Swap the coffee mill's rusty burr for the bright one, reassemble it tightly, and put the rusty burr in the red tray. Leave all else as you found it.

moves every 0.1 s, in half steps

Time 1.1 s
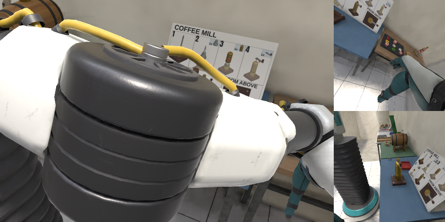C538 R570614332500600500556500583096t515488623i521606624m504606625r487607622l472604602e492528284

R494494500
R494494500 B498503506
B494509521
B489516539
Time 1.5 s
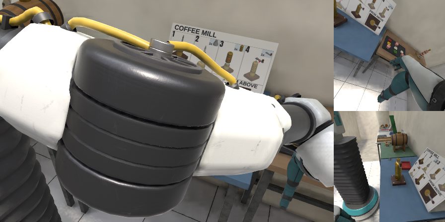C538 R569615340499600500552500585096t515488623i521606624m504606625r487607622l472604602e492528287

B487520549
B487520548
B490516537
B494508519
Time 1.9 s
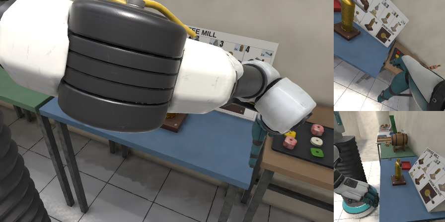C538 R557613364500600500541500591096t515488623i521606624m504606625r487607622l472604602e489528302

hold
hold
hold
hold
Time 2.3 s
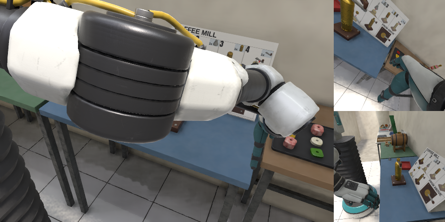C538 R559615363499600500541500591096t515488623i521606624m504606625r487607622l472604602e489529303

hold
hold
hold
hold
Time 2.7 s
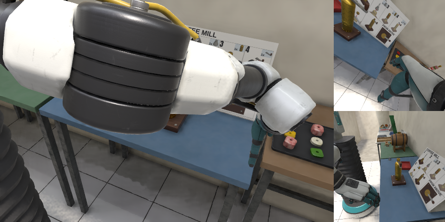C538 R558614364500600500541500591096t515488623i521606624m504606625r487607622l472604602e489528303

hold
hold
R490490509501502503500
R488484521502506507500
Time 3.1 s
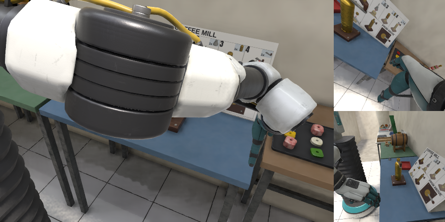C538 R558614365498600501542500591096t515488623i521606624m504606625r487607622l472604602e489529303

R486480533502510511500
R484480543502512513500
R483482551500514511500
R483484558497516509500
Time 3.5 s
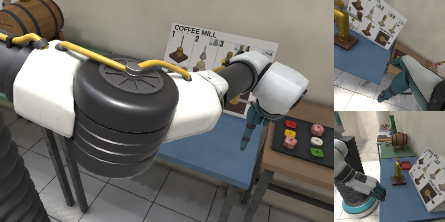C538 R555611374490599502550504587096t515488623i521606624m504606625r487607622l472604602e487541303

R484484562495520507500
R482482566494522504500
R483478570494524500500
R482474572494526498500
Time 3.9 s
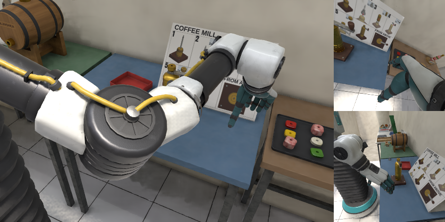C538 R552607388487599500563509577096t515488623i521606624m504606625r487607622l472604602e485557312

R477472575494528498500
R474468576495530496500
R471464574495532496500
R468462571496534494500
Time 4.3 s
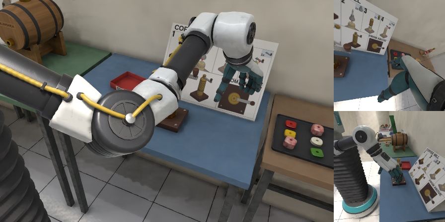C538 R547601404488599499579510561096t515488623i521606624m504606625r487607622l472604602e480569330

R462460569498536495500
R460460564498536495500
R457462559497534497500
R454464556499534497500
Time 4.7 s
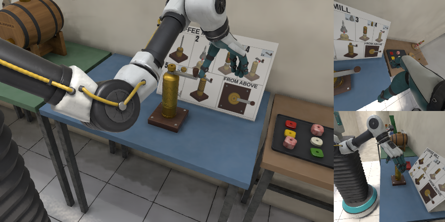C538 R539593417491600501592508538096t515488623i521606624m504606625r487607622l472604602e472576350

R451468552499536497500
R447470551499536497500
R444470548496534499500
R440470548496534499500
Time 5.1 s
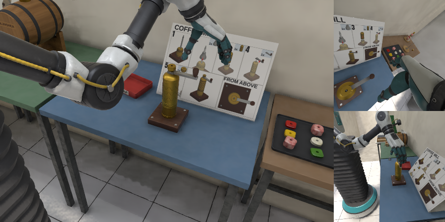C538 R528587428493600502599507513096t515488623i521606624m504606625r487607622l472604602e462577368

R437470549497534497500
R433466550497536497500
R430464551498534495500
R432464552496532494500
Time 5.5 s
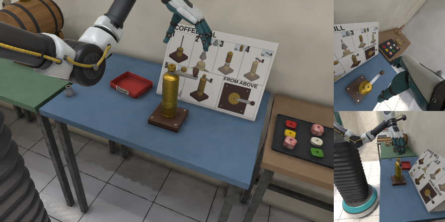C538 R515581439496600502599504488096t515488623i521606624m504606625r487607622l472604602e450573385

R442468543496526494500
R455472530496520494500
R476482514
hold
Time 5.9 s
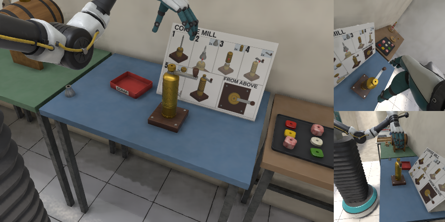C538 R507577445499600500597500476096t515488623i521606624m504606625r487607622l472604602e442568394

hold
hold
R496496499501500498500
hold
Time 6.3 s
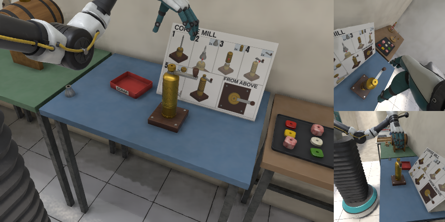C538 R508577445500600500597500476096t515488623i521606624m504606625r487607622l472604602e442568394

hold
R496504499
R499518497e503518499
R499534497e504536499
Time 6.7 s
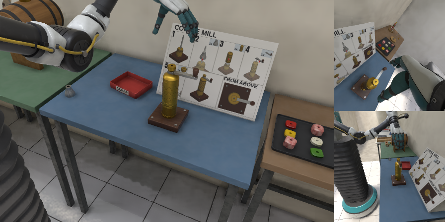C538 R508580445500600500597500476096t515488623i521606624m504606625r487607622l472604602e442569394

R497548497e504550501
R496542499e504548501
R496530501e505538504
R496512499e505522504
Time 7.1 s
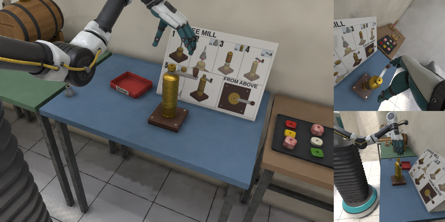C538 R508589445500600500597500476096t515488623i521606624m504606625r487607622l472604602e442579394

R496498499
hold
hold
hold
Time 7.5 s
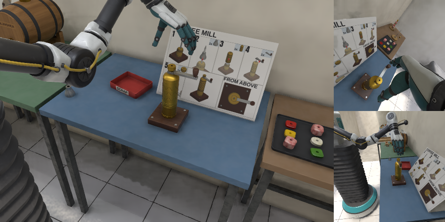C538 R508588444500600500597500476096t515488623i521606624m504606625r487607622l472604602e442580394

hold
hold
Rr500497501
Ri501500500m501500500r500476499l501488505
Ri502500500m502500500r501442481l504457504
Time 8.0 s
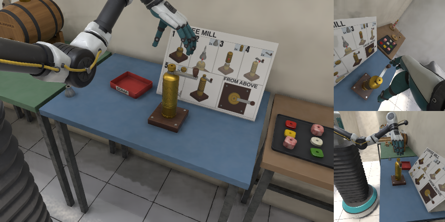C538 R508589445500600500597500476096t515488623i522606624m504606625r487591622l473597606e442580394

Ri502500500r502440455l507437481
Rr503461449l506450456
Rl503477457
Rr501499488l500498475
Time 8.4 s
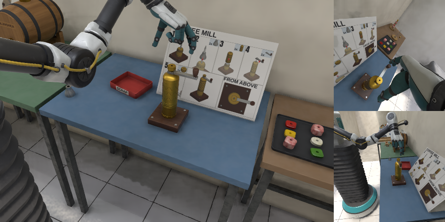C538 R508589445500600500597500476096t515488623i523606624m506606625r490539570l479538565e442580394

Rr500500497l500500494
R496498499500502500500t500508501i501489501m500492500r500501496l500501496
R496504499500510500500t500512501i501485501m500488500
R496512499500518500500t500513501i500486500m500488500
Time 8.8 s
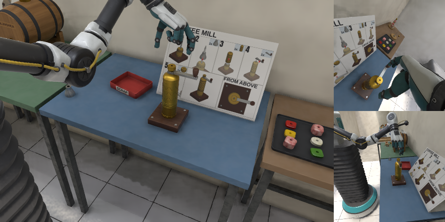C538 R508590444500600500596500471083t515497624i524593625m506597625r490540566l478539560e442580394

R496520499500526500500t500512500i500489500m500488500
R494524498500532500500t500513500i500488500m500488500
R496526499500536500500t500513500i500487500m500488500
R496526499500536500500t500512500i500488500m500488500
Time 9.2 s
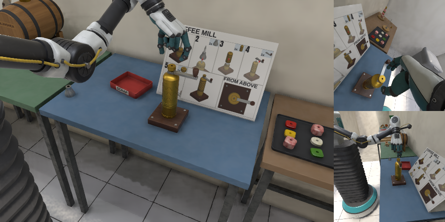C538 R507596444500600500587500450053t515512624i524578625m506583625r490540566l478539559e442578396

R497526497500536500500t500511500i500495500m500488500
R498526495500536500500t500508500i500495500m500495500
R499526497500536500500t500502500m500495500
R498524499500536500500i500499500m500499500
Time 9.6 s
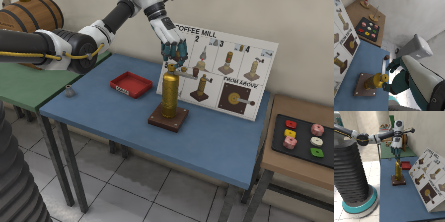C538 R507602444499600500571500429038t515520624i524572625m506574625r490540566l478539559e443573398

R498518499500536500500t501514497i499492499m500491498r500500499l501500499
R496512499500536500500t500503500i500499500m500498500r499500500l501500500
R496508499500536500500t500500501i500501500m501500500
R496508499500532500500t499494501r500500501l500500501
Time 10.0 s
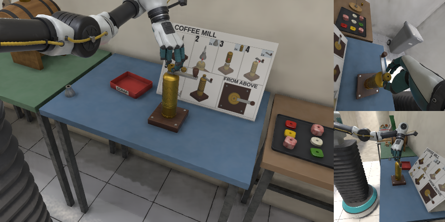C538 R507605444499600500550500413032t515524625i524571625m506571625r490540566l479539559e446564402

R497504497500524500500m500502500
R495500496500516500500t500499500
hold
hold
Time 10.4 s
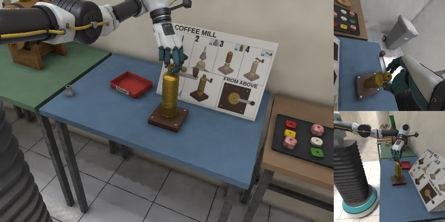C538 R507606444499600500541500409035t515522625i524572625m506572625r490540566l479539560e447556404

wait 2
Rt500503500i500498500m500498500
R496498499501502498500t500506500i500495500m500496500
Rm500496500
Rt500505500i500495500m500496500
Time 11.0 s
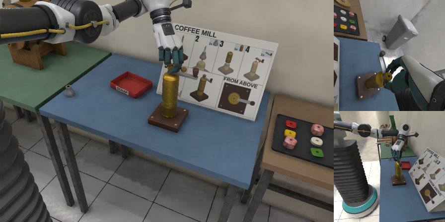C538 R507606444500600500540500409026t515527625i524567625m506568625r490540566l479539560e447556404

Rt500505500i500495500m500496500
Rt500502500i500495500m500496500
Rt500500499i500499500m500496500
R497496497500486500500t500506498i500497499m500499499
R497496497500470500500t503530489i498486495m500489495r500500498l500500498
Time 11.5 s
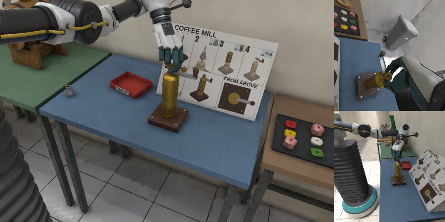C538 R507606444500600500544500410022t515528624i524565626m506565625r490540566l479539560e447558404

R496496499500454500500t507548474i496476490m499479489r500500497
R497494497500442500500t508552467i496472487m499476487l501500497
R499494497500430500500t506545474i497475489m499480489r500500497l501501497
R499494497500422500500t504540480i499476491m501484492r500500497
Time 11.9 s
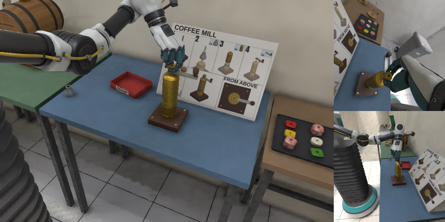C538 R507606444499600500575501434017t517532624i522565625m504562624r490540563l479540557e442576397

R499494497503412499500t504544475i498473489m502482491r500500497l500500498
R501496496503402499500t504547470i493475488m502480489r500500497l500500498
R503496499501396498500t506551464i493472486m500476486l500500498
R501496503501394498500i491473487r500501497l500501498
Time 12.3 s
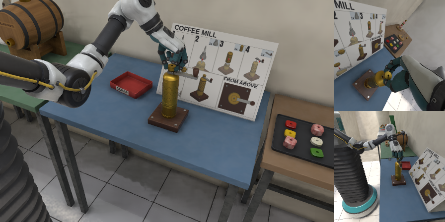C538 R507606444499600500600501496016t516532624i529561625m509564624r490540560l479540554e440591385

R501496503500394500500i490474487l500501498
R502496501502394501500t507550465i493472486r500501498l500501498
R502494501502394501500
R501494503502394501500m502477487r499501499l500501499
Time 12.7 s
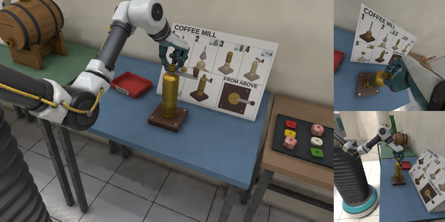C538 R507606444500600499575501566014t518533623i526563625m503562623r490541557l478541552e448597372

R501496503502394501500
R501496504502394501500
R499496504502394501500t504550465i493471485r500501499
R499496504501396503500
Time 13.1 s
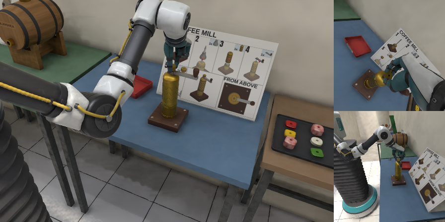C538 R507606443501600499509501600014t518533623i526563625m503562623r490542556l478542551e463592363

R499496504501396503500
R498496506501396503500
R496496505501408503500
R496496505501428503500
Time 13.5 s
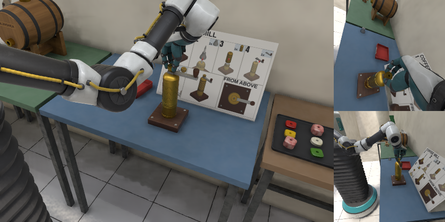C538 R508606444501600500442501581014t518533623i525563625m503562623r490542556l478542551e469578373

R496496505501442503500
R494496504501448503500t503550466i494470485m502477487r500501500
R493496506499456502500
R492496504500474500500
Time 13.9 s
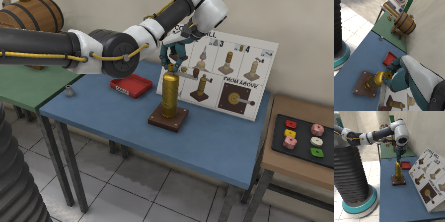C538 R508606444500600500416500554015t518533623i525563625m504562623r490543556l478542551e470563384

R490496503500490500500
hold
hold
R492496504501504503500t502548470i494472486m501478488
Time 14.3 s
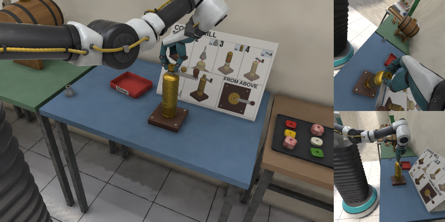C538 R508606444500600500413500550015t518533623i525563625m504562624r490543556l478542551e470561385

R492496504499512502500t499524491i497487496m501490496
R492496504500530500500t500499500i500501500m501500500
R494498504500548500500t501497500i499503500m501503500
R493498502501556503500t500497499i499505500m500505500
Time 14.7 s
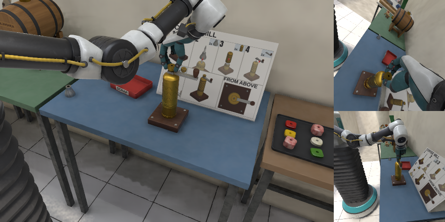C538 R508606444501600500424501565020t518529624i526565625m504563624r490543556l478542551e470570380

R494498500501562503500t499493500i499507500m501509501r500499502l500499501
R494496498499578502500t498494500i499506500m502506501r500500504l501498505
R496496499499596502500t498495500i499502500m502502501r500499504l500499503
R496496499500606500500t499499500i499499500r500497505l501498505
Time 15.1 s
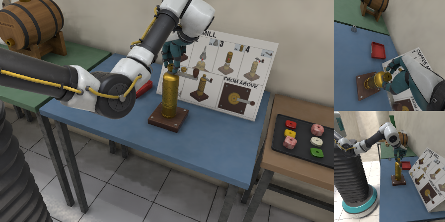C538 R508606444500600499469501595034t516522624i524572625m506570625r490543560l478540555e468584367

R496496499502612501500t499501500r500497504l500499504
R496496499500614500500r500499504
R497496501500616500500t500502500r500500502
R497496501498616499500r500500502l501500501
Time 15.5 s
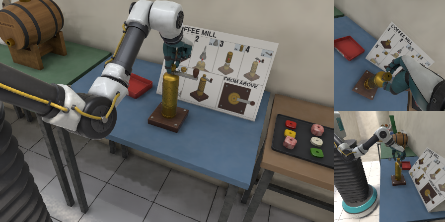C538 R507606444499600500548500588032t515523624i524570625m506569625r490540564l478539558e456596366

R496496501498616499500r500500502l501500501
R496496499498614499500
R496498499496614499500
R497496501496616499500
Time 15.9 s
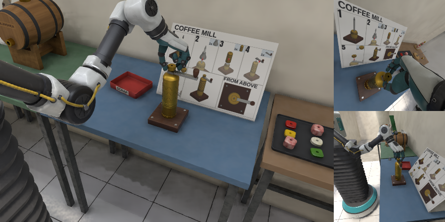C538 R508606444499600501597501523031t515524624i524570625m506569625r490540566l479539559e442595380

R497496503496614499500
R497496501497610501500
R496496499497606501500
R496494499498588499500
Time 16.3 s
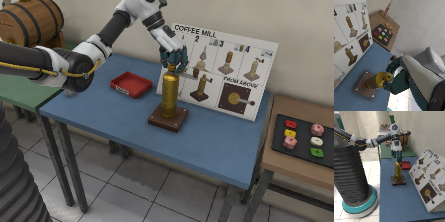C538 R508607444499600501585501447031t515524624i524570625m506569625r490540566l479539559e442580394

R496494499498564499500
R496494499500548500500
R497494497500542500500
R498496499500540500500
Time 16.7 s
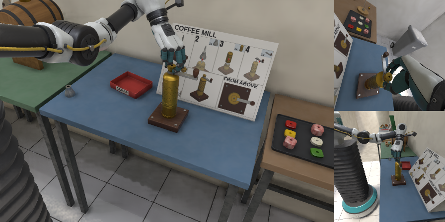C538 R508606444500600500557500418031t515524624i524570625m506569625r490540566l479539559e445567401

R496496499500538500500
R496494499500526500500
hold
hold
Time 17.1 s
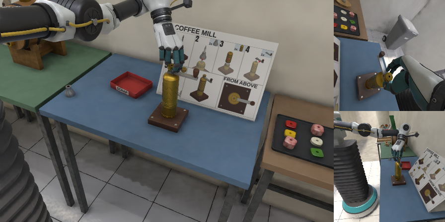C538 R508606445500600500540500409031t515524624i524570625m506569625r490540566l479539559e447554404

hold
R495496496
Rt500503500i500496500m500496500
R495496496t500504500
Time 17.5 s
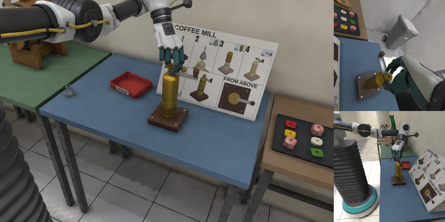C538 R508606444500600500541500409030t515524624i524569625m506569625r490540566l479539559e447555404

R495494496i500496500m500496500
Rt500503500i500495500m500496500
R495494496500498500500t500500501m500496500
R496496499500484500500t500498500i500495500m500501500
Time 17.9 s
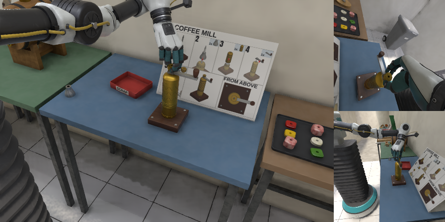C538 R507606444500600500541500409022t515527624i524564625m506565626r490540566l479539559e447557404

R496496499500466500500t500503499i500499499m500499499
R494496498500456500500t500511497i499496498m500495498r500500498l500500499
R494496498500454500500t501518495i498492497m500491497r500500497l500500497
R496496499500444500500
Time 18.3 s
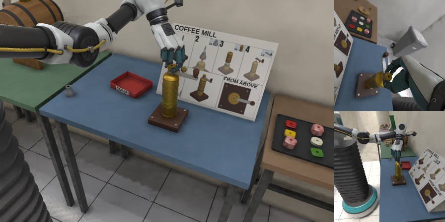C538 R507606444499600500565501424020t516528624i524564625m506564625r490540565l479539558e444571399

R496496499501426498500t500515496r500500497
R496498499501410498500r500500497l501501498
R496498499500402500500t500517495i499490497m500492497l501501498
R496498499500398500500t500518495m500491497r500500497l501501498
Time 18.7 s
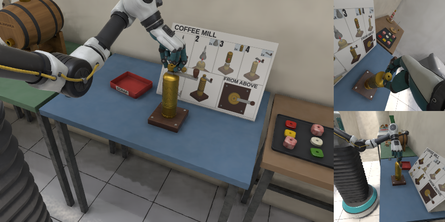C538 R507606444499600500597501474020t516529624i524563625m506563625r490540561l479540555e440587389

R496498499500396500500l500500498
R496498499502394501500r500501497l500500498
R496498499502396501500m499491496l500500498
R496498499502394501500
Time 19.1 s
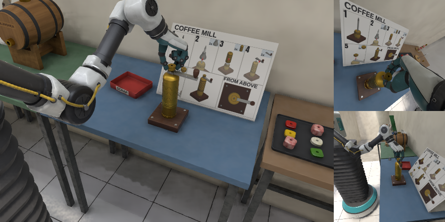C538 R507606444499600500588501547019t516529624i524563625m506564625r490541558l479540553e445596376

R498498499500396500500r499501498l500501498
R497498501500396500500
R496498501502394501500
R498498499501394503500t500518494r500502499
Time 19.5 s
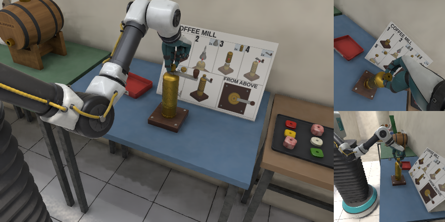C538 R507606444501600499532500595019t516529624i524562625m506563625r490541556l478541551e458594365

R498500499501396503500
R497498501501398503500
R497498501501398503500
R498498499501404503500i499493498m500492497
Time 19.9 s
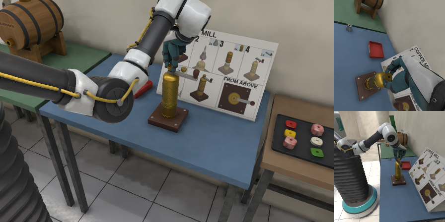C538 R507606444501600500459501591019t515528624i524562625m506563624r490543556l478541551e468583369

R498498499501422503500
R497498501499438502500
R497498501500446500500
R496498501500452500500
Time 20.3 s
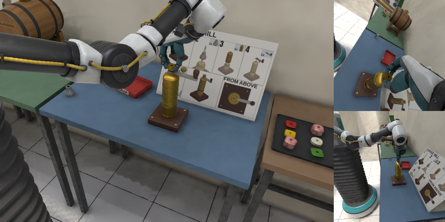C538 R507606444500600500421500561019t517528624i524562625m506563624r490543556l478541551e470568381

R496498501499470502500
hold
R496498501500498500500
Rt498519494
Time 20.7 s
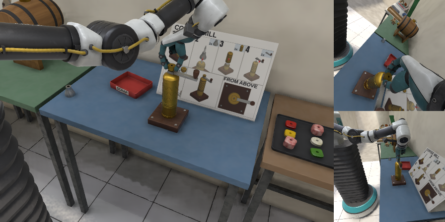C538 R507606444500600501413499550019t517528624i524562625m506563624r490543556l478541551e470562385

hold
Rt498518495
R495498502497504501500t499509498i499496499m500496499
R496498501497508501500t500499500i500501500m500501500
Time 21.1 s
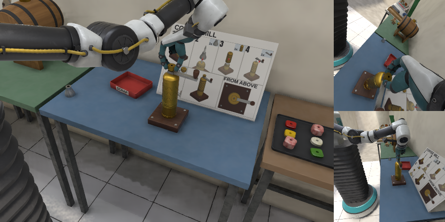C538 R507606444500600501414500550020t517528624i524562625m506563624r490543556l478541551e470562385

R497498501500522500500t500498500i500503500m500502500
R498500499500542500500t500496500i500505500m500505500
R496498499499556502500
R495496496499562502500
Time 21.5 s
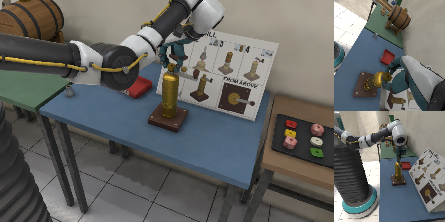C538 R507606445500600500429500571028t517524624i524567625m506567625r490543556l478541551e470573377

R495494496500576500500t499500500i500502500m500502500r500499502l500499501
R495496496500592500500i500502500r500497503l500498505
R496496499500604500500r500498506l500499504
R496496501500612500500t499500500m500501500r500499504l500499503
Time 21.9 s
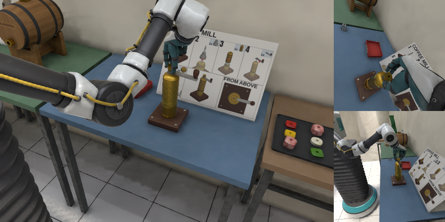C538 R507606444500600500484500599030t516524624i524569625m506569625r490540559l478540554e466588365

R496496501500614500500l501500502
R497496501500616500500r500500502
R497496501500616500500l501500502
R498496499498614499500i499501500r500500502l500500502
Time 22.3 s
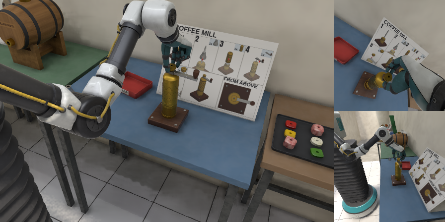C538 R507606444499600501562500578031t515524624i524569625m506569625r490541563l479540557e452597369

R496498499498614499500r500500502
R496498499496616499500r500500502l500500502
R496498499496618501500r500500502
R496496501496616501500
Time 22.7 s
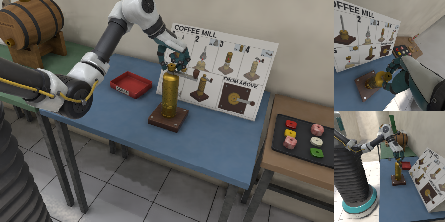C538 R507606444499600501600501507031t515524624i523570625m506569625r490541565l478539559e441593383

R496494501496610499500
R496494499498604499500
R497494497498594499500
R497494497498574499500
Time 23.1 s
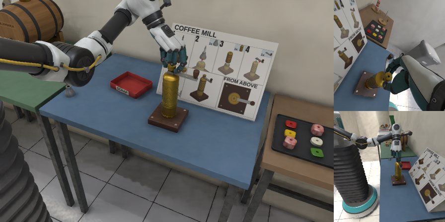C538 R507606444500600501578501437031t515524624i523570625m506570625r490541566l479539559e442578396

R496496499499556502500
R496496499499548502500
R498494499500546500500
R497494497500538500500
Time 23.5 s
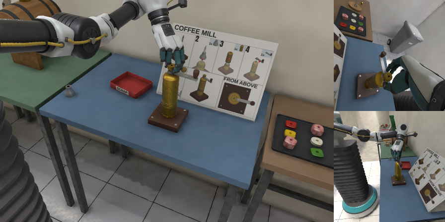C538 R507606444499600500549500413031t515524624i523570625m506570625r490541566l479539559e446562402

R497494497500520500500
hold
hold
hold
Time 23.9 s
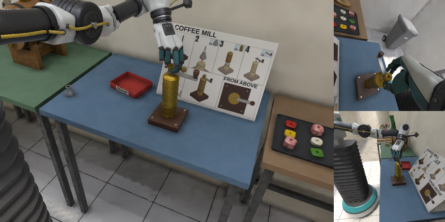C538 R507606444499600500541500409031t515524624i523570625m506570625r490541566l479539559e447556404

hold
R496494499t500505500i500497500m500497500
Ri500496500
R496492499m500496500
R496494499500496500500t500499500i500496500m500496501
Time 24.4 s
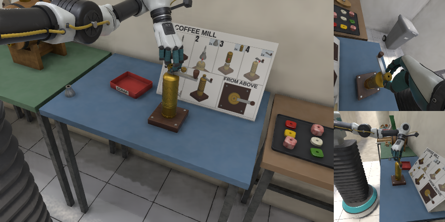C538 R507606444499600500541500409024t515527625i523566625m506566625r490541566l479539559e447556404

R496496499500482500500t500499500i500496501m500496501
R497498497500466500500i500496500m500501500
R496498499501458498500t500505499i500499499m500498499
R496498499501456498500t501513497i499496498m500495498r500500498l500500498
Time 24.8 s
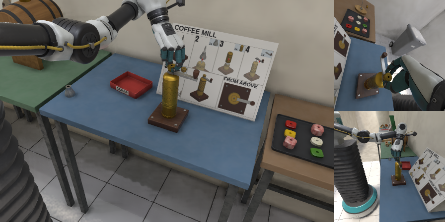C538 R508606444499600500561501421022t515527624i524565625m506565625r490541566l479539559e445567401

R496498501500448500500t501518495i499494498m500492497r500500497
R496496499500428500500t500513497m500494498l501500497
R496496499501412498500m500493498r500500497
R496498499501402498500t499514496i499493498m500492497r500500497l501501498
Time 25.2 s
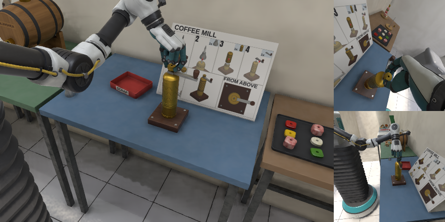C538 R507606444500600500593501464020t516530624i523564625m506565625r490540562l479539556e441583393

R496498499500398500500t499516495i499492497m500491496l501501498
R496498499500396500500t500518494i499491497m500490496r500500497l500500498
R498498499500396500500l500500498
R498496499500396500500i499492498r500501497l500500498
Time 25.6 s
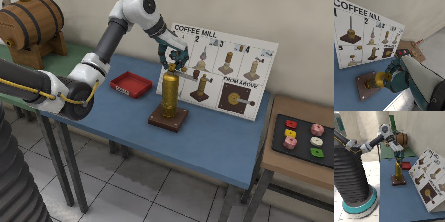C538 R507606444499600500593501537019t516530624i524563625m506564625r490540559l479540553e442595380

R498496499502396501500t499518494l500501498
R498498499502396501500
R496498499502394501500r499501499l500501499
R496498499502396501500
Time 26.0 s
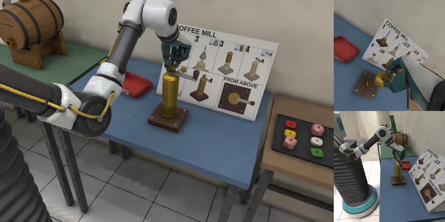C538 R507606444500600500543500590019t516530624i524563625m506564625r490542557l478541552e455596367

R498498499502396501500
R497498501499394502500i499493498r500501499l500501499
R497498501499396502500
R497500501501400503500
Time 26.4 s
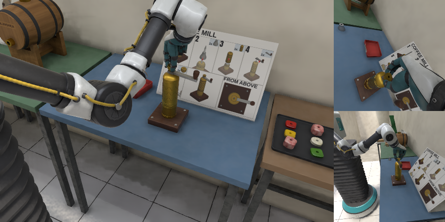C538 R507606444500600500469501595019t516529624i524562625m506564625r490543556l478542551e467586366

R498498499501402503500
R498498499502418501500
R497498501500434500500
R496498501500444500500
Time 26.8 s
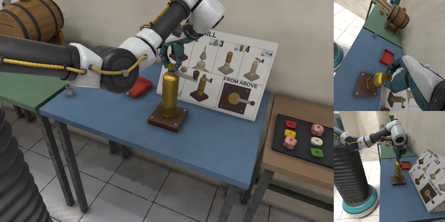C538 R507606444500600501424500565019t517529624i524562625m506564625r490543556l478542551e470572378

R496498501499452502500
R496498501497470501500
hold
hold
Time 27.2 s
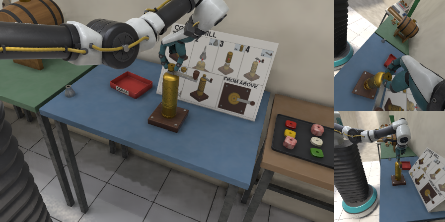C538 R507606444500600500413499550019t517529624i524563625m506564625r490543556l478542551e470561385

R494498498500504500500t498517495i499494498m500492497
R494500500500512500500t499508498i499497499m500496499
R496500501498532499500t500499500i500501500m500501500
R496498501498552499500t500498500i500503500m500503500
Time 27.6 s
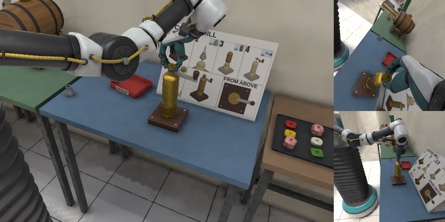C538 R507606444500600500421500562022t517527624i524564625m506564625r490543556l478542551e470567382

R496498499499562502500t500496500i500505500m500505500
R497498497499570502500m500504500
R496498499499586502500i500502500
R494496498500600500500
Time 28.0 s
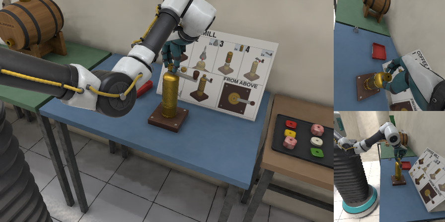C538 R507606445500600500466500594029t517524624i524568625m506569625r490543556l478542551e469582369

R494496498500608500500
R496496499500612500500t499500500i500501500r500500503l501498502
R497496501500616500500m500501500r500499504l500499502
R497498501498616499500i500502500r500498507l500499504
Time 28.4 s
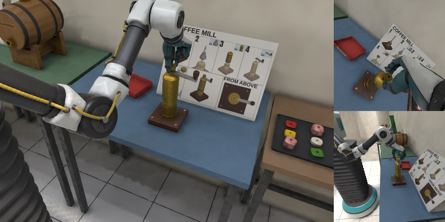C538 R507606444499600501544500590030t516524624i524568625m506569625r490542559l478541553e458594365

R497498501498616499500t499500500l500499503
R498496499498616499500r500501504l501498504
R498496499498614499500r500500502l501498503
R496496499496616501500r500500502l501499504
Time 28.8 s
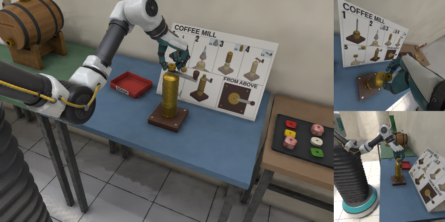C538 R507606444499600502596501528031t515524624i524570625m506570625r490541564l479539557e443596378

R496496499496616501500l500500502
R496494499496614499500r500499501
R498494499496608499500r500499501l500500501
R498494499497602501500
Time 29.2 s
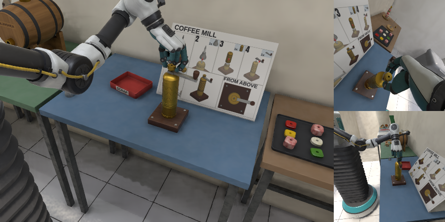C538 R507606444499600501587501450031t515524624i524570625m506570625r490540566l478539559e441584392

R496494499498582499500
R496494499498562499500
R496496499500548500500
R497494497500544500500
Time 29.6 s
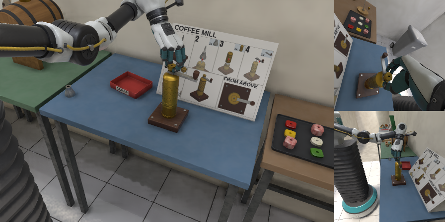C538 R507606444500600500557500418031t515524624i524570625m506570625r490540566l479539560e444568400

R497496497500542500500
R496494499500532500500
hold
R497494497500504500500
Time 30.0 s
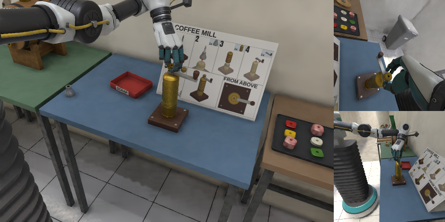C538 R507606444500600500541500409031t515524624i524570625m506570625r490540566l479539560e447556404

R497496497
hold
hold
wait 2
R495498496t500504500i499497500m500496500
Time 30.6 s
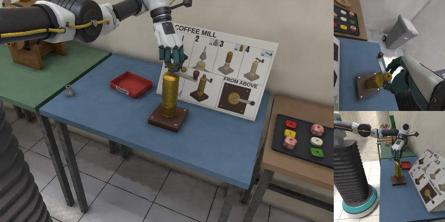C538 R507606444500600500540500409031t515524624i524570625m506570625r490540566l479539560e447555404

hold
Rt500504500m500496500
R496496499500496500500t499504500i500497500m500496500
R496496499500482500500t499499500m500496500
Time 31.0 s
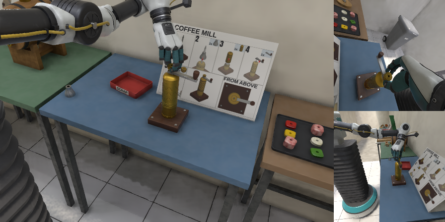C538 R507606444499600500543500410023t515528624i523566625m506565625r490540566l479539560e447556404

R497496497500468500500i500497501m500501500
R495496496500458500500i500497501m500501500
R496496499500456500500t500505499i500500499m500498499
R496498499501450498500t501512497i500497498m500494498r500501498l500501498
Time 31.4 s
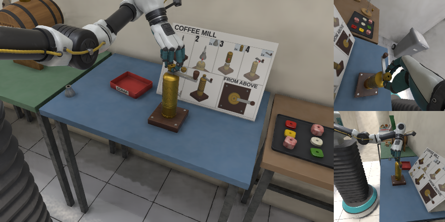C538 R507606444499600500568501426023t515528624i524565625m506565625r490540566l479539560e444571399

R496498499501432498500t502518495i499494497m500491497r500500497l501500497
R496498499500414500500t501513497m500493498l501501497
R498498499500404500500t501514496i499493498m500492497r500500497l501501497
R498498499502398501500t501515496i499491498r500500497
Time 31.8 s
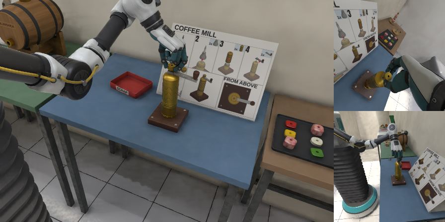C538 R507606444499600500598501479020t516530624i524565625m506563625r490540562l479540556e440586390

R498498499502396501500t501518495m499491497l500500498
R497498501501394498500r500500497l500500498
R497498501501396498500l500500498
R497500501500396500500t501518494r500501497l500501498
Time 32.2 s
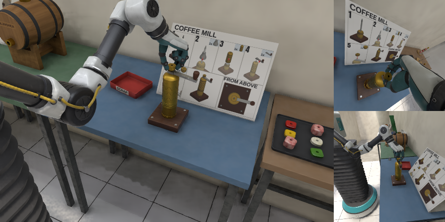C538 R507606444500600500585500552019t516530624i524564625m505563625r490540559l479540553e444596377

R497500501500396500500
R497500501502396501500
R495500502502396501500t500518494r500501498l500501498
R495500502499396502500
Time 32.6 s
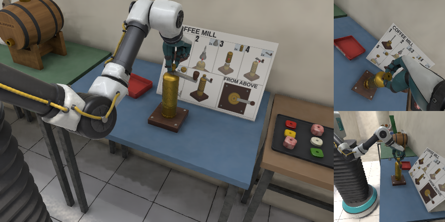C538 R507606444501600500526500596019t515530624i524564625m505563625r490541557l478541551e458595365

R495500502499396502500
R496500501501396503500r499502499
R496500501501398503500
R496500501501402503500
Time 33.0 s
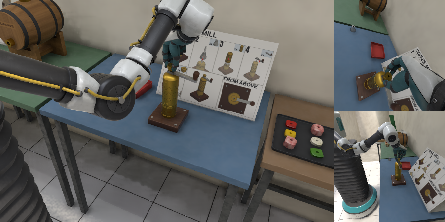C538 R507606444500600500455500589019t515529624i524564625m505562625r490543556l478542551e468583368

R495500502501418503500
R495500502500434500500
R496500501500444500500
R496500501500450500500
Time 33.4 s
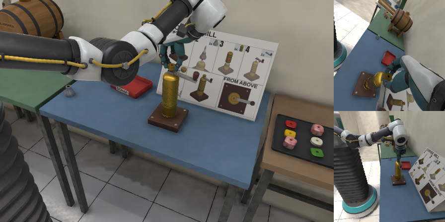C538 R507606444500600501419499559018t516529624i524564625m505562625r490543556l478542551e470569380

R494500500498468499500
R494500500498486499500
R494500500
Rt498519494m501493497
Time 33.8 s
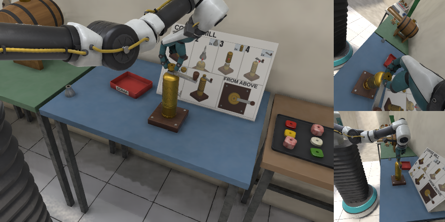C538 R507606444500600501413499550018t516529624i524564625m505562625r490543556l478542551e470562385

hold
R494500500497502501500t499510497i499496499m500496498
R494500500497506501500t500501500i500499500m499499500
R494500500498520499500t500498500i500502500m499502500
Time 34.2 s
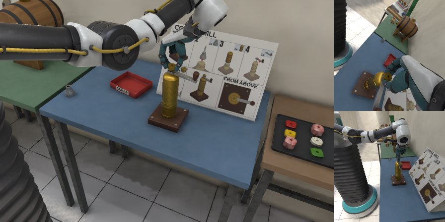C538 R507606445499600501415499552021t516527624i524564625m505562625r490543556l478542551e470562385

R494500500498540499500t500497500i500504500m500504500
R494500498498556499500t500498500i500505500m500505500
R495498496500562500500i500503500
R496496494500576500500i500501500
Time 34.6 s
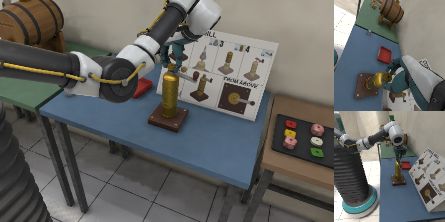C538 R507606445500600500442500581029t516524625i524569625m505567625r490543556l478542551e469576374

R497496497499592502500t501500499
R496496499499604502500
R496496499500610500500t499500500m500502500r500498504l500498504
R496498501500614500500i500501500m501503500l500499503
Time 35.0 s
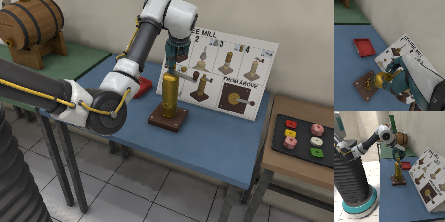C538 R507606444499600500513500599029t516524624i524568625m505568625r490542558l478541552e464590364

R498498499500616500500r500498507l501498506
R498496499498616499500r500500504l501499503
R498496499498616499500r500500504l500500502
R496496499498616499500l500500502
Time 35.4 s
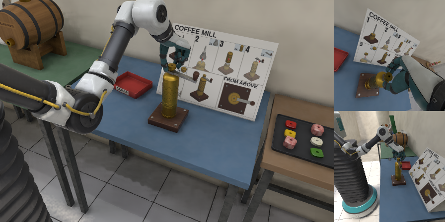C538 R507606444498600501582501557031t515524624i524569625m506570625r490541563l478540556e449597372

R496494499496616499500i499500500r500500502
R498494499496614499500r500500502
R498496499496616499500l501500502
R498496499496612501500r500499501
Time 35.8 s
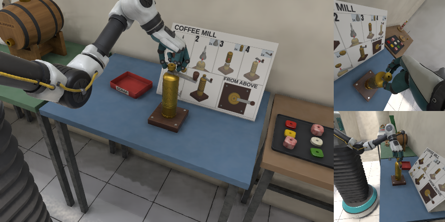C538 R507606444499600502598501479031t515524624i523569625m506570625r490541565l479539559e440590386

R496494499496606501500
R496494499496596499500
R494494498498574499500
R496494499500554500500
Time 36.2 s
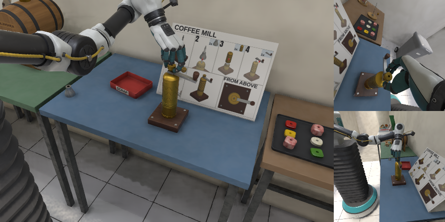C538 R507606444500600500567500426031t515524624i523569625m506570625r490540566l479539560e443574398

R497494497500546500500
R498496499500544500500
R498496499500540500500
R496494499500526500500
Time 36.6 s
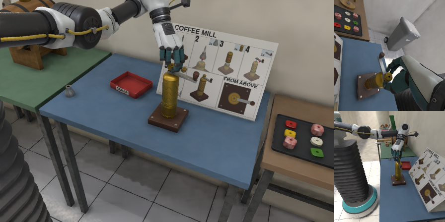C538 R508606444500600500542500409031t515524624i523569625m506570625r490540566l479539560e447559403

hold
R495496496500502500500
hold
hold
Rt500505500i500497500m500496500
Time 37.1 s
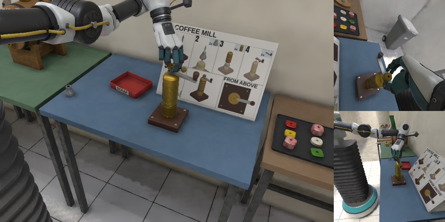C538 R507606444500600500540500409030t515524624i523569625m506570625r490540566l479539560e447556404

hold
Ri500496500
Rt500499500i500497500m500496500
Ri500497501
Ri500496500m500501500
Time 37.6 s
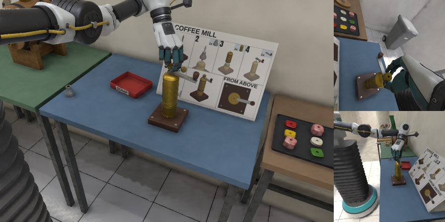C538 R507606444500600500540500409024t515526624i523565626m506565625r490540566l479539560e447556404

R496496499500490500500i500495500
R496496501500474500500t500503499i500498499m500499499
R496498499500462500500t500510498i499496499m500495499r500500498l500500498
R494498498500456500500t501513497i499494498m500493498r500500497
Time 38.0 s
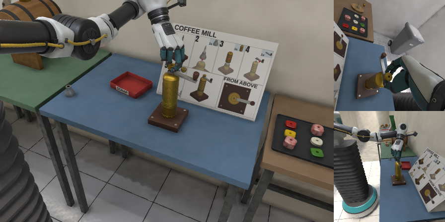C538 R507606444499600500558500418021t516528624i523563625m506564625r490540565l479539559e445565401

R494496498500456500500t501514496i499492497m500493498l501500497
R494496498500442500500t500515496i499491497m500493498r500500497
R496498499502422501500t499517495i499490497m500492497r500500497l501501498
R495498496503408499500m499491497l500500498
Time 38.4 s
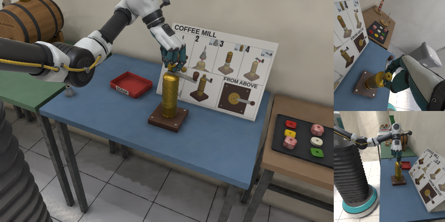C538 R507606444499600500589501454019t516530624i524563625m507564625r490540561l479540556e441580395

R495498496501400498500t500517495i498490497r500500497l500500498
R496498499500398500500l500500498
R496498499500394500500r500501497l500501498
R496498499501394498500
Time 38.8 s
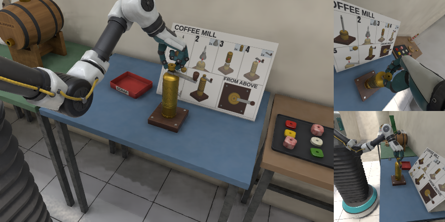C538 R507606444499600500597501526019t516530624i523563625m505564625r490540558l479540553e441594382

R496500499501396498500r500501498l500501498
R498500499500396500500
R498500499501394503500
R498500499501394503500t499517495r500501499l500501499
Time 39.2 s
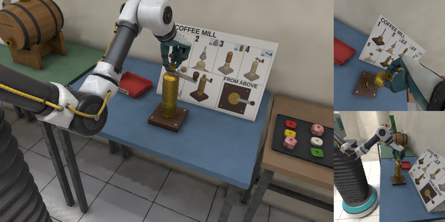C538 R507606444500600500552500585019t516530624i523563625m505564625r490541557l478541552e452597369

R498500499501396503500
R497500501501396503500
R497500501501396503500i499491497r499502499
R497500501501396503500
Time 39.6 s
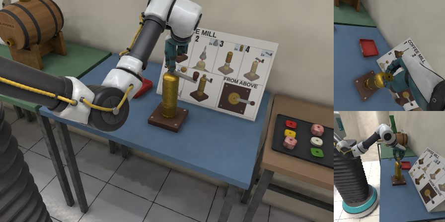C538 R507606444501600500481501598019t515529624i523562625m505563625r490543556l478542551e465588365

R497500501501398503500
R497500501501408503500
R497500501501424503500
R497500501499438502500
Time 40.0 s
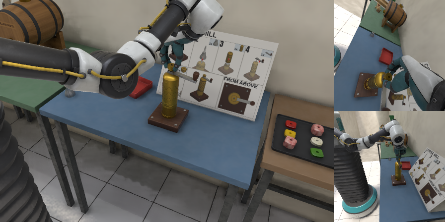C538 R507606444500600501428500569019t516529624i524562625m505563625r489543556l478542551e470574376

R497500501499444502500t498518494i499492498
R496500501499458502500
hold
hold
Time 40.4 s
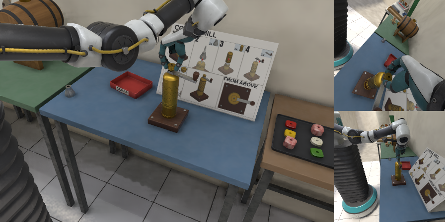C538 R507606444500600500413500550019t516529624i524562625m505563625r489543556l478542551e470562385

Ri499493497m500493497
R495500502500504500500t499509498i499497499m500497499
R495500502500512500500t500499500i500501500m500501500
R497500503499530502500t500498500i500502500m500502500
R497500501499550502500t500496500i500504500m500504500
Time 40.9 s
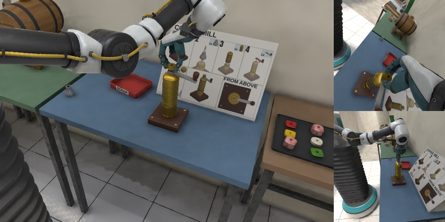C538 R507606444500600500419500558023t516526624i524563625m505564625r489543556l478542551e470567382

R496498499499560502500t500497500i500504500m500505500
R495496496500566500500m500503500
R495494496500582500500i500504500m500502500r500499501l500499501
R495494496500598500500t499500500r500499502l500500503
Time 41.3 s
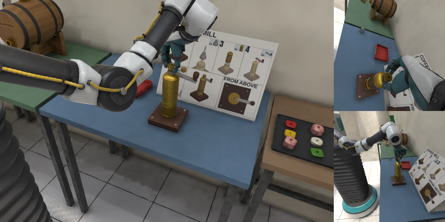C538 R507606445500600499456501590029t516523624i524567625m506568625r490543556l478542551e469582369

R497496497502608501500m501501500r500498506l500499504
R496496501502612501500m501501501r500499504l501498506
R496496501500614500500r500499506
R497496501500614500500r500499505l501499502
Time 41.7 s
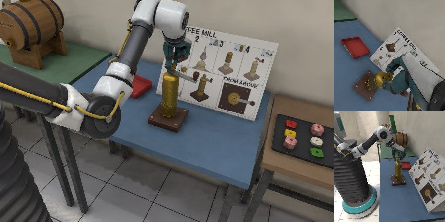C538 R507606444499600500533500594031t515523624i524569625m506569625r490541562l478540557e459595364

R498496499498616499500l500500502
R498496499498616499500
R497496501498616499500r500500501
R496496501497614501500l501500501
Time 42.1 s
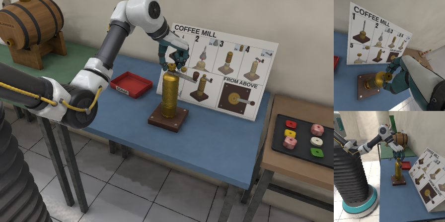C538 R507606444499600501592500539031t515523624i524569625m507569626r490540565l478540559e444596377

R496496501496614501500
R496496499496614501500l501499501
R496494499496610499500
R496492499498604499500
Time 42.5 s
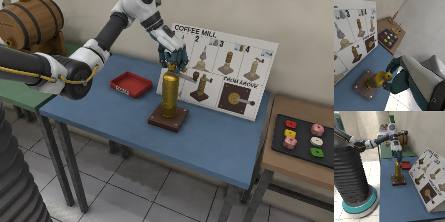C538 R507606444499600501592501460031t515523624i524569625m507569626r490540566l479539560e441584392

R496492499498586499500
R496494499497566501500
R496496499499554502500
R496494499500550500500
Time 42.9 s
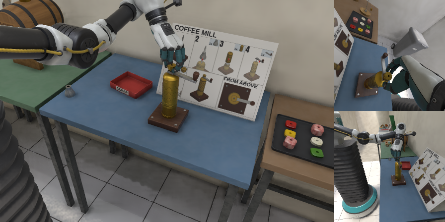C538 R507606444499600500559501419031t515523624i524569625m507569626r490540566l479539560e445568400

R497494497500544500500
R497494497500526500500
R497494497500510500500
hold
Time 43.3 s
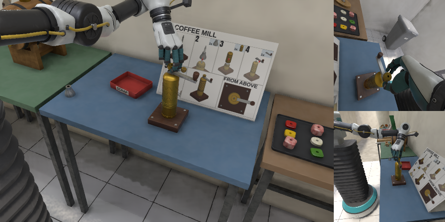C538 R507605444499600500541500409031t515523624i524569625m507569626r490540566l479539560e447557404

R496496499
hold
hold
hold
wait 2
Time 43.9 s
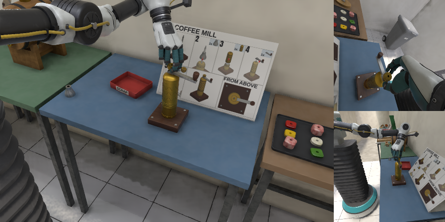C538 R507605444499600500541500409031t515523624i524569625m507569626r490540566l479539560e447557404

R493494495
R491492495
hold
hold
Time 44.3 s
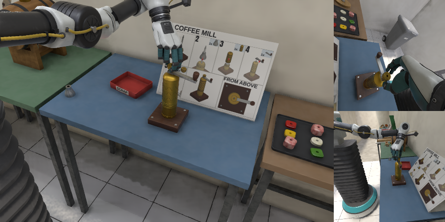C538 R506605444499600500541500409031t515523624i524569625m507569626r490540566l479539560e447559404

Rt500501500m500498500
R499496497t500505500i500496500m500494500
R501498498
Rt500505500m500494500
R499496497500498500500t499500500i500496501m500494500
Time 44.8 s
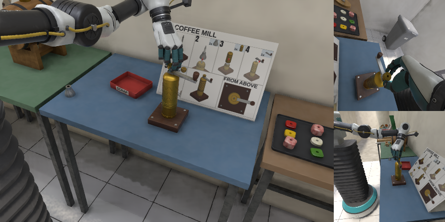C538 R507605444499600500541500409023t515527625i524566625m507564626r490540566l479539560e447557404

R499496497500480500500t500499500m500499500
R497498497503460499500i500495500
R494498498503450499500t500502500m500497499
R496496499500444500500t501510498i499494498m500494498r500500499l500500499
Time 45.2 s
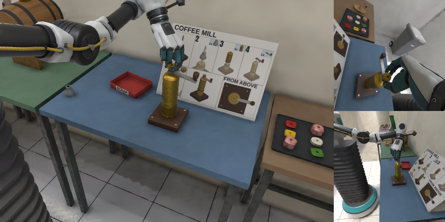C538 R507605443499600501561501421022t515526625i525564626m506562626r490540566l479539560e444570400

R496496501500428500500t501517496i498491497m499491497r500500497l501500497
R496498501501412498500t502522493i498488496m499489495
R496498501501400498500t502518494m499490496r500500497l501501497
R496496501500396500500t502519494i498487496r500500497l501500497
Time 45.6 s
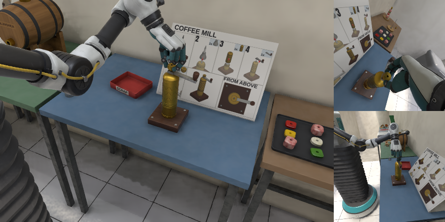C538 R507605443499600500595501469018t515529624i525564626m506560625r490540563l479539557e440586390

R495496502500396500500m500490496
R495498502502396501500r500500497l500500498
R493498502502394501500r500501497l500500498
R492498504502394501500
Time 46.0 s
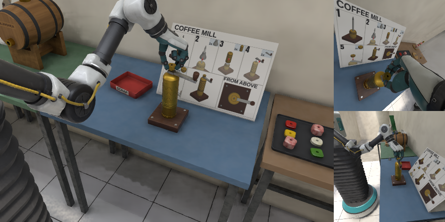C538 R508605443500600500591500541018t515530624i525564626m506560626r490540560l479539554e444596377

R490498503502394501500r500501497l500501498
R489498502502394501500
R489498500501394503500
R489498500501394504500r500501499l500501499
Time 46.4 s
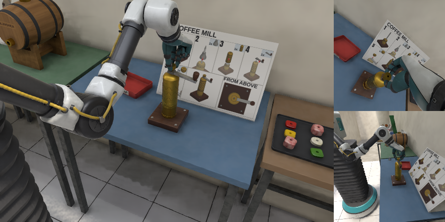C538 R508605444501600500538500592018t513530624i524564626m506561626r490541557l479540552e457595365

R489498500501394504500
R488498498501394503500
R488500498499396502500t506519495m500489495r499502499l500501499
R490500498499396504500
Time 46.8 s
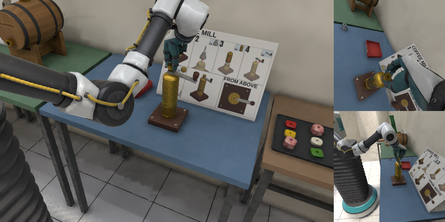C538 R507605444502600500464500593018t512529624i524562626m506561626r490542556l478541551e468584367

R490498498499410504500t508519494
R491498497499430504500
R491498495499440502500
R489498494499450502500
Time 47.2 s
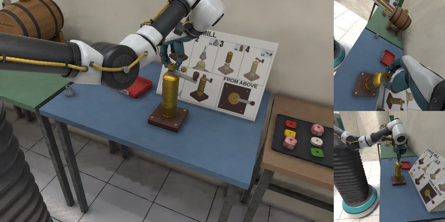C538 R507605445501600501421500561018t514527624i524562625m507559625r490543556l478542550e470569380

R489498494499470504500
Rt505522494i498490497m499493497
R492498493
hold
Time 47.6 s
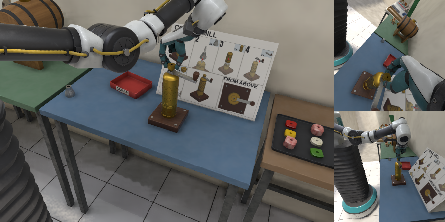C538 R507605445500600501413500550018t514527625i524562626m506559625r490543556l478542550e470563384

Rt504519495i498492497m500494497
R491498495497504501500t502508498i499496499m500497499
R491498495497510501500t500499500i500501500m500501500
R494500493499528502500t500497500i500503500m500503500
R494500493499550502500t501496500i500505500m500505500
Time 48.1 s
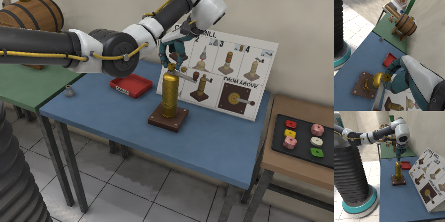C538 R507605445500600501418500557022t513524625i524563626m506560625r490543556l478542550e470567382

R496498494499564502500t502495500i500508500m500511500r500498504l501499503
R497496497499572502500i500506500m500510500r500499503l500499503
R496496499499588502500t501501500i500503500m500506500r500498507l501498506
R496496499500604500500t500503500m500501500r500500504l500499503
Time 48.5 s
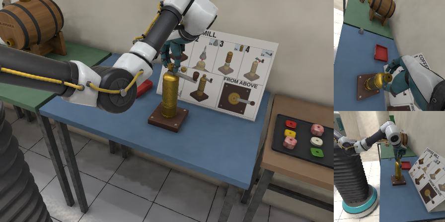C538 R507605444500600500458500591035t515520625i524570626m506571625r490542560l478540554e469582369

R496496499500612500500r500500504
R496496501500614500500r500500502l501499503
R496496499500616500500r500500502
R498496499500616500500r500500502
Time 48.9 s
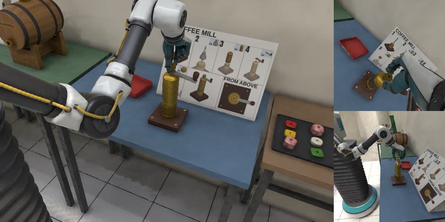C538 R507605444499600500537500593032t515523625i524570626m506570625r490541564l479539558e458595365

R498498499498614499500l500500502
R498498499498616499500r500499501
R496496499498616499500
R496496499496616501500r500499501
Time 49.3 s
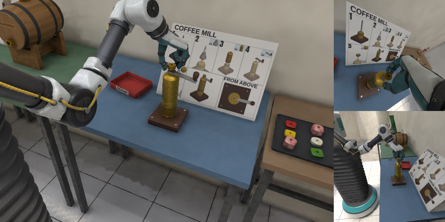C538 R507605444499600502594500535032t515523625i524570626m506570625r490541566l478539560e443596378

R498496499496614501500
R498496499496614501500
R496496499497608501500
R496494499498602499500
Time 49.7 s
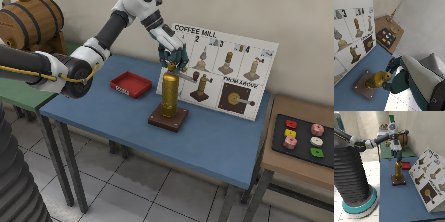C538 R507605444499600501590501457032t515523625i524570626m506570625r490540566l478539560e441584392

R496494499498584499500
R496494499498564499500
R499494497500554500500
R499494497500552500500
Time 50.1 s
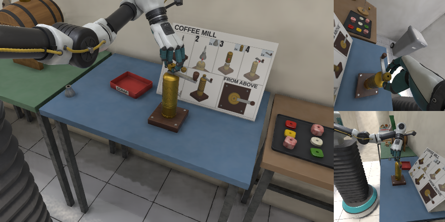C538 R507605444500600500557500418032t515523625i524570626m506570625r490540566l478539560e445568401

R497496497499540502500
R495496496499520502500
R495496496500506500500
R496496499
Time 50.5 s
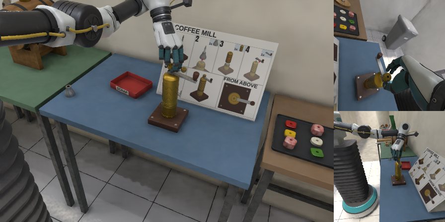C538 R507605443499600500540500409032t515523625i524570626m506570625r490540566l478539560e447558403

hold
hold
R498496499t500506500i500494500m500495500
R497498501
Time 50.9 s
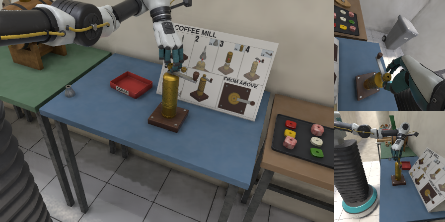C538 R507605444499600500541500409030t515524625i524569626m506569625r490540566l478539560e447557404

Rt500506500i500494500m500495500
R496496499500498500500t500501500i500494500m500495500
R496496499500482500500t500504499i500497499m500499499
R496496499500464500500t501512497i499494498m500495498r500500498l501500498
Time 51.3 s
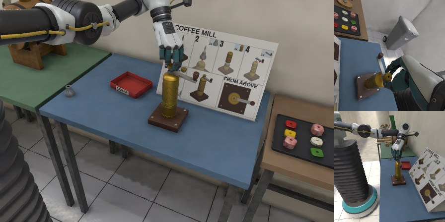C538 R507605444499600500545500411022t515528625i524563626m506565626r490540566l478539560e447559403

R494498498501456498500t502519494i498492497m500492497r500500497l501500497
R495496496501454498500t501520493i498491497m500491496
R495496496500446500500t501520493i498489496m500490496r500500497l501500497
R497496497500428500500t499519494r500500497
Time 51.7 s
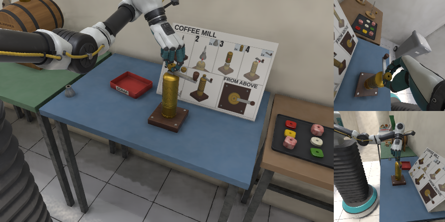C538 R507605444499600500572501431019t517530624i524563625m506564625r490540563l479539557e443575398

R496496499500410500500m500491497l501501497
R495496496500402500500i499490497r500500497
R497496497500398500500
R497498497503396499500r500501497l500500498
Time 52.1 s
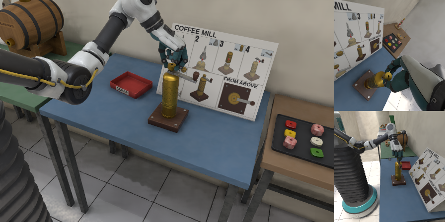C538 R507605444499600500600501492019t517530624i524563625m506564625r490540560l479540554e440590386

R497498497503396499500
R497498497500396500500
R497498497500396500500t498519494r500501498l500501499
R497498497500394500500
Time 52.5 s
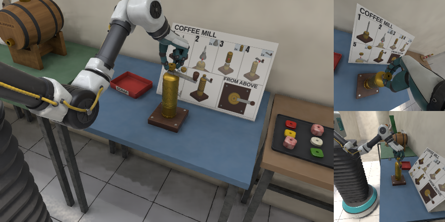C538 R507605444500600500578500562019t517531624i524563625m506565625r490541557l479540552e447597373

R497498497501394503500
R496498499501396503500
R496498499501394503500m499489496r499502499l500501499
R496498499501396503500
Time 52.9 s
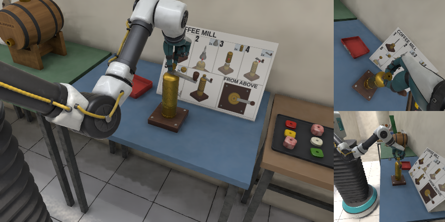C538 R507605444501600500514500599018t515531624i524563625m506565625r490542556l478541551e462592363

R497498497501396503500
R496498499499396502500
R496498499499400502500
R496498499501416503500
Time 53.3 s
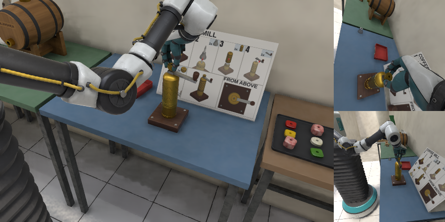C538 R507605444500600499444501583018t515530624i524562625m505565625r490543556l478542551e469579372

R496498499502430501500
R496498499500440500500
R494498498500458500500
R494498498500480500500
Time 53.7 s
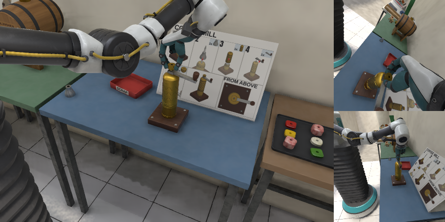C538 R507605444499600500415499552018t514530624i524561625m505564625r490543556l478542551e470564383

hold
hold
R494498500498506499500t501518494i498493498m500491496
R494498500498514499500t500508498i499497499m500496499
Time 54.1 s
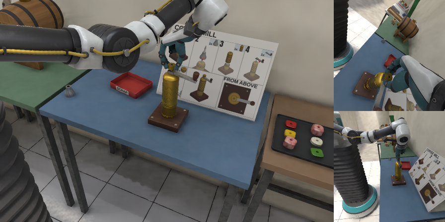C538 R507605444499600500414499550018t514530624i524561625m505564625r490543556l478542551e470563384

R496498499500534500500t500499500i500501500m500501500
R496498499500556500500t500498500i501503500m500503500
R496498499500570500500t501496500i500505500m500505500
R498498499500582500500t501496500i500507500m500506500r500499502l500499501
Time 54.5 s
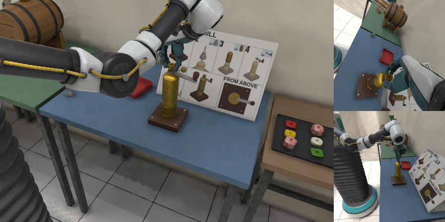C538 R507605444499600500435500576024t514526625i524564625m505567625r490543556l478542551e470576374

R498496499500594500500m501504500r500498506l501498505
R496496499500600500500m501501500r500499504l500499504
R496496501501602498500r501497504l500499503
R496496501501602498500m500499500r501498504l501498503
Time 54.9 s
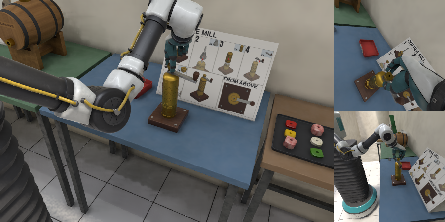C538 R507605444499600500500500600032t514523625i524569625m506571625r490541561l478540555e465590363

R497496501500602500500t501500500l501498503
R497496501500602500500r500500502
R497496501498602499500r500500502l500500502
R496496499498600499500
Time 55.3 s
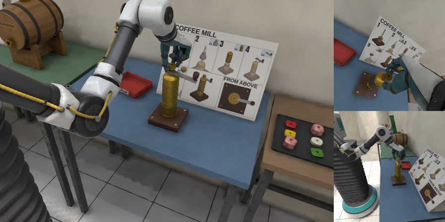C538 R507605444499600501567500574032t515523625i524569625m506570625r491539564l479538558e451597370

R496496499498602499500r500501501l500501501
R498496499496602499500r499501501l500501501
R497496501496594499500
R497496501498560499500
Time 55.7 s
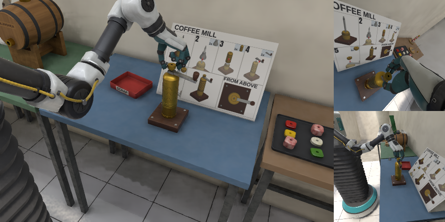C538 R507605444499600501599501512032t515523625i524570625m506570625r490540566l478539559e441593382

R497496501498524499500
hold
hold
R496496499
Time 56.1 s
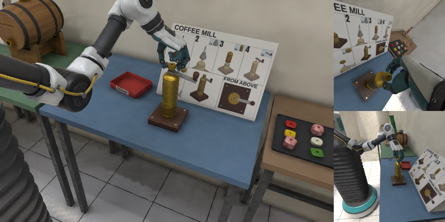C538 R507605444499600500600501502032t515523625i524570625m506570625r490540566l478539560e440592385

Rt500506500i500496500m500495500
R498498499
R501498498m500495500
R501498498t500505500i500496500m501500500
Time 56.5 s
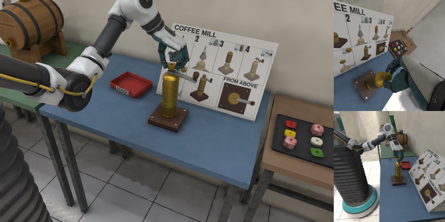C538 R507605444499600500600501502023t515528625i524566625m506566625r490540566l478539560e440592385

R498498499500480500500t500500499i500496500m500501500
R496498499500442500500i500496500
R497498497500414500500t500505499i499500500m500497500
R498496495501406498500t500510498i499499499m500495499r500500498l501500498
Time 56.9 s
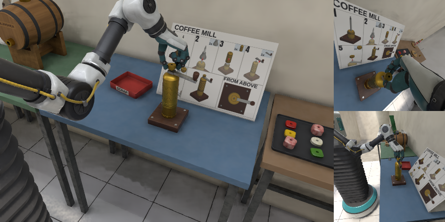C538 R507606444499600500593501536023t516527624i524564625m506566625r490540566l478539560e443595378

R497496497503404499500t500514497i499496499m500493498r500500497
R498496499502402501500l501500497
R498496499502402501500i499495499r500500497
R498496499502402501500r500500497l501500497
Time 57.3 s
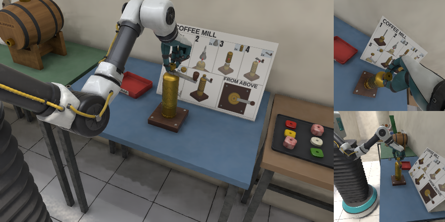C538 R507606444500600500549501587020t517529624i524564625m506565625r490540563l479539557e455596367

R498496499502402501500t498512497
R498494499502402501500r500500497l500500498
R496494499502424501500l500500498
R496492499502458501500
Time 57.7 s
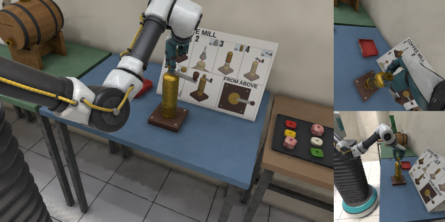C538 R507605444500600500486500599020t515529624i523564625m506565625r490540560l479539554e466588364

R498490499t500511497r500501497l500501498
R497488501
R496488501
hold
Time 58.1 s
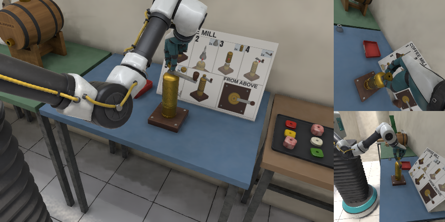C538 R507604444500600500481500598020t515530624i523564625m506565625r490541557l478540552e467586365

Rt501511497r500501499l500501499
R498496499
hold
Rr500502499
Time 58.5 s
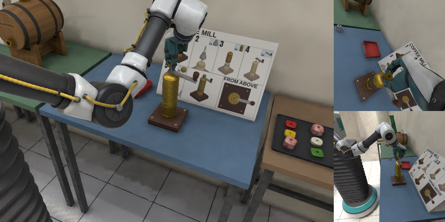C538 R507604444499600500481500598020t515529624i523564625m506565625r490542556l478541551e467586365

hold
hold
R496490499
R496484499
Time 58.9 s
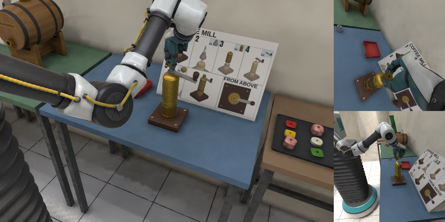C538 R507603444499600500481500598020t515530624i523564625m506565625r490543556l478541551e467586365

R498478499
R499476496
R502484477500502500500
R507496451500504500500
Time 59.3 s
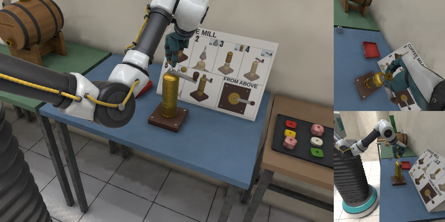C538 R508600441499600500482500598020t515530624i523564625m506565625r490543556l478541551e469585364

R514508420500506500500
R519516401500508500500
R522536404500508500500
R522558423500508500500
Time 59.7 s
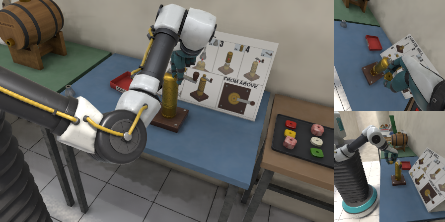C538 R512607423500600500487500599020t515530624i523564625m506565625r490543556l478541551e476586339

R522580446500510500500
R524592464500510500500
R523600472500508500500
R522600476500508500500
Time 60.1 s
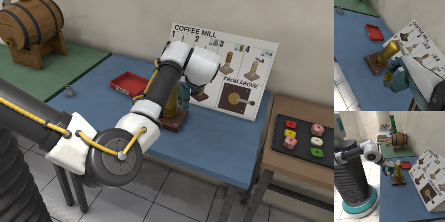C538 R518627415499600500494500600020t515530624i523564625m506565625r490543556l478541551e475587327

R520602475500508500500
R519600477500508500500
R513592483
R508582490
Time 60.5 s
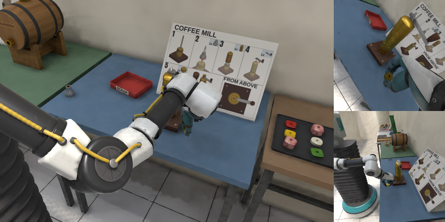C538 R521648411499600500498500600020t515530624i523564625m506565625r490543556l478541551e470593328

R501568496
R496556499
R496536499
R498522499
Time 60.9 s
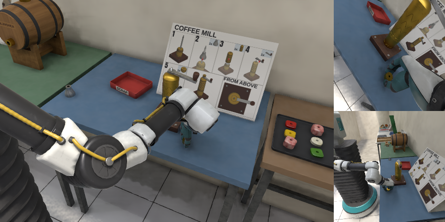C538 R522659410499600500498500600020t515530624i523564625m506565625r490543556l478541551e467596333

R498508499
hold
R498494499501502498500
hold
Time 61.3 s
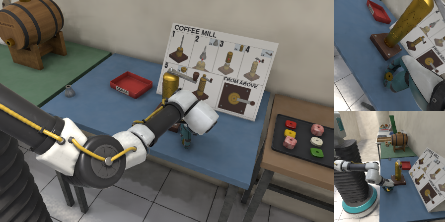C538 R522660410500600500499499600020t515530624i523564625m506565625r490543556l478541551e467596333

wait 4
R500496500
hold
hold
R497496501
hold
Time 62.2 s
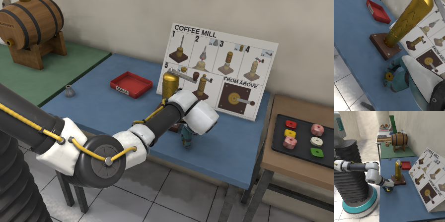C538 R522660411500600500499499600020t515530624i523564625m506565625r490543556l478541551e467596334

hold
Rt500505499i500498499m500497499
Rt500499500i500499500m500499500
Rt500498500i500502500m500502500
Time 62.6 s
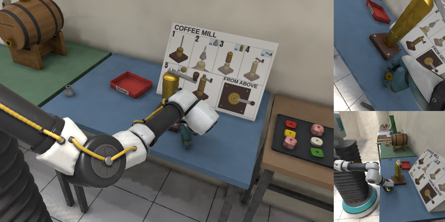C538 R522660411500600500499500600022t515528625i524564625m507566626r490543556l478541551e467596334

Rt500496500i500505500m500504500
Rt500492500i500510500m500509500r500499502l500499501
Ri500508500m500507500r500496503l501497503
Rt500495500m500504500r500499505l501498505
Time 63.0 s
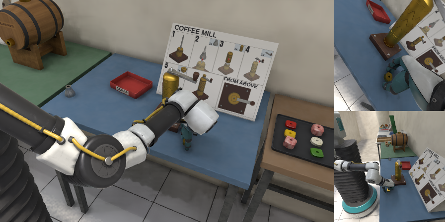C538 R522660411500600501499499600038t515521625i524573625m507574626r490541558l478539553e467596334

Ri500501500r500499504
Rr499501505
Rr500499505l500501503
hold
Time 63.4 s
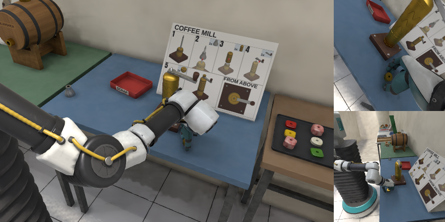C538 R522660411500600500499499600039t515520625i524573625m507574626r490540564l479539557e467596334

Rr500500502l500500502
Rr500500501l500500501
Rl500500501
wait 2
R498482499
R497468501
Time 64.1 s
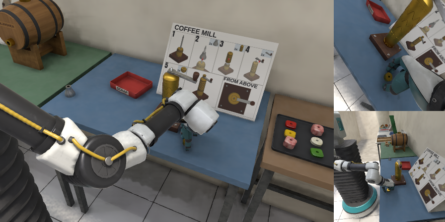C538 R522659411500600501499499600039t515520625i524573625m507574626r490540566l478540559e467596333

R498462499499508502500
R496460499499518504500
R499448497499528504500
R499438497499534504500
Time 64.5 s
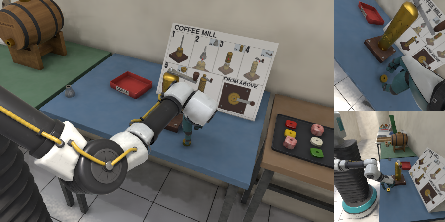C538 R522650410498600500510500599039t515520625i524573625m507574626r490540566l478540559e468595328

R497434501499538504500
R497432501497540503500
R497432501498540506500
R497430501498540506500
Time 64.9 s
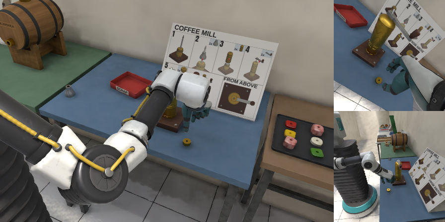C538 R522637410495600500537502593039t515520625i524573625m507574626r490540566l478540559e469593323

R497430501498540506500
R497430501499540504500
R499432502499540504500
R499432502498538506500
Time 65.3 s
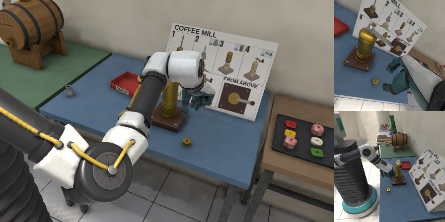C538 R522623411492600501562505578039t515520625i524573625m507574626r490540566l478540559e471591323

R500434506498538506500
R502436511496540505500
R501442520496540505500
R502448529497540503500
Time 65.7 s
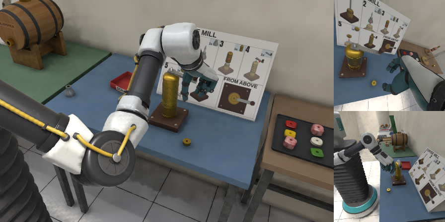C538 R523610413488599502582509557039t515520625i524573625m507574626r490540566l478540559e471592333

R505456538497538503500
R509460546499538504500
R510466553498538506500
R511468557496540505500
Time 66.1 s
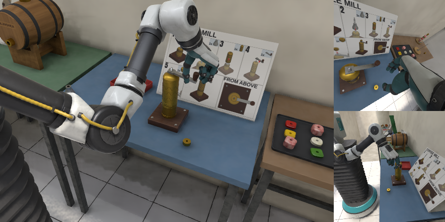C538 R525602422485599505594512532039t515520625i524573625m507574626r490540566l478540559e466592356

R511472557497538503500
R512480555497534501500
R509502544499522502500
R504522531500510500500
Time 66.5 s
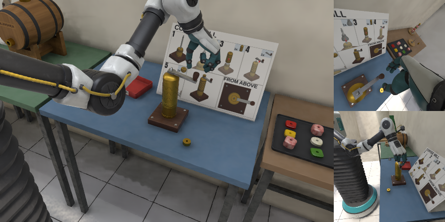C538 R528599434484598507598515509039t515520625i524573625m507574626r490540566l478540559e462585375

R499520515
hold
hold
hold
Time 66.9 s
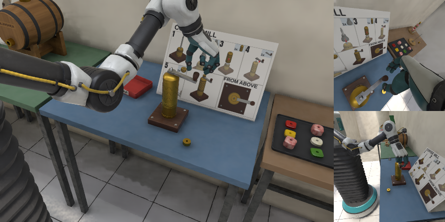C538 R528602435484599507599515508039t515520625i524573625m507574626r490540566l478540559e461585376

hold
R496508501
R494520500
R494524498497500501500
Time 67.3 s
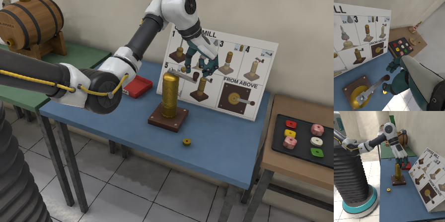C538 R527606436484599507599515508039t515520625i524573625m507574626r490540566l478540559e460586376

R495520496
R494510498500498500500
hold
R496496499
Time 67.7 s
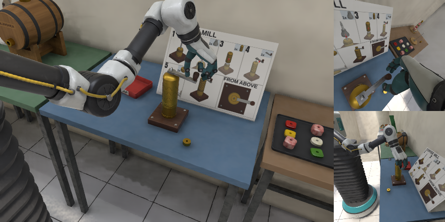C538 R527608435484599506598516508039t515520625i524573625m507574626r490540566l478540559e459587375

hold
hold
Rt500506500i500495500m500494500
hold
Rt500506500i500495500m500494500
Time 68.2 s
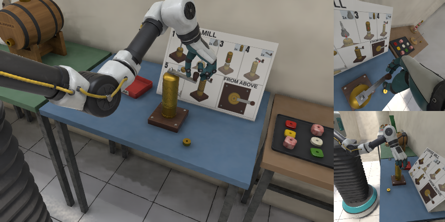C538 R527608435484599506598516508029t515525625i524569625m507569626r490540566l478540559e459587375

Rt500505500i500495500m500494500
Rt500505500i500495500m500494500
Rt500505500i500495500m500494500
Rt500505500i500495500m500494500
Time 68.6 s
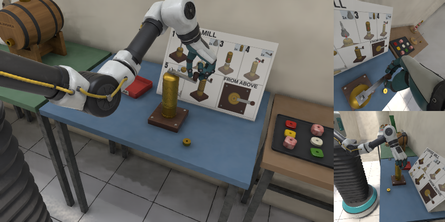C538 R527608435484599506598516508017t515530625i524563625m507562626r490540566l478540559e459587375

Rt500505500i500495500m500494500
Rt500503500i500495500m500499499
Rt500500499i500494500
R496492499499500497500t500505498i500498499m500495498
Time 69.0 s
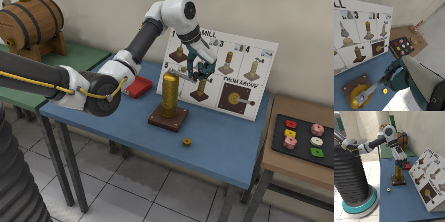C538 R527608435484599506598515508014t515531625i524559626m507561625r490540566l478540559e459587375

R494486500497502490500t501511497i499497498m499492498r500500498l501500499
R492482499498502487500t501513497i499497498r500500497l501500497
R490484498504500484500
R494484498500500487500i499496499r500500497
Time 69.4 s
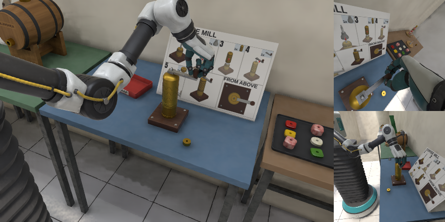C538 R526606435493600506600506508012t515533624i524560625m506559626r490540563l479540557e457589375

R499486502486500497500r500500497l500500498
R501482504i499495498m500493497l500500498
R496482499506502496500t501514496i499494498r500500497l500501498
R496482494t501515495m500493497l501501498
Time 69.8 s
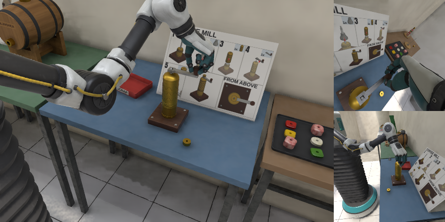C538 R526603436495600504600504507011t515533625i524559625m506559626r490540560l479540554e456588377

R497480497500500500500t501516495m500492497r500501497l500501498
R499472502492500504500l500501498
R497472503i498494498
R496474501500500500500i498493498r499501499l500501498
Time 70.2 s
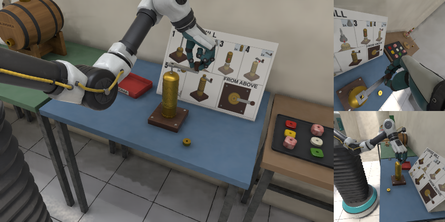C538 R527599436494600501600506507011t515533624i524559625m506559626r490541557l478541552e457585379

R496474499
R497480497
R497488497r500501499
hold
hold
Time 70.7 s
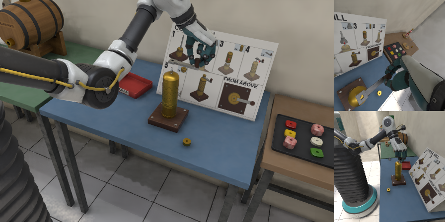C538 R526596435494600502600505507011t515533624i524559625m506559626r490542556l478542551e458585379

R515494482
R537494462503498499500
R560498441
R572506431
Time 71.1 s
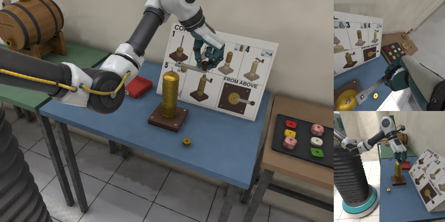C538 R534596429495600503600505508011t515533624i524559625m506559626r490542556l478542551e463585373

R572526431501500498500t499511497i499495498m500494497r500501499
R561554437
R539580457503498497500t500512496r500501500
R520594475t501514496i499494498m500493497
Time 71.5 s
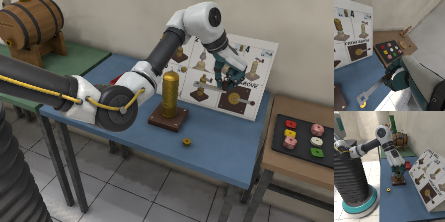C538 R547607417496600503600504508012t514533625i524559625m506559626r490543556l478542550e470586360

R505606487t501516495m500492497
R498608493501500498500t501515495i499493498
R495614496
R492612497501500496500
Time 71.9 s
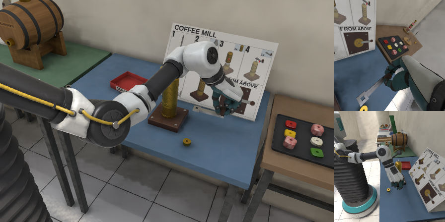C538 R548631415496600504600504509011t515533624i524559625m507559626r490543556l478542550e466592356

R492600497
R492588497
R494568498
R496556501
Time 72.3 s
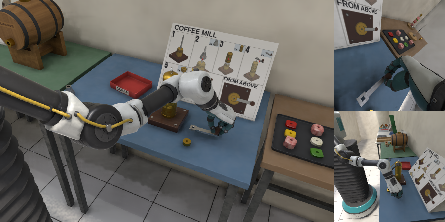C538 R547650414497600504600502509011t515533624i524559625m507559626r490543556l478542550e462595358

R497536501
R496520501
R498504499t501512496i498494498m499492497
R498498499t501510497i498495498m499493497
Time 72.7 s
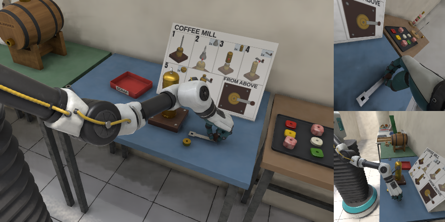C538 R547656415497600505600502509011t515533624i524559625m507559626r490543556l478542550e461595360

hold
Rm500494497
hold
Rt500506499i500498499m500497499
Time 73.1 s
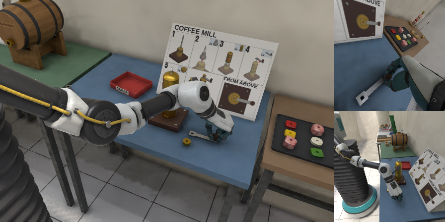C538 R547657415498600505600502509012t515533624i523559625m507559626r490543556l478542550e461595360

Rt499500500i500499500m499500500
Rt500498500i500502500m500502500
Rt500496500i500504500m500504500
Rt500490500i500511500m500512500r500499502l500499501
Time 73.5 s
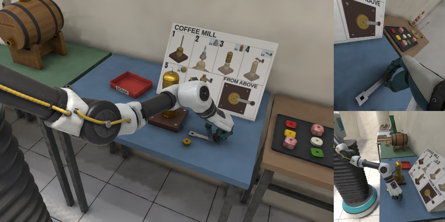C538 R547656415497600505600502509018t515529625i524562625m506562626r490543556l478542551e461595360

R498494499t500488499i500513500m500515499r500500504l501498505
Rt500492499i500509500m500510499r500499504l500498504
Rr500497504l501498506
Rr500497504l500499504
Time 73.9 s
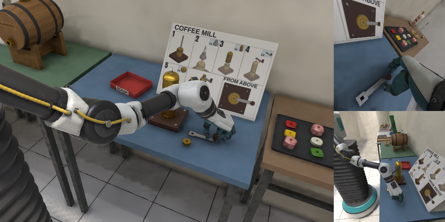C538 R548656415497600505600502509039t514520624i524573625m506574625r490541561l479539556e461594360

Rm500499500r500499504l501500504
Rt501500501r500501503l500500502
Rr500500502
R496494499r500500502l500500501
Rt500501500
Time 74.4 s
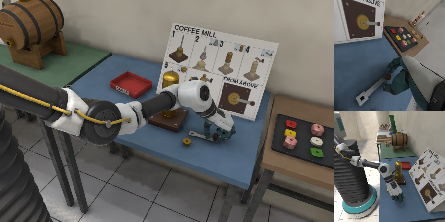C538 R547656415497600505600502509039t515520625i524573625m506573625r490540566l478539559e461595360

hold
hold
R498482499t500488500i500512500m500512500
R498466499t500480500i500520500m500520500
R498448499
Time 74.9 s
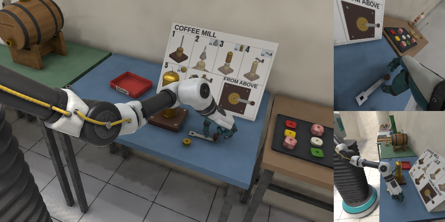C538 R548653415498600505600502509058t515511625i524584626m506584625r490540566l479539560e461595359

R496440499500498500500
R495440502500492500500
R492444505500484500500
R487430506500474500500
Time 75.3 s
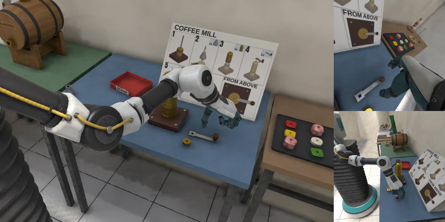C538 R547642416498600505599502514078t515500624i524593625m506593625r490540566l479539560e463595355

R482414508498466499500
R479406511499462497500
R477406515499462497500
R470416517500462500500
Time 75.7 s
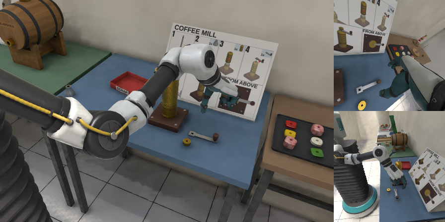C538 R543624418498600503592500539078t515500624i524593625m506593625r490540566l479539560e467594350

R464426523500462500500
R454444532498460499500
R447458540499462497500
R436474547501462498500
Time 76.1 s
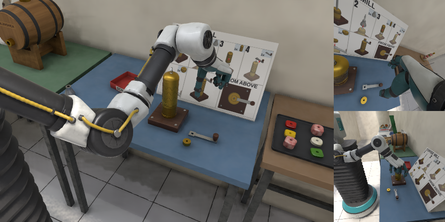C538 R535613424499600502578500563078t515500624i524593625m506593625r490540566l479539560e468592350

R429486553500464500500
R425494553498464499500
R425496553499466497500
R426496552501466498500
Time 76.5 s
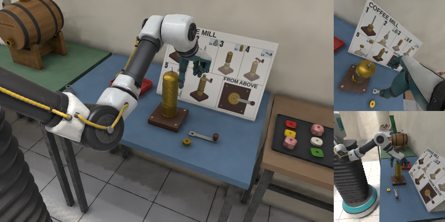C538 R520611436500600501559500581078t515500624i524593625m506593625r490540566l479539560e462595357

R429496549500466500500
R443496541500472500500
R458498527498482499500
R478498513500490500500
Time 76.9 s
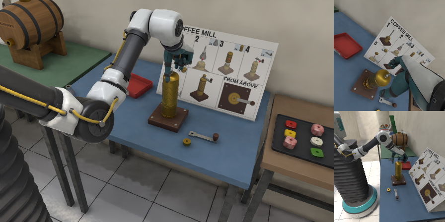C538 R508612444500600500542500591078t515500624i524593625m506593625r490540566l479539560e456597364

hold
hold
R496496499
hold
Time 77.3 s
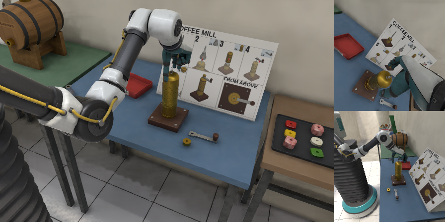C538 R508612445500600500540500592078t515500624i524593625m506593625r490540566l479539560e456597364

hold
hold
R499510497
R499524496
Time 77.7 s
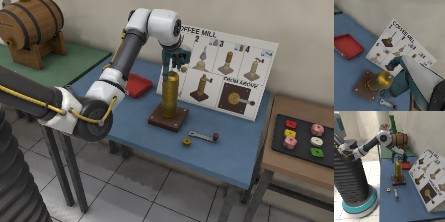C538 R507612445500600500540500592078t515500624i524593625m506593625r490540566l479539560e456597364

R498530495498500499500
R497524497
R496512499
R496502499
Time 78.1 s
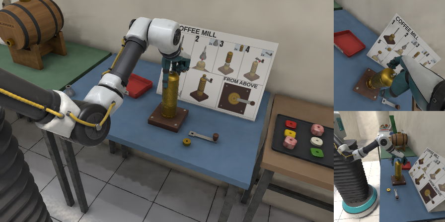C538 R507618444500600499540500592078t515500624i524593625m506593625r490540566l479539560e454598363

hold
hold
Rt500505500i500494500m500495500
hold
Ri500494500m500495500
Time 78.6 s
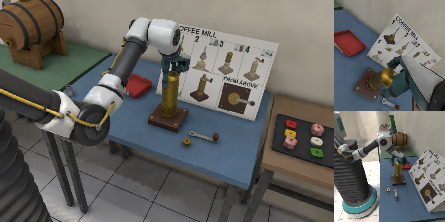C538 R507618444500600500540500592071t515504625i524589625m506590625r490540566l479539560e454599363

Rt500504500i500494500m500495500
Rt500504500i500494500m500495500
Rt500504500i500495500m500495500
Rt500504500i500495500m500495500
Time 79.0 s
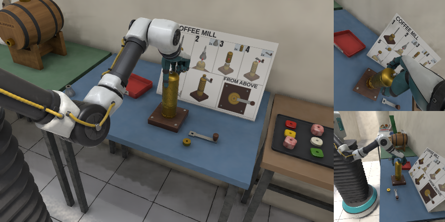C538 R507618444500600500540500592060t515508624i524582625m506584625r490540566l479539560e454598363

Rt500504500i500495500m500495500
Rt500504500i500495500m500495500
Rt500504500i500500501m500495500
Rt500499500i500501500m500495500
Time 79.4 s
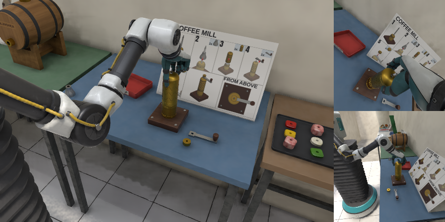C538 R507618444500600500540500592053t515511625i524579626m506578626r490540566l479539560e454598363

Rt500504500i500497500m500498500
Rt500512499i499493499m500495499r500500498l500500498
Rt501522497i499489498m500492497r500500497l501500497
Rt501523496m500490497
R496492499t501523496i499488498m500489497r500500497l501501497
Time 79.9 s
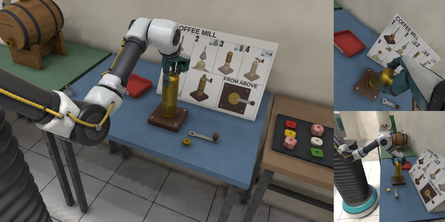C538 R507618444500600500540500592049t515513624i524577625m506577625r490540563l479539557e454599363

R496488499r500500497
R496480499l500500498
R497470497r500500497l500500498
R496460499
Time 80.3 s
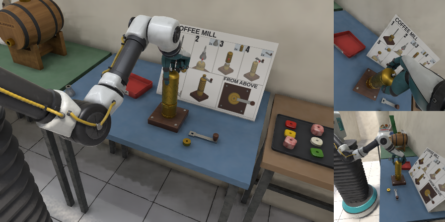C538 R507615444500600499540500592049t515514624i524577625m506578625r490540560l479540555e455598363

R498450499t502522496m500488497r500501497l500501498
R498438499
R498428499r500501498l500501498
R496416499
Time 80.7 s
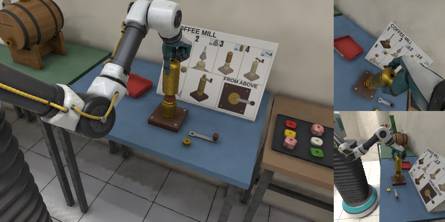C538 R507604444500600500540500592049t515513624i524577625m506577625r490541558l479541552e457595366

R494408498
R496406499r499501499l500501499
R498414499
R498430499
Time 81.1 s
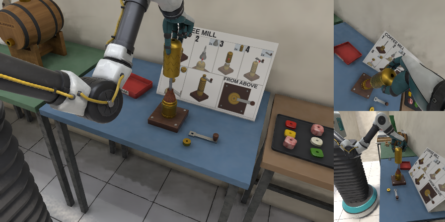C538 R507587444500600500540500592049t515513624i524577625m507577625r490542556l478542551e461587372

R496446499
R496466499
hold
hold
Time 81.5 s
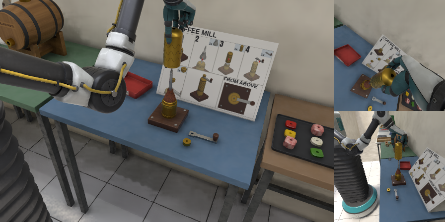C538 R507580444500600500540500592049t515513624i524577625m507577625r490542556l478542551e463584375

hold
hold
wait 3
R475496506
R450494514500498500500
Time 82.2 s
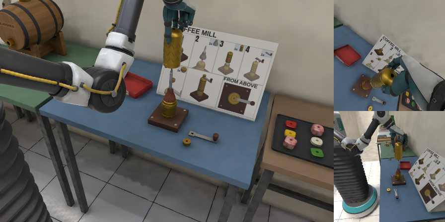C538 R506580444500600500540500592049t515513624i524577625m506577625r490542556l478542551e462584376

R422494527500496500500
R405496533500494500500
R402508534500494500500
R415524529500494500500
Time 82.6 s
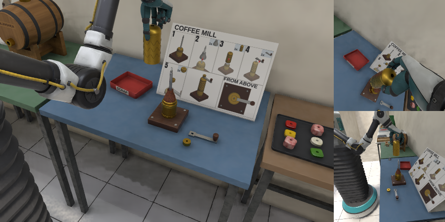C538 R489581451500600500537500593049t515513624i524577625m507577625r490542556l478542551e447588384

R435546521500492500500
R455562513500492500500
R476570508500494500500
R490570505500496500500
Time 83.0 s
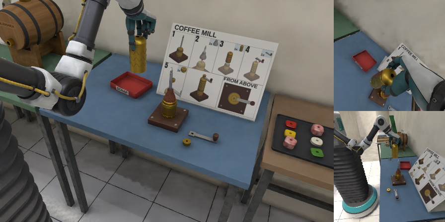C538 R479593455500600500532500595049t515513624i524577625m507577625r490542556l478542551e436595383

R495572502500496500500
R496572501500496500500
R496572499500496500500
R496568499500496500500
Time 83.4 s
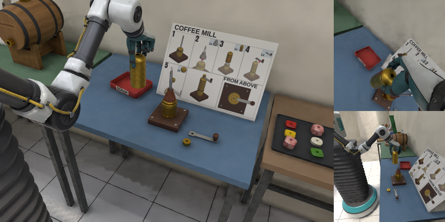C538 R478609455500600499530501595049t515513624i524577625m507577625r490542556l478542551e433601376

R496568499500496500500
R496570501500496500500
R498568499502496501500
R498568499502496501500
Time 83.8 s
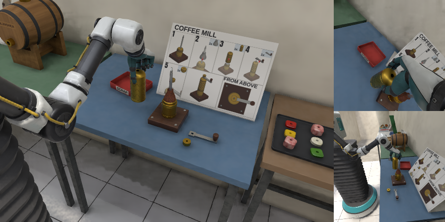C538 R478625455499600499527501596049t515513624i524577625m507577625r490542556l478542551e432605371

R496566499501496498500
R496558499501496498500
R497544497
R499524497
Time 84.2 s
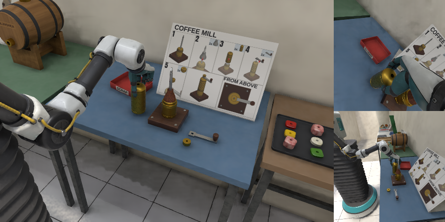C538 R478638455500600500524500597049t515513624i524577625m507577625r490542556l478542551e431607367

R498508499
R498498499
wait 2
R498500499t501512499i499494500m500494499
Rt499500500i500500501m500499500
R499498497t500498500i500502500m500502500
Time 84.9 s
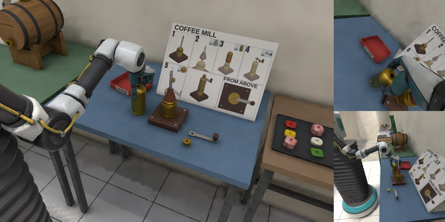C538 R478639455500600500524500597051t515512624i524578626m507578625r490542556l478542551e430607367

Rt500496500i500504500m500504500
Rt500491500i500512499m500512500r500499502l500499501
R496498499t500488500i500515499m500515500r500497503l501498505
Rt500493500i500511500m500510500r500499506l500499503
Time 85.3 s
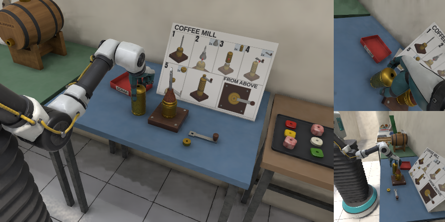C538 R478640455500600500524500597074t515502625i524591625m507591625r490540559l478540554e430607367

Ri500504500l501498505
Rr500500503l500499504
Rr500500502
Rr500500502
R498494499r500500502l501500501
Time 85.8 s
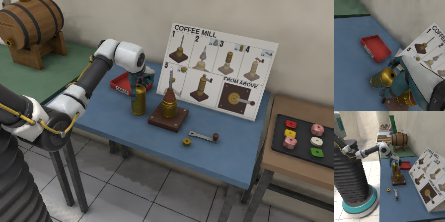C538 R478640455500600500524500597077t515501624i524592625m507592625r490540563l478539558e430607367

Rr500500502l501500501
Rr500500502
hold
hold
R498484499
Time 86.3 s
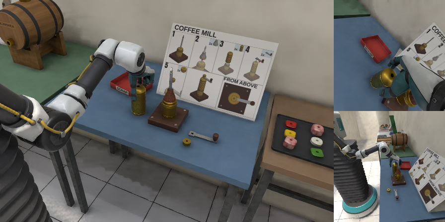C538 R478639455500600500524500597077t515501624i524592625m507592625r490540566l479539559e430607367

R498468499
R497452497502502505500
R500440494503506510500
R512418491506510517500
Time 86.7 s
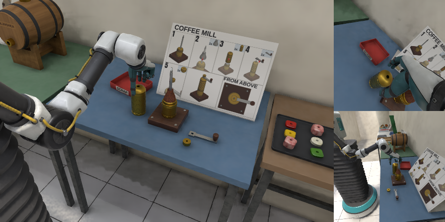C538 R478631454496600501526500597077t515501624i524592625m507592625r490540566l479539559e432606368

R528402487509512522500
R552404481508512524500
R573420476508512524500
R587430472508512524500
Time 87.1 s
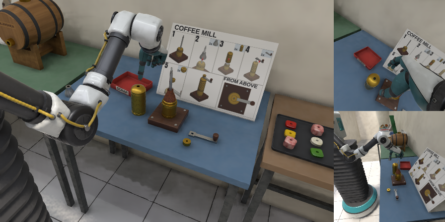C538 R488613451481598508535499594077t515501624i524592625m507592625r490540566l479539559e449600365

R590442469509512522500
R582482468506508517500
R566532471503504510500
R538566482
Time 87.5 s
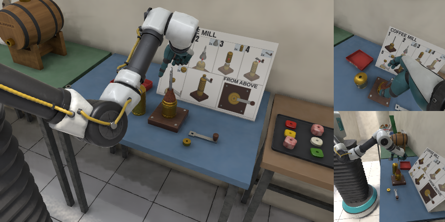C538 R505610445469594513540500592077t515501624i524592625m507592625r490540566l479539559e465592356

R515576493502502501500
R503568499
R500552500
R499526497
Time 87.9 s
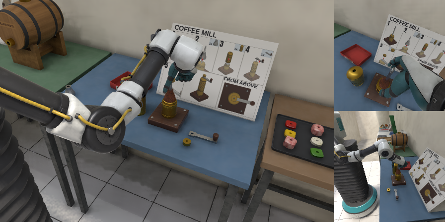C538 R508624445468594514541500591077t515501624i524592625m507592625r490540566l479539559e464595355

R499508497
hold
hold
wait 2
R494504498t500506500i500494500m500494500
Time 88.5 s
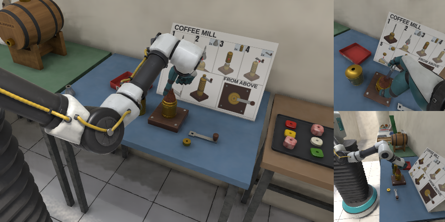C538 R508625444469594514541500591077t515501624i524592625m507592625r490540566l479539559e463595354

R495514496t500512500i500488500m500488500
R495518496498500499500t499512500i500488500m500488500
R494516498t499511500i500488500m500488500
R496508499t500509500i500495500m500495500
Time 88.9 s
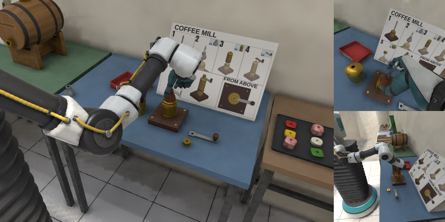C538 R507629444469594514541500591051t515513625i524579625m507579625r490540566l479539559e462596354

Rt500502500i500495500m500495500
Rt500502500
R496496499
Rt501509499i499495500m500495499r500500498l500500499
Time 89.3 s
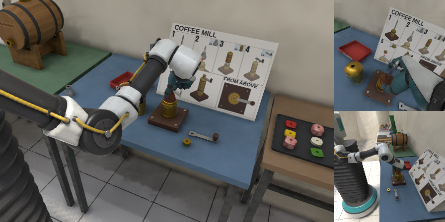C538 R507630444469594514541500591042t515517625i524575625m507575625r490540566l479539559e462596354

Rt500505500i500495500m500495500r500500501l500500501
Rt500504500i500495500m500495500r500500501
Rt500503500i500495500m500496500r500500501l500500501
Rt500504500i500495500m500495500
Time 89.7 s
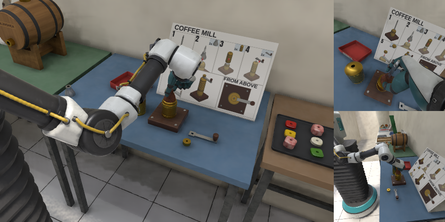C538 R507630444469594514541500591031t515523624i524569625m507569625r490540566l478539560e462596354

Rt500504500i500495500m500495500
Rt500504500i500495500m500495500
Rt500504500i500495500m500495500
Rt500504500i500495500m500501500
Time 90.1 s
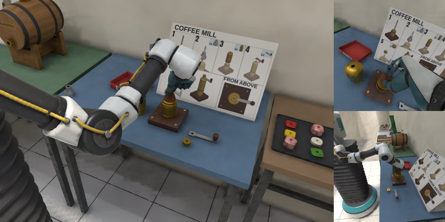C538 R507630444469594514541500591020t515528624i524562626m507564626r490540566l478539560e462596354

Rt500504500i500494500m500501500
Rt500504500i500494500
R498494499t500503499i499498499m500497499
R498490499t500507498i499496498m499495499r500500498l501500498
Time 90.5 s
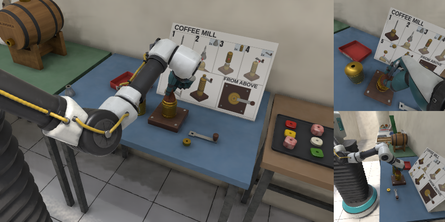C538 R507630444469594514541500591017t515531625i525559626m507565625r490540566l478539560e462596354

R498484499t501509497i498495497m499494498r500500497
R499474497t501509497r500500497l501500497
R499466497i499494499r500500497
R498460499t501509497i499493498m500495498r500500497l501500497
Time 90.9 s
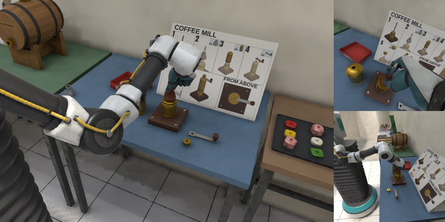C538 R507626444469594514541500591015t515532624i524560626m506563625r490540563l479539557e463596354

R498452499499500496500t501510497m500494498r500500497
R496442501496500488500r500500497l500500498
R494434500492500482500r500501497l500500498
R492430499490500479500l500500498
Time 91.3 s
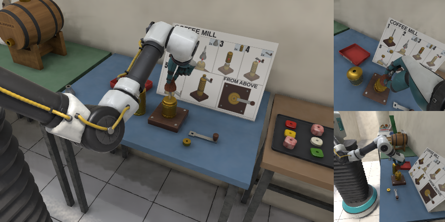C538 R507616444476596511541500591014t515532624i524559626m506562625r490540559l479539554e463595356

R490430498490498479500
R492430499492498482500r500501498l500501498
R494430500493500485500
R494434500494500487500
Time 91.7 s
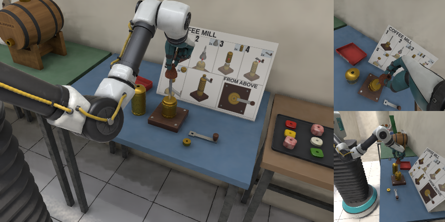C538 R507603444489599505541500591014t515532624i524559625m506562625r490541557l479540552e462593362

R494440500495500492500i498493498r499501499l500501499
R496450499
R497462501
hold
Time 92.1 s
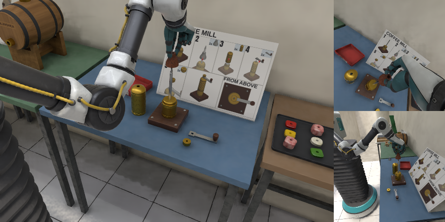C538 R507593444492600503541500591014t515532624i524559626m506562625r490542556l478541551e463590367

R496492499
hold
hold
hold
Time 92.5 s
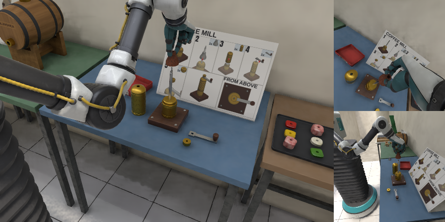C538 R507592444492600503541501591014t515532624i523559626m506562625r490542556l478541551e463589367

B500500503
B500500513
B500500528
B499500542
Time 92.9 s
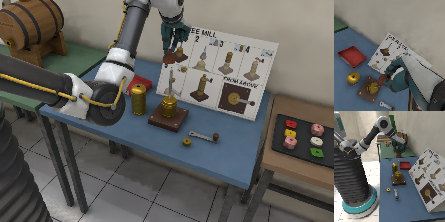C538 R503592449492600503537501593014t515532624i523559626m506562625r490542556l478541551e462589371

B499500553
B499499563
B499499570
B499500573
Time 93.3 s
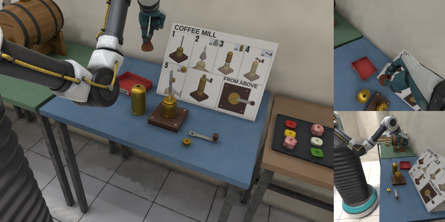C538 R482593472492600501519501598014t515532624i523559626m506562625r490542556l478541551e456589387

B499500572
B499499569
B499499562
B499500554
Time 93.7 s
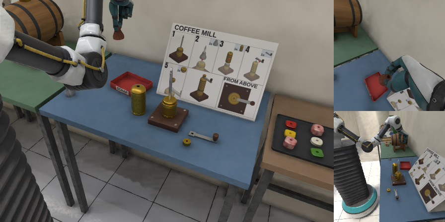C538 R454592492492600499498501600014t515532624i523559626m506562625r490542556l478541551e446589404

R499496497502500501500 B499500542
B500500529
B500500514
hold
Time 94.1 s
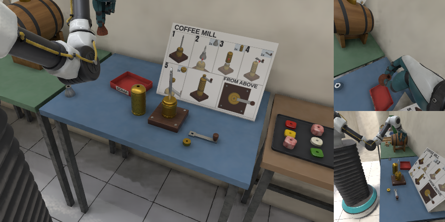C538 R440593499491600499489500599014t515532624i523559626m506562625r490542556l478541551e441590410

hold
R521494490500494500500 B500500500
R545498482500486500500
R567512473500476500500
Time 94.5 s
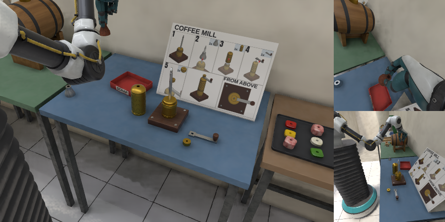C538 R444593498492600498484500599014t515532624i523559626m506562625r490542556l478541551e447588408

R577530469500468500500
R566558471500464500500
R545582480502466501500
R528598487502468501500
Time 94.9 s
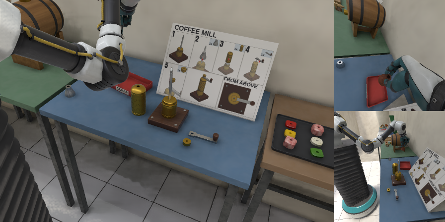C538 R458605492492600496461500592014t515532624i523559626m506562625r490542556l478541551e461586399

R521598490500470500500
R518596492500474500500
R520590492500480500500
R525584490501486498500
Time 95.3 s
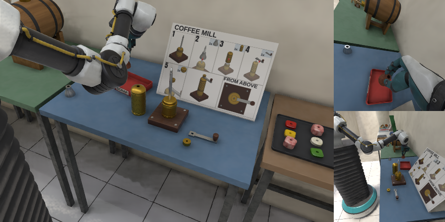C538 R462626491492600495445500583014t515532624i523559626m506562625r490542556l478541551e460587398

R526576486503492499500
R522560487502496501500t503510498i499492497r500501499
R517542489500498500500
R508520496
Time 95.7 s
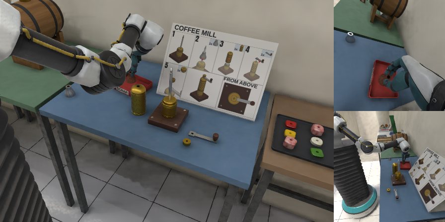C538 R468640489492600495441500581014t515531624i524558625m506562625r490543556l478541551e459588399

R501504498501500498500
R499494497
hold
hold
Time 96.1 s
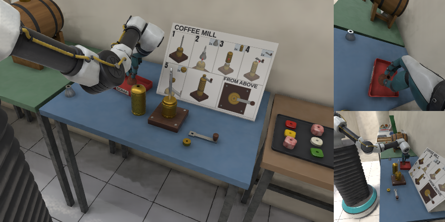C538 R468642489493600495441500581014t516531624i524558625m506561625r490543556l478541551e459588399

hold
hold
Rt501511497
hold
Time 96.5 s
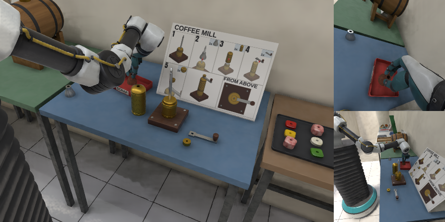C538 R468642489493600495441500581014t516531624i524558625m506561625r490543556l478541551e459588399

hold
R498492499
hold
R499494497
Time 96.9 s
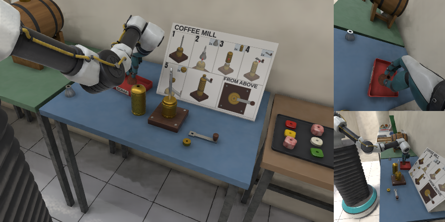C538 R468641489493600495441500581014t515531624i524558625m506561625r490543556l478541551e459588400

hold
R497498497
R497512497
R497530497
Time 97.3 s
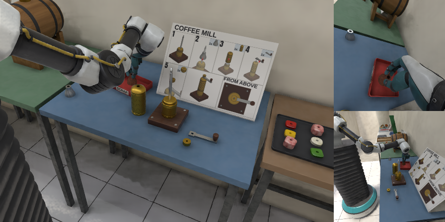C538 R468643489493600495441500581014t515531624i524558625m506561625r490543556l478541551e458588400

R496540499
R494538498
R496526499
R498514499
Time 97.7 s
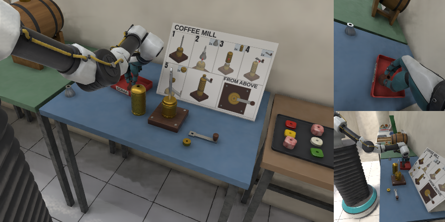C538 R468651489493600495441500581014t515531624i524558625m506561625r490543556l478541551e455588402

hold
Rt501511497m501497499
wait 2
R497500497t500506498i499497499m500498499
Rt500501500i499500500m499500500
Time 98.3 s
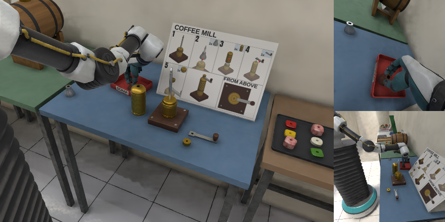C538 R468652490493600495441500581014t515531624i524558625m507562625r490543556l478541551e455588403

Rt500498500i500502500m499502500
Rt500496500i500504500m500504500
Rt500490500i500513500m500511500r500499502l500499501
Rt500489500i500515500m500511500r500498506l501497503
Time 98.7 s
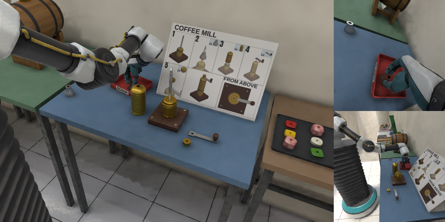C538 R468653490493600495441500581024t515526624i524563625m506566625r490542556l478541551e455588403

R499494497t500494500i500510500m500507500r500499504l501498505
Rr500498504
Rr500499505
Rl500500502
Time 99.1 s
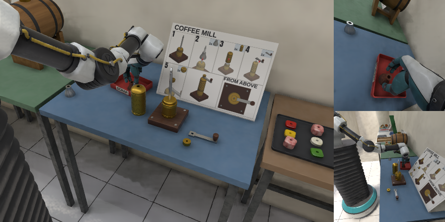C538 R468652490493600495441500581039t515520624i524573625m506573625r490540562l479539556e455588403

Rr500501503
Rr500500502l500500502
hold
Rr500500501l501500502
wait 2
R499482497
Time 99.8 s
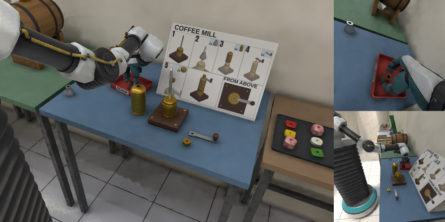C538 R468652490493600495441500581038t515520624i524573625m506573625r490540566l479539559e455588403

R496470499
R492458497501500498500
R481456493501500498500
R451464488501500498500
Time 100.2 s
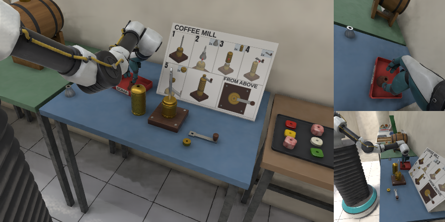C538 R466645489494600495441500581038t515520624i524573625m506573625r490540566l479539559e457589400

R418476485503500499500
R397486484503500497500
R393490484
R395494483501500498500
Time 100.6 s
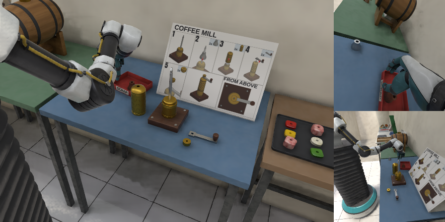C538 R448642487496600497441500581038t515520624i524573625m506573625r490540566l479539559e451598392

R399496484501500496500
R400496483
R399496480503500499500
R396496481503500497500
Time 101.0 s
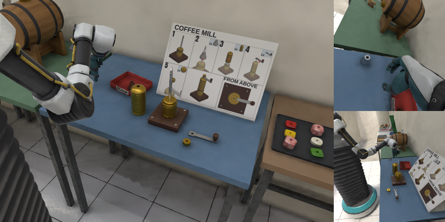C538 R427642483498600499441500581038t515520624i524573625m506573625r490540566l479539559e438606388

R398498482
R402500483501498496500
R414510485
R444522490
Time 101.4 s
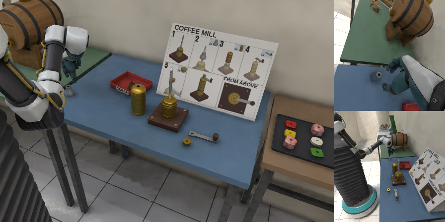C538 R407643480500600500441500581038t515520624i524573625m506573625r490540566l479539559e419611385

R476532496
R494522498
R499508497502500501500
hold
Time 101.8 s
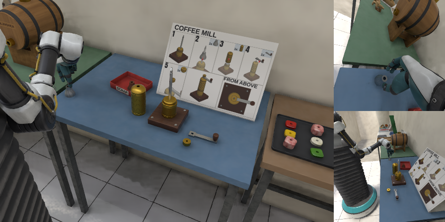C538 R404648480500600500441500581038t515520624i524573625m506573625r490540566l479539559e415612384

hold
hold
R499506497
R499518496
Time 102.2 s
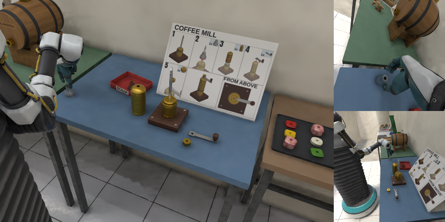C538 R404649480500600500441500581038t515520624i524573625m506573625r490540566l479539559e416612383

R498524495
R498522495
R497512497
R499502497
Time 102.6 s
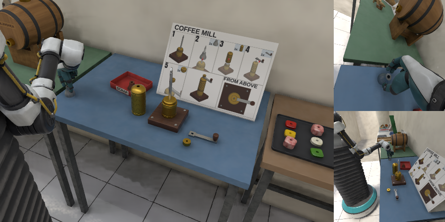C538 R404653479500600500441500581038t515520624i524573625m506573625r490540566l479539559e415612382

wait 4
R498498499
hold
R498498499
hold
hold
Rt500505500i500495500m500496500
hold
Rt500505500i500495500m500496500
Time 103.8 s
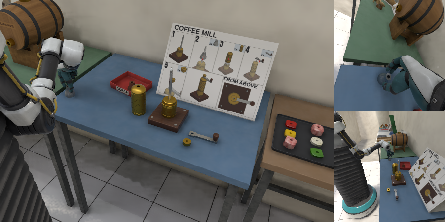C538 R404654479500600500441500581032t515523624i524570625m506571625r490540566l479539559e415612382

Rt500505500i500495500m500496500
Rt500504500i500495500m500496500
Rt500504500i500495500m500496500
Rt500505500i500495500m500496500
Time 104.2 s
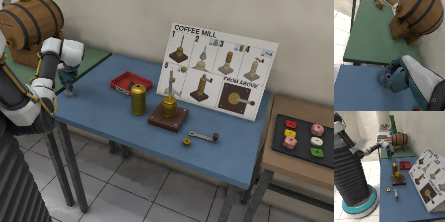C538 R404654479500600500441500581022t515528625i524564625m506566625r490540566l479539559e415612382

Ri500495500m500496500
Rt500499500i500495500m500496500
Ri500499499m500495500
Ri499500499m500495500
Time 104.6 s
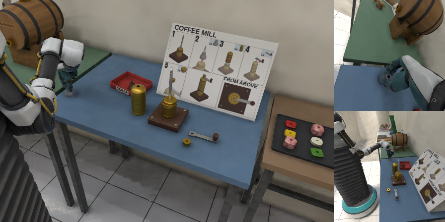C538 R404653479500600500441500581018t515528625i524560626m506561625r490540566l479539559e415612382

R499496497t500503499i499498499m501500500
R499494497t500508499i499495500m500499499r500500499
R499490497t501513497i499493499m500497498r500500497l500500498
R498484499t501510498i499495499l501500497
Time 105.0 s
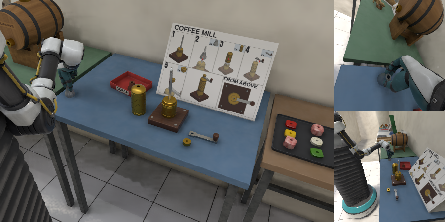C538 R404653479500600500441500581015t515530625i524559626m506561625r490540565l479539559e415612382

R498478499i499494498m500495498r500500497
R498472499t501509498r500500497l501501497
R499468497501502498500r500500497
R499470497t501510497i499494498r500500497l500500498
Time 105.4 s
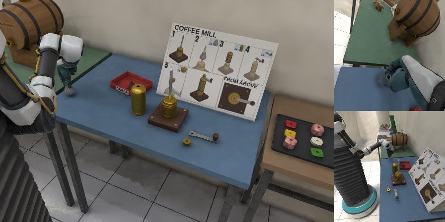C538 R404649479500600500441500581015t515530625i524559626m506560625r490540561l479540555e415612383

R499480497500500500500t501512497i499493498r500500497l500500498
Rt501513497m500495498l500500498
Rr500501497l500501498
R498496499
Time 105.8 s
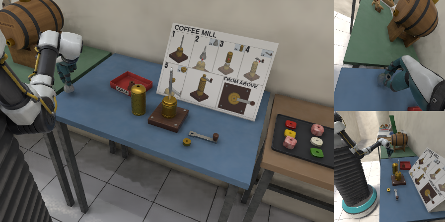C538 R404647479500600500441500581014t515531625i524559626m507561625r490540558l479540553e415612383

Rm499494497l500501499
hold
Ri498492497r499501499l500501499
R500484500500502500500
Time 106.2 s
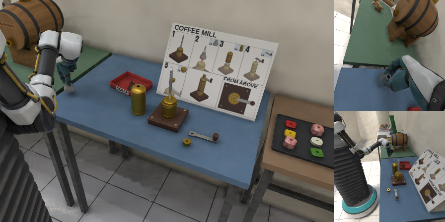C538 R404647479500600500441500581014t515531625i524558626m506560625r490541557l478541551e415612383

R505462504500506500500
R512432507500512500500t501512496m500495498r500502499
R520408509500516500500
R525392513500520500500
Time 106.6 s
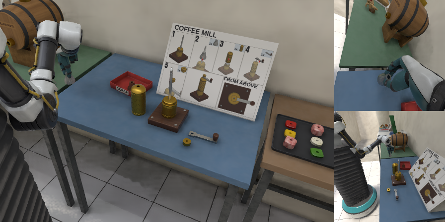C538 R407635481500600500447500585014t515531625i524558626m506560625r490543556l478542551e417611386

R528388517500522500500
R532390518500522500500
R536396519500520500500
R539396521502520501500
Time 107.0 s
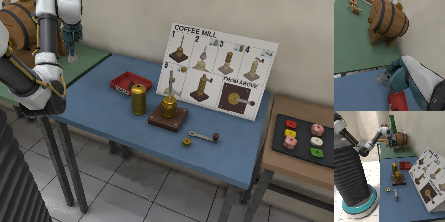C538 R414613485500600500461500592014t515531624i524558626m506560625r490543556l478542551e421606396

R539398523502520501500
R545408527500520500500
R556422533501522498500
R566446541501522498500
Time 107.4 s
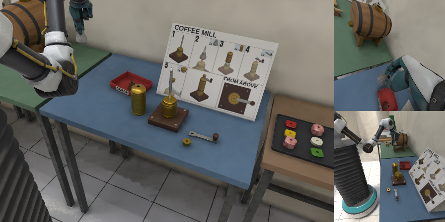C538 R424595491500600501476499597014t515531624i524558625m506560625r490543556l478542551e427597407

R572472548500520500500
R569490544500516500500
R554498533503512499500
R532498518503508499500
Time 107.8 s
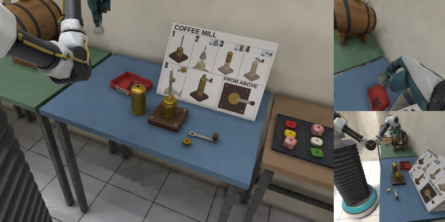C538 R438592500500600501488499599014t515531624i524558625m506560625r490543556l478542551e435590412

hold
R501494498
hold
hold
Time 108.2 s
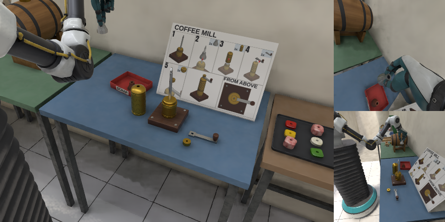C538 R440592501500600501489499599014t515531624i524558625m506560625r490543556l478542551e436590412

B500500499
B500500492
B500500480
B500500466
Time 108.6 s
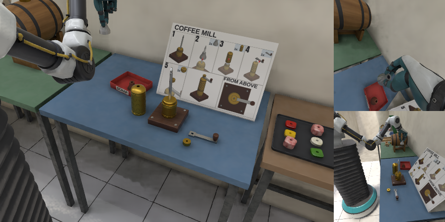C538 R444592499500600501492499600014t515531624i524558625m506560625r490543556l478542551e438590410

B500500453
B500500442
B500500433
B500500429
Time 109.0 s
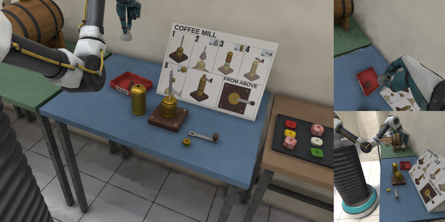C538 R469592484500600501509499600014t515531624i524558625m506560625r490543556l478542551e448590398

B500500427
B500500428
B501500434
Ri498492497m501496499 B501500442
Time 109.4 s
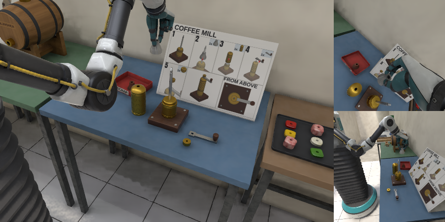C538 R496592460501600501530498595014t515531624i524558625m506560625r490543556l478542551e457590380

B500500452
B500500465
B500500479
B500500492
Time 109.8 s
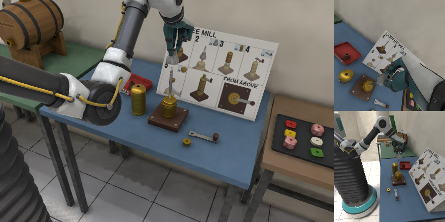C538 R508592445501600501540498591014t515531624i523558625m507561626r490543556l478542551e460590370

hold
hold
hold
hold
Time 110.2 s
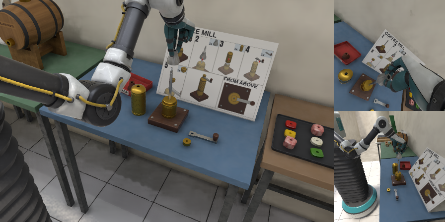C538 R508592445501600501541498591014t515531624i523558625m507561626r490543556l478542551e460590370

hold
R494502498
R494510498
R494514500
R494512500
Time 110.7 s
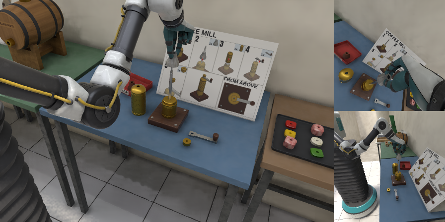C538 R508595445501600501541499591014t515531624i523558625m507561626r490543556l478542551e459591369

R494506498
Rt502512497m499495498
hold
hold
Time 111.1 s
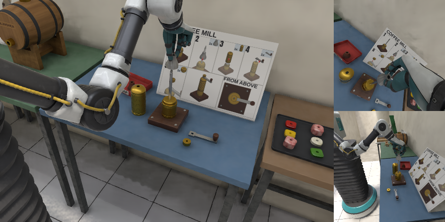C538 R507596445501600501541498591014t515530624i523558625m506560626r490543556l478542551e459592368

hold
R494496498501500496500
R493498495503500492500
R493500495
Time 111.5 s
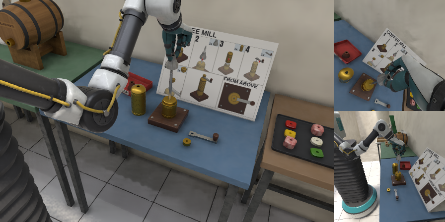C538 R507596445503600502541497591014t515530625i523558625m506560626r490543556l478542551e458593368

R496502499
R496504501
R496506499
hold
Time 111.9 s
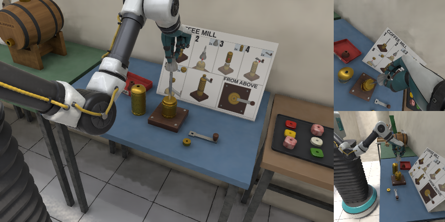C538 R507598445504600502540496591014t515530625i523558625m506560626r490543556l478542551e457594367

R498496499
hold
hold
hold
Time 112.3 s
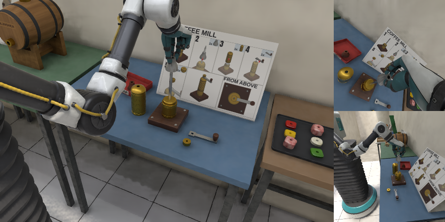C538 R507598445504600502540496591014t515530625i523558625m506560626r490543556l478542551e457594367

hold
hold
R496494499
hold
hold
R496494499
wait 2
R496500499501500498500
R497504497
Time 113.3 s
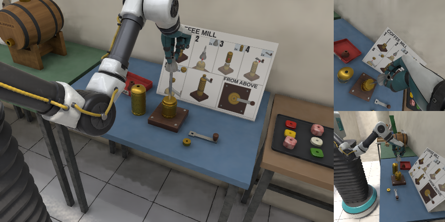C538 R507599444504600503540496591014t515530625i523558625m506560626r490543556l478542551e457594367

R497506497
R496504499
R496502499
hold
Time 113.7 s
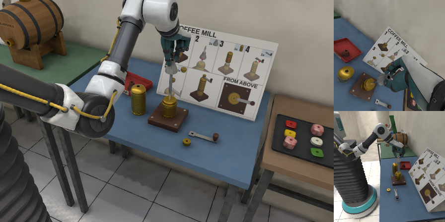C538 R507600444505600503540496591014t515530625i523558625m506560626r490543556l478542551e457595366

hold
hold
R498500499501500498500
R497504501
R497506501499500497500
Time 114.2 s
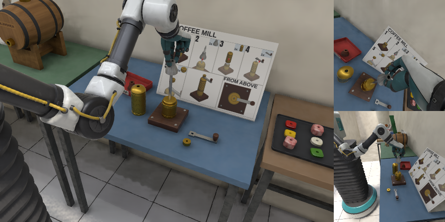C538 R507601444505600503540495591014t515530625i523558625m506560626r490543556l478542551e456595365

R498504499
hold
hold
hold
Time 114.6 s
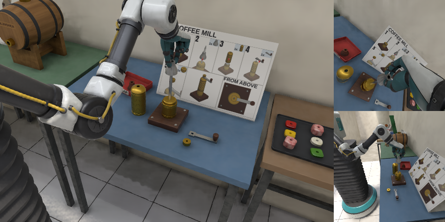C538 R507602445506600503540495591014t515530625i523558625m506560625r490543556l478542551e456596366

R506502496506500513500
R511502493509500522500
R508498501493500514500
R497494514477498500500
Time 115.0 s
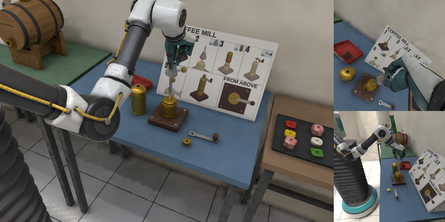C538 R508603444496600503541499591014t516530625i523558625m506559625r490543556l478542551e460593364

R484494515477498481500t499512497m500497498
R476494508491500467500
R477494494510500467500
R485494482527498480500
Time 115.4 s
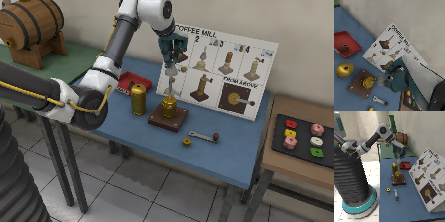C538 R506603445513599496540498592014t513530625i523557625m506561625r490543556l478542551e451596370

R500494477532498501500
R509496480525498518500t503512497i499494498
R510496497504500518500
R505496510482500508500
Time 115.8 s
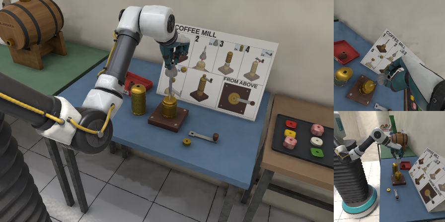C538 R507603443507599511540487591014t514531625i524558625m506561625r490543556l478542551e457598359

R498496512480500503500
hold
hold
hold
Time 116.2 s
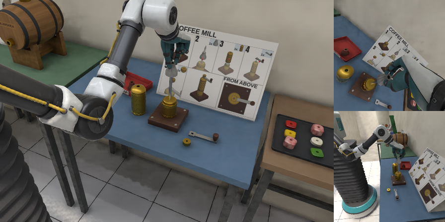C538 R507603444506600502540495592014t515531625i524558625m506561625r490543556l478542551e456596365

hold
hold
R497494501
hold
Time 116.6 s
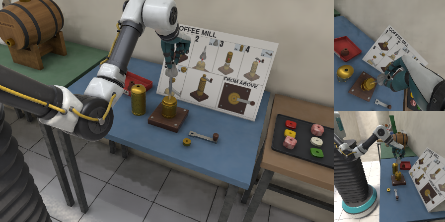C538 R507603444506600503540495592014t515531625i524558625m506561625r490543556l478542551e456596365

hold
R498506499504500506500
R498518499508500514500
R501532498508500520500
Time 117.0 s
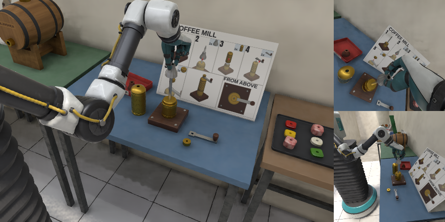C538 R507605445502600505540495591014t515531625i524558625m506561625r490543556l478542551e457596363

R501540498509500522500
R501544496511500521500
R501550496511500521500
R503548499510500521500
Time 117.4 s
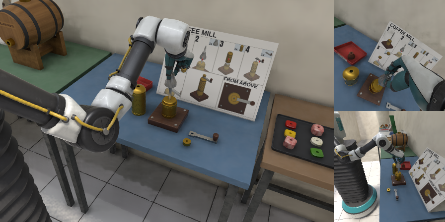C538 R507615444486598512541495591014t515530625i524558625m506560625r490543556l478542551e461597356

R503548497508502518500
R501544496508500514500
R501540496505500510500
R501528498
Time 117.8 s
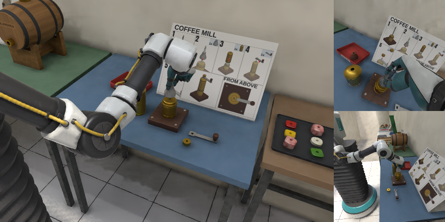C538 R508625444475595516541495591014t516530625i524558625m506560625r490543556l478542551e462597353

R498520499
R496514499i499492497m501497500
R496510499
hold
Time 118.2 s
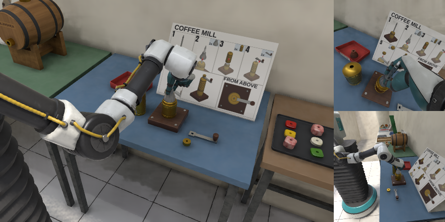C538 R508629444475595516542495591014t515530625i524558625m506561625r490543556l478542551e461598352

hold
hold
Rt500506499i499496499m500498500
R498498499t501500500i499500500m500499500
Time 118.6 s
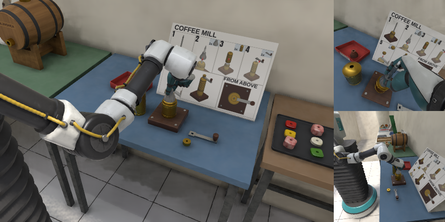C538 R507629444475595516542495591014t515530625i524558625m507561626r490543556l478542551e461598353

Rt500498500i500502500m500502500
Rt500496500i500504500m500504500
Rt500491499i500513499m500511499r500499502l500499501
Rt500487499i500518499m500514499r500497503l501497503
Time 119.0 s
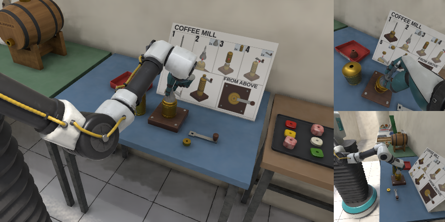C538 R508630444475595516542496591024t515525625i524563625m507565626r490543556l478541551e461598353

Rt500492500i500513500m500510500r500499505l501498505
Rr500499503
Rt500501500i499500500r500501505
Rr500499505l500501503
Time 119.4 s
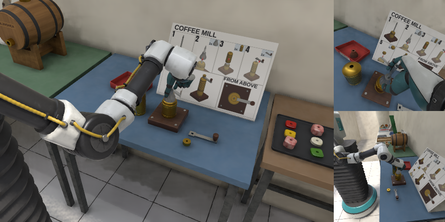C538 R508629444475595516542496591043t515517625i524576625m507576626r490541561l479539556e461598353

hold
Rr500499503l500500502
Rl500500501
hold
Rl500500501
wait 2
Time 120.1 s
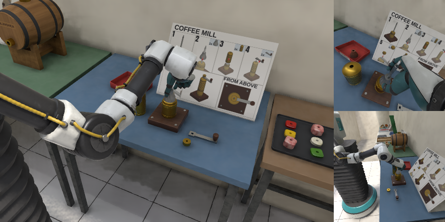C538 R508629444475595516542495591042t515518624i523575625m507576626r490540566l478540559e461598353

R496484499t500488500i500512501m500512500
R496470499t500482500i500518501m500518500l501499500
R496454499499498497500i500516500
R496440501496496492500
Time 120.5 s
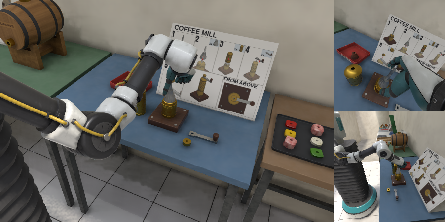C538 R507623444476596516541495591075t515502624i523592626m507592626r490540566l479539559e462597353

R490418503494492487500
R480402508493490485500
R450412520491488484500
R423446531489488483500
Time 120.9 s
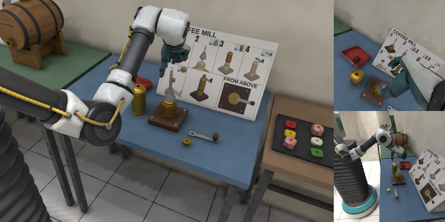C538 R501607447485599509534496594078t515500624i523593625m507593626r490540566l479539559e461595359

R407494534489488483500
R406534530492488482500
R413560523491490484500
R425568517492492486500
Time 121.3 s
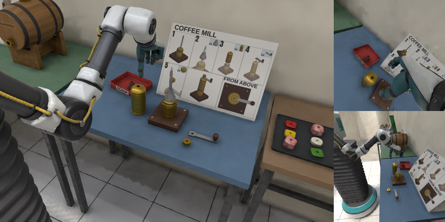C538 R484614453497600502526499596078t515500624i523594625m507593626r490540566l479539559e442601369

R448574513495494492500
R472576507498496495500
R489566502
R494550500
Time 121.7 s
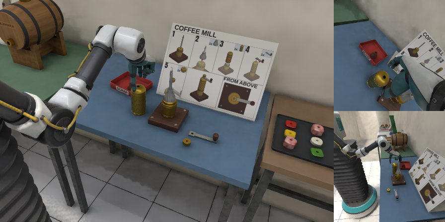C538 R479629454500600500524500597078t515500624i523594625m507593626r490540566l479539559e432605369

R496526499
hold
hold
hold
R496512501
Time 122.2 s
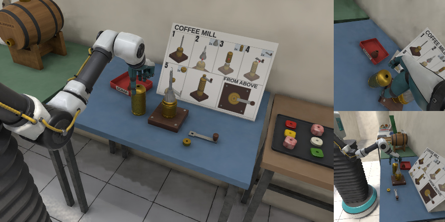C538 R478632454500600500524500597078t515500624i523594625m507593626r490540566l479539559e431606367

R493526502
R491534501
R493530502
R496518501
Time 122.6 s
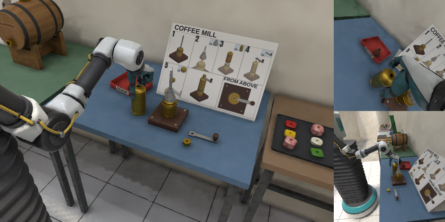C538 R478638455500600500524500597078t515500624i523594625m507593626r490540566l479539559e430607367

hold
hold
hold
Rt500506500i500495500m499495500
hold
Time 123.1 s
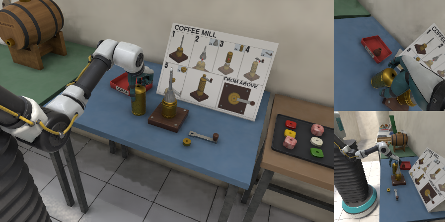C538 R477639455500600500524500597073t516503624i523591625m506591626r490540566l479539559e430607366

Ri500495500
Rt499505500i500495500m500495500
Rt499505500i500495500m500495500
Ri500495500m500495500
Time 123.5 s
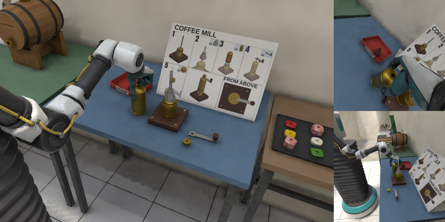C538 R477639455500600500524500597061t515509624i523585625m506585626r490540566l479539559e430607366

Rt500504500i500495500m500495500
Rt500504500i500495500m500495500
Rt500504500i500495500m500495500
Rt500504500i500495500m500495500
Rt500499500i501500500m500499500
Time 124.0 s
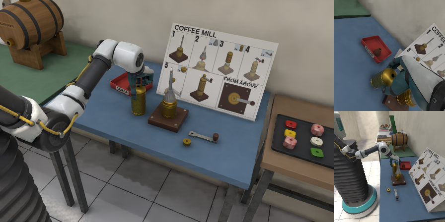C538 R478639455500600500524500597052t515513624i524579625m506580626r490540566l479539559e430607366

Rt501508500i500497500m500496499r500500499
Rt501517498i499494499m500493498r500500497l500500498
Rt502523496i499490499m500489497l501500497
R496496499t501521496r500500497
R496494499t501522496i499488498m500487497r500500497l501501497
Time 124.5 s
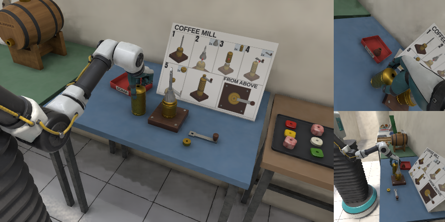C538 R477639454500600500524500597049t515515624i524579625m506579626r490540563l479539557e430607366

R498490499r500500497
R498486499r500500497l500500498
R498478499r500500497l500500498
R498474499
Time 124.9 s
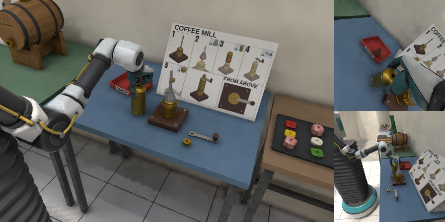C538 R477638454500600500524500597048t515515624i524578625m506579626r490540560l479539554e430607366

R497468501
R496468501r500501498l500501498
R496476501
hold
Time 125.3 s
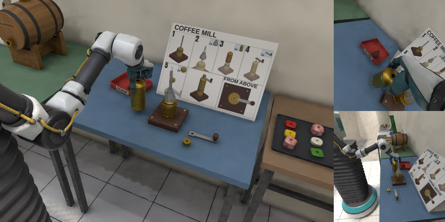C538 R477633455500600500524500597048t515515625i524578625m506579626r491540558l479540552e430606368

R498492499r499501499l500501499
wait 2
Rr500502499l500501500
hold
R498490499
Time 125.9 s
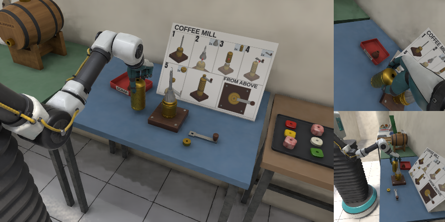C538 R477633455500600500524500597048t515515625i524578625m506579626r490543556l478542551e430606368

R498470499
R498442499500502500500
R498412499498504499500
R498390499498506499500
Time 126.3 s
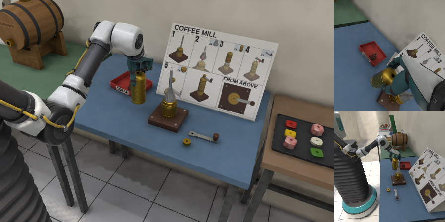C538 R477623455500600500525500597048t515515625i524578625m506579626r490543556l478542551e431604371

R500376500500508500500
R501378498500508500500
R499380497498506499500
R501380496498506499500
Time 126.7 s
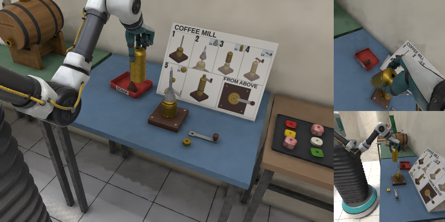C538 R478598454500600500530500595048t515515625i524578625m506579626r490543556l478542551e435597380

R518386492500508500500
R542400484500508500500
R574432474498508499500
R599464468498508499500
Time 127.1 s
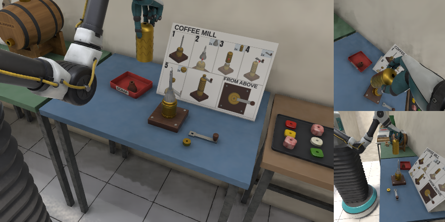C538 R487579452501600499536501593048t515515625i524578625m506579626r490543556l478542551e446587386

R609488463500508500500
R602502467501506498500
R563536478501504498500
R522568493
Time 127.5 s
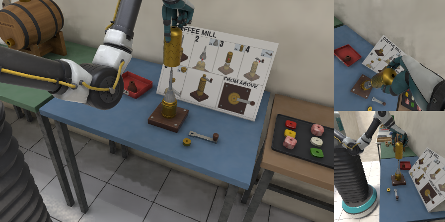C538 R507581445501600499540501592048t515515624i524578625m506579625r490543556l478542551e461584376

R499588497
R494588498
R497576497
R499556497
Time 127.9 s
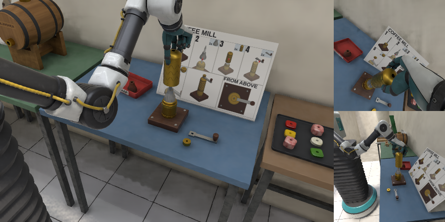C538 R507600445501600499540501592048t515515625i524578625m506579626r490543556l478542551e458592369

R499528497
hold
hold
hold
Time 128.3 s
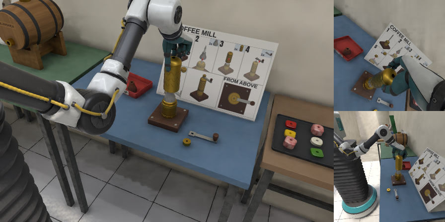C538 R508604445501600499540501592048t515515625i524578625m506579626r490543556l478542551e457594367

R496494499
hold
hold
R492496497
R489498496499500497500
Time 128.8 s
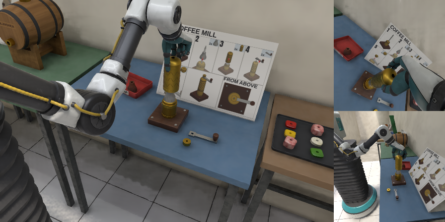C538 R507604445501600499540501592048t515515625i524578625m506579626r490543556l478542551e457594367

R489506496
R492514497
R494520498
R496518499
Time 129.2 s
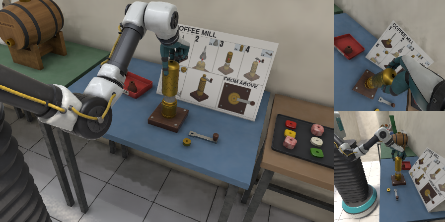C538 R506608444502600498540501592048t515515625i524578625m506579626r490543556l478542551e455596366

R496508501
hold
hold
hold
hold
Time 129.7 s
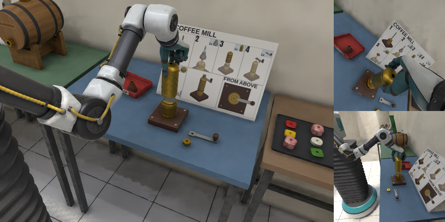C538 R506609445502600498540501592048t515515625i524578625m506579626r490543556l478542551e454597366

R501496498
R503498499
R501510498
R499518497
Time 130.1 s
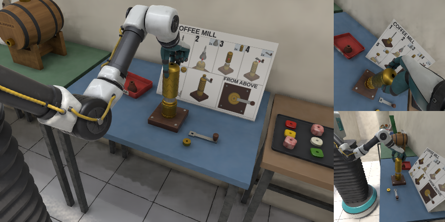C538 R507610444502600498540501592048t515515625i524578625m506579626r490543556l478542551e455597365

R496514499
R496502499
hold
hold
hold
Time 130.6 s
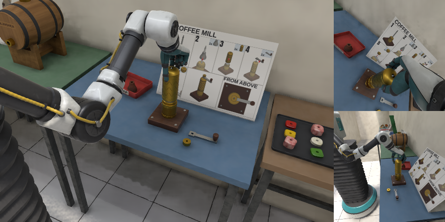C538 R506613444502600498540501592048t515515625i524578625m506579626r490543556l478542551e454597364

hold
R496498501
R496502499
R496506499
R498504499
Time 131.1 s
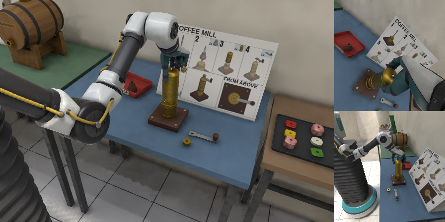C538 R506614444502600498540501592048t515515625i524578625m506579626r490543556l478542551e454598364

hold
hold
hold
R496502499
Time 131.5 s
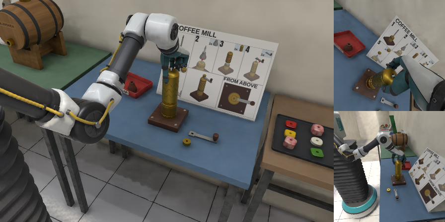C538 R506615444502600498540501592048t515515625i524578625m506579626r490543556l478542551e454598364

R497508501
hold
hold
R496494499
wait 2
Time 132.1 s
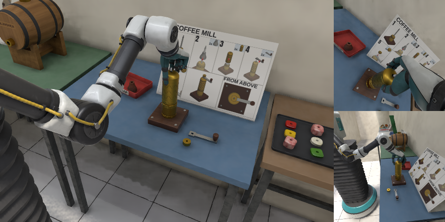C538 R506617445502600498540501592048t515515625i524578625m506579626r490543556l478542551e453598364

R498502499
R498506499498500499500
R498504499
hold
hold
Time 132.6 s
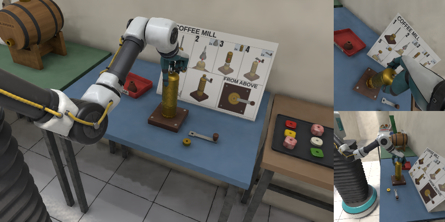C538 R507618445502600497540501592048t515515625i524577625m506579625r490543556l478542551e453598364

R496498499t500512499i499494500m500494499
Rt499500500i500500501m500499500
Rt500498500i500502500m500502500
Rt500496500i500504500m500504500
Rt500491500i500511500m500511500r500499502l500499501
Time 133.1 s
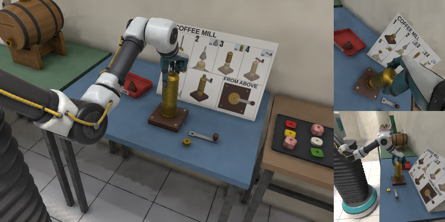C538 R506618445502600498540501592055t515511625i524581626m506582626r490543556l478542551e453599364

Rt500485500i500514500m500513500r500497503l501498505
Rt500490500r500498506l500499503
Rr500499504l501498506
hold
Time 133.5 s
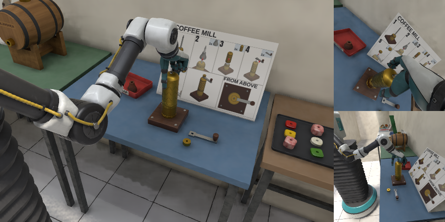C538 R506618445502600497540502592079t515500625i524593626m506594626r490540562l478540556e453599364

Rt500501500r500500502
Rr500500502l500500502
Rr500500502
Rr500500502
Rr500500502
Rr500500502
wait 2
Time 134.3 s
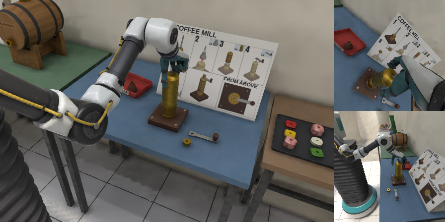C538 R506618445502600497540502592078t515500625i524593626m506594626r490540566l478539559e453599364

R498486499
R501476498500502500500
R513470488500508500500
R528472476500516500500
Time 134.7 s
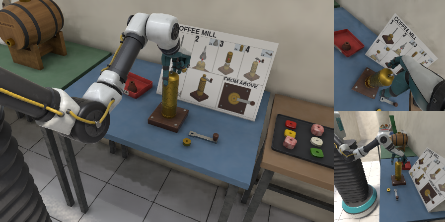C538 R509614443502600497544502590078t515500625i524593626m506594626r490540566l478539559e454598364

R549472460502526501500
R566474448502534501500
R575482440500538500500
R575492440500540500500
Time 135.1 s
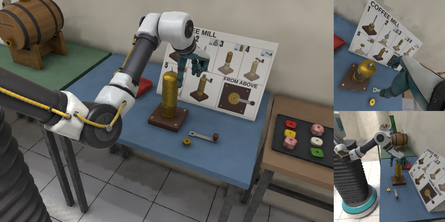C538 R523611432501600498564501577078t515500625i524593626m506594626r490540566l478539559e462595358

R577498441501540498500
R576498443501540498500
R573500446501540498500
R565506451503538499500
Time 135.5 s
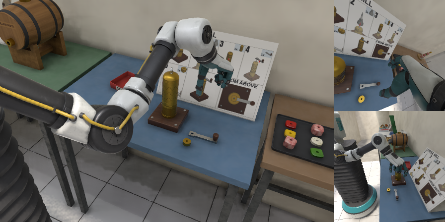C538 R539612421500600498584501555078t515500625i524593626m506594626r490540566l478539559e468591351

R551522459501538498500
R537540469500538500500
R520562482500540500500
R508580490501540498500
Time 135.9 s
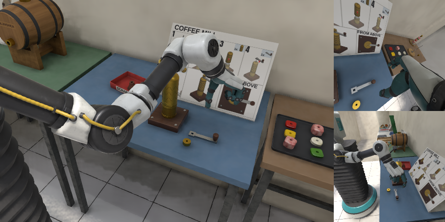C538 R546622415499600499596501529078t515500625i524593626m506594626r490540566l478539559e468591352

R499590496501538498500
R499590497501534498500
R499584497501524498500
R499574497501514498500
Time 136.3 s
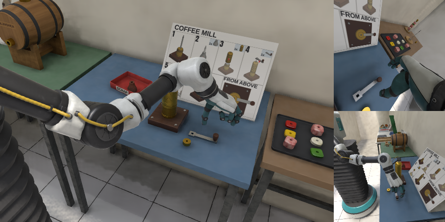C538 R547641415500600500600500509078t515500625i524593626m506594626r490540566l478539559e463594357

R497560497
R496546501
R496524501
hold
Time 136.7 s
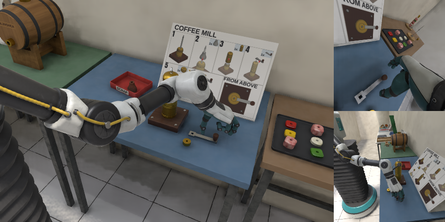C538 R547650415500600500600500507078t515500625i524593626m506594626r490540566l478539559e461595360

hold
hold
R498508499t500510500i500489500m500489500
R500522500m500488500
R499528502t500509500i500489500m500488500
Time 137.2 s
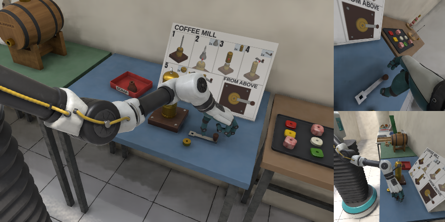C538 R547653415500600500600500507063t515507625i524585626m506585626r490540566l478539559e461594361

R499524502500498500500t500509500i500489500m500488500
R497512501t500509500i500495500m500494500
R498500499t500509500i500495500m500494500
Rt500500499i500497499m500497499
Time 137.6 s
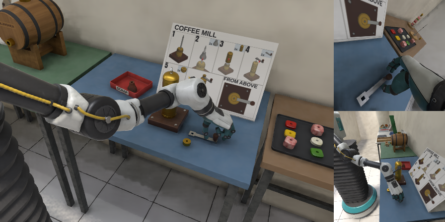C538 R547656416500600500600500508044t515517625i524577626m506576626r490540566l478539559e460594363

Rt501506498i499492499m500493498r500500498l501500499
Rt500504499i500498500m500498499r499500500l501500500
Rt501512498i500496499m500496499r500500498l500500499
Rt500499501i500502501m500503501r500500501l500500501
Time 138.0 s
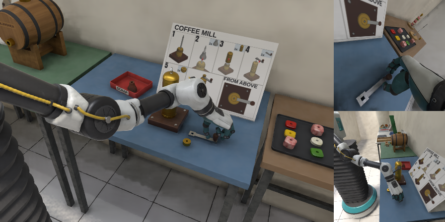C538 R547656415500600500600500508033t515523623i524572625m506571624r490540565l479539559e460593363

Rt500501501i500496500m500497501
Rt499501501
Ri500495500m500496500
Rt500504500i500496500m500495500
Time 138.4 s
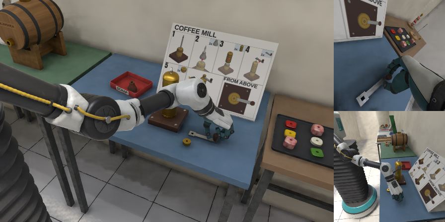C538 R547656415500600500600500508027t515526624i524568625m506568625r490540566l479539560e460593363

Rt500504500i500496500m500495500
Rt500504500i500495500m500495500
Rt500504500i500496500m500495500
Rt500504500i500496500m500495500
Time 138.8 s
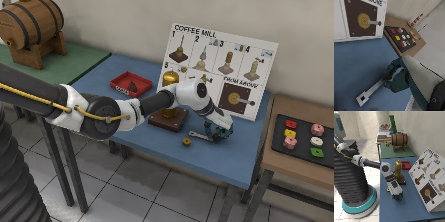C538 R547656415500600500600500508017t515530624i524562625m506562625r490540566l479539560e460593363

Rt500504500i500495500m500495500
Rt500499500i500495500m501500500
Ri500495500
R496494499t500504499i500499500m500497499
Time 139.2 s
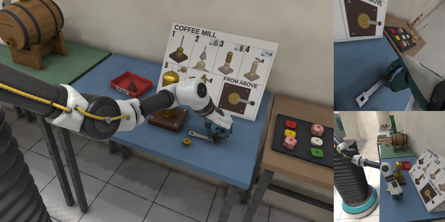C538 R547656415500600500600500508015t515529625i524558626m507561626r490540566l479539560e460593363

R496492499t501511498i499498499m499494498r500500498l500500499
R498486499t501512497r500500497l501500497
R498478499t501511497i499497498
R498472499i499496498m500494497r500500497l501501497
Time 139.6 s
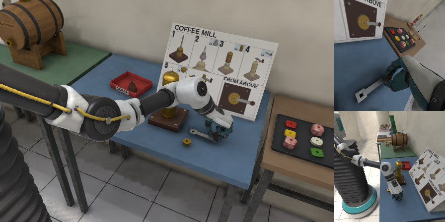C538 R547654415500600500600500508012t516532624i523558625m506560626r490540563l479539557e461594362

R496470499t500510497r500500497l501500498
R496468499l500500498
R496474499m500494498r500500497l500500498
hold
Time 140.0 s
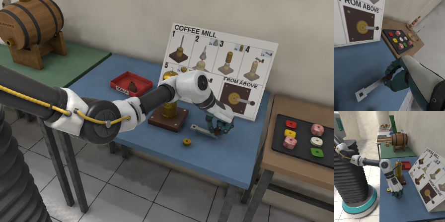C538 R547649415500600500600500508012t516532624i523558625m506560625r490540560l479540555e461594360

Rt499512496i500495498m500493497r500501497l500501498
Rt499513496m500492497l500501498
Rt499514496r500501498l500501498
Rt500514496i499495499
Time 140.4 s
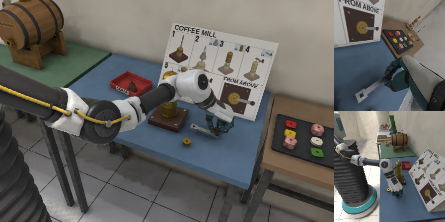C538 R547649415500600500600500508011t515533624i524557624m506560626r490541558l478541552e461594360

Rr500501499l500501499
R496492499m500491496
R496470499
R498444499502498501500r499501499
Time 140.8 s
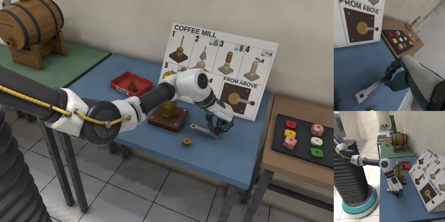C538 R547647415500600500600500508011t515533624i524557625m507560626r490542557l478542551e461595360

R501414498
R499394497501498503500
R498384499501496503500
R498382499
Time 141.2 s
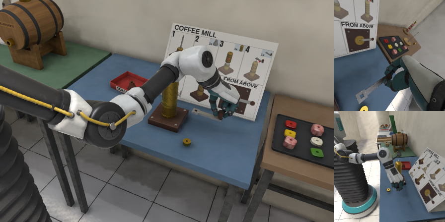C538 R547628415499600501599501510011t515533624i524557625m507560626r490542556l478542551e465593357

R498382499500496500500
R496382501502496501500
R483390513502496501500
R469404527501496503500
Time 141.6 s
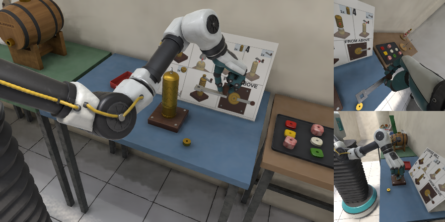C538 R546605416499600502599501513011t515533624i524557625m507560626r490542556l478542551e470587358

R447434551501494503500
R431460566
R422484574502496501500
R427496567502496501500
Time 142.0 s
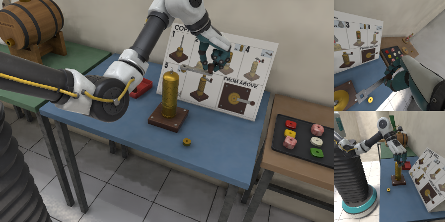C538 R534596429498600503599501516011t515533624i524557625m507560626r490542556l478542551e463586371

R447508547
R470516525
R486512508
hold
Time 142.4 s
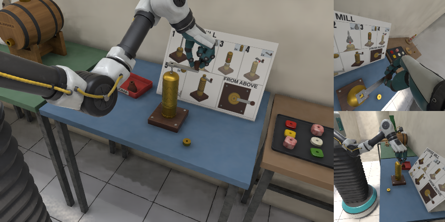C538 R526598436498600503599502517011t515533624i524557625m507560626r490542556l478542551e457588376

hold
R493496502503502499500
R492498504505504498500
R493502502503502497500
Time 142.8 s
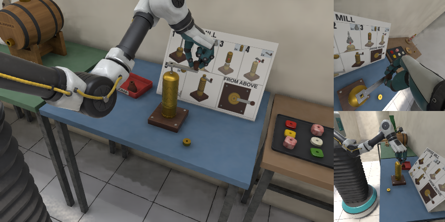C538 R526599437498600505599501516011t515533624i524557625m507560626r490542556l478542551e457588376

R496504499
R498502499
hold
hold
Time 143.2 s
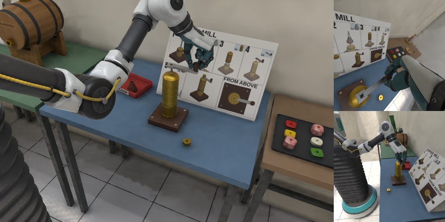C538 R526600437499600505599500516011t515533624i524557625m507560626r490542556l478542551e456589375

R496496499
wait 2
R499496497
R499498497
R499504497
R496506499
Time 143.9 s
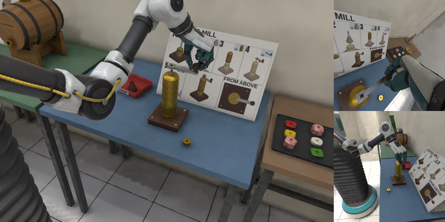C538 R526601436499600505599500516011t515533624i524557625m507560626r490542556l478542551e456589375

R496504499
hold
hold
hold
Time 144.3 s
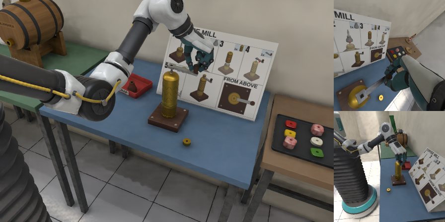C538 R526602436499600505599500516011t515533624i524557625m507561626r490542556l478542551e456590374

R496492501499502497500
R494490500498502495500
R494488500498500493500
R496490499498500495500
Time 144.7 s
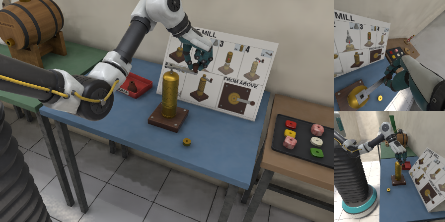C538 R526600437502600504599497515011t515533624i524557625m507561626r490542556l478542551e455590375

R496490499
R498494499499500497500
hold
hold
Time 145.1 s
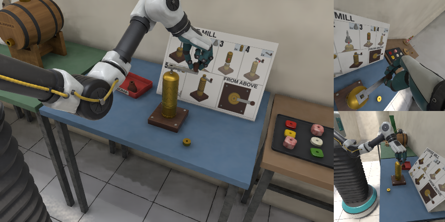C538 R526600437504600503599496515011t515533624i524557625m507561626r490542556l478542551e454590376

R496494499
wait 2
R498496499
R498498499
R498500499
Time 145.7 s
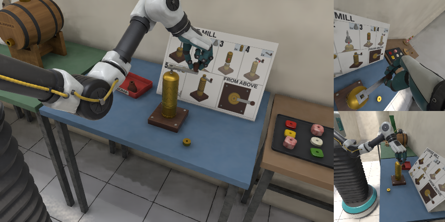C538 R526600437504600503599496515011t515533624i524557625m507561626r490542556l478542551e454590376

R498502499
hold
R496498499
Rt501513496i498495498m499490495r500501500
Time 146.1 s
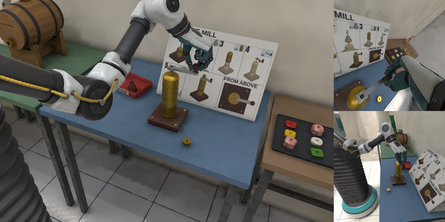C538 R526601437504600503599496515011t515533624i524557625m507561626r490542556l478542551e454590375

hold
hold
R499500497500502500500
R499504496502504501500
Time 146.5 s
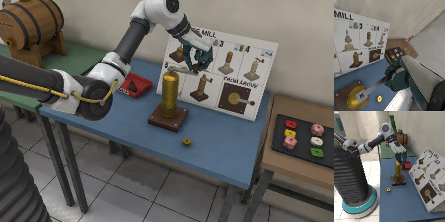C538 R526602436504600503599496514011t515533624i523557625m506560625r490543556l478542551e454590375

R499508496
R498506495502500501500t501512497i499497499m500492497
R497506490516500497500t501509497i500498499m500493497
R496506488525500496500
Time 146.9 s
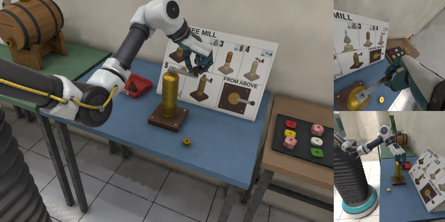C538 R526604435504599511599494513011t515533624i523558625m507560626r490543556l478542551e455593372

R498502495508500503500t500510497i500497499m499492497
R502498507483500511500t500509498i499497499
R505496517469500514500
R503498516468500512500
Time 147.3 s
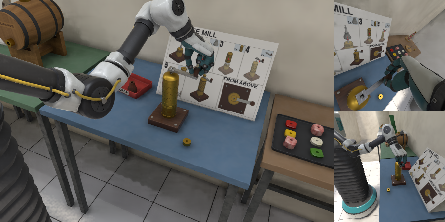C538 R527605437497600499599503513011t515532624i523557625m506560626r490543556l478542551e456589376

R496494505491500501500
R490492492515500488500
R490494486517500487500
R492494493507500492500
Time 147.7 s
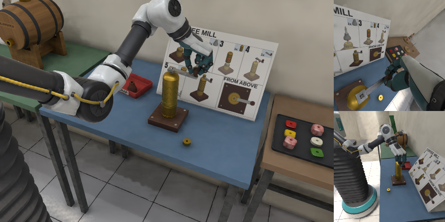C538 R526604436502600504599498513011t515532624i523557625m506560626r490543556l478542551e455591374

hold
hold
hold
hold
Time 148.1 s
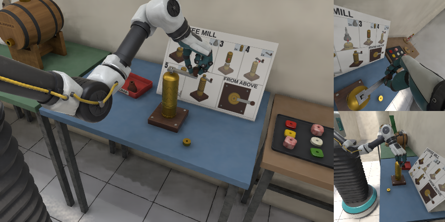C538 R526604436503600504599497513011t515533624i523557625m506560626r490543556l478542551e454591375

hold
hold
hold
R499494497
R499492496503500499500
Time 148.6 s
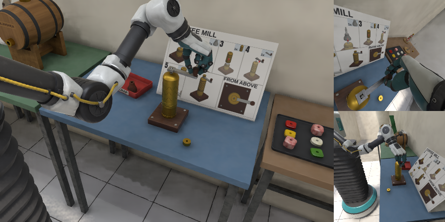C538 R526604436502600504599497513011t515532624i523557625m506560626r490543556l478542551e454591374

R499494491517500495500
R496500488525500494500
R498500493508500503500
R502498505481500510500
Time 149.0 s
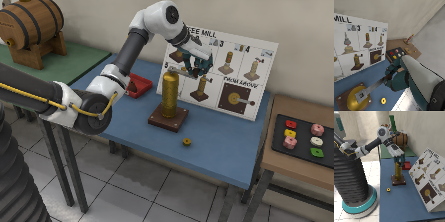C538 R526604435504599513599495513011t515532625i523557625m506560626r490543556l478542551e455594369

R505496517467500514500t499511496
R503498514470500512500t499511497i500498500
R497494503493500502500
R491492490515500488500t500510497
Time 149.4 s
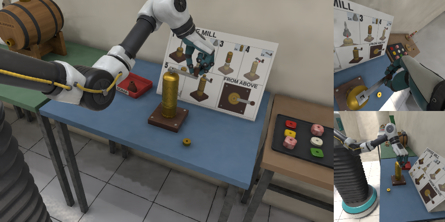C538 R527604437496600497599504513011t514532624i524557625m506560626r490543556l478542551e456587378

R490494488516500487500
R492494493507500492500
hold
hold
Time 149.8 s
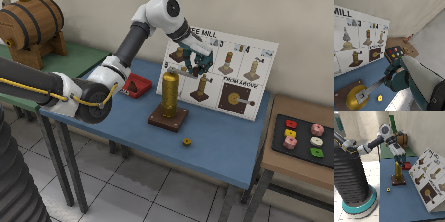C538 R526604435503600504599497513011t515532624i524557625m506560626r490543556l478542551e454591374

hold
hold
hold
hold
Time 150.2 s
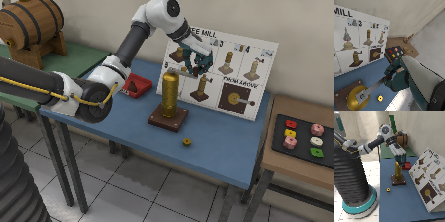C538 R526604436503600504599497513011t515532624i524557625m506560626r490543556l478542551e454591374

hold
R497500501503496499500
R497502501504494499500
hold
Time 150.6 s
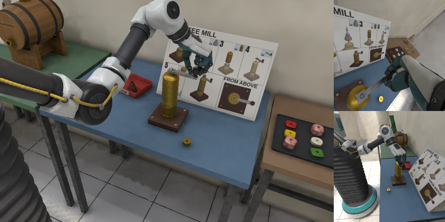C538 R526605436503600505599496515011t515532624i524557625m506560626r490543556l478542551e454592373

R498496499
hold
hold
hold
R499500497503500503500
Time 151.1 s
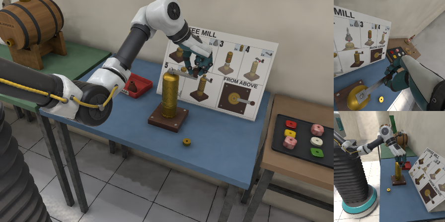C538 R526605436503600506599496516011t515532624i524557625m506560626r490543556l478542551e454592373

R501506496505500508500
R504508495506500513500
R504508495505500515500
hold
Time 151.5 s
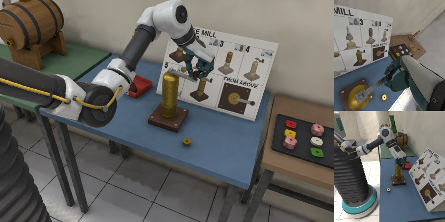C538 R527608436494599510599505516011t515532624i524557625m506559626r490543556l478542551e457591371

Rt499512496i499497498
Rt499514496i499496498m500492496
Rt500515496
hold
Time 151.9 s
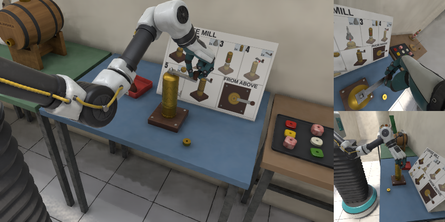C538 R527608436494599510599505516011t515532624i523556624m506559625r490543556l478542551e458591371

Rt500507498i499498499m500496498
Rt500500499i500501500m500500501
Rt500498500i500502500m500502500
Rt500496500i500504500m500504500
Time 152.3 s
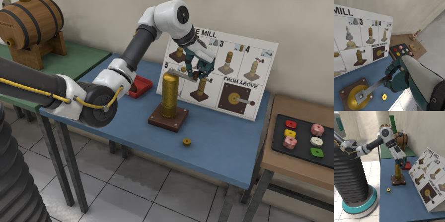C538 R527608436494599510599505516015t515529625i523558625m506560626r490543556l478542551e458591370

Rt500491500i500512500m500512499r500499502l500499501
Rt500488500i500514501m500512500r500500504l500500503
Rt500493500r500499504l500499504
hold
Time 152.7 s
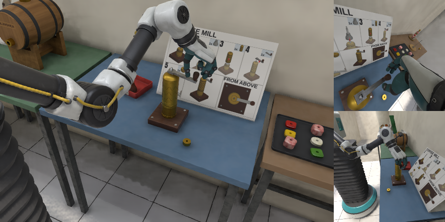C538 R527607436494599510599505516038t515519625i523572625m506573625r490542560l478541554e458591370

Rt500501500r500497504l501497504
Rr500498504l501498503
Ri500501500r500499504l501499503
Rr500500502
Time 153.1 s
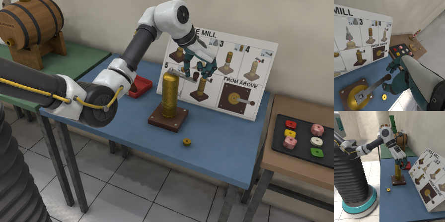C538 R527607436494599510599505516038t515520625i523573625m506573625r490540565l479539558e458591371

Rr500500502l500500502
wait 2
R496484501t500499500i500501500m501501500
R496472499
R496466492500492500500m500501500
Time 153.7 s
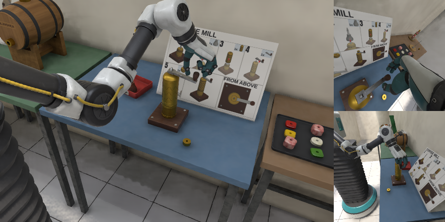C538 R527605436494599510599505516039t515520625i523574626m507574626r490540566l478539560e458590371

R496468482501482498500
R493474468501472498500
R489482455499464497500
R486494446499462497500
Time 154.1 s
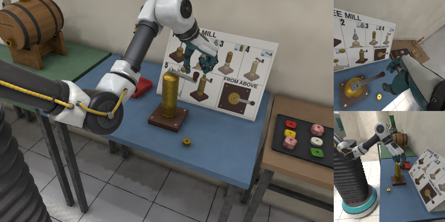C538 R526601430493599509594503534040t515519625i523574626m506574626r490540566l478539560e463592362

R483504443499460496500
R480512444499460496500
R481518448499460497500
R484524456499460497500
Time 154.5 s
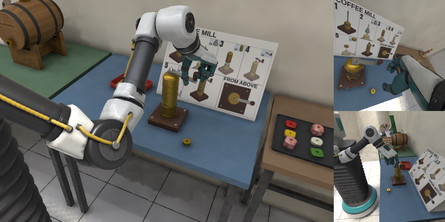C538 R523603418495600506581501559040t515519625i523574626m506574626r490540566l478539560e470593339

R488530464499460497500
R491538471501460498500
R496546482501460498500
R500552489499460497500
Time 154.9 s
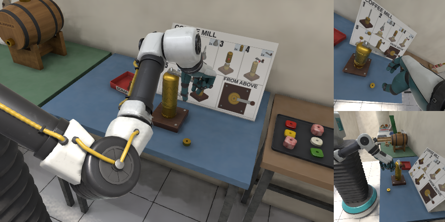C538 R521612412495600503560500580040t515519625i523574626m506574626r490540566l478539560e475587321

R501556496499462497500
R503560499499462497500
R503560499501460496500
R503560499501460496500
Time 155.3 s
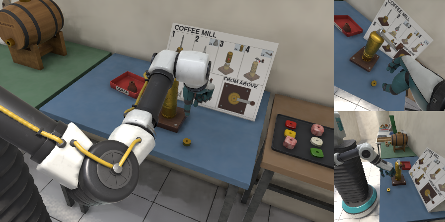C538 R522625411497600502535500594040t515519625i523574626m506574626r490540566l478539560e474588320

R503560497499460496500
R504562499499462496500
R503568499499462496500
R502572501499470497500
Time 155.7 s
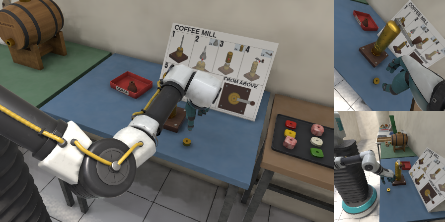C538 R523639411499600501508499600040t515519625i523574626m506574626r490540566l478539560e472591325

R502574501499480497500
R500564500499490497500
R496548499
R496524499
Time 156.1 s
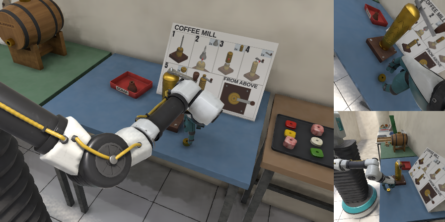C538 R524653411500600500498500600040t515519625i523574626m506574626r490540566l478539560e469594332

R498506499
hold
hold
R494508500
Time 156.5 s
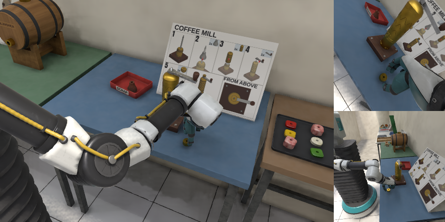C538 R524654411500600500498500600040t515519625i523574626m506574626r490540566l478539560e469595333

R492520499500498500500
R490526498
R492522499
R494512498
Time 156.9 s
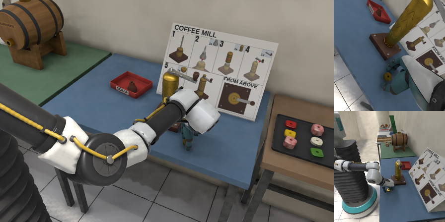C538 R522660411500600500497500600040t515519625i523574626m506574626r490540566l478539560e467596335

R496502499
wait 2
Rt500506500i500495500m500495500
hold
Ri500495500m500495500
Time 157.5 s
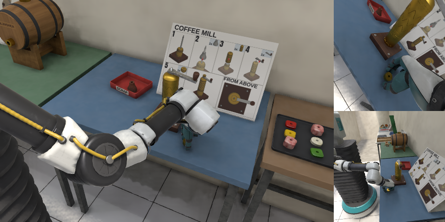C538 R522660411500600500497500600031t515524625i523570626m506570626r490540566l478539560e467596335

Rt500505500i500494500m500494500
Rt500505500i500495500m500495500
Rt500505500i500494500m500494500
Rt500500499i500494500m500494500
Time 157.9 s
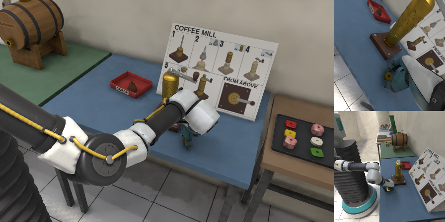C538 R522660411500600500497500600022t515528625i524565626m506565626r490540566l478539560e467596335

Rt500502499i500498499m500498499
Rt500508498i500498499m500498498r500500499l501501499
Rt501514497i499498499m500497498r500500497l501500497
Rt501514497i499496499m500495498
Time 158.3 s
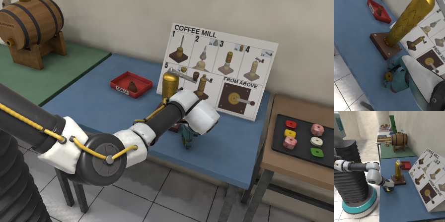C538 R522660411500600500497500600021t515529624i524564626m506565625r490540564l479539558e467596335

R496494501i499495498m500494498r500500497l501500497
R496490501t501511497i499494498r500500497l501501497
R498484499
R498478499r500500497l500500498
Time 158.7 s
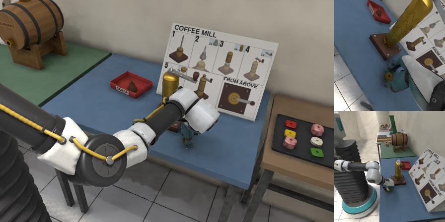C538 R522658411500600500497500600020t515529624i523564625m506565626r490540561l479540555e467596334

R498474499r500501497l500500498
R498470499
R497470501r500501498l500501498
R496478501
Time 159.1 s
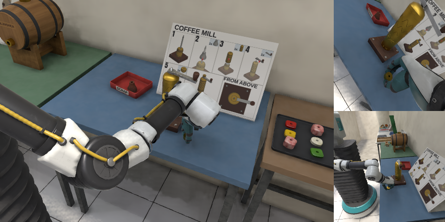C538 R522653411500600500497500600020t515529624i523564625m506565626r490541558l479540552e468595332

R496488499
Rr500501498l500501499
hold
hold
R495474502500496500500m500493497r499502499
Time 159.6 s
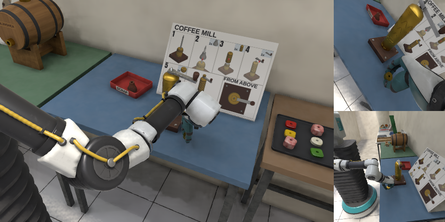C538 R522653411500600500497500600020t515529624i523564625m506565625r490542556l478541551e468595331

R489450507500490500500
R486422510500482500500
R482402515502476501500
R481390517502474501500
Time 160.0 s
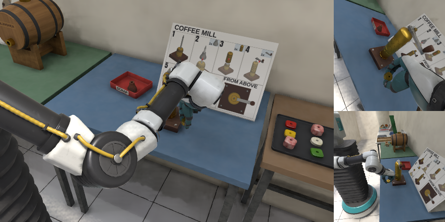C538 R519636413500600500483500599020t515529624i523564625m506564625r490543556l478541551e472591330

R479388516500474500500
R477390515500474500500
R474390518500474500500
R473396528500472500500
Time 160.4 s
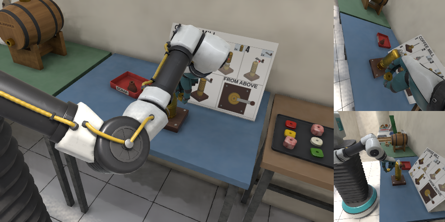C538 R515614417500600501465500594020t515529624i523564625m506564625r490543556l478541551e478584332

R473404545499470502500
R475426569499470502500
R478450588500472500500
R476468600500474500500
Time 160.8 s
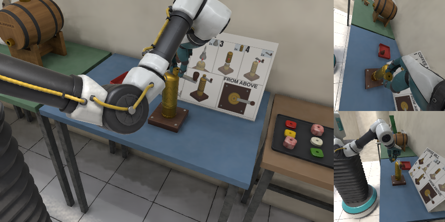C538 R511601432500600501446499584020t515529624i523564625m506564625r490543556l478541551e476581355

R476480595500476500500
R480498565498484499500
R489512530499492497500
R495510507
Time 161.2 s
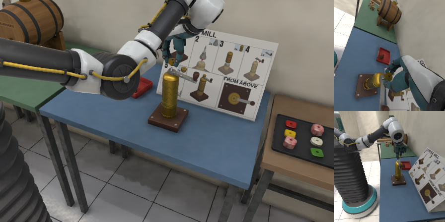C538 R507602444499600500438500578020t515529624i523564625m506564625r490543556l478541551e471574374

R498502499
hold
hold
hold
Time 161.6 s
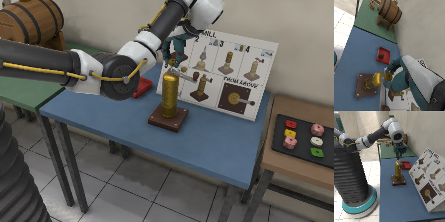C538 R508602444500600500438500579020t515529624i523564625m506564625r490543556l478541551e470574374

hold
R495496496
R492496493
R493500495
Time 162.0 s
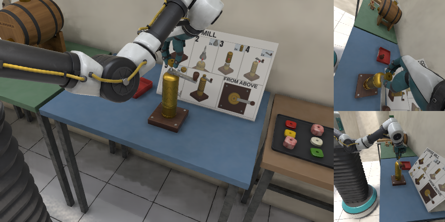C538 R507602444500600500438500578020t515529624i523564625m506564625r490543556l478541551e470575374

R494502498
R496500499
hold
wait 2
R496498499
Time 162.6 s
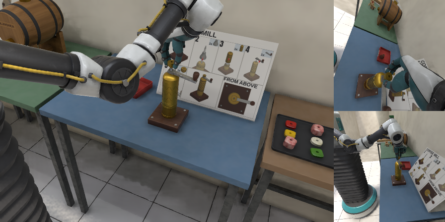C538 R507603444500600500438500579020t515529624i523564625m506564625r490543556l478541551e470576373

R496502499
R496506499
hold
hold
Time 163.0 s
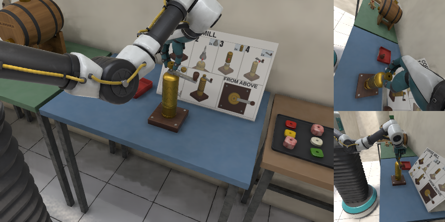C538 R507604444500600500438500579020t515529624i523564625m506564625r490543556l478541551e470576373

hold
R496498499
R496502499
R496502499
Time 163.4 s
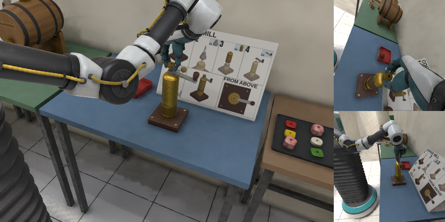C538 R507605444500600500438500579020t515529624i523563625m506564625r490543556l478541551e470576373

R496502499
hold
R496498499500502500500
R497496497500516500500
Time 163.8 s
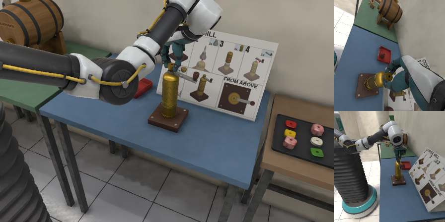C538 R507606444500600500439500580020t515529624i523563625m506564625r490543556l478541551e470577373

R497496497500534500500
R497496497500566500500
R497496497500592500500
R497496497500606500500
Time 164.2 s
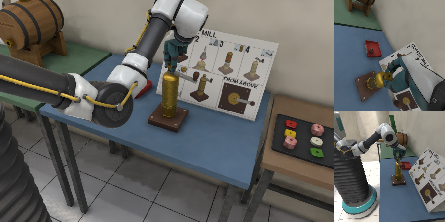C538 R507606444499600500487500599020t514530624i523564625m506565625r490543556l478541551e467586365

R496498499500608500500
R496496499501608498500
R496496499499610497500
R498496499498610499500
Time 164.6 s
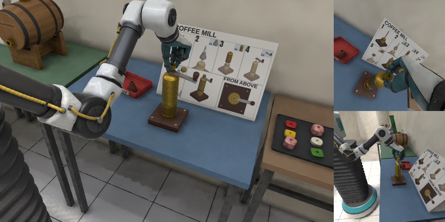C538 R507606444499600501561500580020t515530624i523564625m507565625r490543556l478541551e454596366

R499496497498610499500
R497496497498610499500
R497496497498610499500
R497496497498608499500
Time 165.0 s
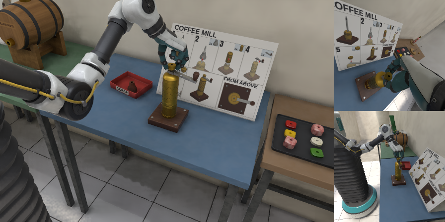C538 R507606444499600501599501513020t516529624i524564625m507565625r490543556l478541551e442594380

R498496495497608501500
R498496495497608501500
R498496495497606501500
R496496494498592499500
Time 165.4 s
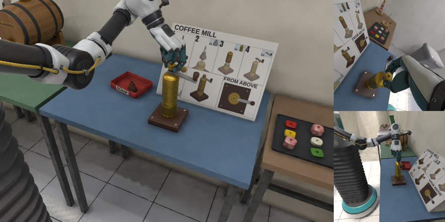C538 R507606444500600501581501441020t517529624i524563625m507564625r490543556l478541551e441581393

R496496494498576499500
R497496497497568501500i500496499m499495498
R496494494499548502500
R496494494499522502500
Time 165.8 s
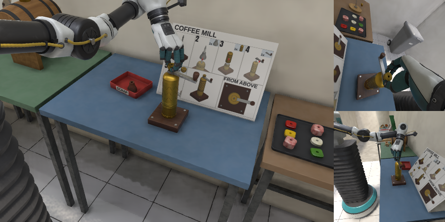C538 R507606444501600500551500414020t516528624i524563625m506563625r490543556l478541551e445565401

hold
hold
R496496494502496501500t500511497i499497499m500496499
R498496495502488501500t500505499i500499500m500498500
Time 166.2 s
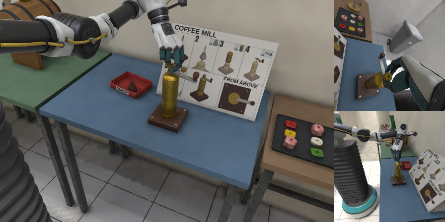C538 R507606444501600501552500414020t516528624i524563625m506563625r490543556l478541551e445564401

R497496497499464502500t500499500i500501500m500501500
R497496497499442502500t500498500i500503500m500503500
R495498496500428500500t499496500i500505500m500505500
R495498496500414500500
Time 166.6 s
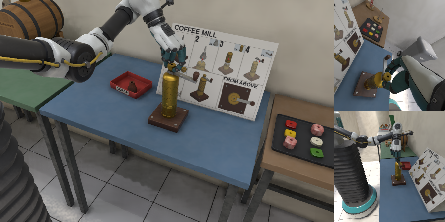C538 R507605443500600501582500443028t517524625i524567625m506567625r490543556l478541551e442577395

R496498499500402500500
R498498499500392500500t499500500i500502500m500502500r500498504l500499502
R498498499501388498500r500499503l501498505
R498496499501388498500r500498507l500499504
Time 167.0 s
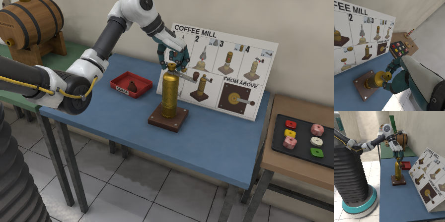C538 R507606443500600500599500516031t516523625i524569625m506569625r490542559l478540554e441592383

R496496499500388500500r500500504
R496496499500388500500r500499503l500500502
R496496499502390501500i499500500r500500502
R498496499502388501500r500500502
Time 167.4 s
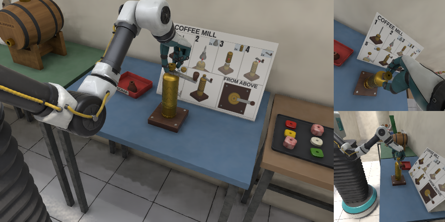C538 R507606443500600500557500582031t515524625i524569625m506569625r490541563l478540557e451597369

R498496499502386501500r500500502l501500502
R498496499501388503500m501500500r500500502
R496496499501390503500
R496494499501392503500r500499501l500500501
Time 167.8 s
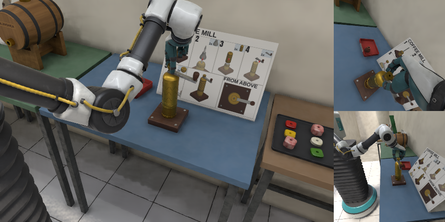C538 R507606443501600500480500598031t515524625i523569625m507569625r490541565l479540559e466589363

R498494499501394503500
R498494499501408503500l500499501
R496494501502430501500
R496494499500442500500
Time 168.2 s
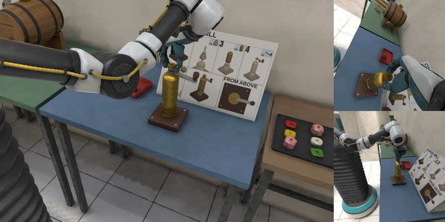C538 R507606444500600501428499569031t515524625i523569625m507569625r490540566l478539560e470574375

R497496497500446500500
R494496498500456500500
hold
R494494498499494497500
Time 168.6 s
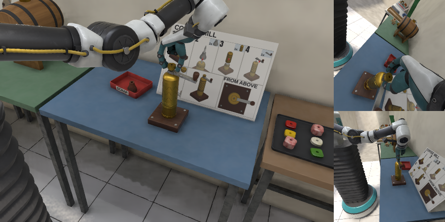C538 R507606444499600500413499550031t515524625i523569625m507569625r490540566l478539560e470562384

hold
hold
hold
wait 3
R495496496
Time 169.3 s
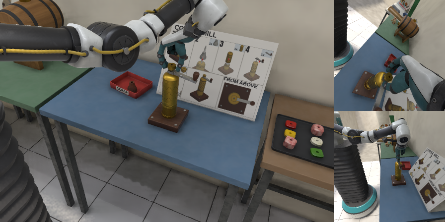C538 R507606444500600500413500550031t515524625i523569625m507569625r490540566l478539560e470562384

hold
hold
hold
R496496499t500506500i500496500m500495500
R497494501
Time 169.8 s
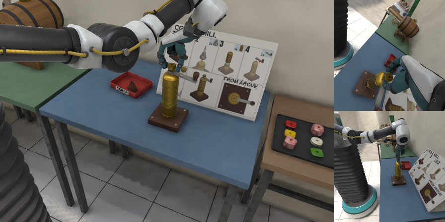C538 R507606444500600500413500550029t516525625i523569625m507569625r490540566l478539560e470562384

Ri500496500m500495500
R496496499500504500500t499500500i500496500m499500500
R497496497500522500500i500496500
R497496497500540500500t500503499i500501500m500499499
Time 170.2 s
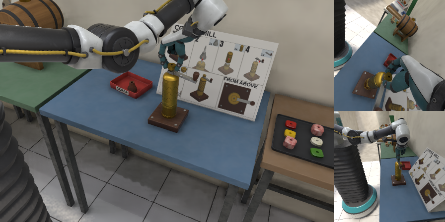C538 R507606444500600500416500555024t515527625i524565626m506566625r490540566l478539560e470564383

R497496497500552500500t501511498i500497499m500495499r500500499l501500499
R496496499502554501500t502517495i499493498m500491497r500500497l501500497
R496496499502570501500t502521493i499490497m499490496
R494498498500588500500t502515496i499493498m500492497r500500497l501500497
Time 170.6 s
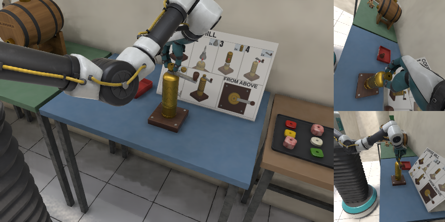C538 R507606444500600500446500584020t515530624i524565625m506565625r490540564l479539557e470579371

R494496498500602500500t502513496m500493498r500500497l501501497
R496496499500608500500t502514496i498492498
R496498499500612500500t503517495m499491497r500500497l500500498
R496498499500614500500t503519494i498490497m499490496r500501497l500500498
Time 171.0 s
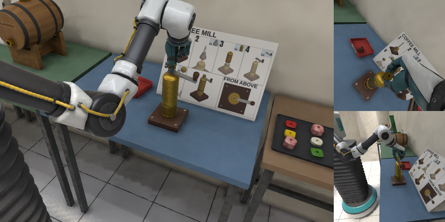C538 R507606444500600500519500598020t514530624i524565625m506565625r490540560l479540554e462593363

R498498499500614500500l500500498
R498498499498614499500t503518494r500501498l500501498
R497498497498614499500r500501498
R497498497497614501500
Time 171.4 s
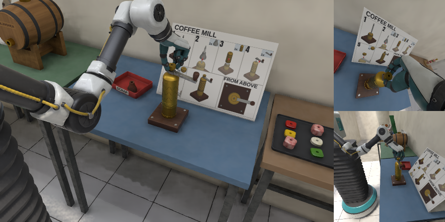C538 R507606444499600502584500554019t516530624i524565625m506564625r490541558l479540552e446597373

R499500497496614501500
R499500497496614501500t500516495i499490497m500493497r500501499l500501499
R497498497498612499500t499515496i499492498m500495498
R497498497498610499500t500517495i499491498m500494498r499501499
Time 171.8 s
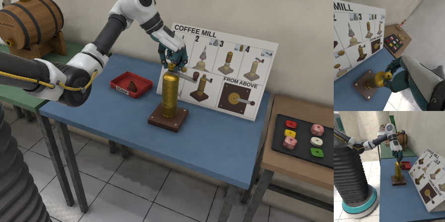C538 R507606444499600501597501476019t516530624i524565625m506563624r490542556l478541551e440588388

R497498497498600499500t500519494i498490497m500493497r499501499l500501500
R497498497497586501500i498491497
R497500497499572502500
R498498495499560502500
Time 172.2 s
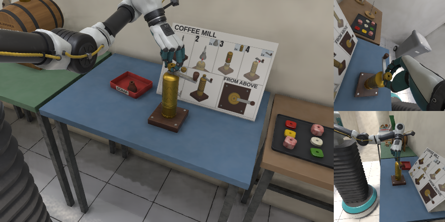C538 R507606444500600501563500423019t515530624i524564625m506563624r490543556l478542551e444570399

R496498494499536502500
hold
hold
R496498494499496502500t502518495i499492498m500494498
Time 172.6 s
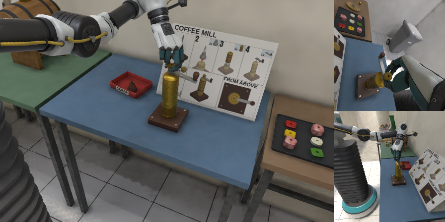C538 R507606444500600500550500413019t515529624i524564625m506563624r490543556l478542551e446564401

R496498494499488502500t501508498i499497499m500497499
R495500496500464500500t500499500i500501500m500501500
R497500497500440500500t499498500i500503500m500503500
R497498497500424500500t499496500i500504500m500505500
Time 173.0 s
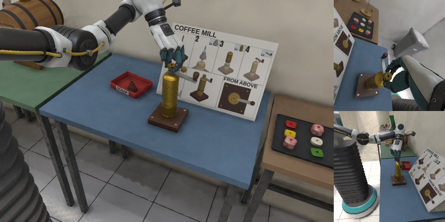C538 R507606444500600500569500427023t515527625i524566625m506563624r490543556l478542551e443573398

R496496499500410500500
R496498499500398500500
R499498497500392500500t500498499m500502500r500499502l500499502
R499496497500390500500t500499500i500501500m500502501r500499504l500499503
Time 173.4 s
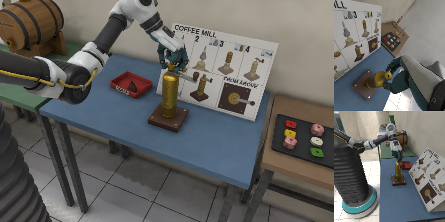C538 R507606443500600500599500488029t515524624i524568625m506568624r490542556l478542551e440590386

R496494499500388500500r501497505l501498506
R496496499502388501500r500499506l501499503
R498496499502388501500m501501500r500500504l501498503
R498496499502388501500r500500504l501499503
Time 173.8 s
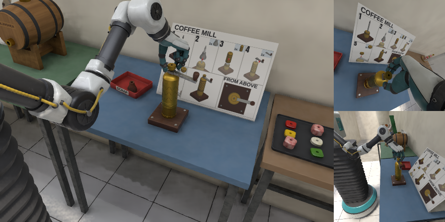C538 R507606443500600500577500564031t515523625i524569625m506569625r490540563l478540556e448597372

R497494501502388501500r500500502
R496494501502388501500r500500502
R496494499502388501500l500500501
R498496499501388503500r500500501l500500501
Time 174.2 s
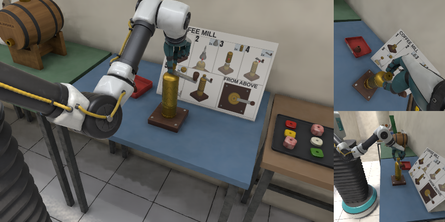C538 R507606444501600500507500600031t515523625i524569625m507570625r490540565l479539559e463591363

R498496499501392503500
R497494501501396503500
R496494499502412501500
R496492501502430501500
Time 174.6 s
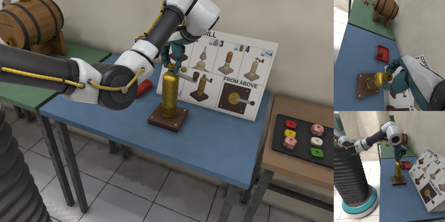C538 R507606444500600500439500580031t515523625i524569625m507570625r490540566l479539559e470577373

R496494499500442500500
R496494499500446500500
R494496498500458500500
R494494498
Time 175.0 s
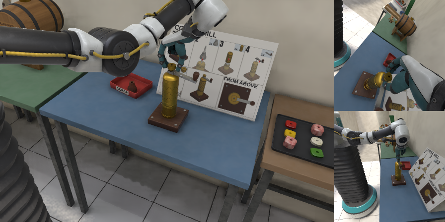C538 R507606444499600501414499552031t515523625i524569625m507570625r490540566l479539559e470563383

hold
hold
hold
hold
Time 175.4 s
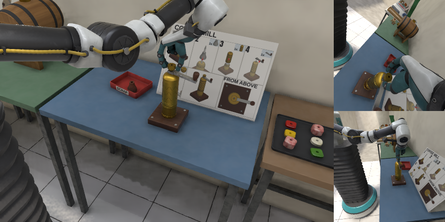C538 R507606444500600501413499550031t515523625i524569625m507570625r490540566l479539559e470562384

R497496497
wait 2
Rt500506500i500496500m500495500
hold
Rt500506500i500496500m500495500
Rt500503500i500496500m500495500
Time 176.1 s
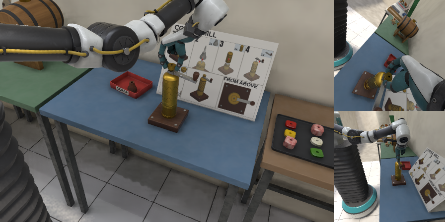C538 R507606444500600501413499550023t515528625i524566625m507566625r490540566l479539559e470562384

Rt500500499i500496500m499500500
Ri500496500
R497496497500510500500t500505499i500499500m500497499
R497496497500532500500t501513497i499497499m500493498r500500498l500500498
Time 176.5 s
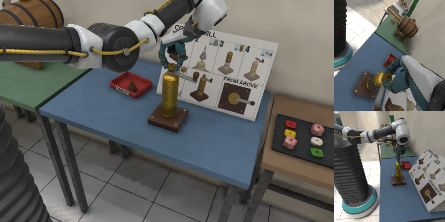C538 R507605444500600500415499552022t515527624i524563626m506566625r490540566l479539559e470563383

R497496497500548500500t501515497i499496499r500500497l501500497
R497496497500552500500t502514496i499494498m500492497
R496496499500560500500t502516495i499493497m500490496r500500497l501501497
R496498499500578500500t502518495i498491497m499489496r500500497
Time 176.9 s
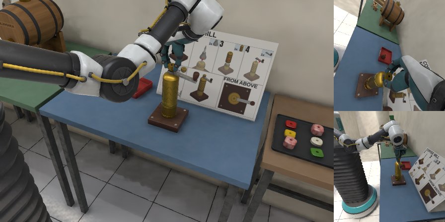C538 R507605444500600500440500580019t515530624i524563625m507565626r490540563l479539556e470577372

R496498499500596500500t502520494m499488495l500500498
R496496499500606500500t502518495i498492498m499489496r500500497l500500498
R496496499500610500500t502519494i498490497m500488495l500500498
R498496499500614500500r500501497l500501498
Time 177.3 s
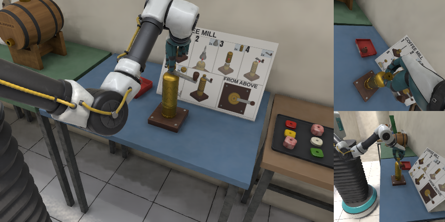C538 R507605444500600500508500600019t515531624i524564625m506566626r490540559l479540553e463591363

R498498499500614500500l500501498
R499498497498614499500r500501498
R499498496498614499500
R499498496498612499500
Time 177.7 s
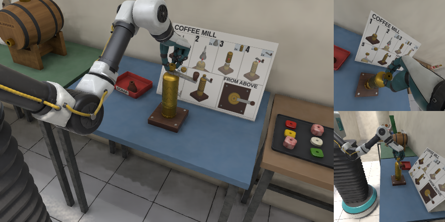C538 R507605444499600501579500562019t516531624i524564625m507565625r490541557l478541552e448597372

R500498494498614499500i499490497r499501499l500501499
R500498494498614499500
R500498494496612501500
R498498493496610501500
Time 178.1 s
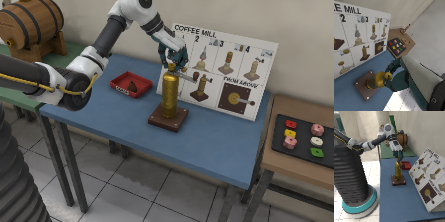C538 R507606444499600501599501486018t517531624i525563625m507565625r490542556l478542551e440589386

R498498493497608501500t498519494m499489496r500501499
R499498491498594499500
R499498491497578501500
R496498492497570501500
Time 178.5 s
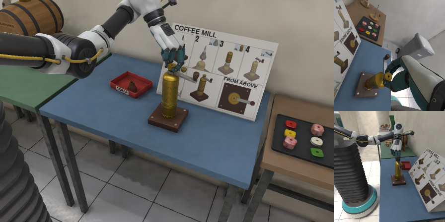C538 R507606444500600501569501427018t516529625i524562625m506564625r490543556l478542551e443573398

R496498492497550501500
R495498490499524502500
hold
R496498492499500502500t499521493i498493498m500491497
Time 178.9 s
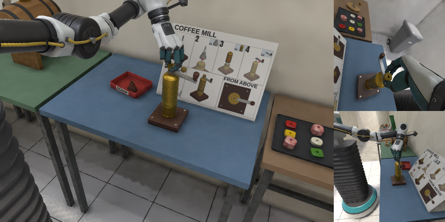C538 R507606444501600501550501413019t516529625i524562625m506563625r490543556l478542551e446564401

hold
hold
R495498492499496502500t499514496i499495499m499494498
R495498492499488502500t500503499i500499499m500499499
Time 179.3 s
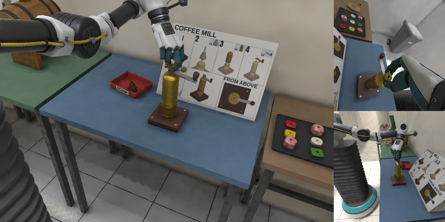C538 R507605444501600501551500414019t516529625i524562625m507563625r490543556l478542551e446565401

R496498492499462502500t500499500i500501500m500502500
R496498494499438502500t499497500i500504500m500504500
R496500494499420502500t498495500i500507500m500507500r500500501l500500501
R497498497498406499500t497496499i500507500m500505500r500499504l500499504
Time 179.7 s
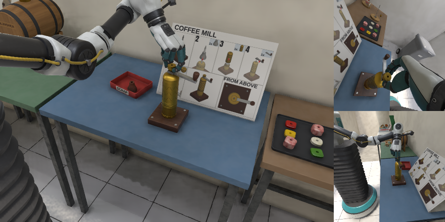C538 R507606443499600501579501439027t516525625i524566625m506567625r490543556l478542551e442578395

R498498499499394497500t499498499i500504500r500497505l501497504
R498498499500388500500t499500499r500498506l501499504
R498498499500388500500t500501500r500500504
R498496499501388498500t500501500r500500504l500500502
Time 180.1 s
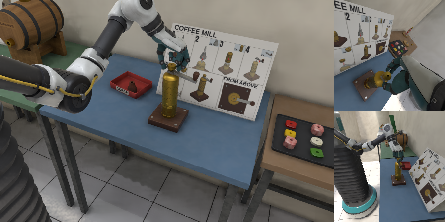C538 R507606443499600500599501513032t515523624i524570625m506570625r490540562l478540556e441593382

R498496499503388499500r500500502l500500502
R498496499502388501500r500500502
R496496499500388500500r500500502l500500502
R496496501500388500500
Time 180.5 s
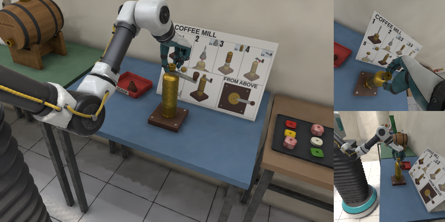C538 R507606443501600499560500580032t515523624i524570625m506570625r490541565l478540558e452597368

R496494501501388503500
R498494499501388503500
R498494499501388503500l501499501
R498494499501392503500
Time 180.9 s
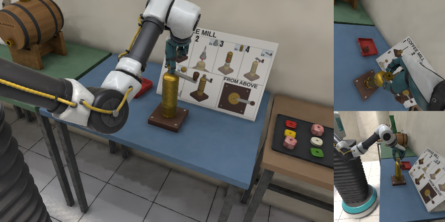C538 R507606444501600499484501599032t515523624i524570625m506570625r490540566l478540559e466588364

R498494499501398503500
R498494499501414503500
R496494499501434503500
R496496499500446500500
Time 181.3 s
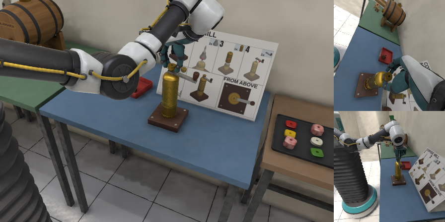C538 R507606444500600500430500571032t515523624i524570625m506570625r490540566l479539560e470573376

R496496499501448498500
R494494498501462498500
R494494498500482500500
hold
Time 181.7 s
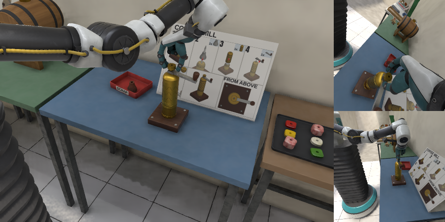C538 R507606444500600501413499550032t515523624i524570625m506570625r490540566l479539560e470561384

hold
hold
Rt500505500i500496500m500495500
hold
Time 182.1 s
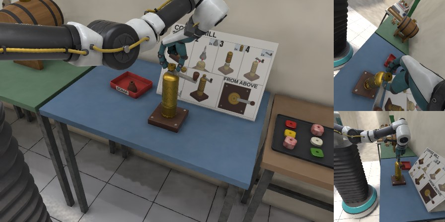C538 R507606444500600500413499550027t515525624i524568625m506568625r490540566l479539560e470561384

Ri500495500m500495500
Rt500504500i500495500m500495500
Rt500499500i500495500m500500499
Rt500504499i499498500m500498499
Rt501512497i499496499m500494498r500500497l500501498
Rt501517495i498494497m499492497l501500497
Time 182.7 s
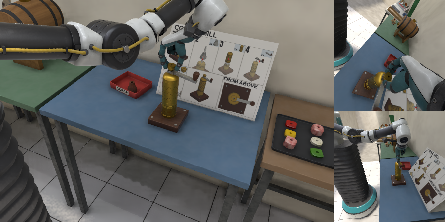C538 R507606444500600500413499550022t515528624i524564626m507565625r490540566l479539559e470561384

R497496497500506500500t501513497i499494498m499493498r500500497l501500497
R497496497500526500500t501514497i499493498m500492498r500500497l501500498
R497496497501542498500r500500497l500500498
R495496496501550498500t501513496i499492498l500500498
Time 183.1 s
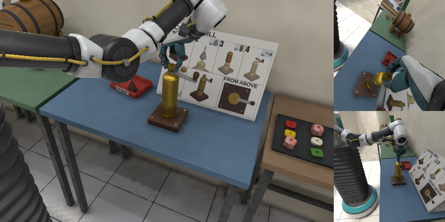C538 R507606444500600500422500563020t515530624i524565625m506564626r490540562l479539556e470569379

R495496496500556500500t502516495i498490497m499491496r500500497l500500498
R494498498499572502500t503518494m499490496l500501498
R496498499499590502500t504519494i498490497m499489495r500501497l500501498
R497496497500604500500m500490496l500501498
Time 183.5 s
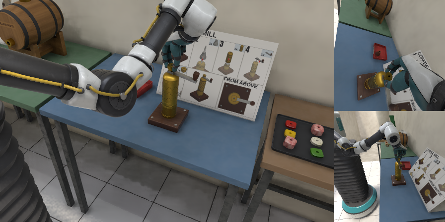C538 R507606444500600500463500593019t514530624i524564625m506564625r490540559l479540553e469583367

R497496497500608500500r500501498
R496498499500612500500
R496498499500614500500i498489497r500501499l500501499
R496498499498612499500
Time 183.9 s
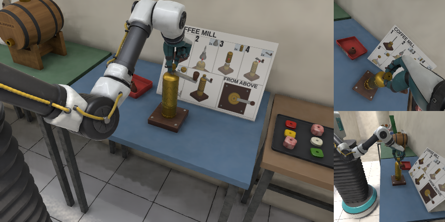C538 R507606444499600501541500591019t515530624i524565626m506564625r490541557l478541552e457595364

R497498497498612499500
R497498497498614499500t503518494r499501499
R497498497496614499500
R497498497496614499500
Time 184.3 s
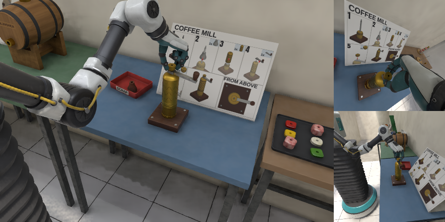C538 R507606444499600502594500533019t516530624i524565626m506564625r490542556l478542551e443596378

R497498497496614501500
R497498497497612501500
R497498497498610499500
R497498497498598499500
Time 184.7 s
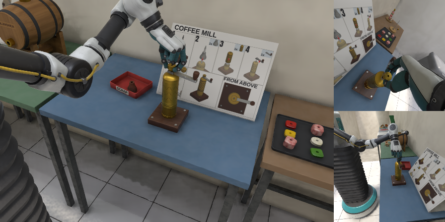C538 R507606444499600501589501455019t516530624i524564626m506562625r490542556l478542551e441583392

R497498497498582499500t501519493i498489496m500493497r500501500
R498500495500572500500
R498498495500558500500
R498498495499534502500
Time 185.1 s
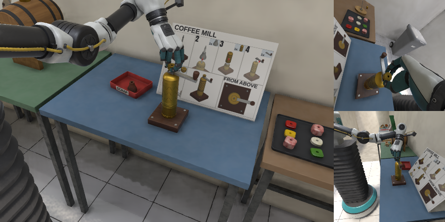C538 R507606444500600500554500416019t516528624i524563625m506561624r490543556l478542551e445566400

hold
Rt501520494i499491497m500495498
hold
Rt501517495i499493498
R498498495502496501500t500507498i499497499m500498499
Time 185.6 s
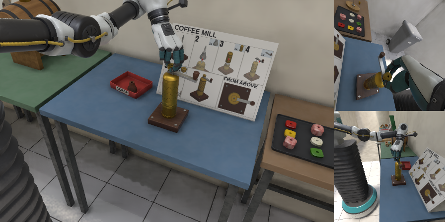C538 R507606444500600500550500413019t516528624i524563625m507561624r490543556l478542551e446564401

R498498495502490501500t500499500i499501500m500501500
R497498497500468500500t500497500i500503500m500503500
R496498499500444500500t500497500i500505500m500505500
R496498499500428500500
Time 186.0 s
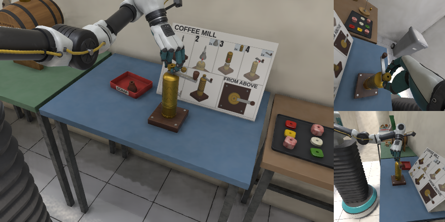C538 R507606443499600500567500426025t516524624i524566625m507564624r490543556l478542551e444573398

R496496499502412501500
R497496501503398499500
R498496499501390498500i500501500m500503500r500499502l500499501
R496496499501388498500t499500500m500503501r500498506l501498505
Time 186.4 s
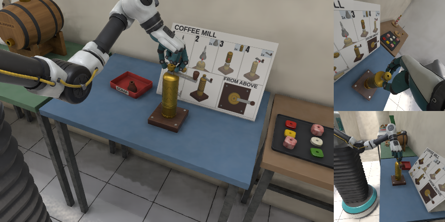C538 R507606443499600500599501486029t516523624i524568625m507567624r490543556l478541551e440590386

R498496499501388498500i500501500r500499504l500499504
R498498499501388498500r500497504l500499503
R497498501500386500500m500501500r500498503l500500502
R497496501500388500500r500498503
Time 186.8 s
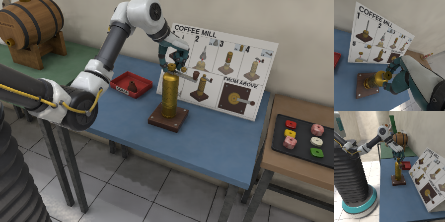C538 R507606443500600500578500562031t515523624i524569625m507569625r490540562l478540556e447597372

R497494501502388501500l501500502
R496496499501390503500r500500502
R496496499501388503500l500500502
R498494499501388503500r500501501l500500502
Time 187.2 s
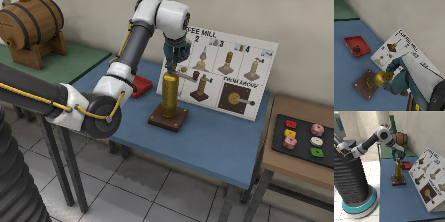C538 R507606444501600499510501600031t515523624i524569625m507570625r490539565l478540558e462592363

R500494500501392503500r500501501
R498494499501396503500
R498494499502410501500
R496494499502430501500
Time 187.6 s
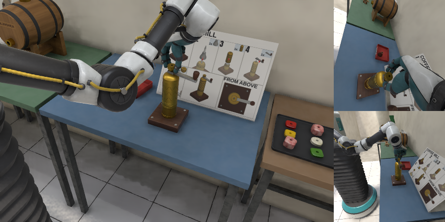C538 R507606444500600500441500581031t515523624i524569625m507570625r490540566l478540559e470578372

R496494499500444500500
R496496499500448500500
R496494499500454500500
R494494498500474500500
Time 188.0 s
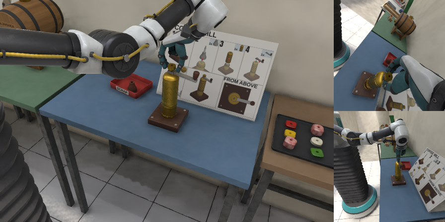C538 R507606444499600501415499553031t515523624i524569625m507570625r490540566l478540559e470563383

hold
hold
hold
Rt500504500i500497500m500495500
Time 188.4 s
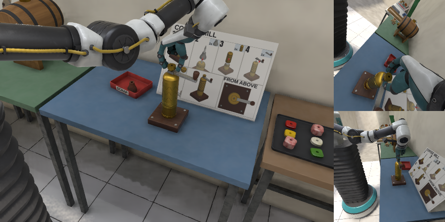C538 R507606444499600501413499550031t515523624i524569625m507570625r490540566l478540559e470561384

hold
Rt500504500i500497500m500495500
R496494499500502500500t500504500i500496500m500495500
R496494499500520500500t500499500m500498500
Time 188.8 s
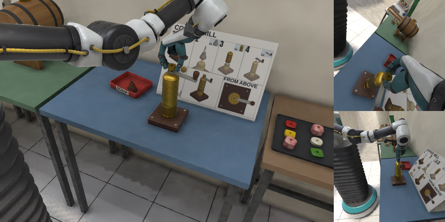C538 R507606444499600500414499550024t515527624i524565625m507565625r490540566l478540559e470561384

R496496499501540498500i500496500m499500500
R495498496500550500500t500502499i500501500m499498499
R495496496500554500500t501510498i499498499m499494498r500500499l501500499
R497496497500568500500t501517496i499495498m500491497r500500497l501500497
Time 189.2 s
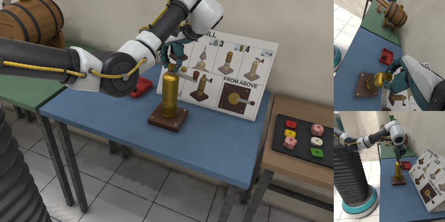C538 R507606444500600500434500575022t515528624i524564625m506565626r490540566l478540559e470575374

R498498499500586500500t502520494i499491497m500488495
R498498499500600500500r500500497
R496498499500608500500r500500497l501500498
R496498499500610500500i498492498l501501498
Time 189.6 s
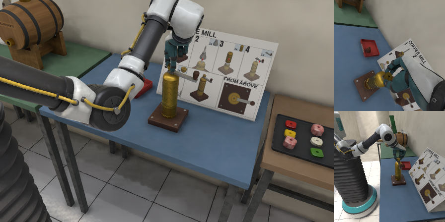C538 R507606444500600500497500600019t515530624i524563625m506565626r490540562l479540556e465589363

R498498499500612500500t502517495r500500497l500501498
R498498499500614500500m499488495r500501497l500500498
R496498499500616500500
R497498497498614499500t501517495r500501498l500501498
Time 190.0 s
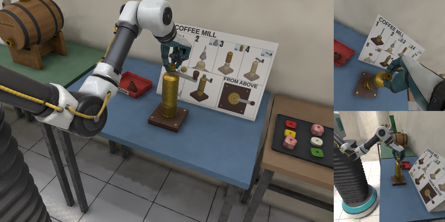C538 R507606444500600501570500571019t516530624i524563625m506564625r490540559l479540553e450597370

R497498497497614501500
R497498497497614501500
R497498497498614499500t500517495m500489496r500501498l500501498
R497500497498612499500
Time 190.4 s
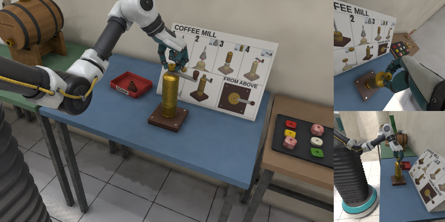C538 R507606444499600501600501497019t516530624i524564625m506563625r490541557l478542552e440591384

R497500497498610499500
R497500497497602501500m500490496r499502499
R498500495497584501500
R498500495499572502500
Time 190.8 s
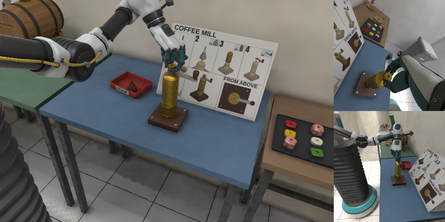C538 R507606444500600500574500432019t516529624i524563625m505563625r490543555l478542550e443575397

R498500495499562502500
R496500494499540502500
hold
Rt499519494m500492497
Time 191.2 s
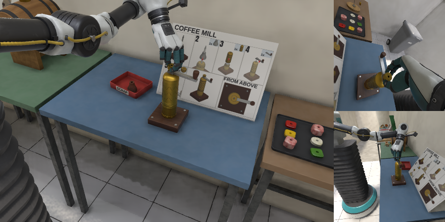C538 R507606444500600500550500414019t516529624i524563625m505562625r490543555l478542550e446563401

hold
hold
R496500494500496500500t499510498i499496499m500496499
R496500494500488500500t501500500i500499500m500499500
R497500497502464501500t500498500i500502500m500502500
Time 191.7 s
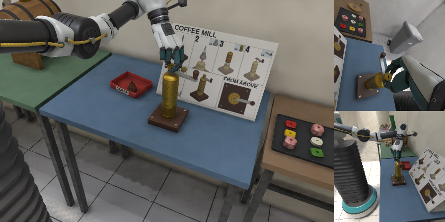C538 R507606444500600500553500415020t516528625i524563625m505563625r490543555l478542550e445565401

R497500497501440503500t499496500i500504500m500504500
R496500499500428500500i500505500m500505500
R496496501500412500500i500503500
R496496501500398500500
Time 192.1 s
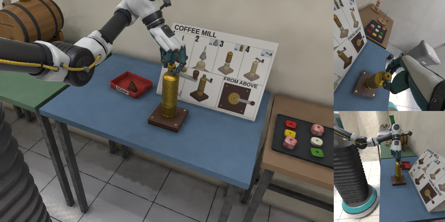C538 R507606444499600500587501451029t516524625i524568625m505567625r490543555l478542550e441582393

R498496499501390498500i500501500m500502500r500498504l500498504
R499496497501388498500m501502500r500499503l501497504
R497494497501388498500i500502501r500498506l501498505
R496494499501388498500r501497504
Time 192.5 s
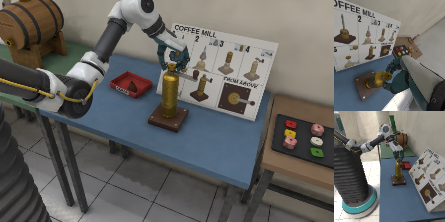C538 R507606443500600500596500529030t516524625i524569625m506569625r490542559l478540554e442595379

R497496501502388501500i500501500r500499506
R497496501502388501500l500500502
R498494499502388501500r500501503
R496494499500388500500l500500502
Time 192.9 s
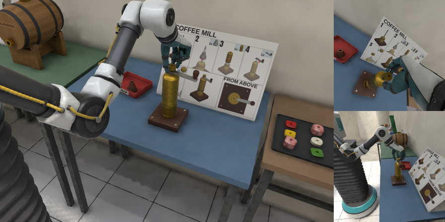C538 R507606444501600500546500589031t516524625i524570625m506570625r490540565l478540557e455596366

R498494499501388503500r500500501l500500502
R498496499501388503500
R498494499501392503500
R496494501501398503500
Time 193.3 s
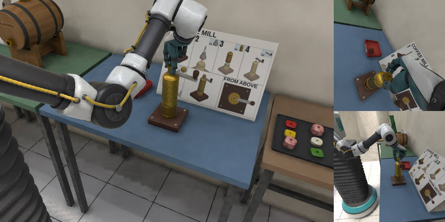C538 R507606444501600500468501595031t516524625i524570625m506570625r490540566l478540559e468585366

R496494499501412503500
R496494499502430501500
R498494499500444500500
R496494499500448500500
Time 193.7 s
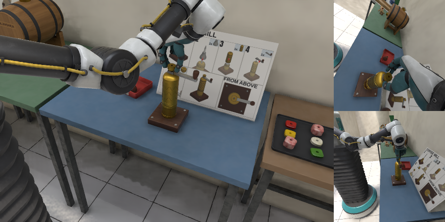C538 R507606444500600500424500565031t516524625i524570625m506570625r490540566l478540559e470570378

R494494498500458500500
R494494498501478498500
hold
hold
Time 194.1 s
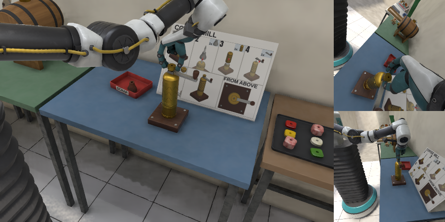C538 R507606444500600501413500549031t516524625i524570625m506570625r490540566l478540559e470562384

Rt499505500i500496500m500495500
hold
Rt500505500i500495500m500495500
Rt500500499i500495500m500495500
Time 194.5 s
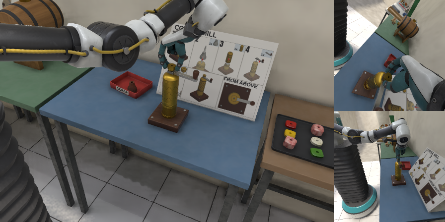C538 R507606444500600501413500550024t515527625i524566625m506565626r490540566l478540559e470562384

Ri500495500m500494500
Rt500501500i499500500m500499500
Rt501510498i499498499m500498498r500500499l501500500
Rt502518496i499495498m500495497r500500497l501500498
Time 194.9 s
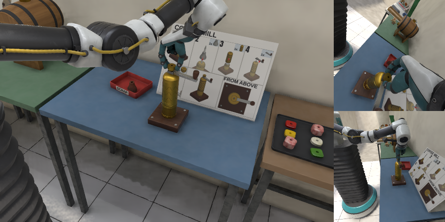C538 R507606444500600501413500550022t515526624i524564625m506563626r490540566l478540559e470562384

R497498497500502500500t502523493i499491497m499491496
R496496499500518500500t502521494r500500497l501500497
R494496498500538500500m499490496r500500497
R494496498500550500500i498491497l501500498
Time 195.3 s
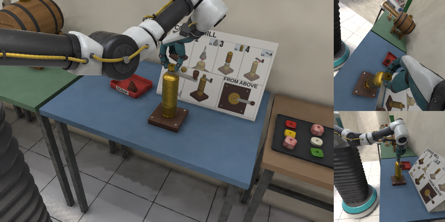C538 R507606444500600500421500561019t514529624i524564625m506563625r490540562l479540556e470568380

R494498498500552500500r500500497l500500498
R496496499500564500500l500500498
R496496499500582500500
R496496499500596500500t504520494r500501497l500501498
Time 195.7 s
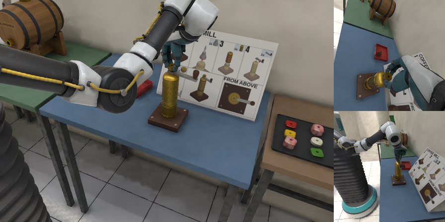C538 R507606444500600500457500590019t514529624i523563625m506563625r490540560l479540554e469582368

R496498499502604501500
R496498499502610501500
R494498498500612500500i499490497r500501499l500501499
R496498499499614502500
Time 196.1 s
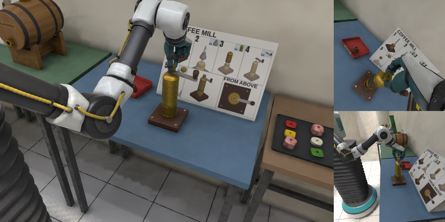C538 R507606444500600501532499595019t514530624i524564625m506563625r490541557l478541552e459594364

R496498499497616501500
R496498499498614499500t503519494r499501499l500501499
R496498499496612499500
R496498499496614501500
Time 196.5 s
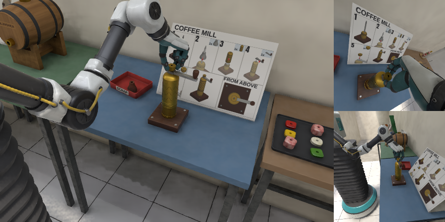C538 R507606444499600501591500542019t515530624i524564625m506563625r490542556l478542551e444596376

R496500499497614501500
R496500499498612499500
R497500497498610499500
R497500497496604501500
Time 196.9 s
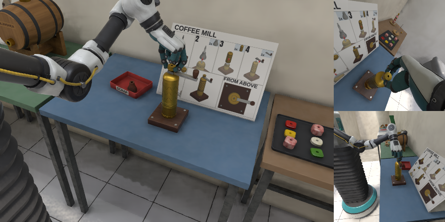C538 R507606444500600502593501463019t515530624i524564625m506562625r490542556l478542551e440585390

R497498497497588501500
R497498497497574501500
R497498497499566502500
R498498495499546502500
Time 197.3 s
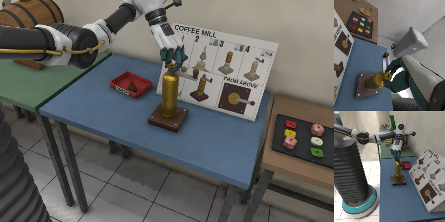C538 R507606444500600501558500419019t515529624i524564625m506562625r490542556l478542551e445568400

hold
hold
R497498497500500500500m500493497r500501500
hold
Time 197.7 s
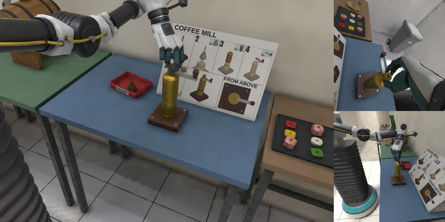C538 R507606444500600500550500414019t515529624i524563625m506562625r490542556l478542551e446563401

hold
R497498497500496500500t501512497i499494499m500496499
R497498497500488500500t500502500i500499500m500499500
R497498497500464500500t500498500i500502500m500502500
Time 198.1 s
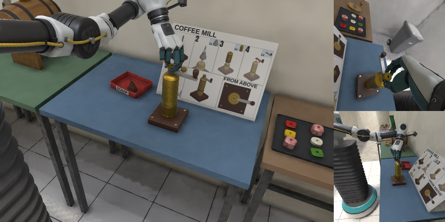C538 R507606444500600501553500415020t515528625i524563625m506562625r490543556l478542551e445565401

R496498499500440500500t500497500i500504500m500504500
R496498499500428500500t500496500i500506500m500507500r500499501l500499501
R496496501500412500500t500496499i500505500m500506500r500499502l501498504
R496496501500398500500t500498500i500503500r500498506l500499503
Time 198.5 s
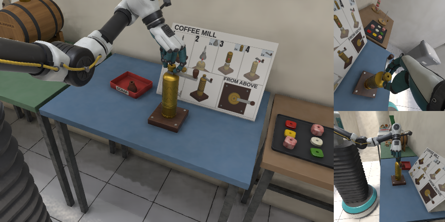C538 R507606444499600501587501451030t515524625i524569625m506568625r490542557l478541552e441582393

R496496499501390498500r500500505l501498505
R499496497501388498500t500501500r500499503l500500503
R499496497501388498500r500500502l500500503
R499496497501390498500r500500502l500500502
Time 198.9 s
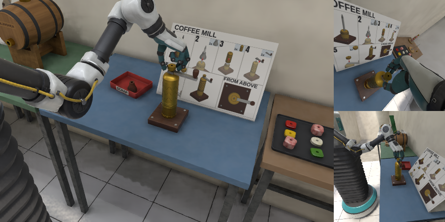C538 R507606444500600500596500528031t515523624i524570625m506569625r490541562l478540557e442595379

R498496499500388500500r500500502
R496496499500386500500r500500502
R496496499502388501500l501500501
R496496499501388503500r500500502
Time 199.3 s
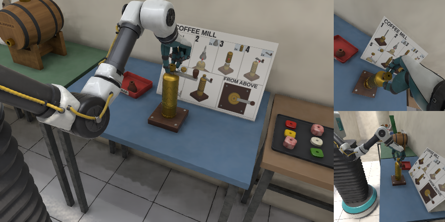C538 R507606444501600500546500589031t515524624i524570625m506569625r490541565l478540558e456596366

R497496501501390503500r500499501
R497494501501388503500r500499501l500499501
R498496499501392503500
R498494499501398503500
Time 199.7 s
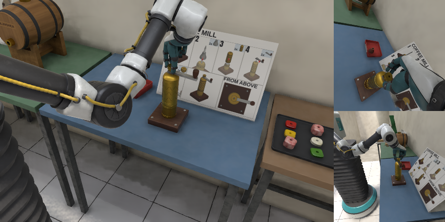C538 R507606444501600500468500595031t515524624i524570625m506569625r490540566l479539560e468585366

R498494499502414501500
R496494499502430501500
R497494497500444500500
R496494499500448500500
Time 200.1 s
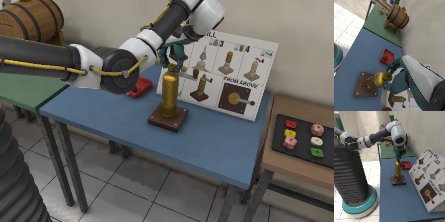C538 R507606444500600501424499565031t515524624i524570625m506569625r490540566l478539560e470570378

R494494498500458500500
R494494498500476500500
hold
R497496497
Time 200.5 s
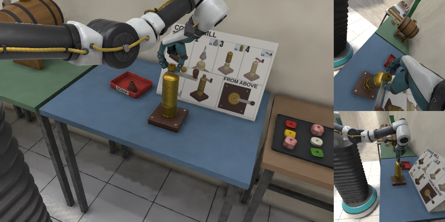C538 R507606444499600501413499549031t515524624i524570625m506569625r490540566l478539560e470561385

hold
Rt500504500i499496500m501496500
Ri499495500
Rt500504500m500496500
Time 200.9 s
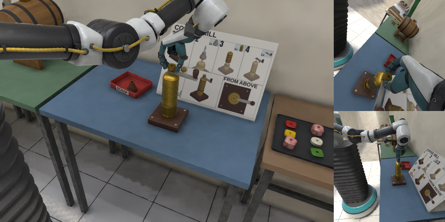C538 R507606444499600500413499549025t515527624i523566625m507566625r490540566l478539560e470561385

Rt500504500i500495500m500496500
Rt500499500i500495500m500496500
Ri500495500m500500501
Rt500507498i500498499m500498499
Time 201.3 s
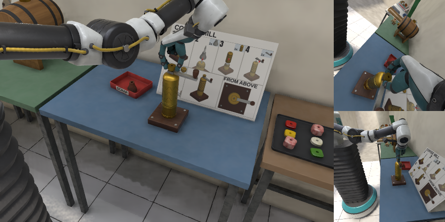C538 R507606444499600501413499549023t515526625i524563626m506564626r490540566l478539560e470561385

Rt501516496i499496498m499495497r500500497l501500497
R497496497501502498500t501517496i499495498m500494497
R497496497501520498500t501514496r500500497
R496496499500540500500t501514496i499494498m500493498r500500497l501501497
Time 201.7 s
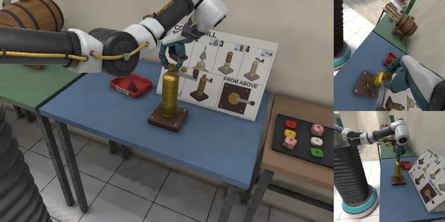C538 R507606444500600501418500557020t515529624i524563625m507564625r490540563l479539557e470565383

R497496497500550500500t501515496i499493498
R496496499500552500500t502516496i499492498m499491497r500500497
R496496499500564500500t502517495r500500497l500500498
R496496499500584500500t503518494i498491497m499490496l500500498
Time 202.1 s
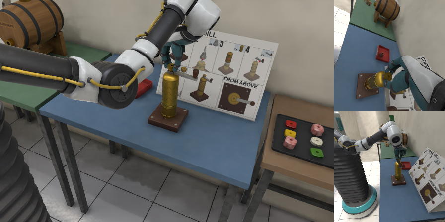C538 R507606444500600500450500587019t515529624i524563625m506564625r490540560l479540554e470578372

R497496497500600500500r500501497l500500498
R496496499500608500500l500501498
R498496499500612500500
R498496499500614500500
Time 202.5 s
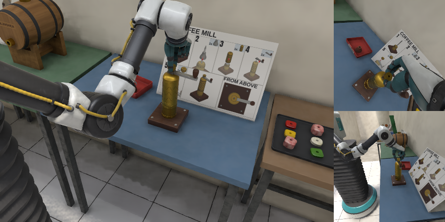C538 R507606444500600500525500597019t516530624i523564625m506564625r490541557l479541552e462592363

R498496499500612500500t501518494i499490497r500501499l500501499
R498496499500612500500
R499498497498614499500
R499498497498614499500r499502499
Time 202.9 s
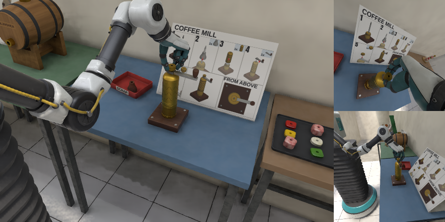C538 R507606444499600501588500548019t516530624i524563625m506564625r490542556l478542551e447597373

R497496497498614499500
R499498497498612499500
R499498497498612499500
R498496495497610501500
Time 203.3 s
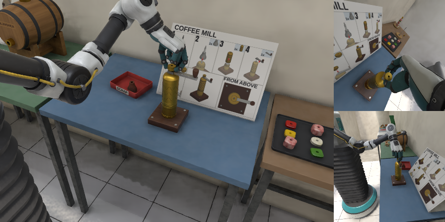C538 R507606444500600501595501470019t516530624i524563625m506564625r490543556l478542551e440588388

R498496495497602501500
R498496495498584499500
R498498495500570500500
R498498495500564500500
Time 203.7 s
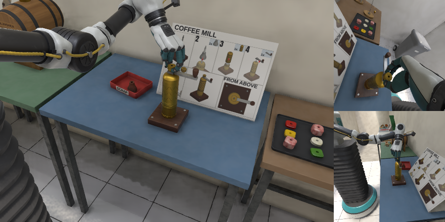C538 R507606444500600500562500422019t516529624i524562625m506563625r490543556l478542551e444572398

R498496495500544500500
R496496494499518502500
R496498494501504503500
hold
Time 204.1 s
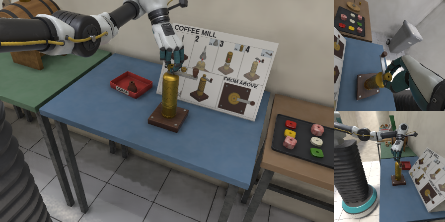C538 R507606444500600500550500414019t516529624i524562625m506563625r490543556l478542551e446563401

hold
R495498496500496500500t500512497i499495498m500495498
R495498496500488500500t500502500i500499500m500499500
R497498497502464501500t500498500i500502500m500502500
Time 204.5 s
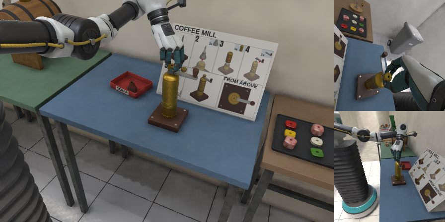C538 R507606444500600500555500417021t516527625i524563625m506563625r490543556l478542551e445565401

R497498497501440503500t499497500i500504500m500504500
R495498496500426500500t499497500i500504500m500505500
R496498499500414500500
R497498501500400500500i500503500r500499502l500499501
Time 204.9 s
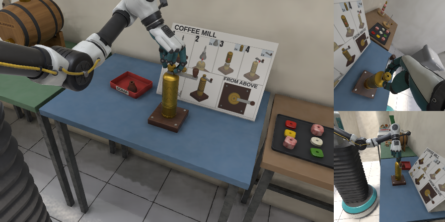C538 R507606444499600500591501459029t516524625i524567625m506568625r490543556l478542551e441582393

R499498502501392498500m500501500r500498504l500498504
R498496499501388498500i500502500m500501500l500499503
R496496499500386500500l501498503
R498496499502386501500r500500502l501499504
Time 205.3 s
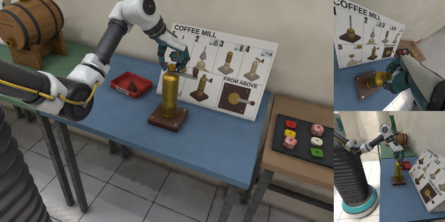C538 R507606444500600499593501538030t516524625i524569625m506569625r490541560l478539555e442595379

R498496499502388501500t499500500
R498494499503386499500r500500502l501500503
R496494499502386501500r500500502
R496496499501386503500r500500502l500500502
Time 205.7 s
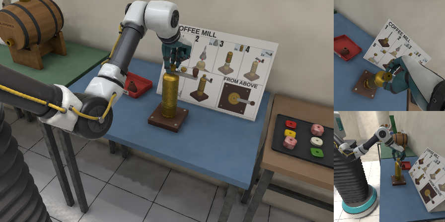C538 R507606444501600499536501593031t515524625i524569625m506569625r490541563l479539558e455596366

R496494501501386503500r500500502
R496494501502390501500r500500502
R496494499502422501500r500500502
R498494499503466503500
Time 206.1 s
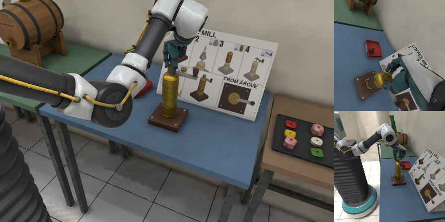C538 R507606444501600500473500596031t515524625i524569625m506569625r490541565l478539559e467586365

Rr500499501
Rr500499501
R497496497500500500500
Rt500506500i500496500m501496500
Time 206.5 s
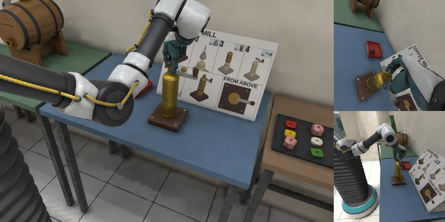C538 R507606444500600501472499596030t515524625i524569625m506569625r490540566l478539559e468585365

hold
Rt500506500i500496500m500495500
Rt500505500i500496500m499500500
R496496499500514500500t500500499i499495500m500501500
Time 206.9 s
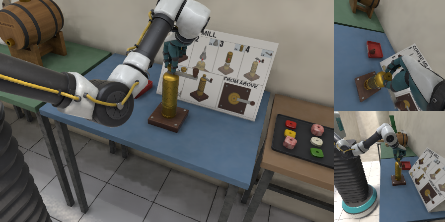C538 R507606444500600501473499596022t515529625i524565625m506567625r490540566l478539559e468585365

R496496499498550499500t501509497i499497499m500495498r500500499
R496498501498582499500t502519494i498492498m500490497r500500497l501501498
R497498501500596500500t503520494i498492497
R497498501500598500500t503522493i498490497m500490497r500500497l501501497
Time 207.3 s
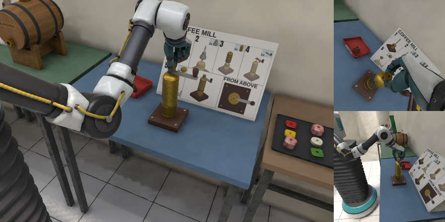C538 R507606444499600500529500596020t514530624i524564625m506565625r490540563l479540558e461593363

R498498499500598500500t503524491i498489496m500489496r500500497
R498498499498598499500t504527490i498487496m499488495l500500498
R498498499498598499500t504530488i498486495m499486494r500500497l500500498
R498498499498584499500l500500498
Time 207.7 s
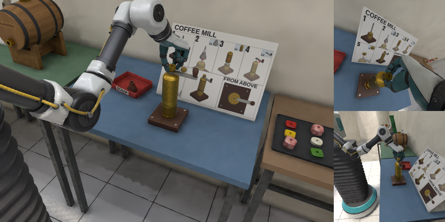C538 R507606444499600501584500554018t514531624i524564625m505564625r490540560l479540555e447597372

R499498497499548497500m500487494r500501497l500501498
Rt505529488r500501497l500501498
hold
Rt506529488r500501498l500501498
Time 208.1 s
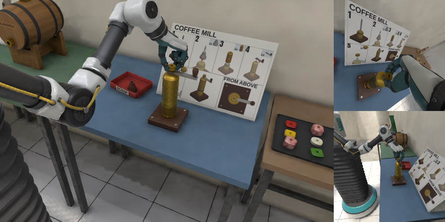C538 R507606444500600501590500543018t514531624i525564625m506564625r490541557l478541552e444596376

R499496497498504499500
R499498497497538501500
R499498497499578502500i497486495r500502499
R498496499500570500500
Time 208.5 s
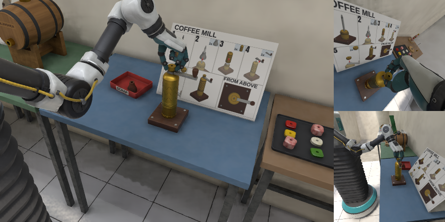C538 R507606444499600501599501510018t513531624i525564625m506564625r490542556l478542551e441594381

R499496497499534497500
hold
Rt510529488
hold
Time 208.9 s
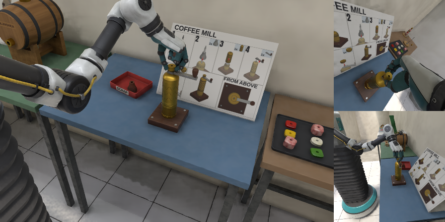C538 R507606444500600501600500503018t512531624i525563625m506564625r490543556l478542551e440592384

R499498497499518502500
R499498497499560502500
R499498497500580500500
R498498499498552499500
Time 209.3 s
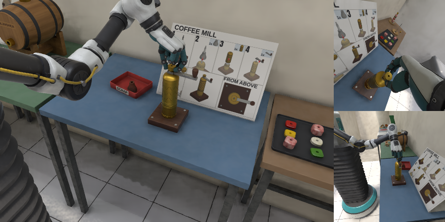C538 R507606444500600501594500465017t511531624i525563625m506564624r490543556l478542551e440586389

R499496497498520499500
R498496495500504500500t513529488i496486495
hold
hold
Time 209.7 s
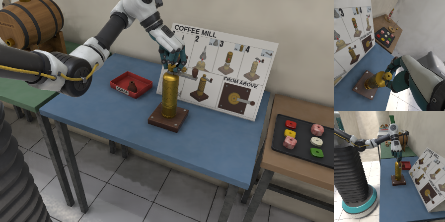C538 R507606444500600500593500462018t510531624i524563625m506564624r490543556l478542551e440585391

Rt512526491i498488496m499489496
Rt505511497i499495498m500495498
Rt500499500i500501500m500501500
Rt500497500i500503500m500503500
Rt500496500i500504500m500505500
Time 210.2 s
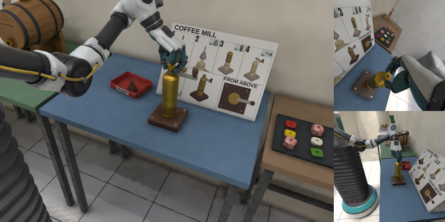C538 R507606444500600500592500462023t510528624i524566625m506566624r490543556l478542551e440585391

Rt502485499i500514500m500514500r500498504l501498502
Rt503481500i500517501m500514501l500499502
Rt503486500i500512500r500498507l501498505
Rt502495500m500505500l500500504
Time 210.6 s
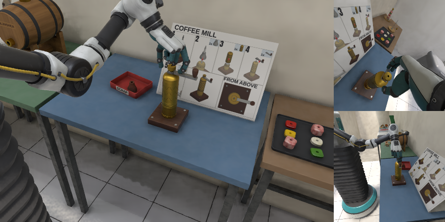C538 R507606444500600500592500462055t513511624i524582625m506580625r490541561l478540555e440585391

Rm500502500l500499503
Rt501501500r500500502l500500502
Ri499500500r500500502l500500502
hold
R498484499500494500500r500500502
R498466499500486500500l501500501
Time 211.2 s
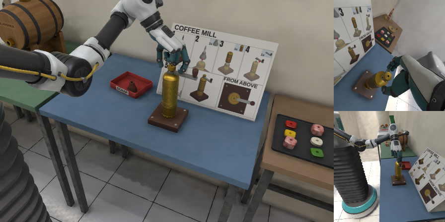C538 R507606444500600500593500463055t514512624i523582625m506582625r490541565l478540558e440585391

R496440494500478500500l501499501
R491420490500470500500
R486406480500468500500
R482402472500468500500
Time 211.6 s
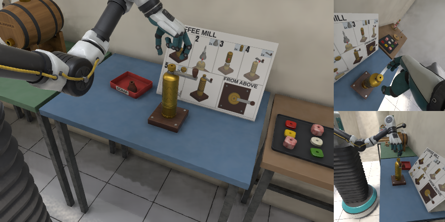C538 R506591442500600500598500482055t514512624i523582625m506582625r490541566l479539559e441584391

R484418473500476500500
R490440481500484500500
R495466490500490500500
R497484497
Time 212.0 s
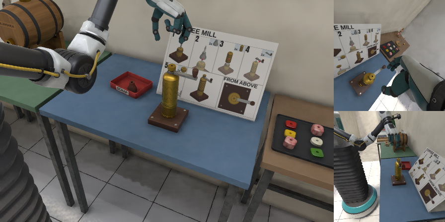C538 R504578438500600501600500496055t514512624i523582625m506582625r490541566l479539559e443582391

hold
hold
hold
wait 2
R497496501
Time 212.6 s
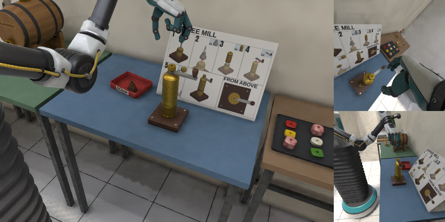C538 R504578438500600500600500496055t514512624i523582625m506582625r490541566l479539559e443582391

hold
hold
hold
hold
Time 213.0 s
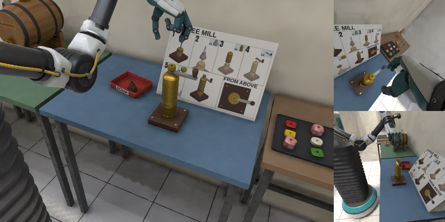C538 R504578438500600500600500496055t514512624i523582625m506582625r490541566l479539559e443582391

hold
hold
hold
hold
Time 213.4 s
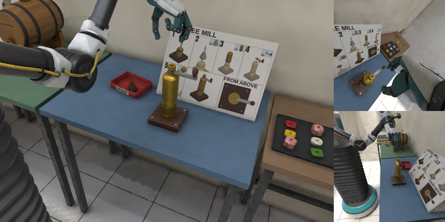C538 R504578438500600500600500496055t514512624i523582625m506582625r490541566l479539559e443582391

done
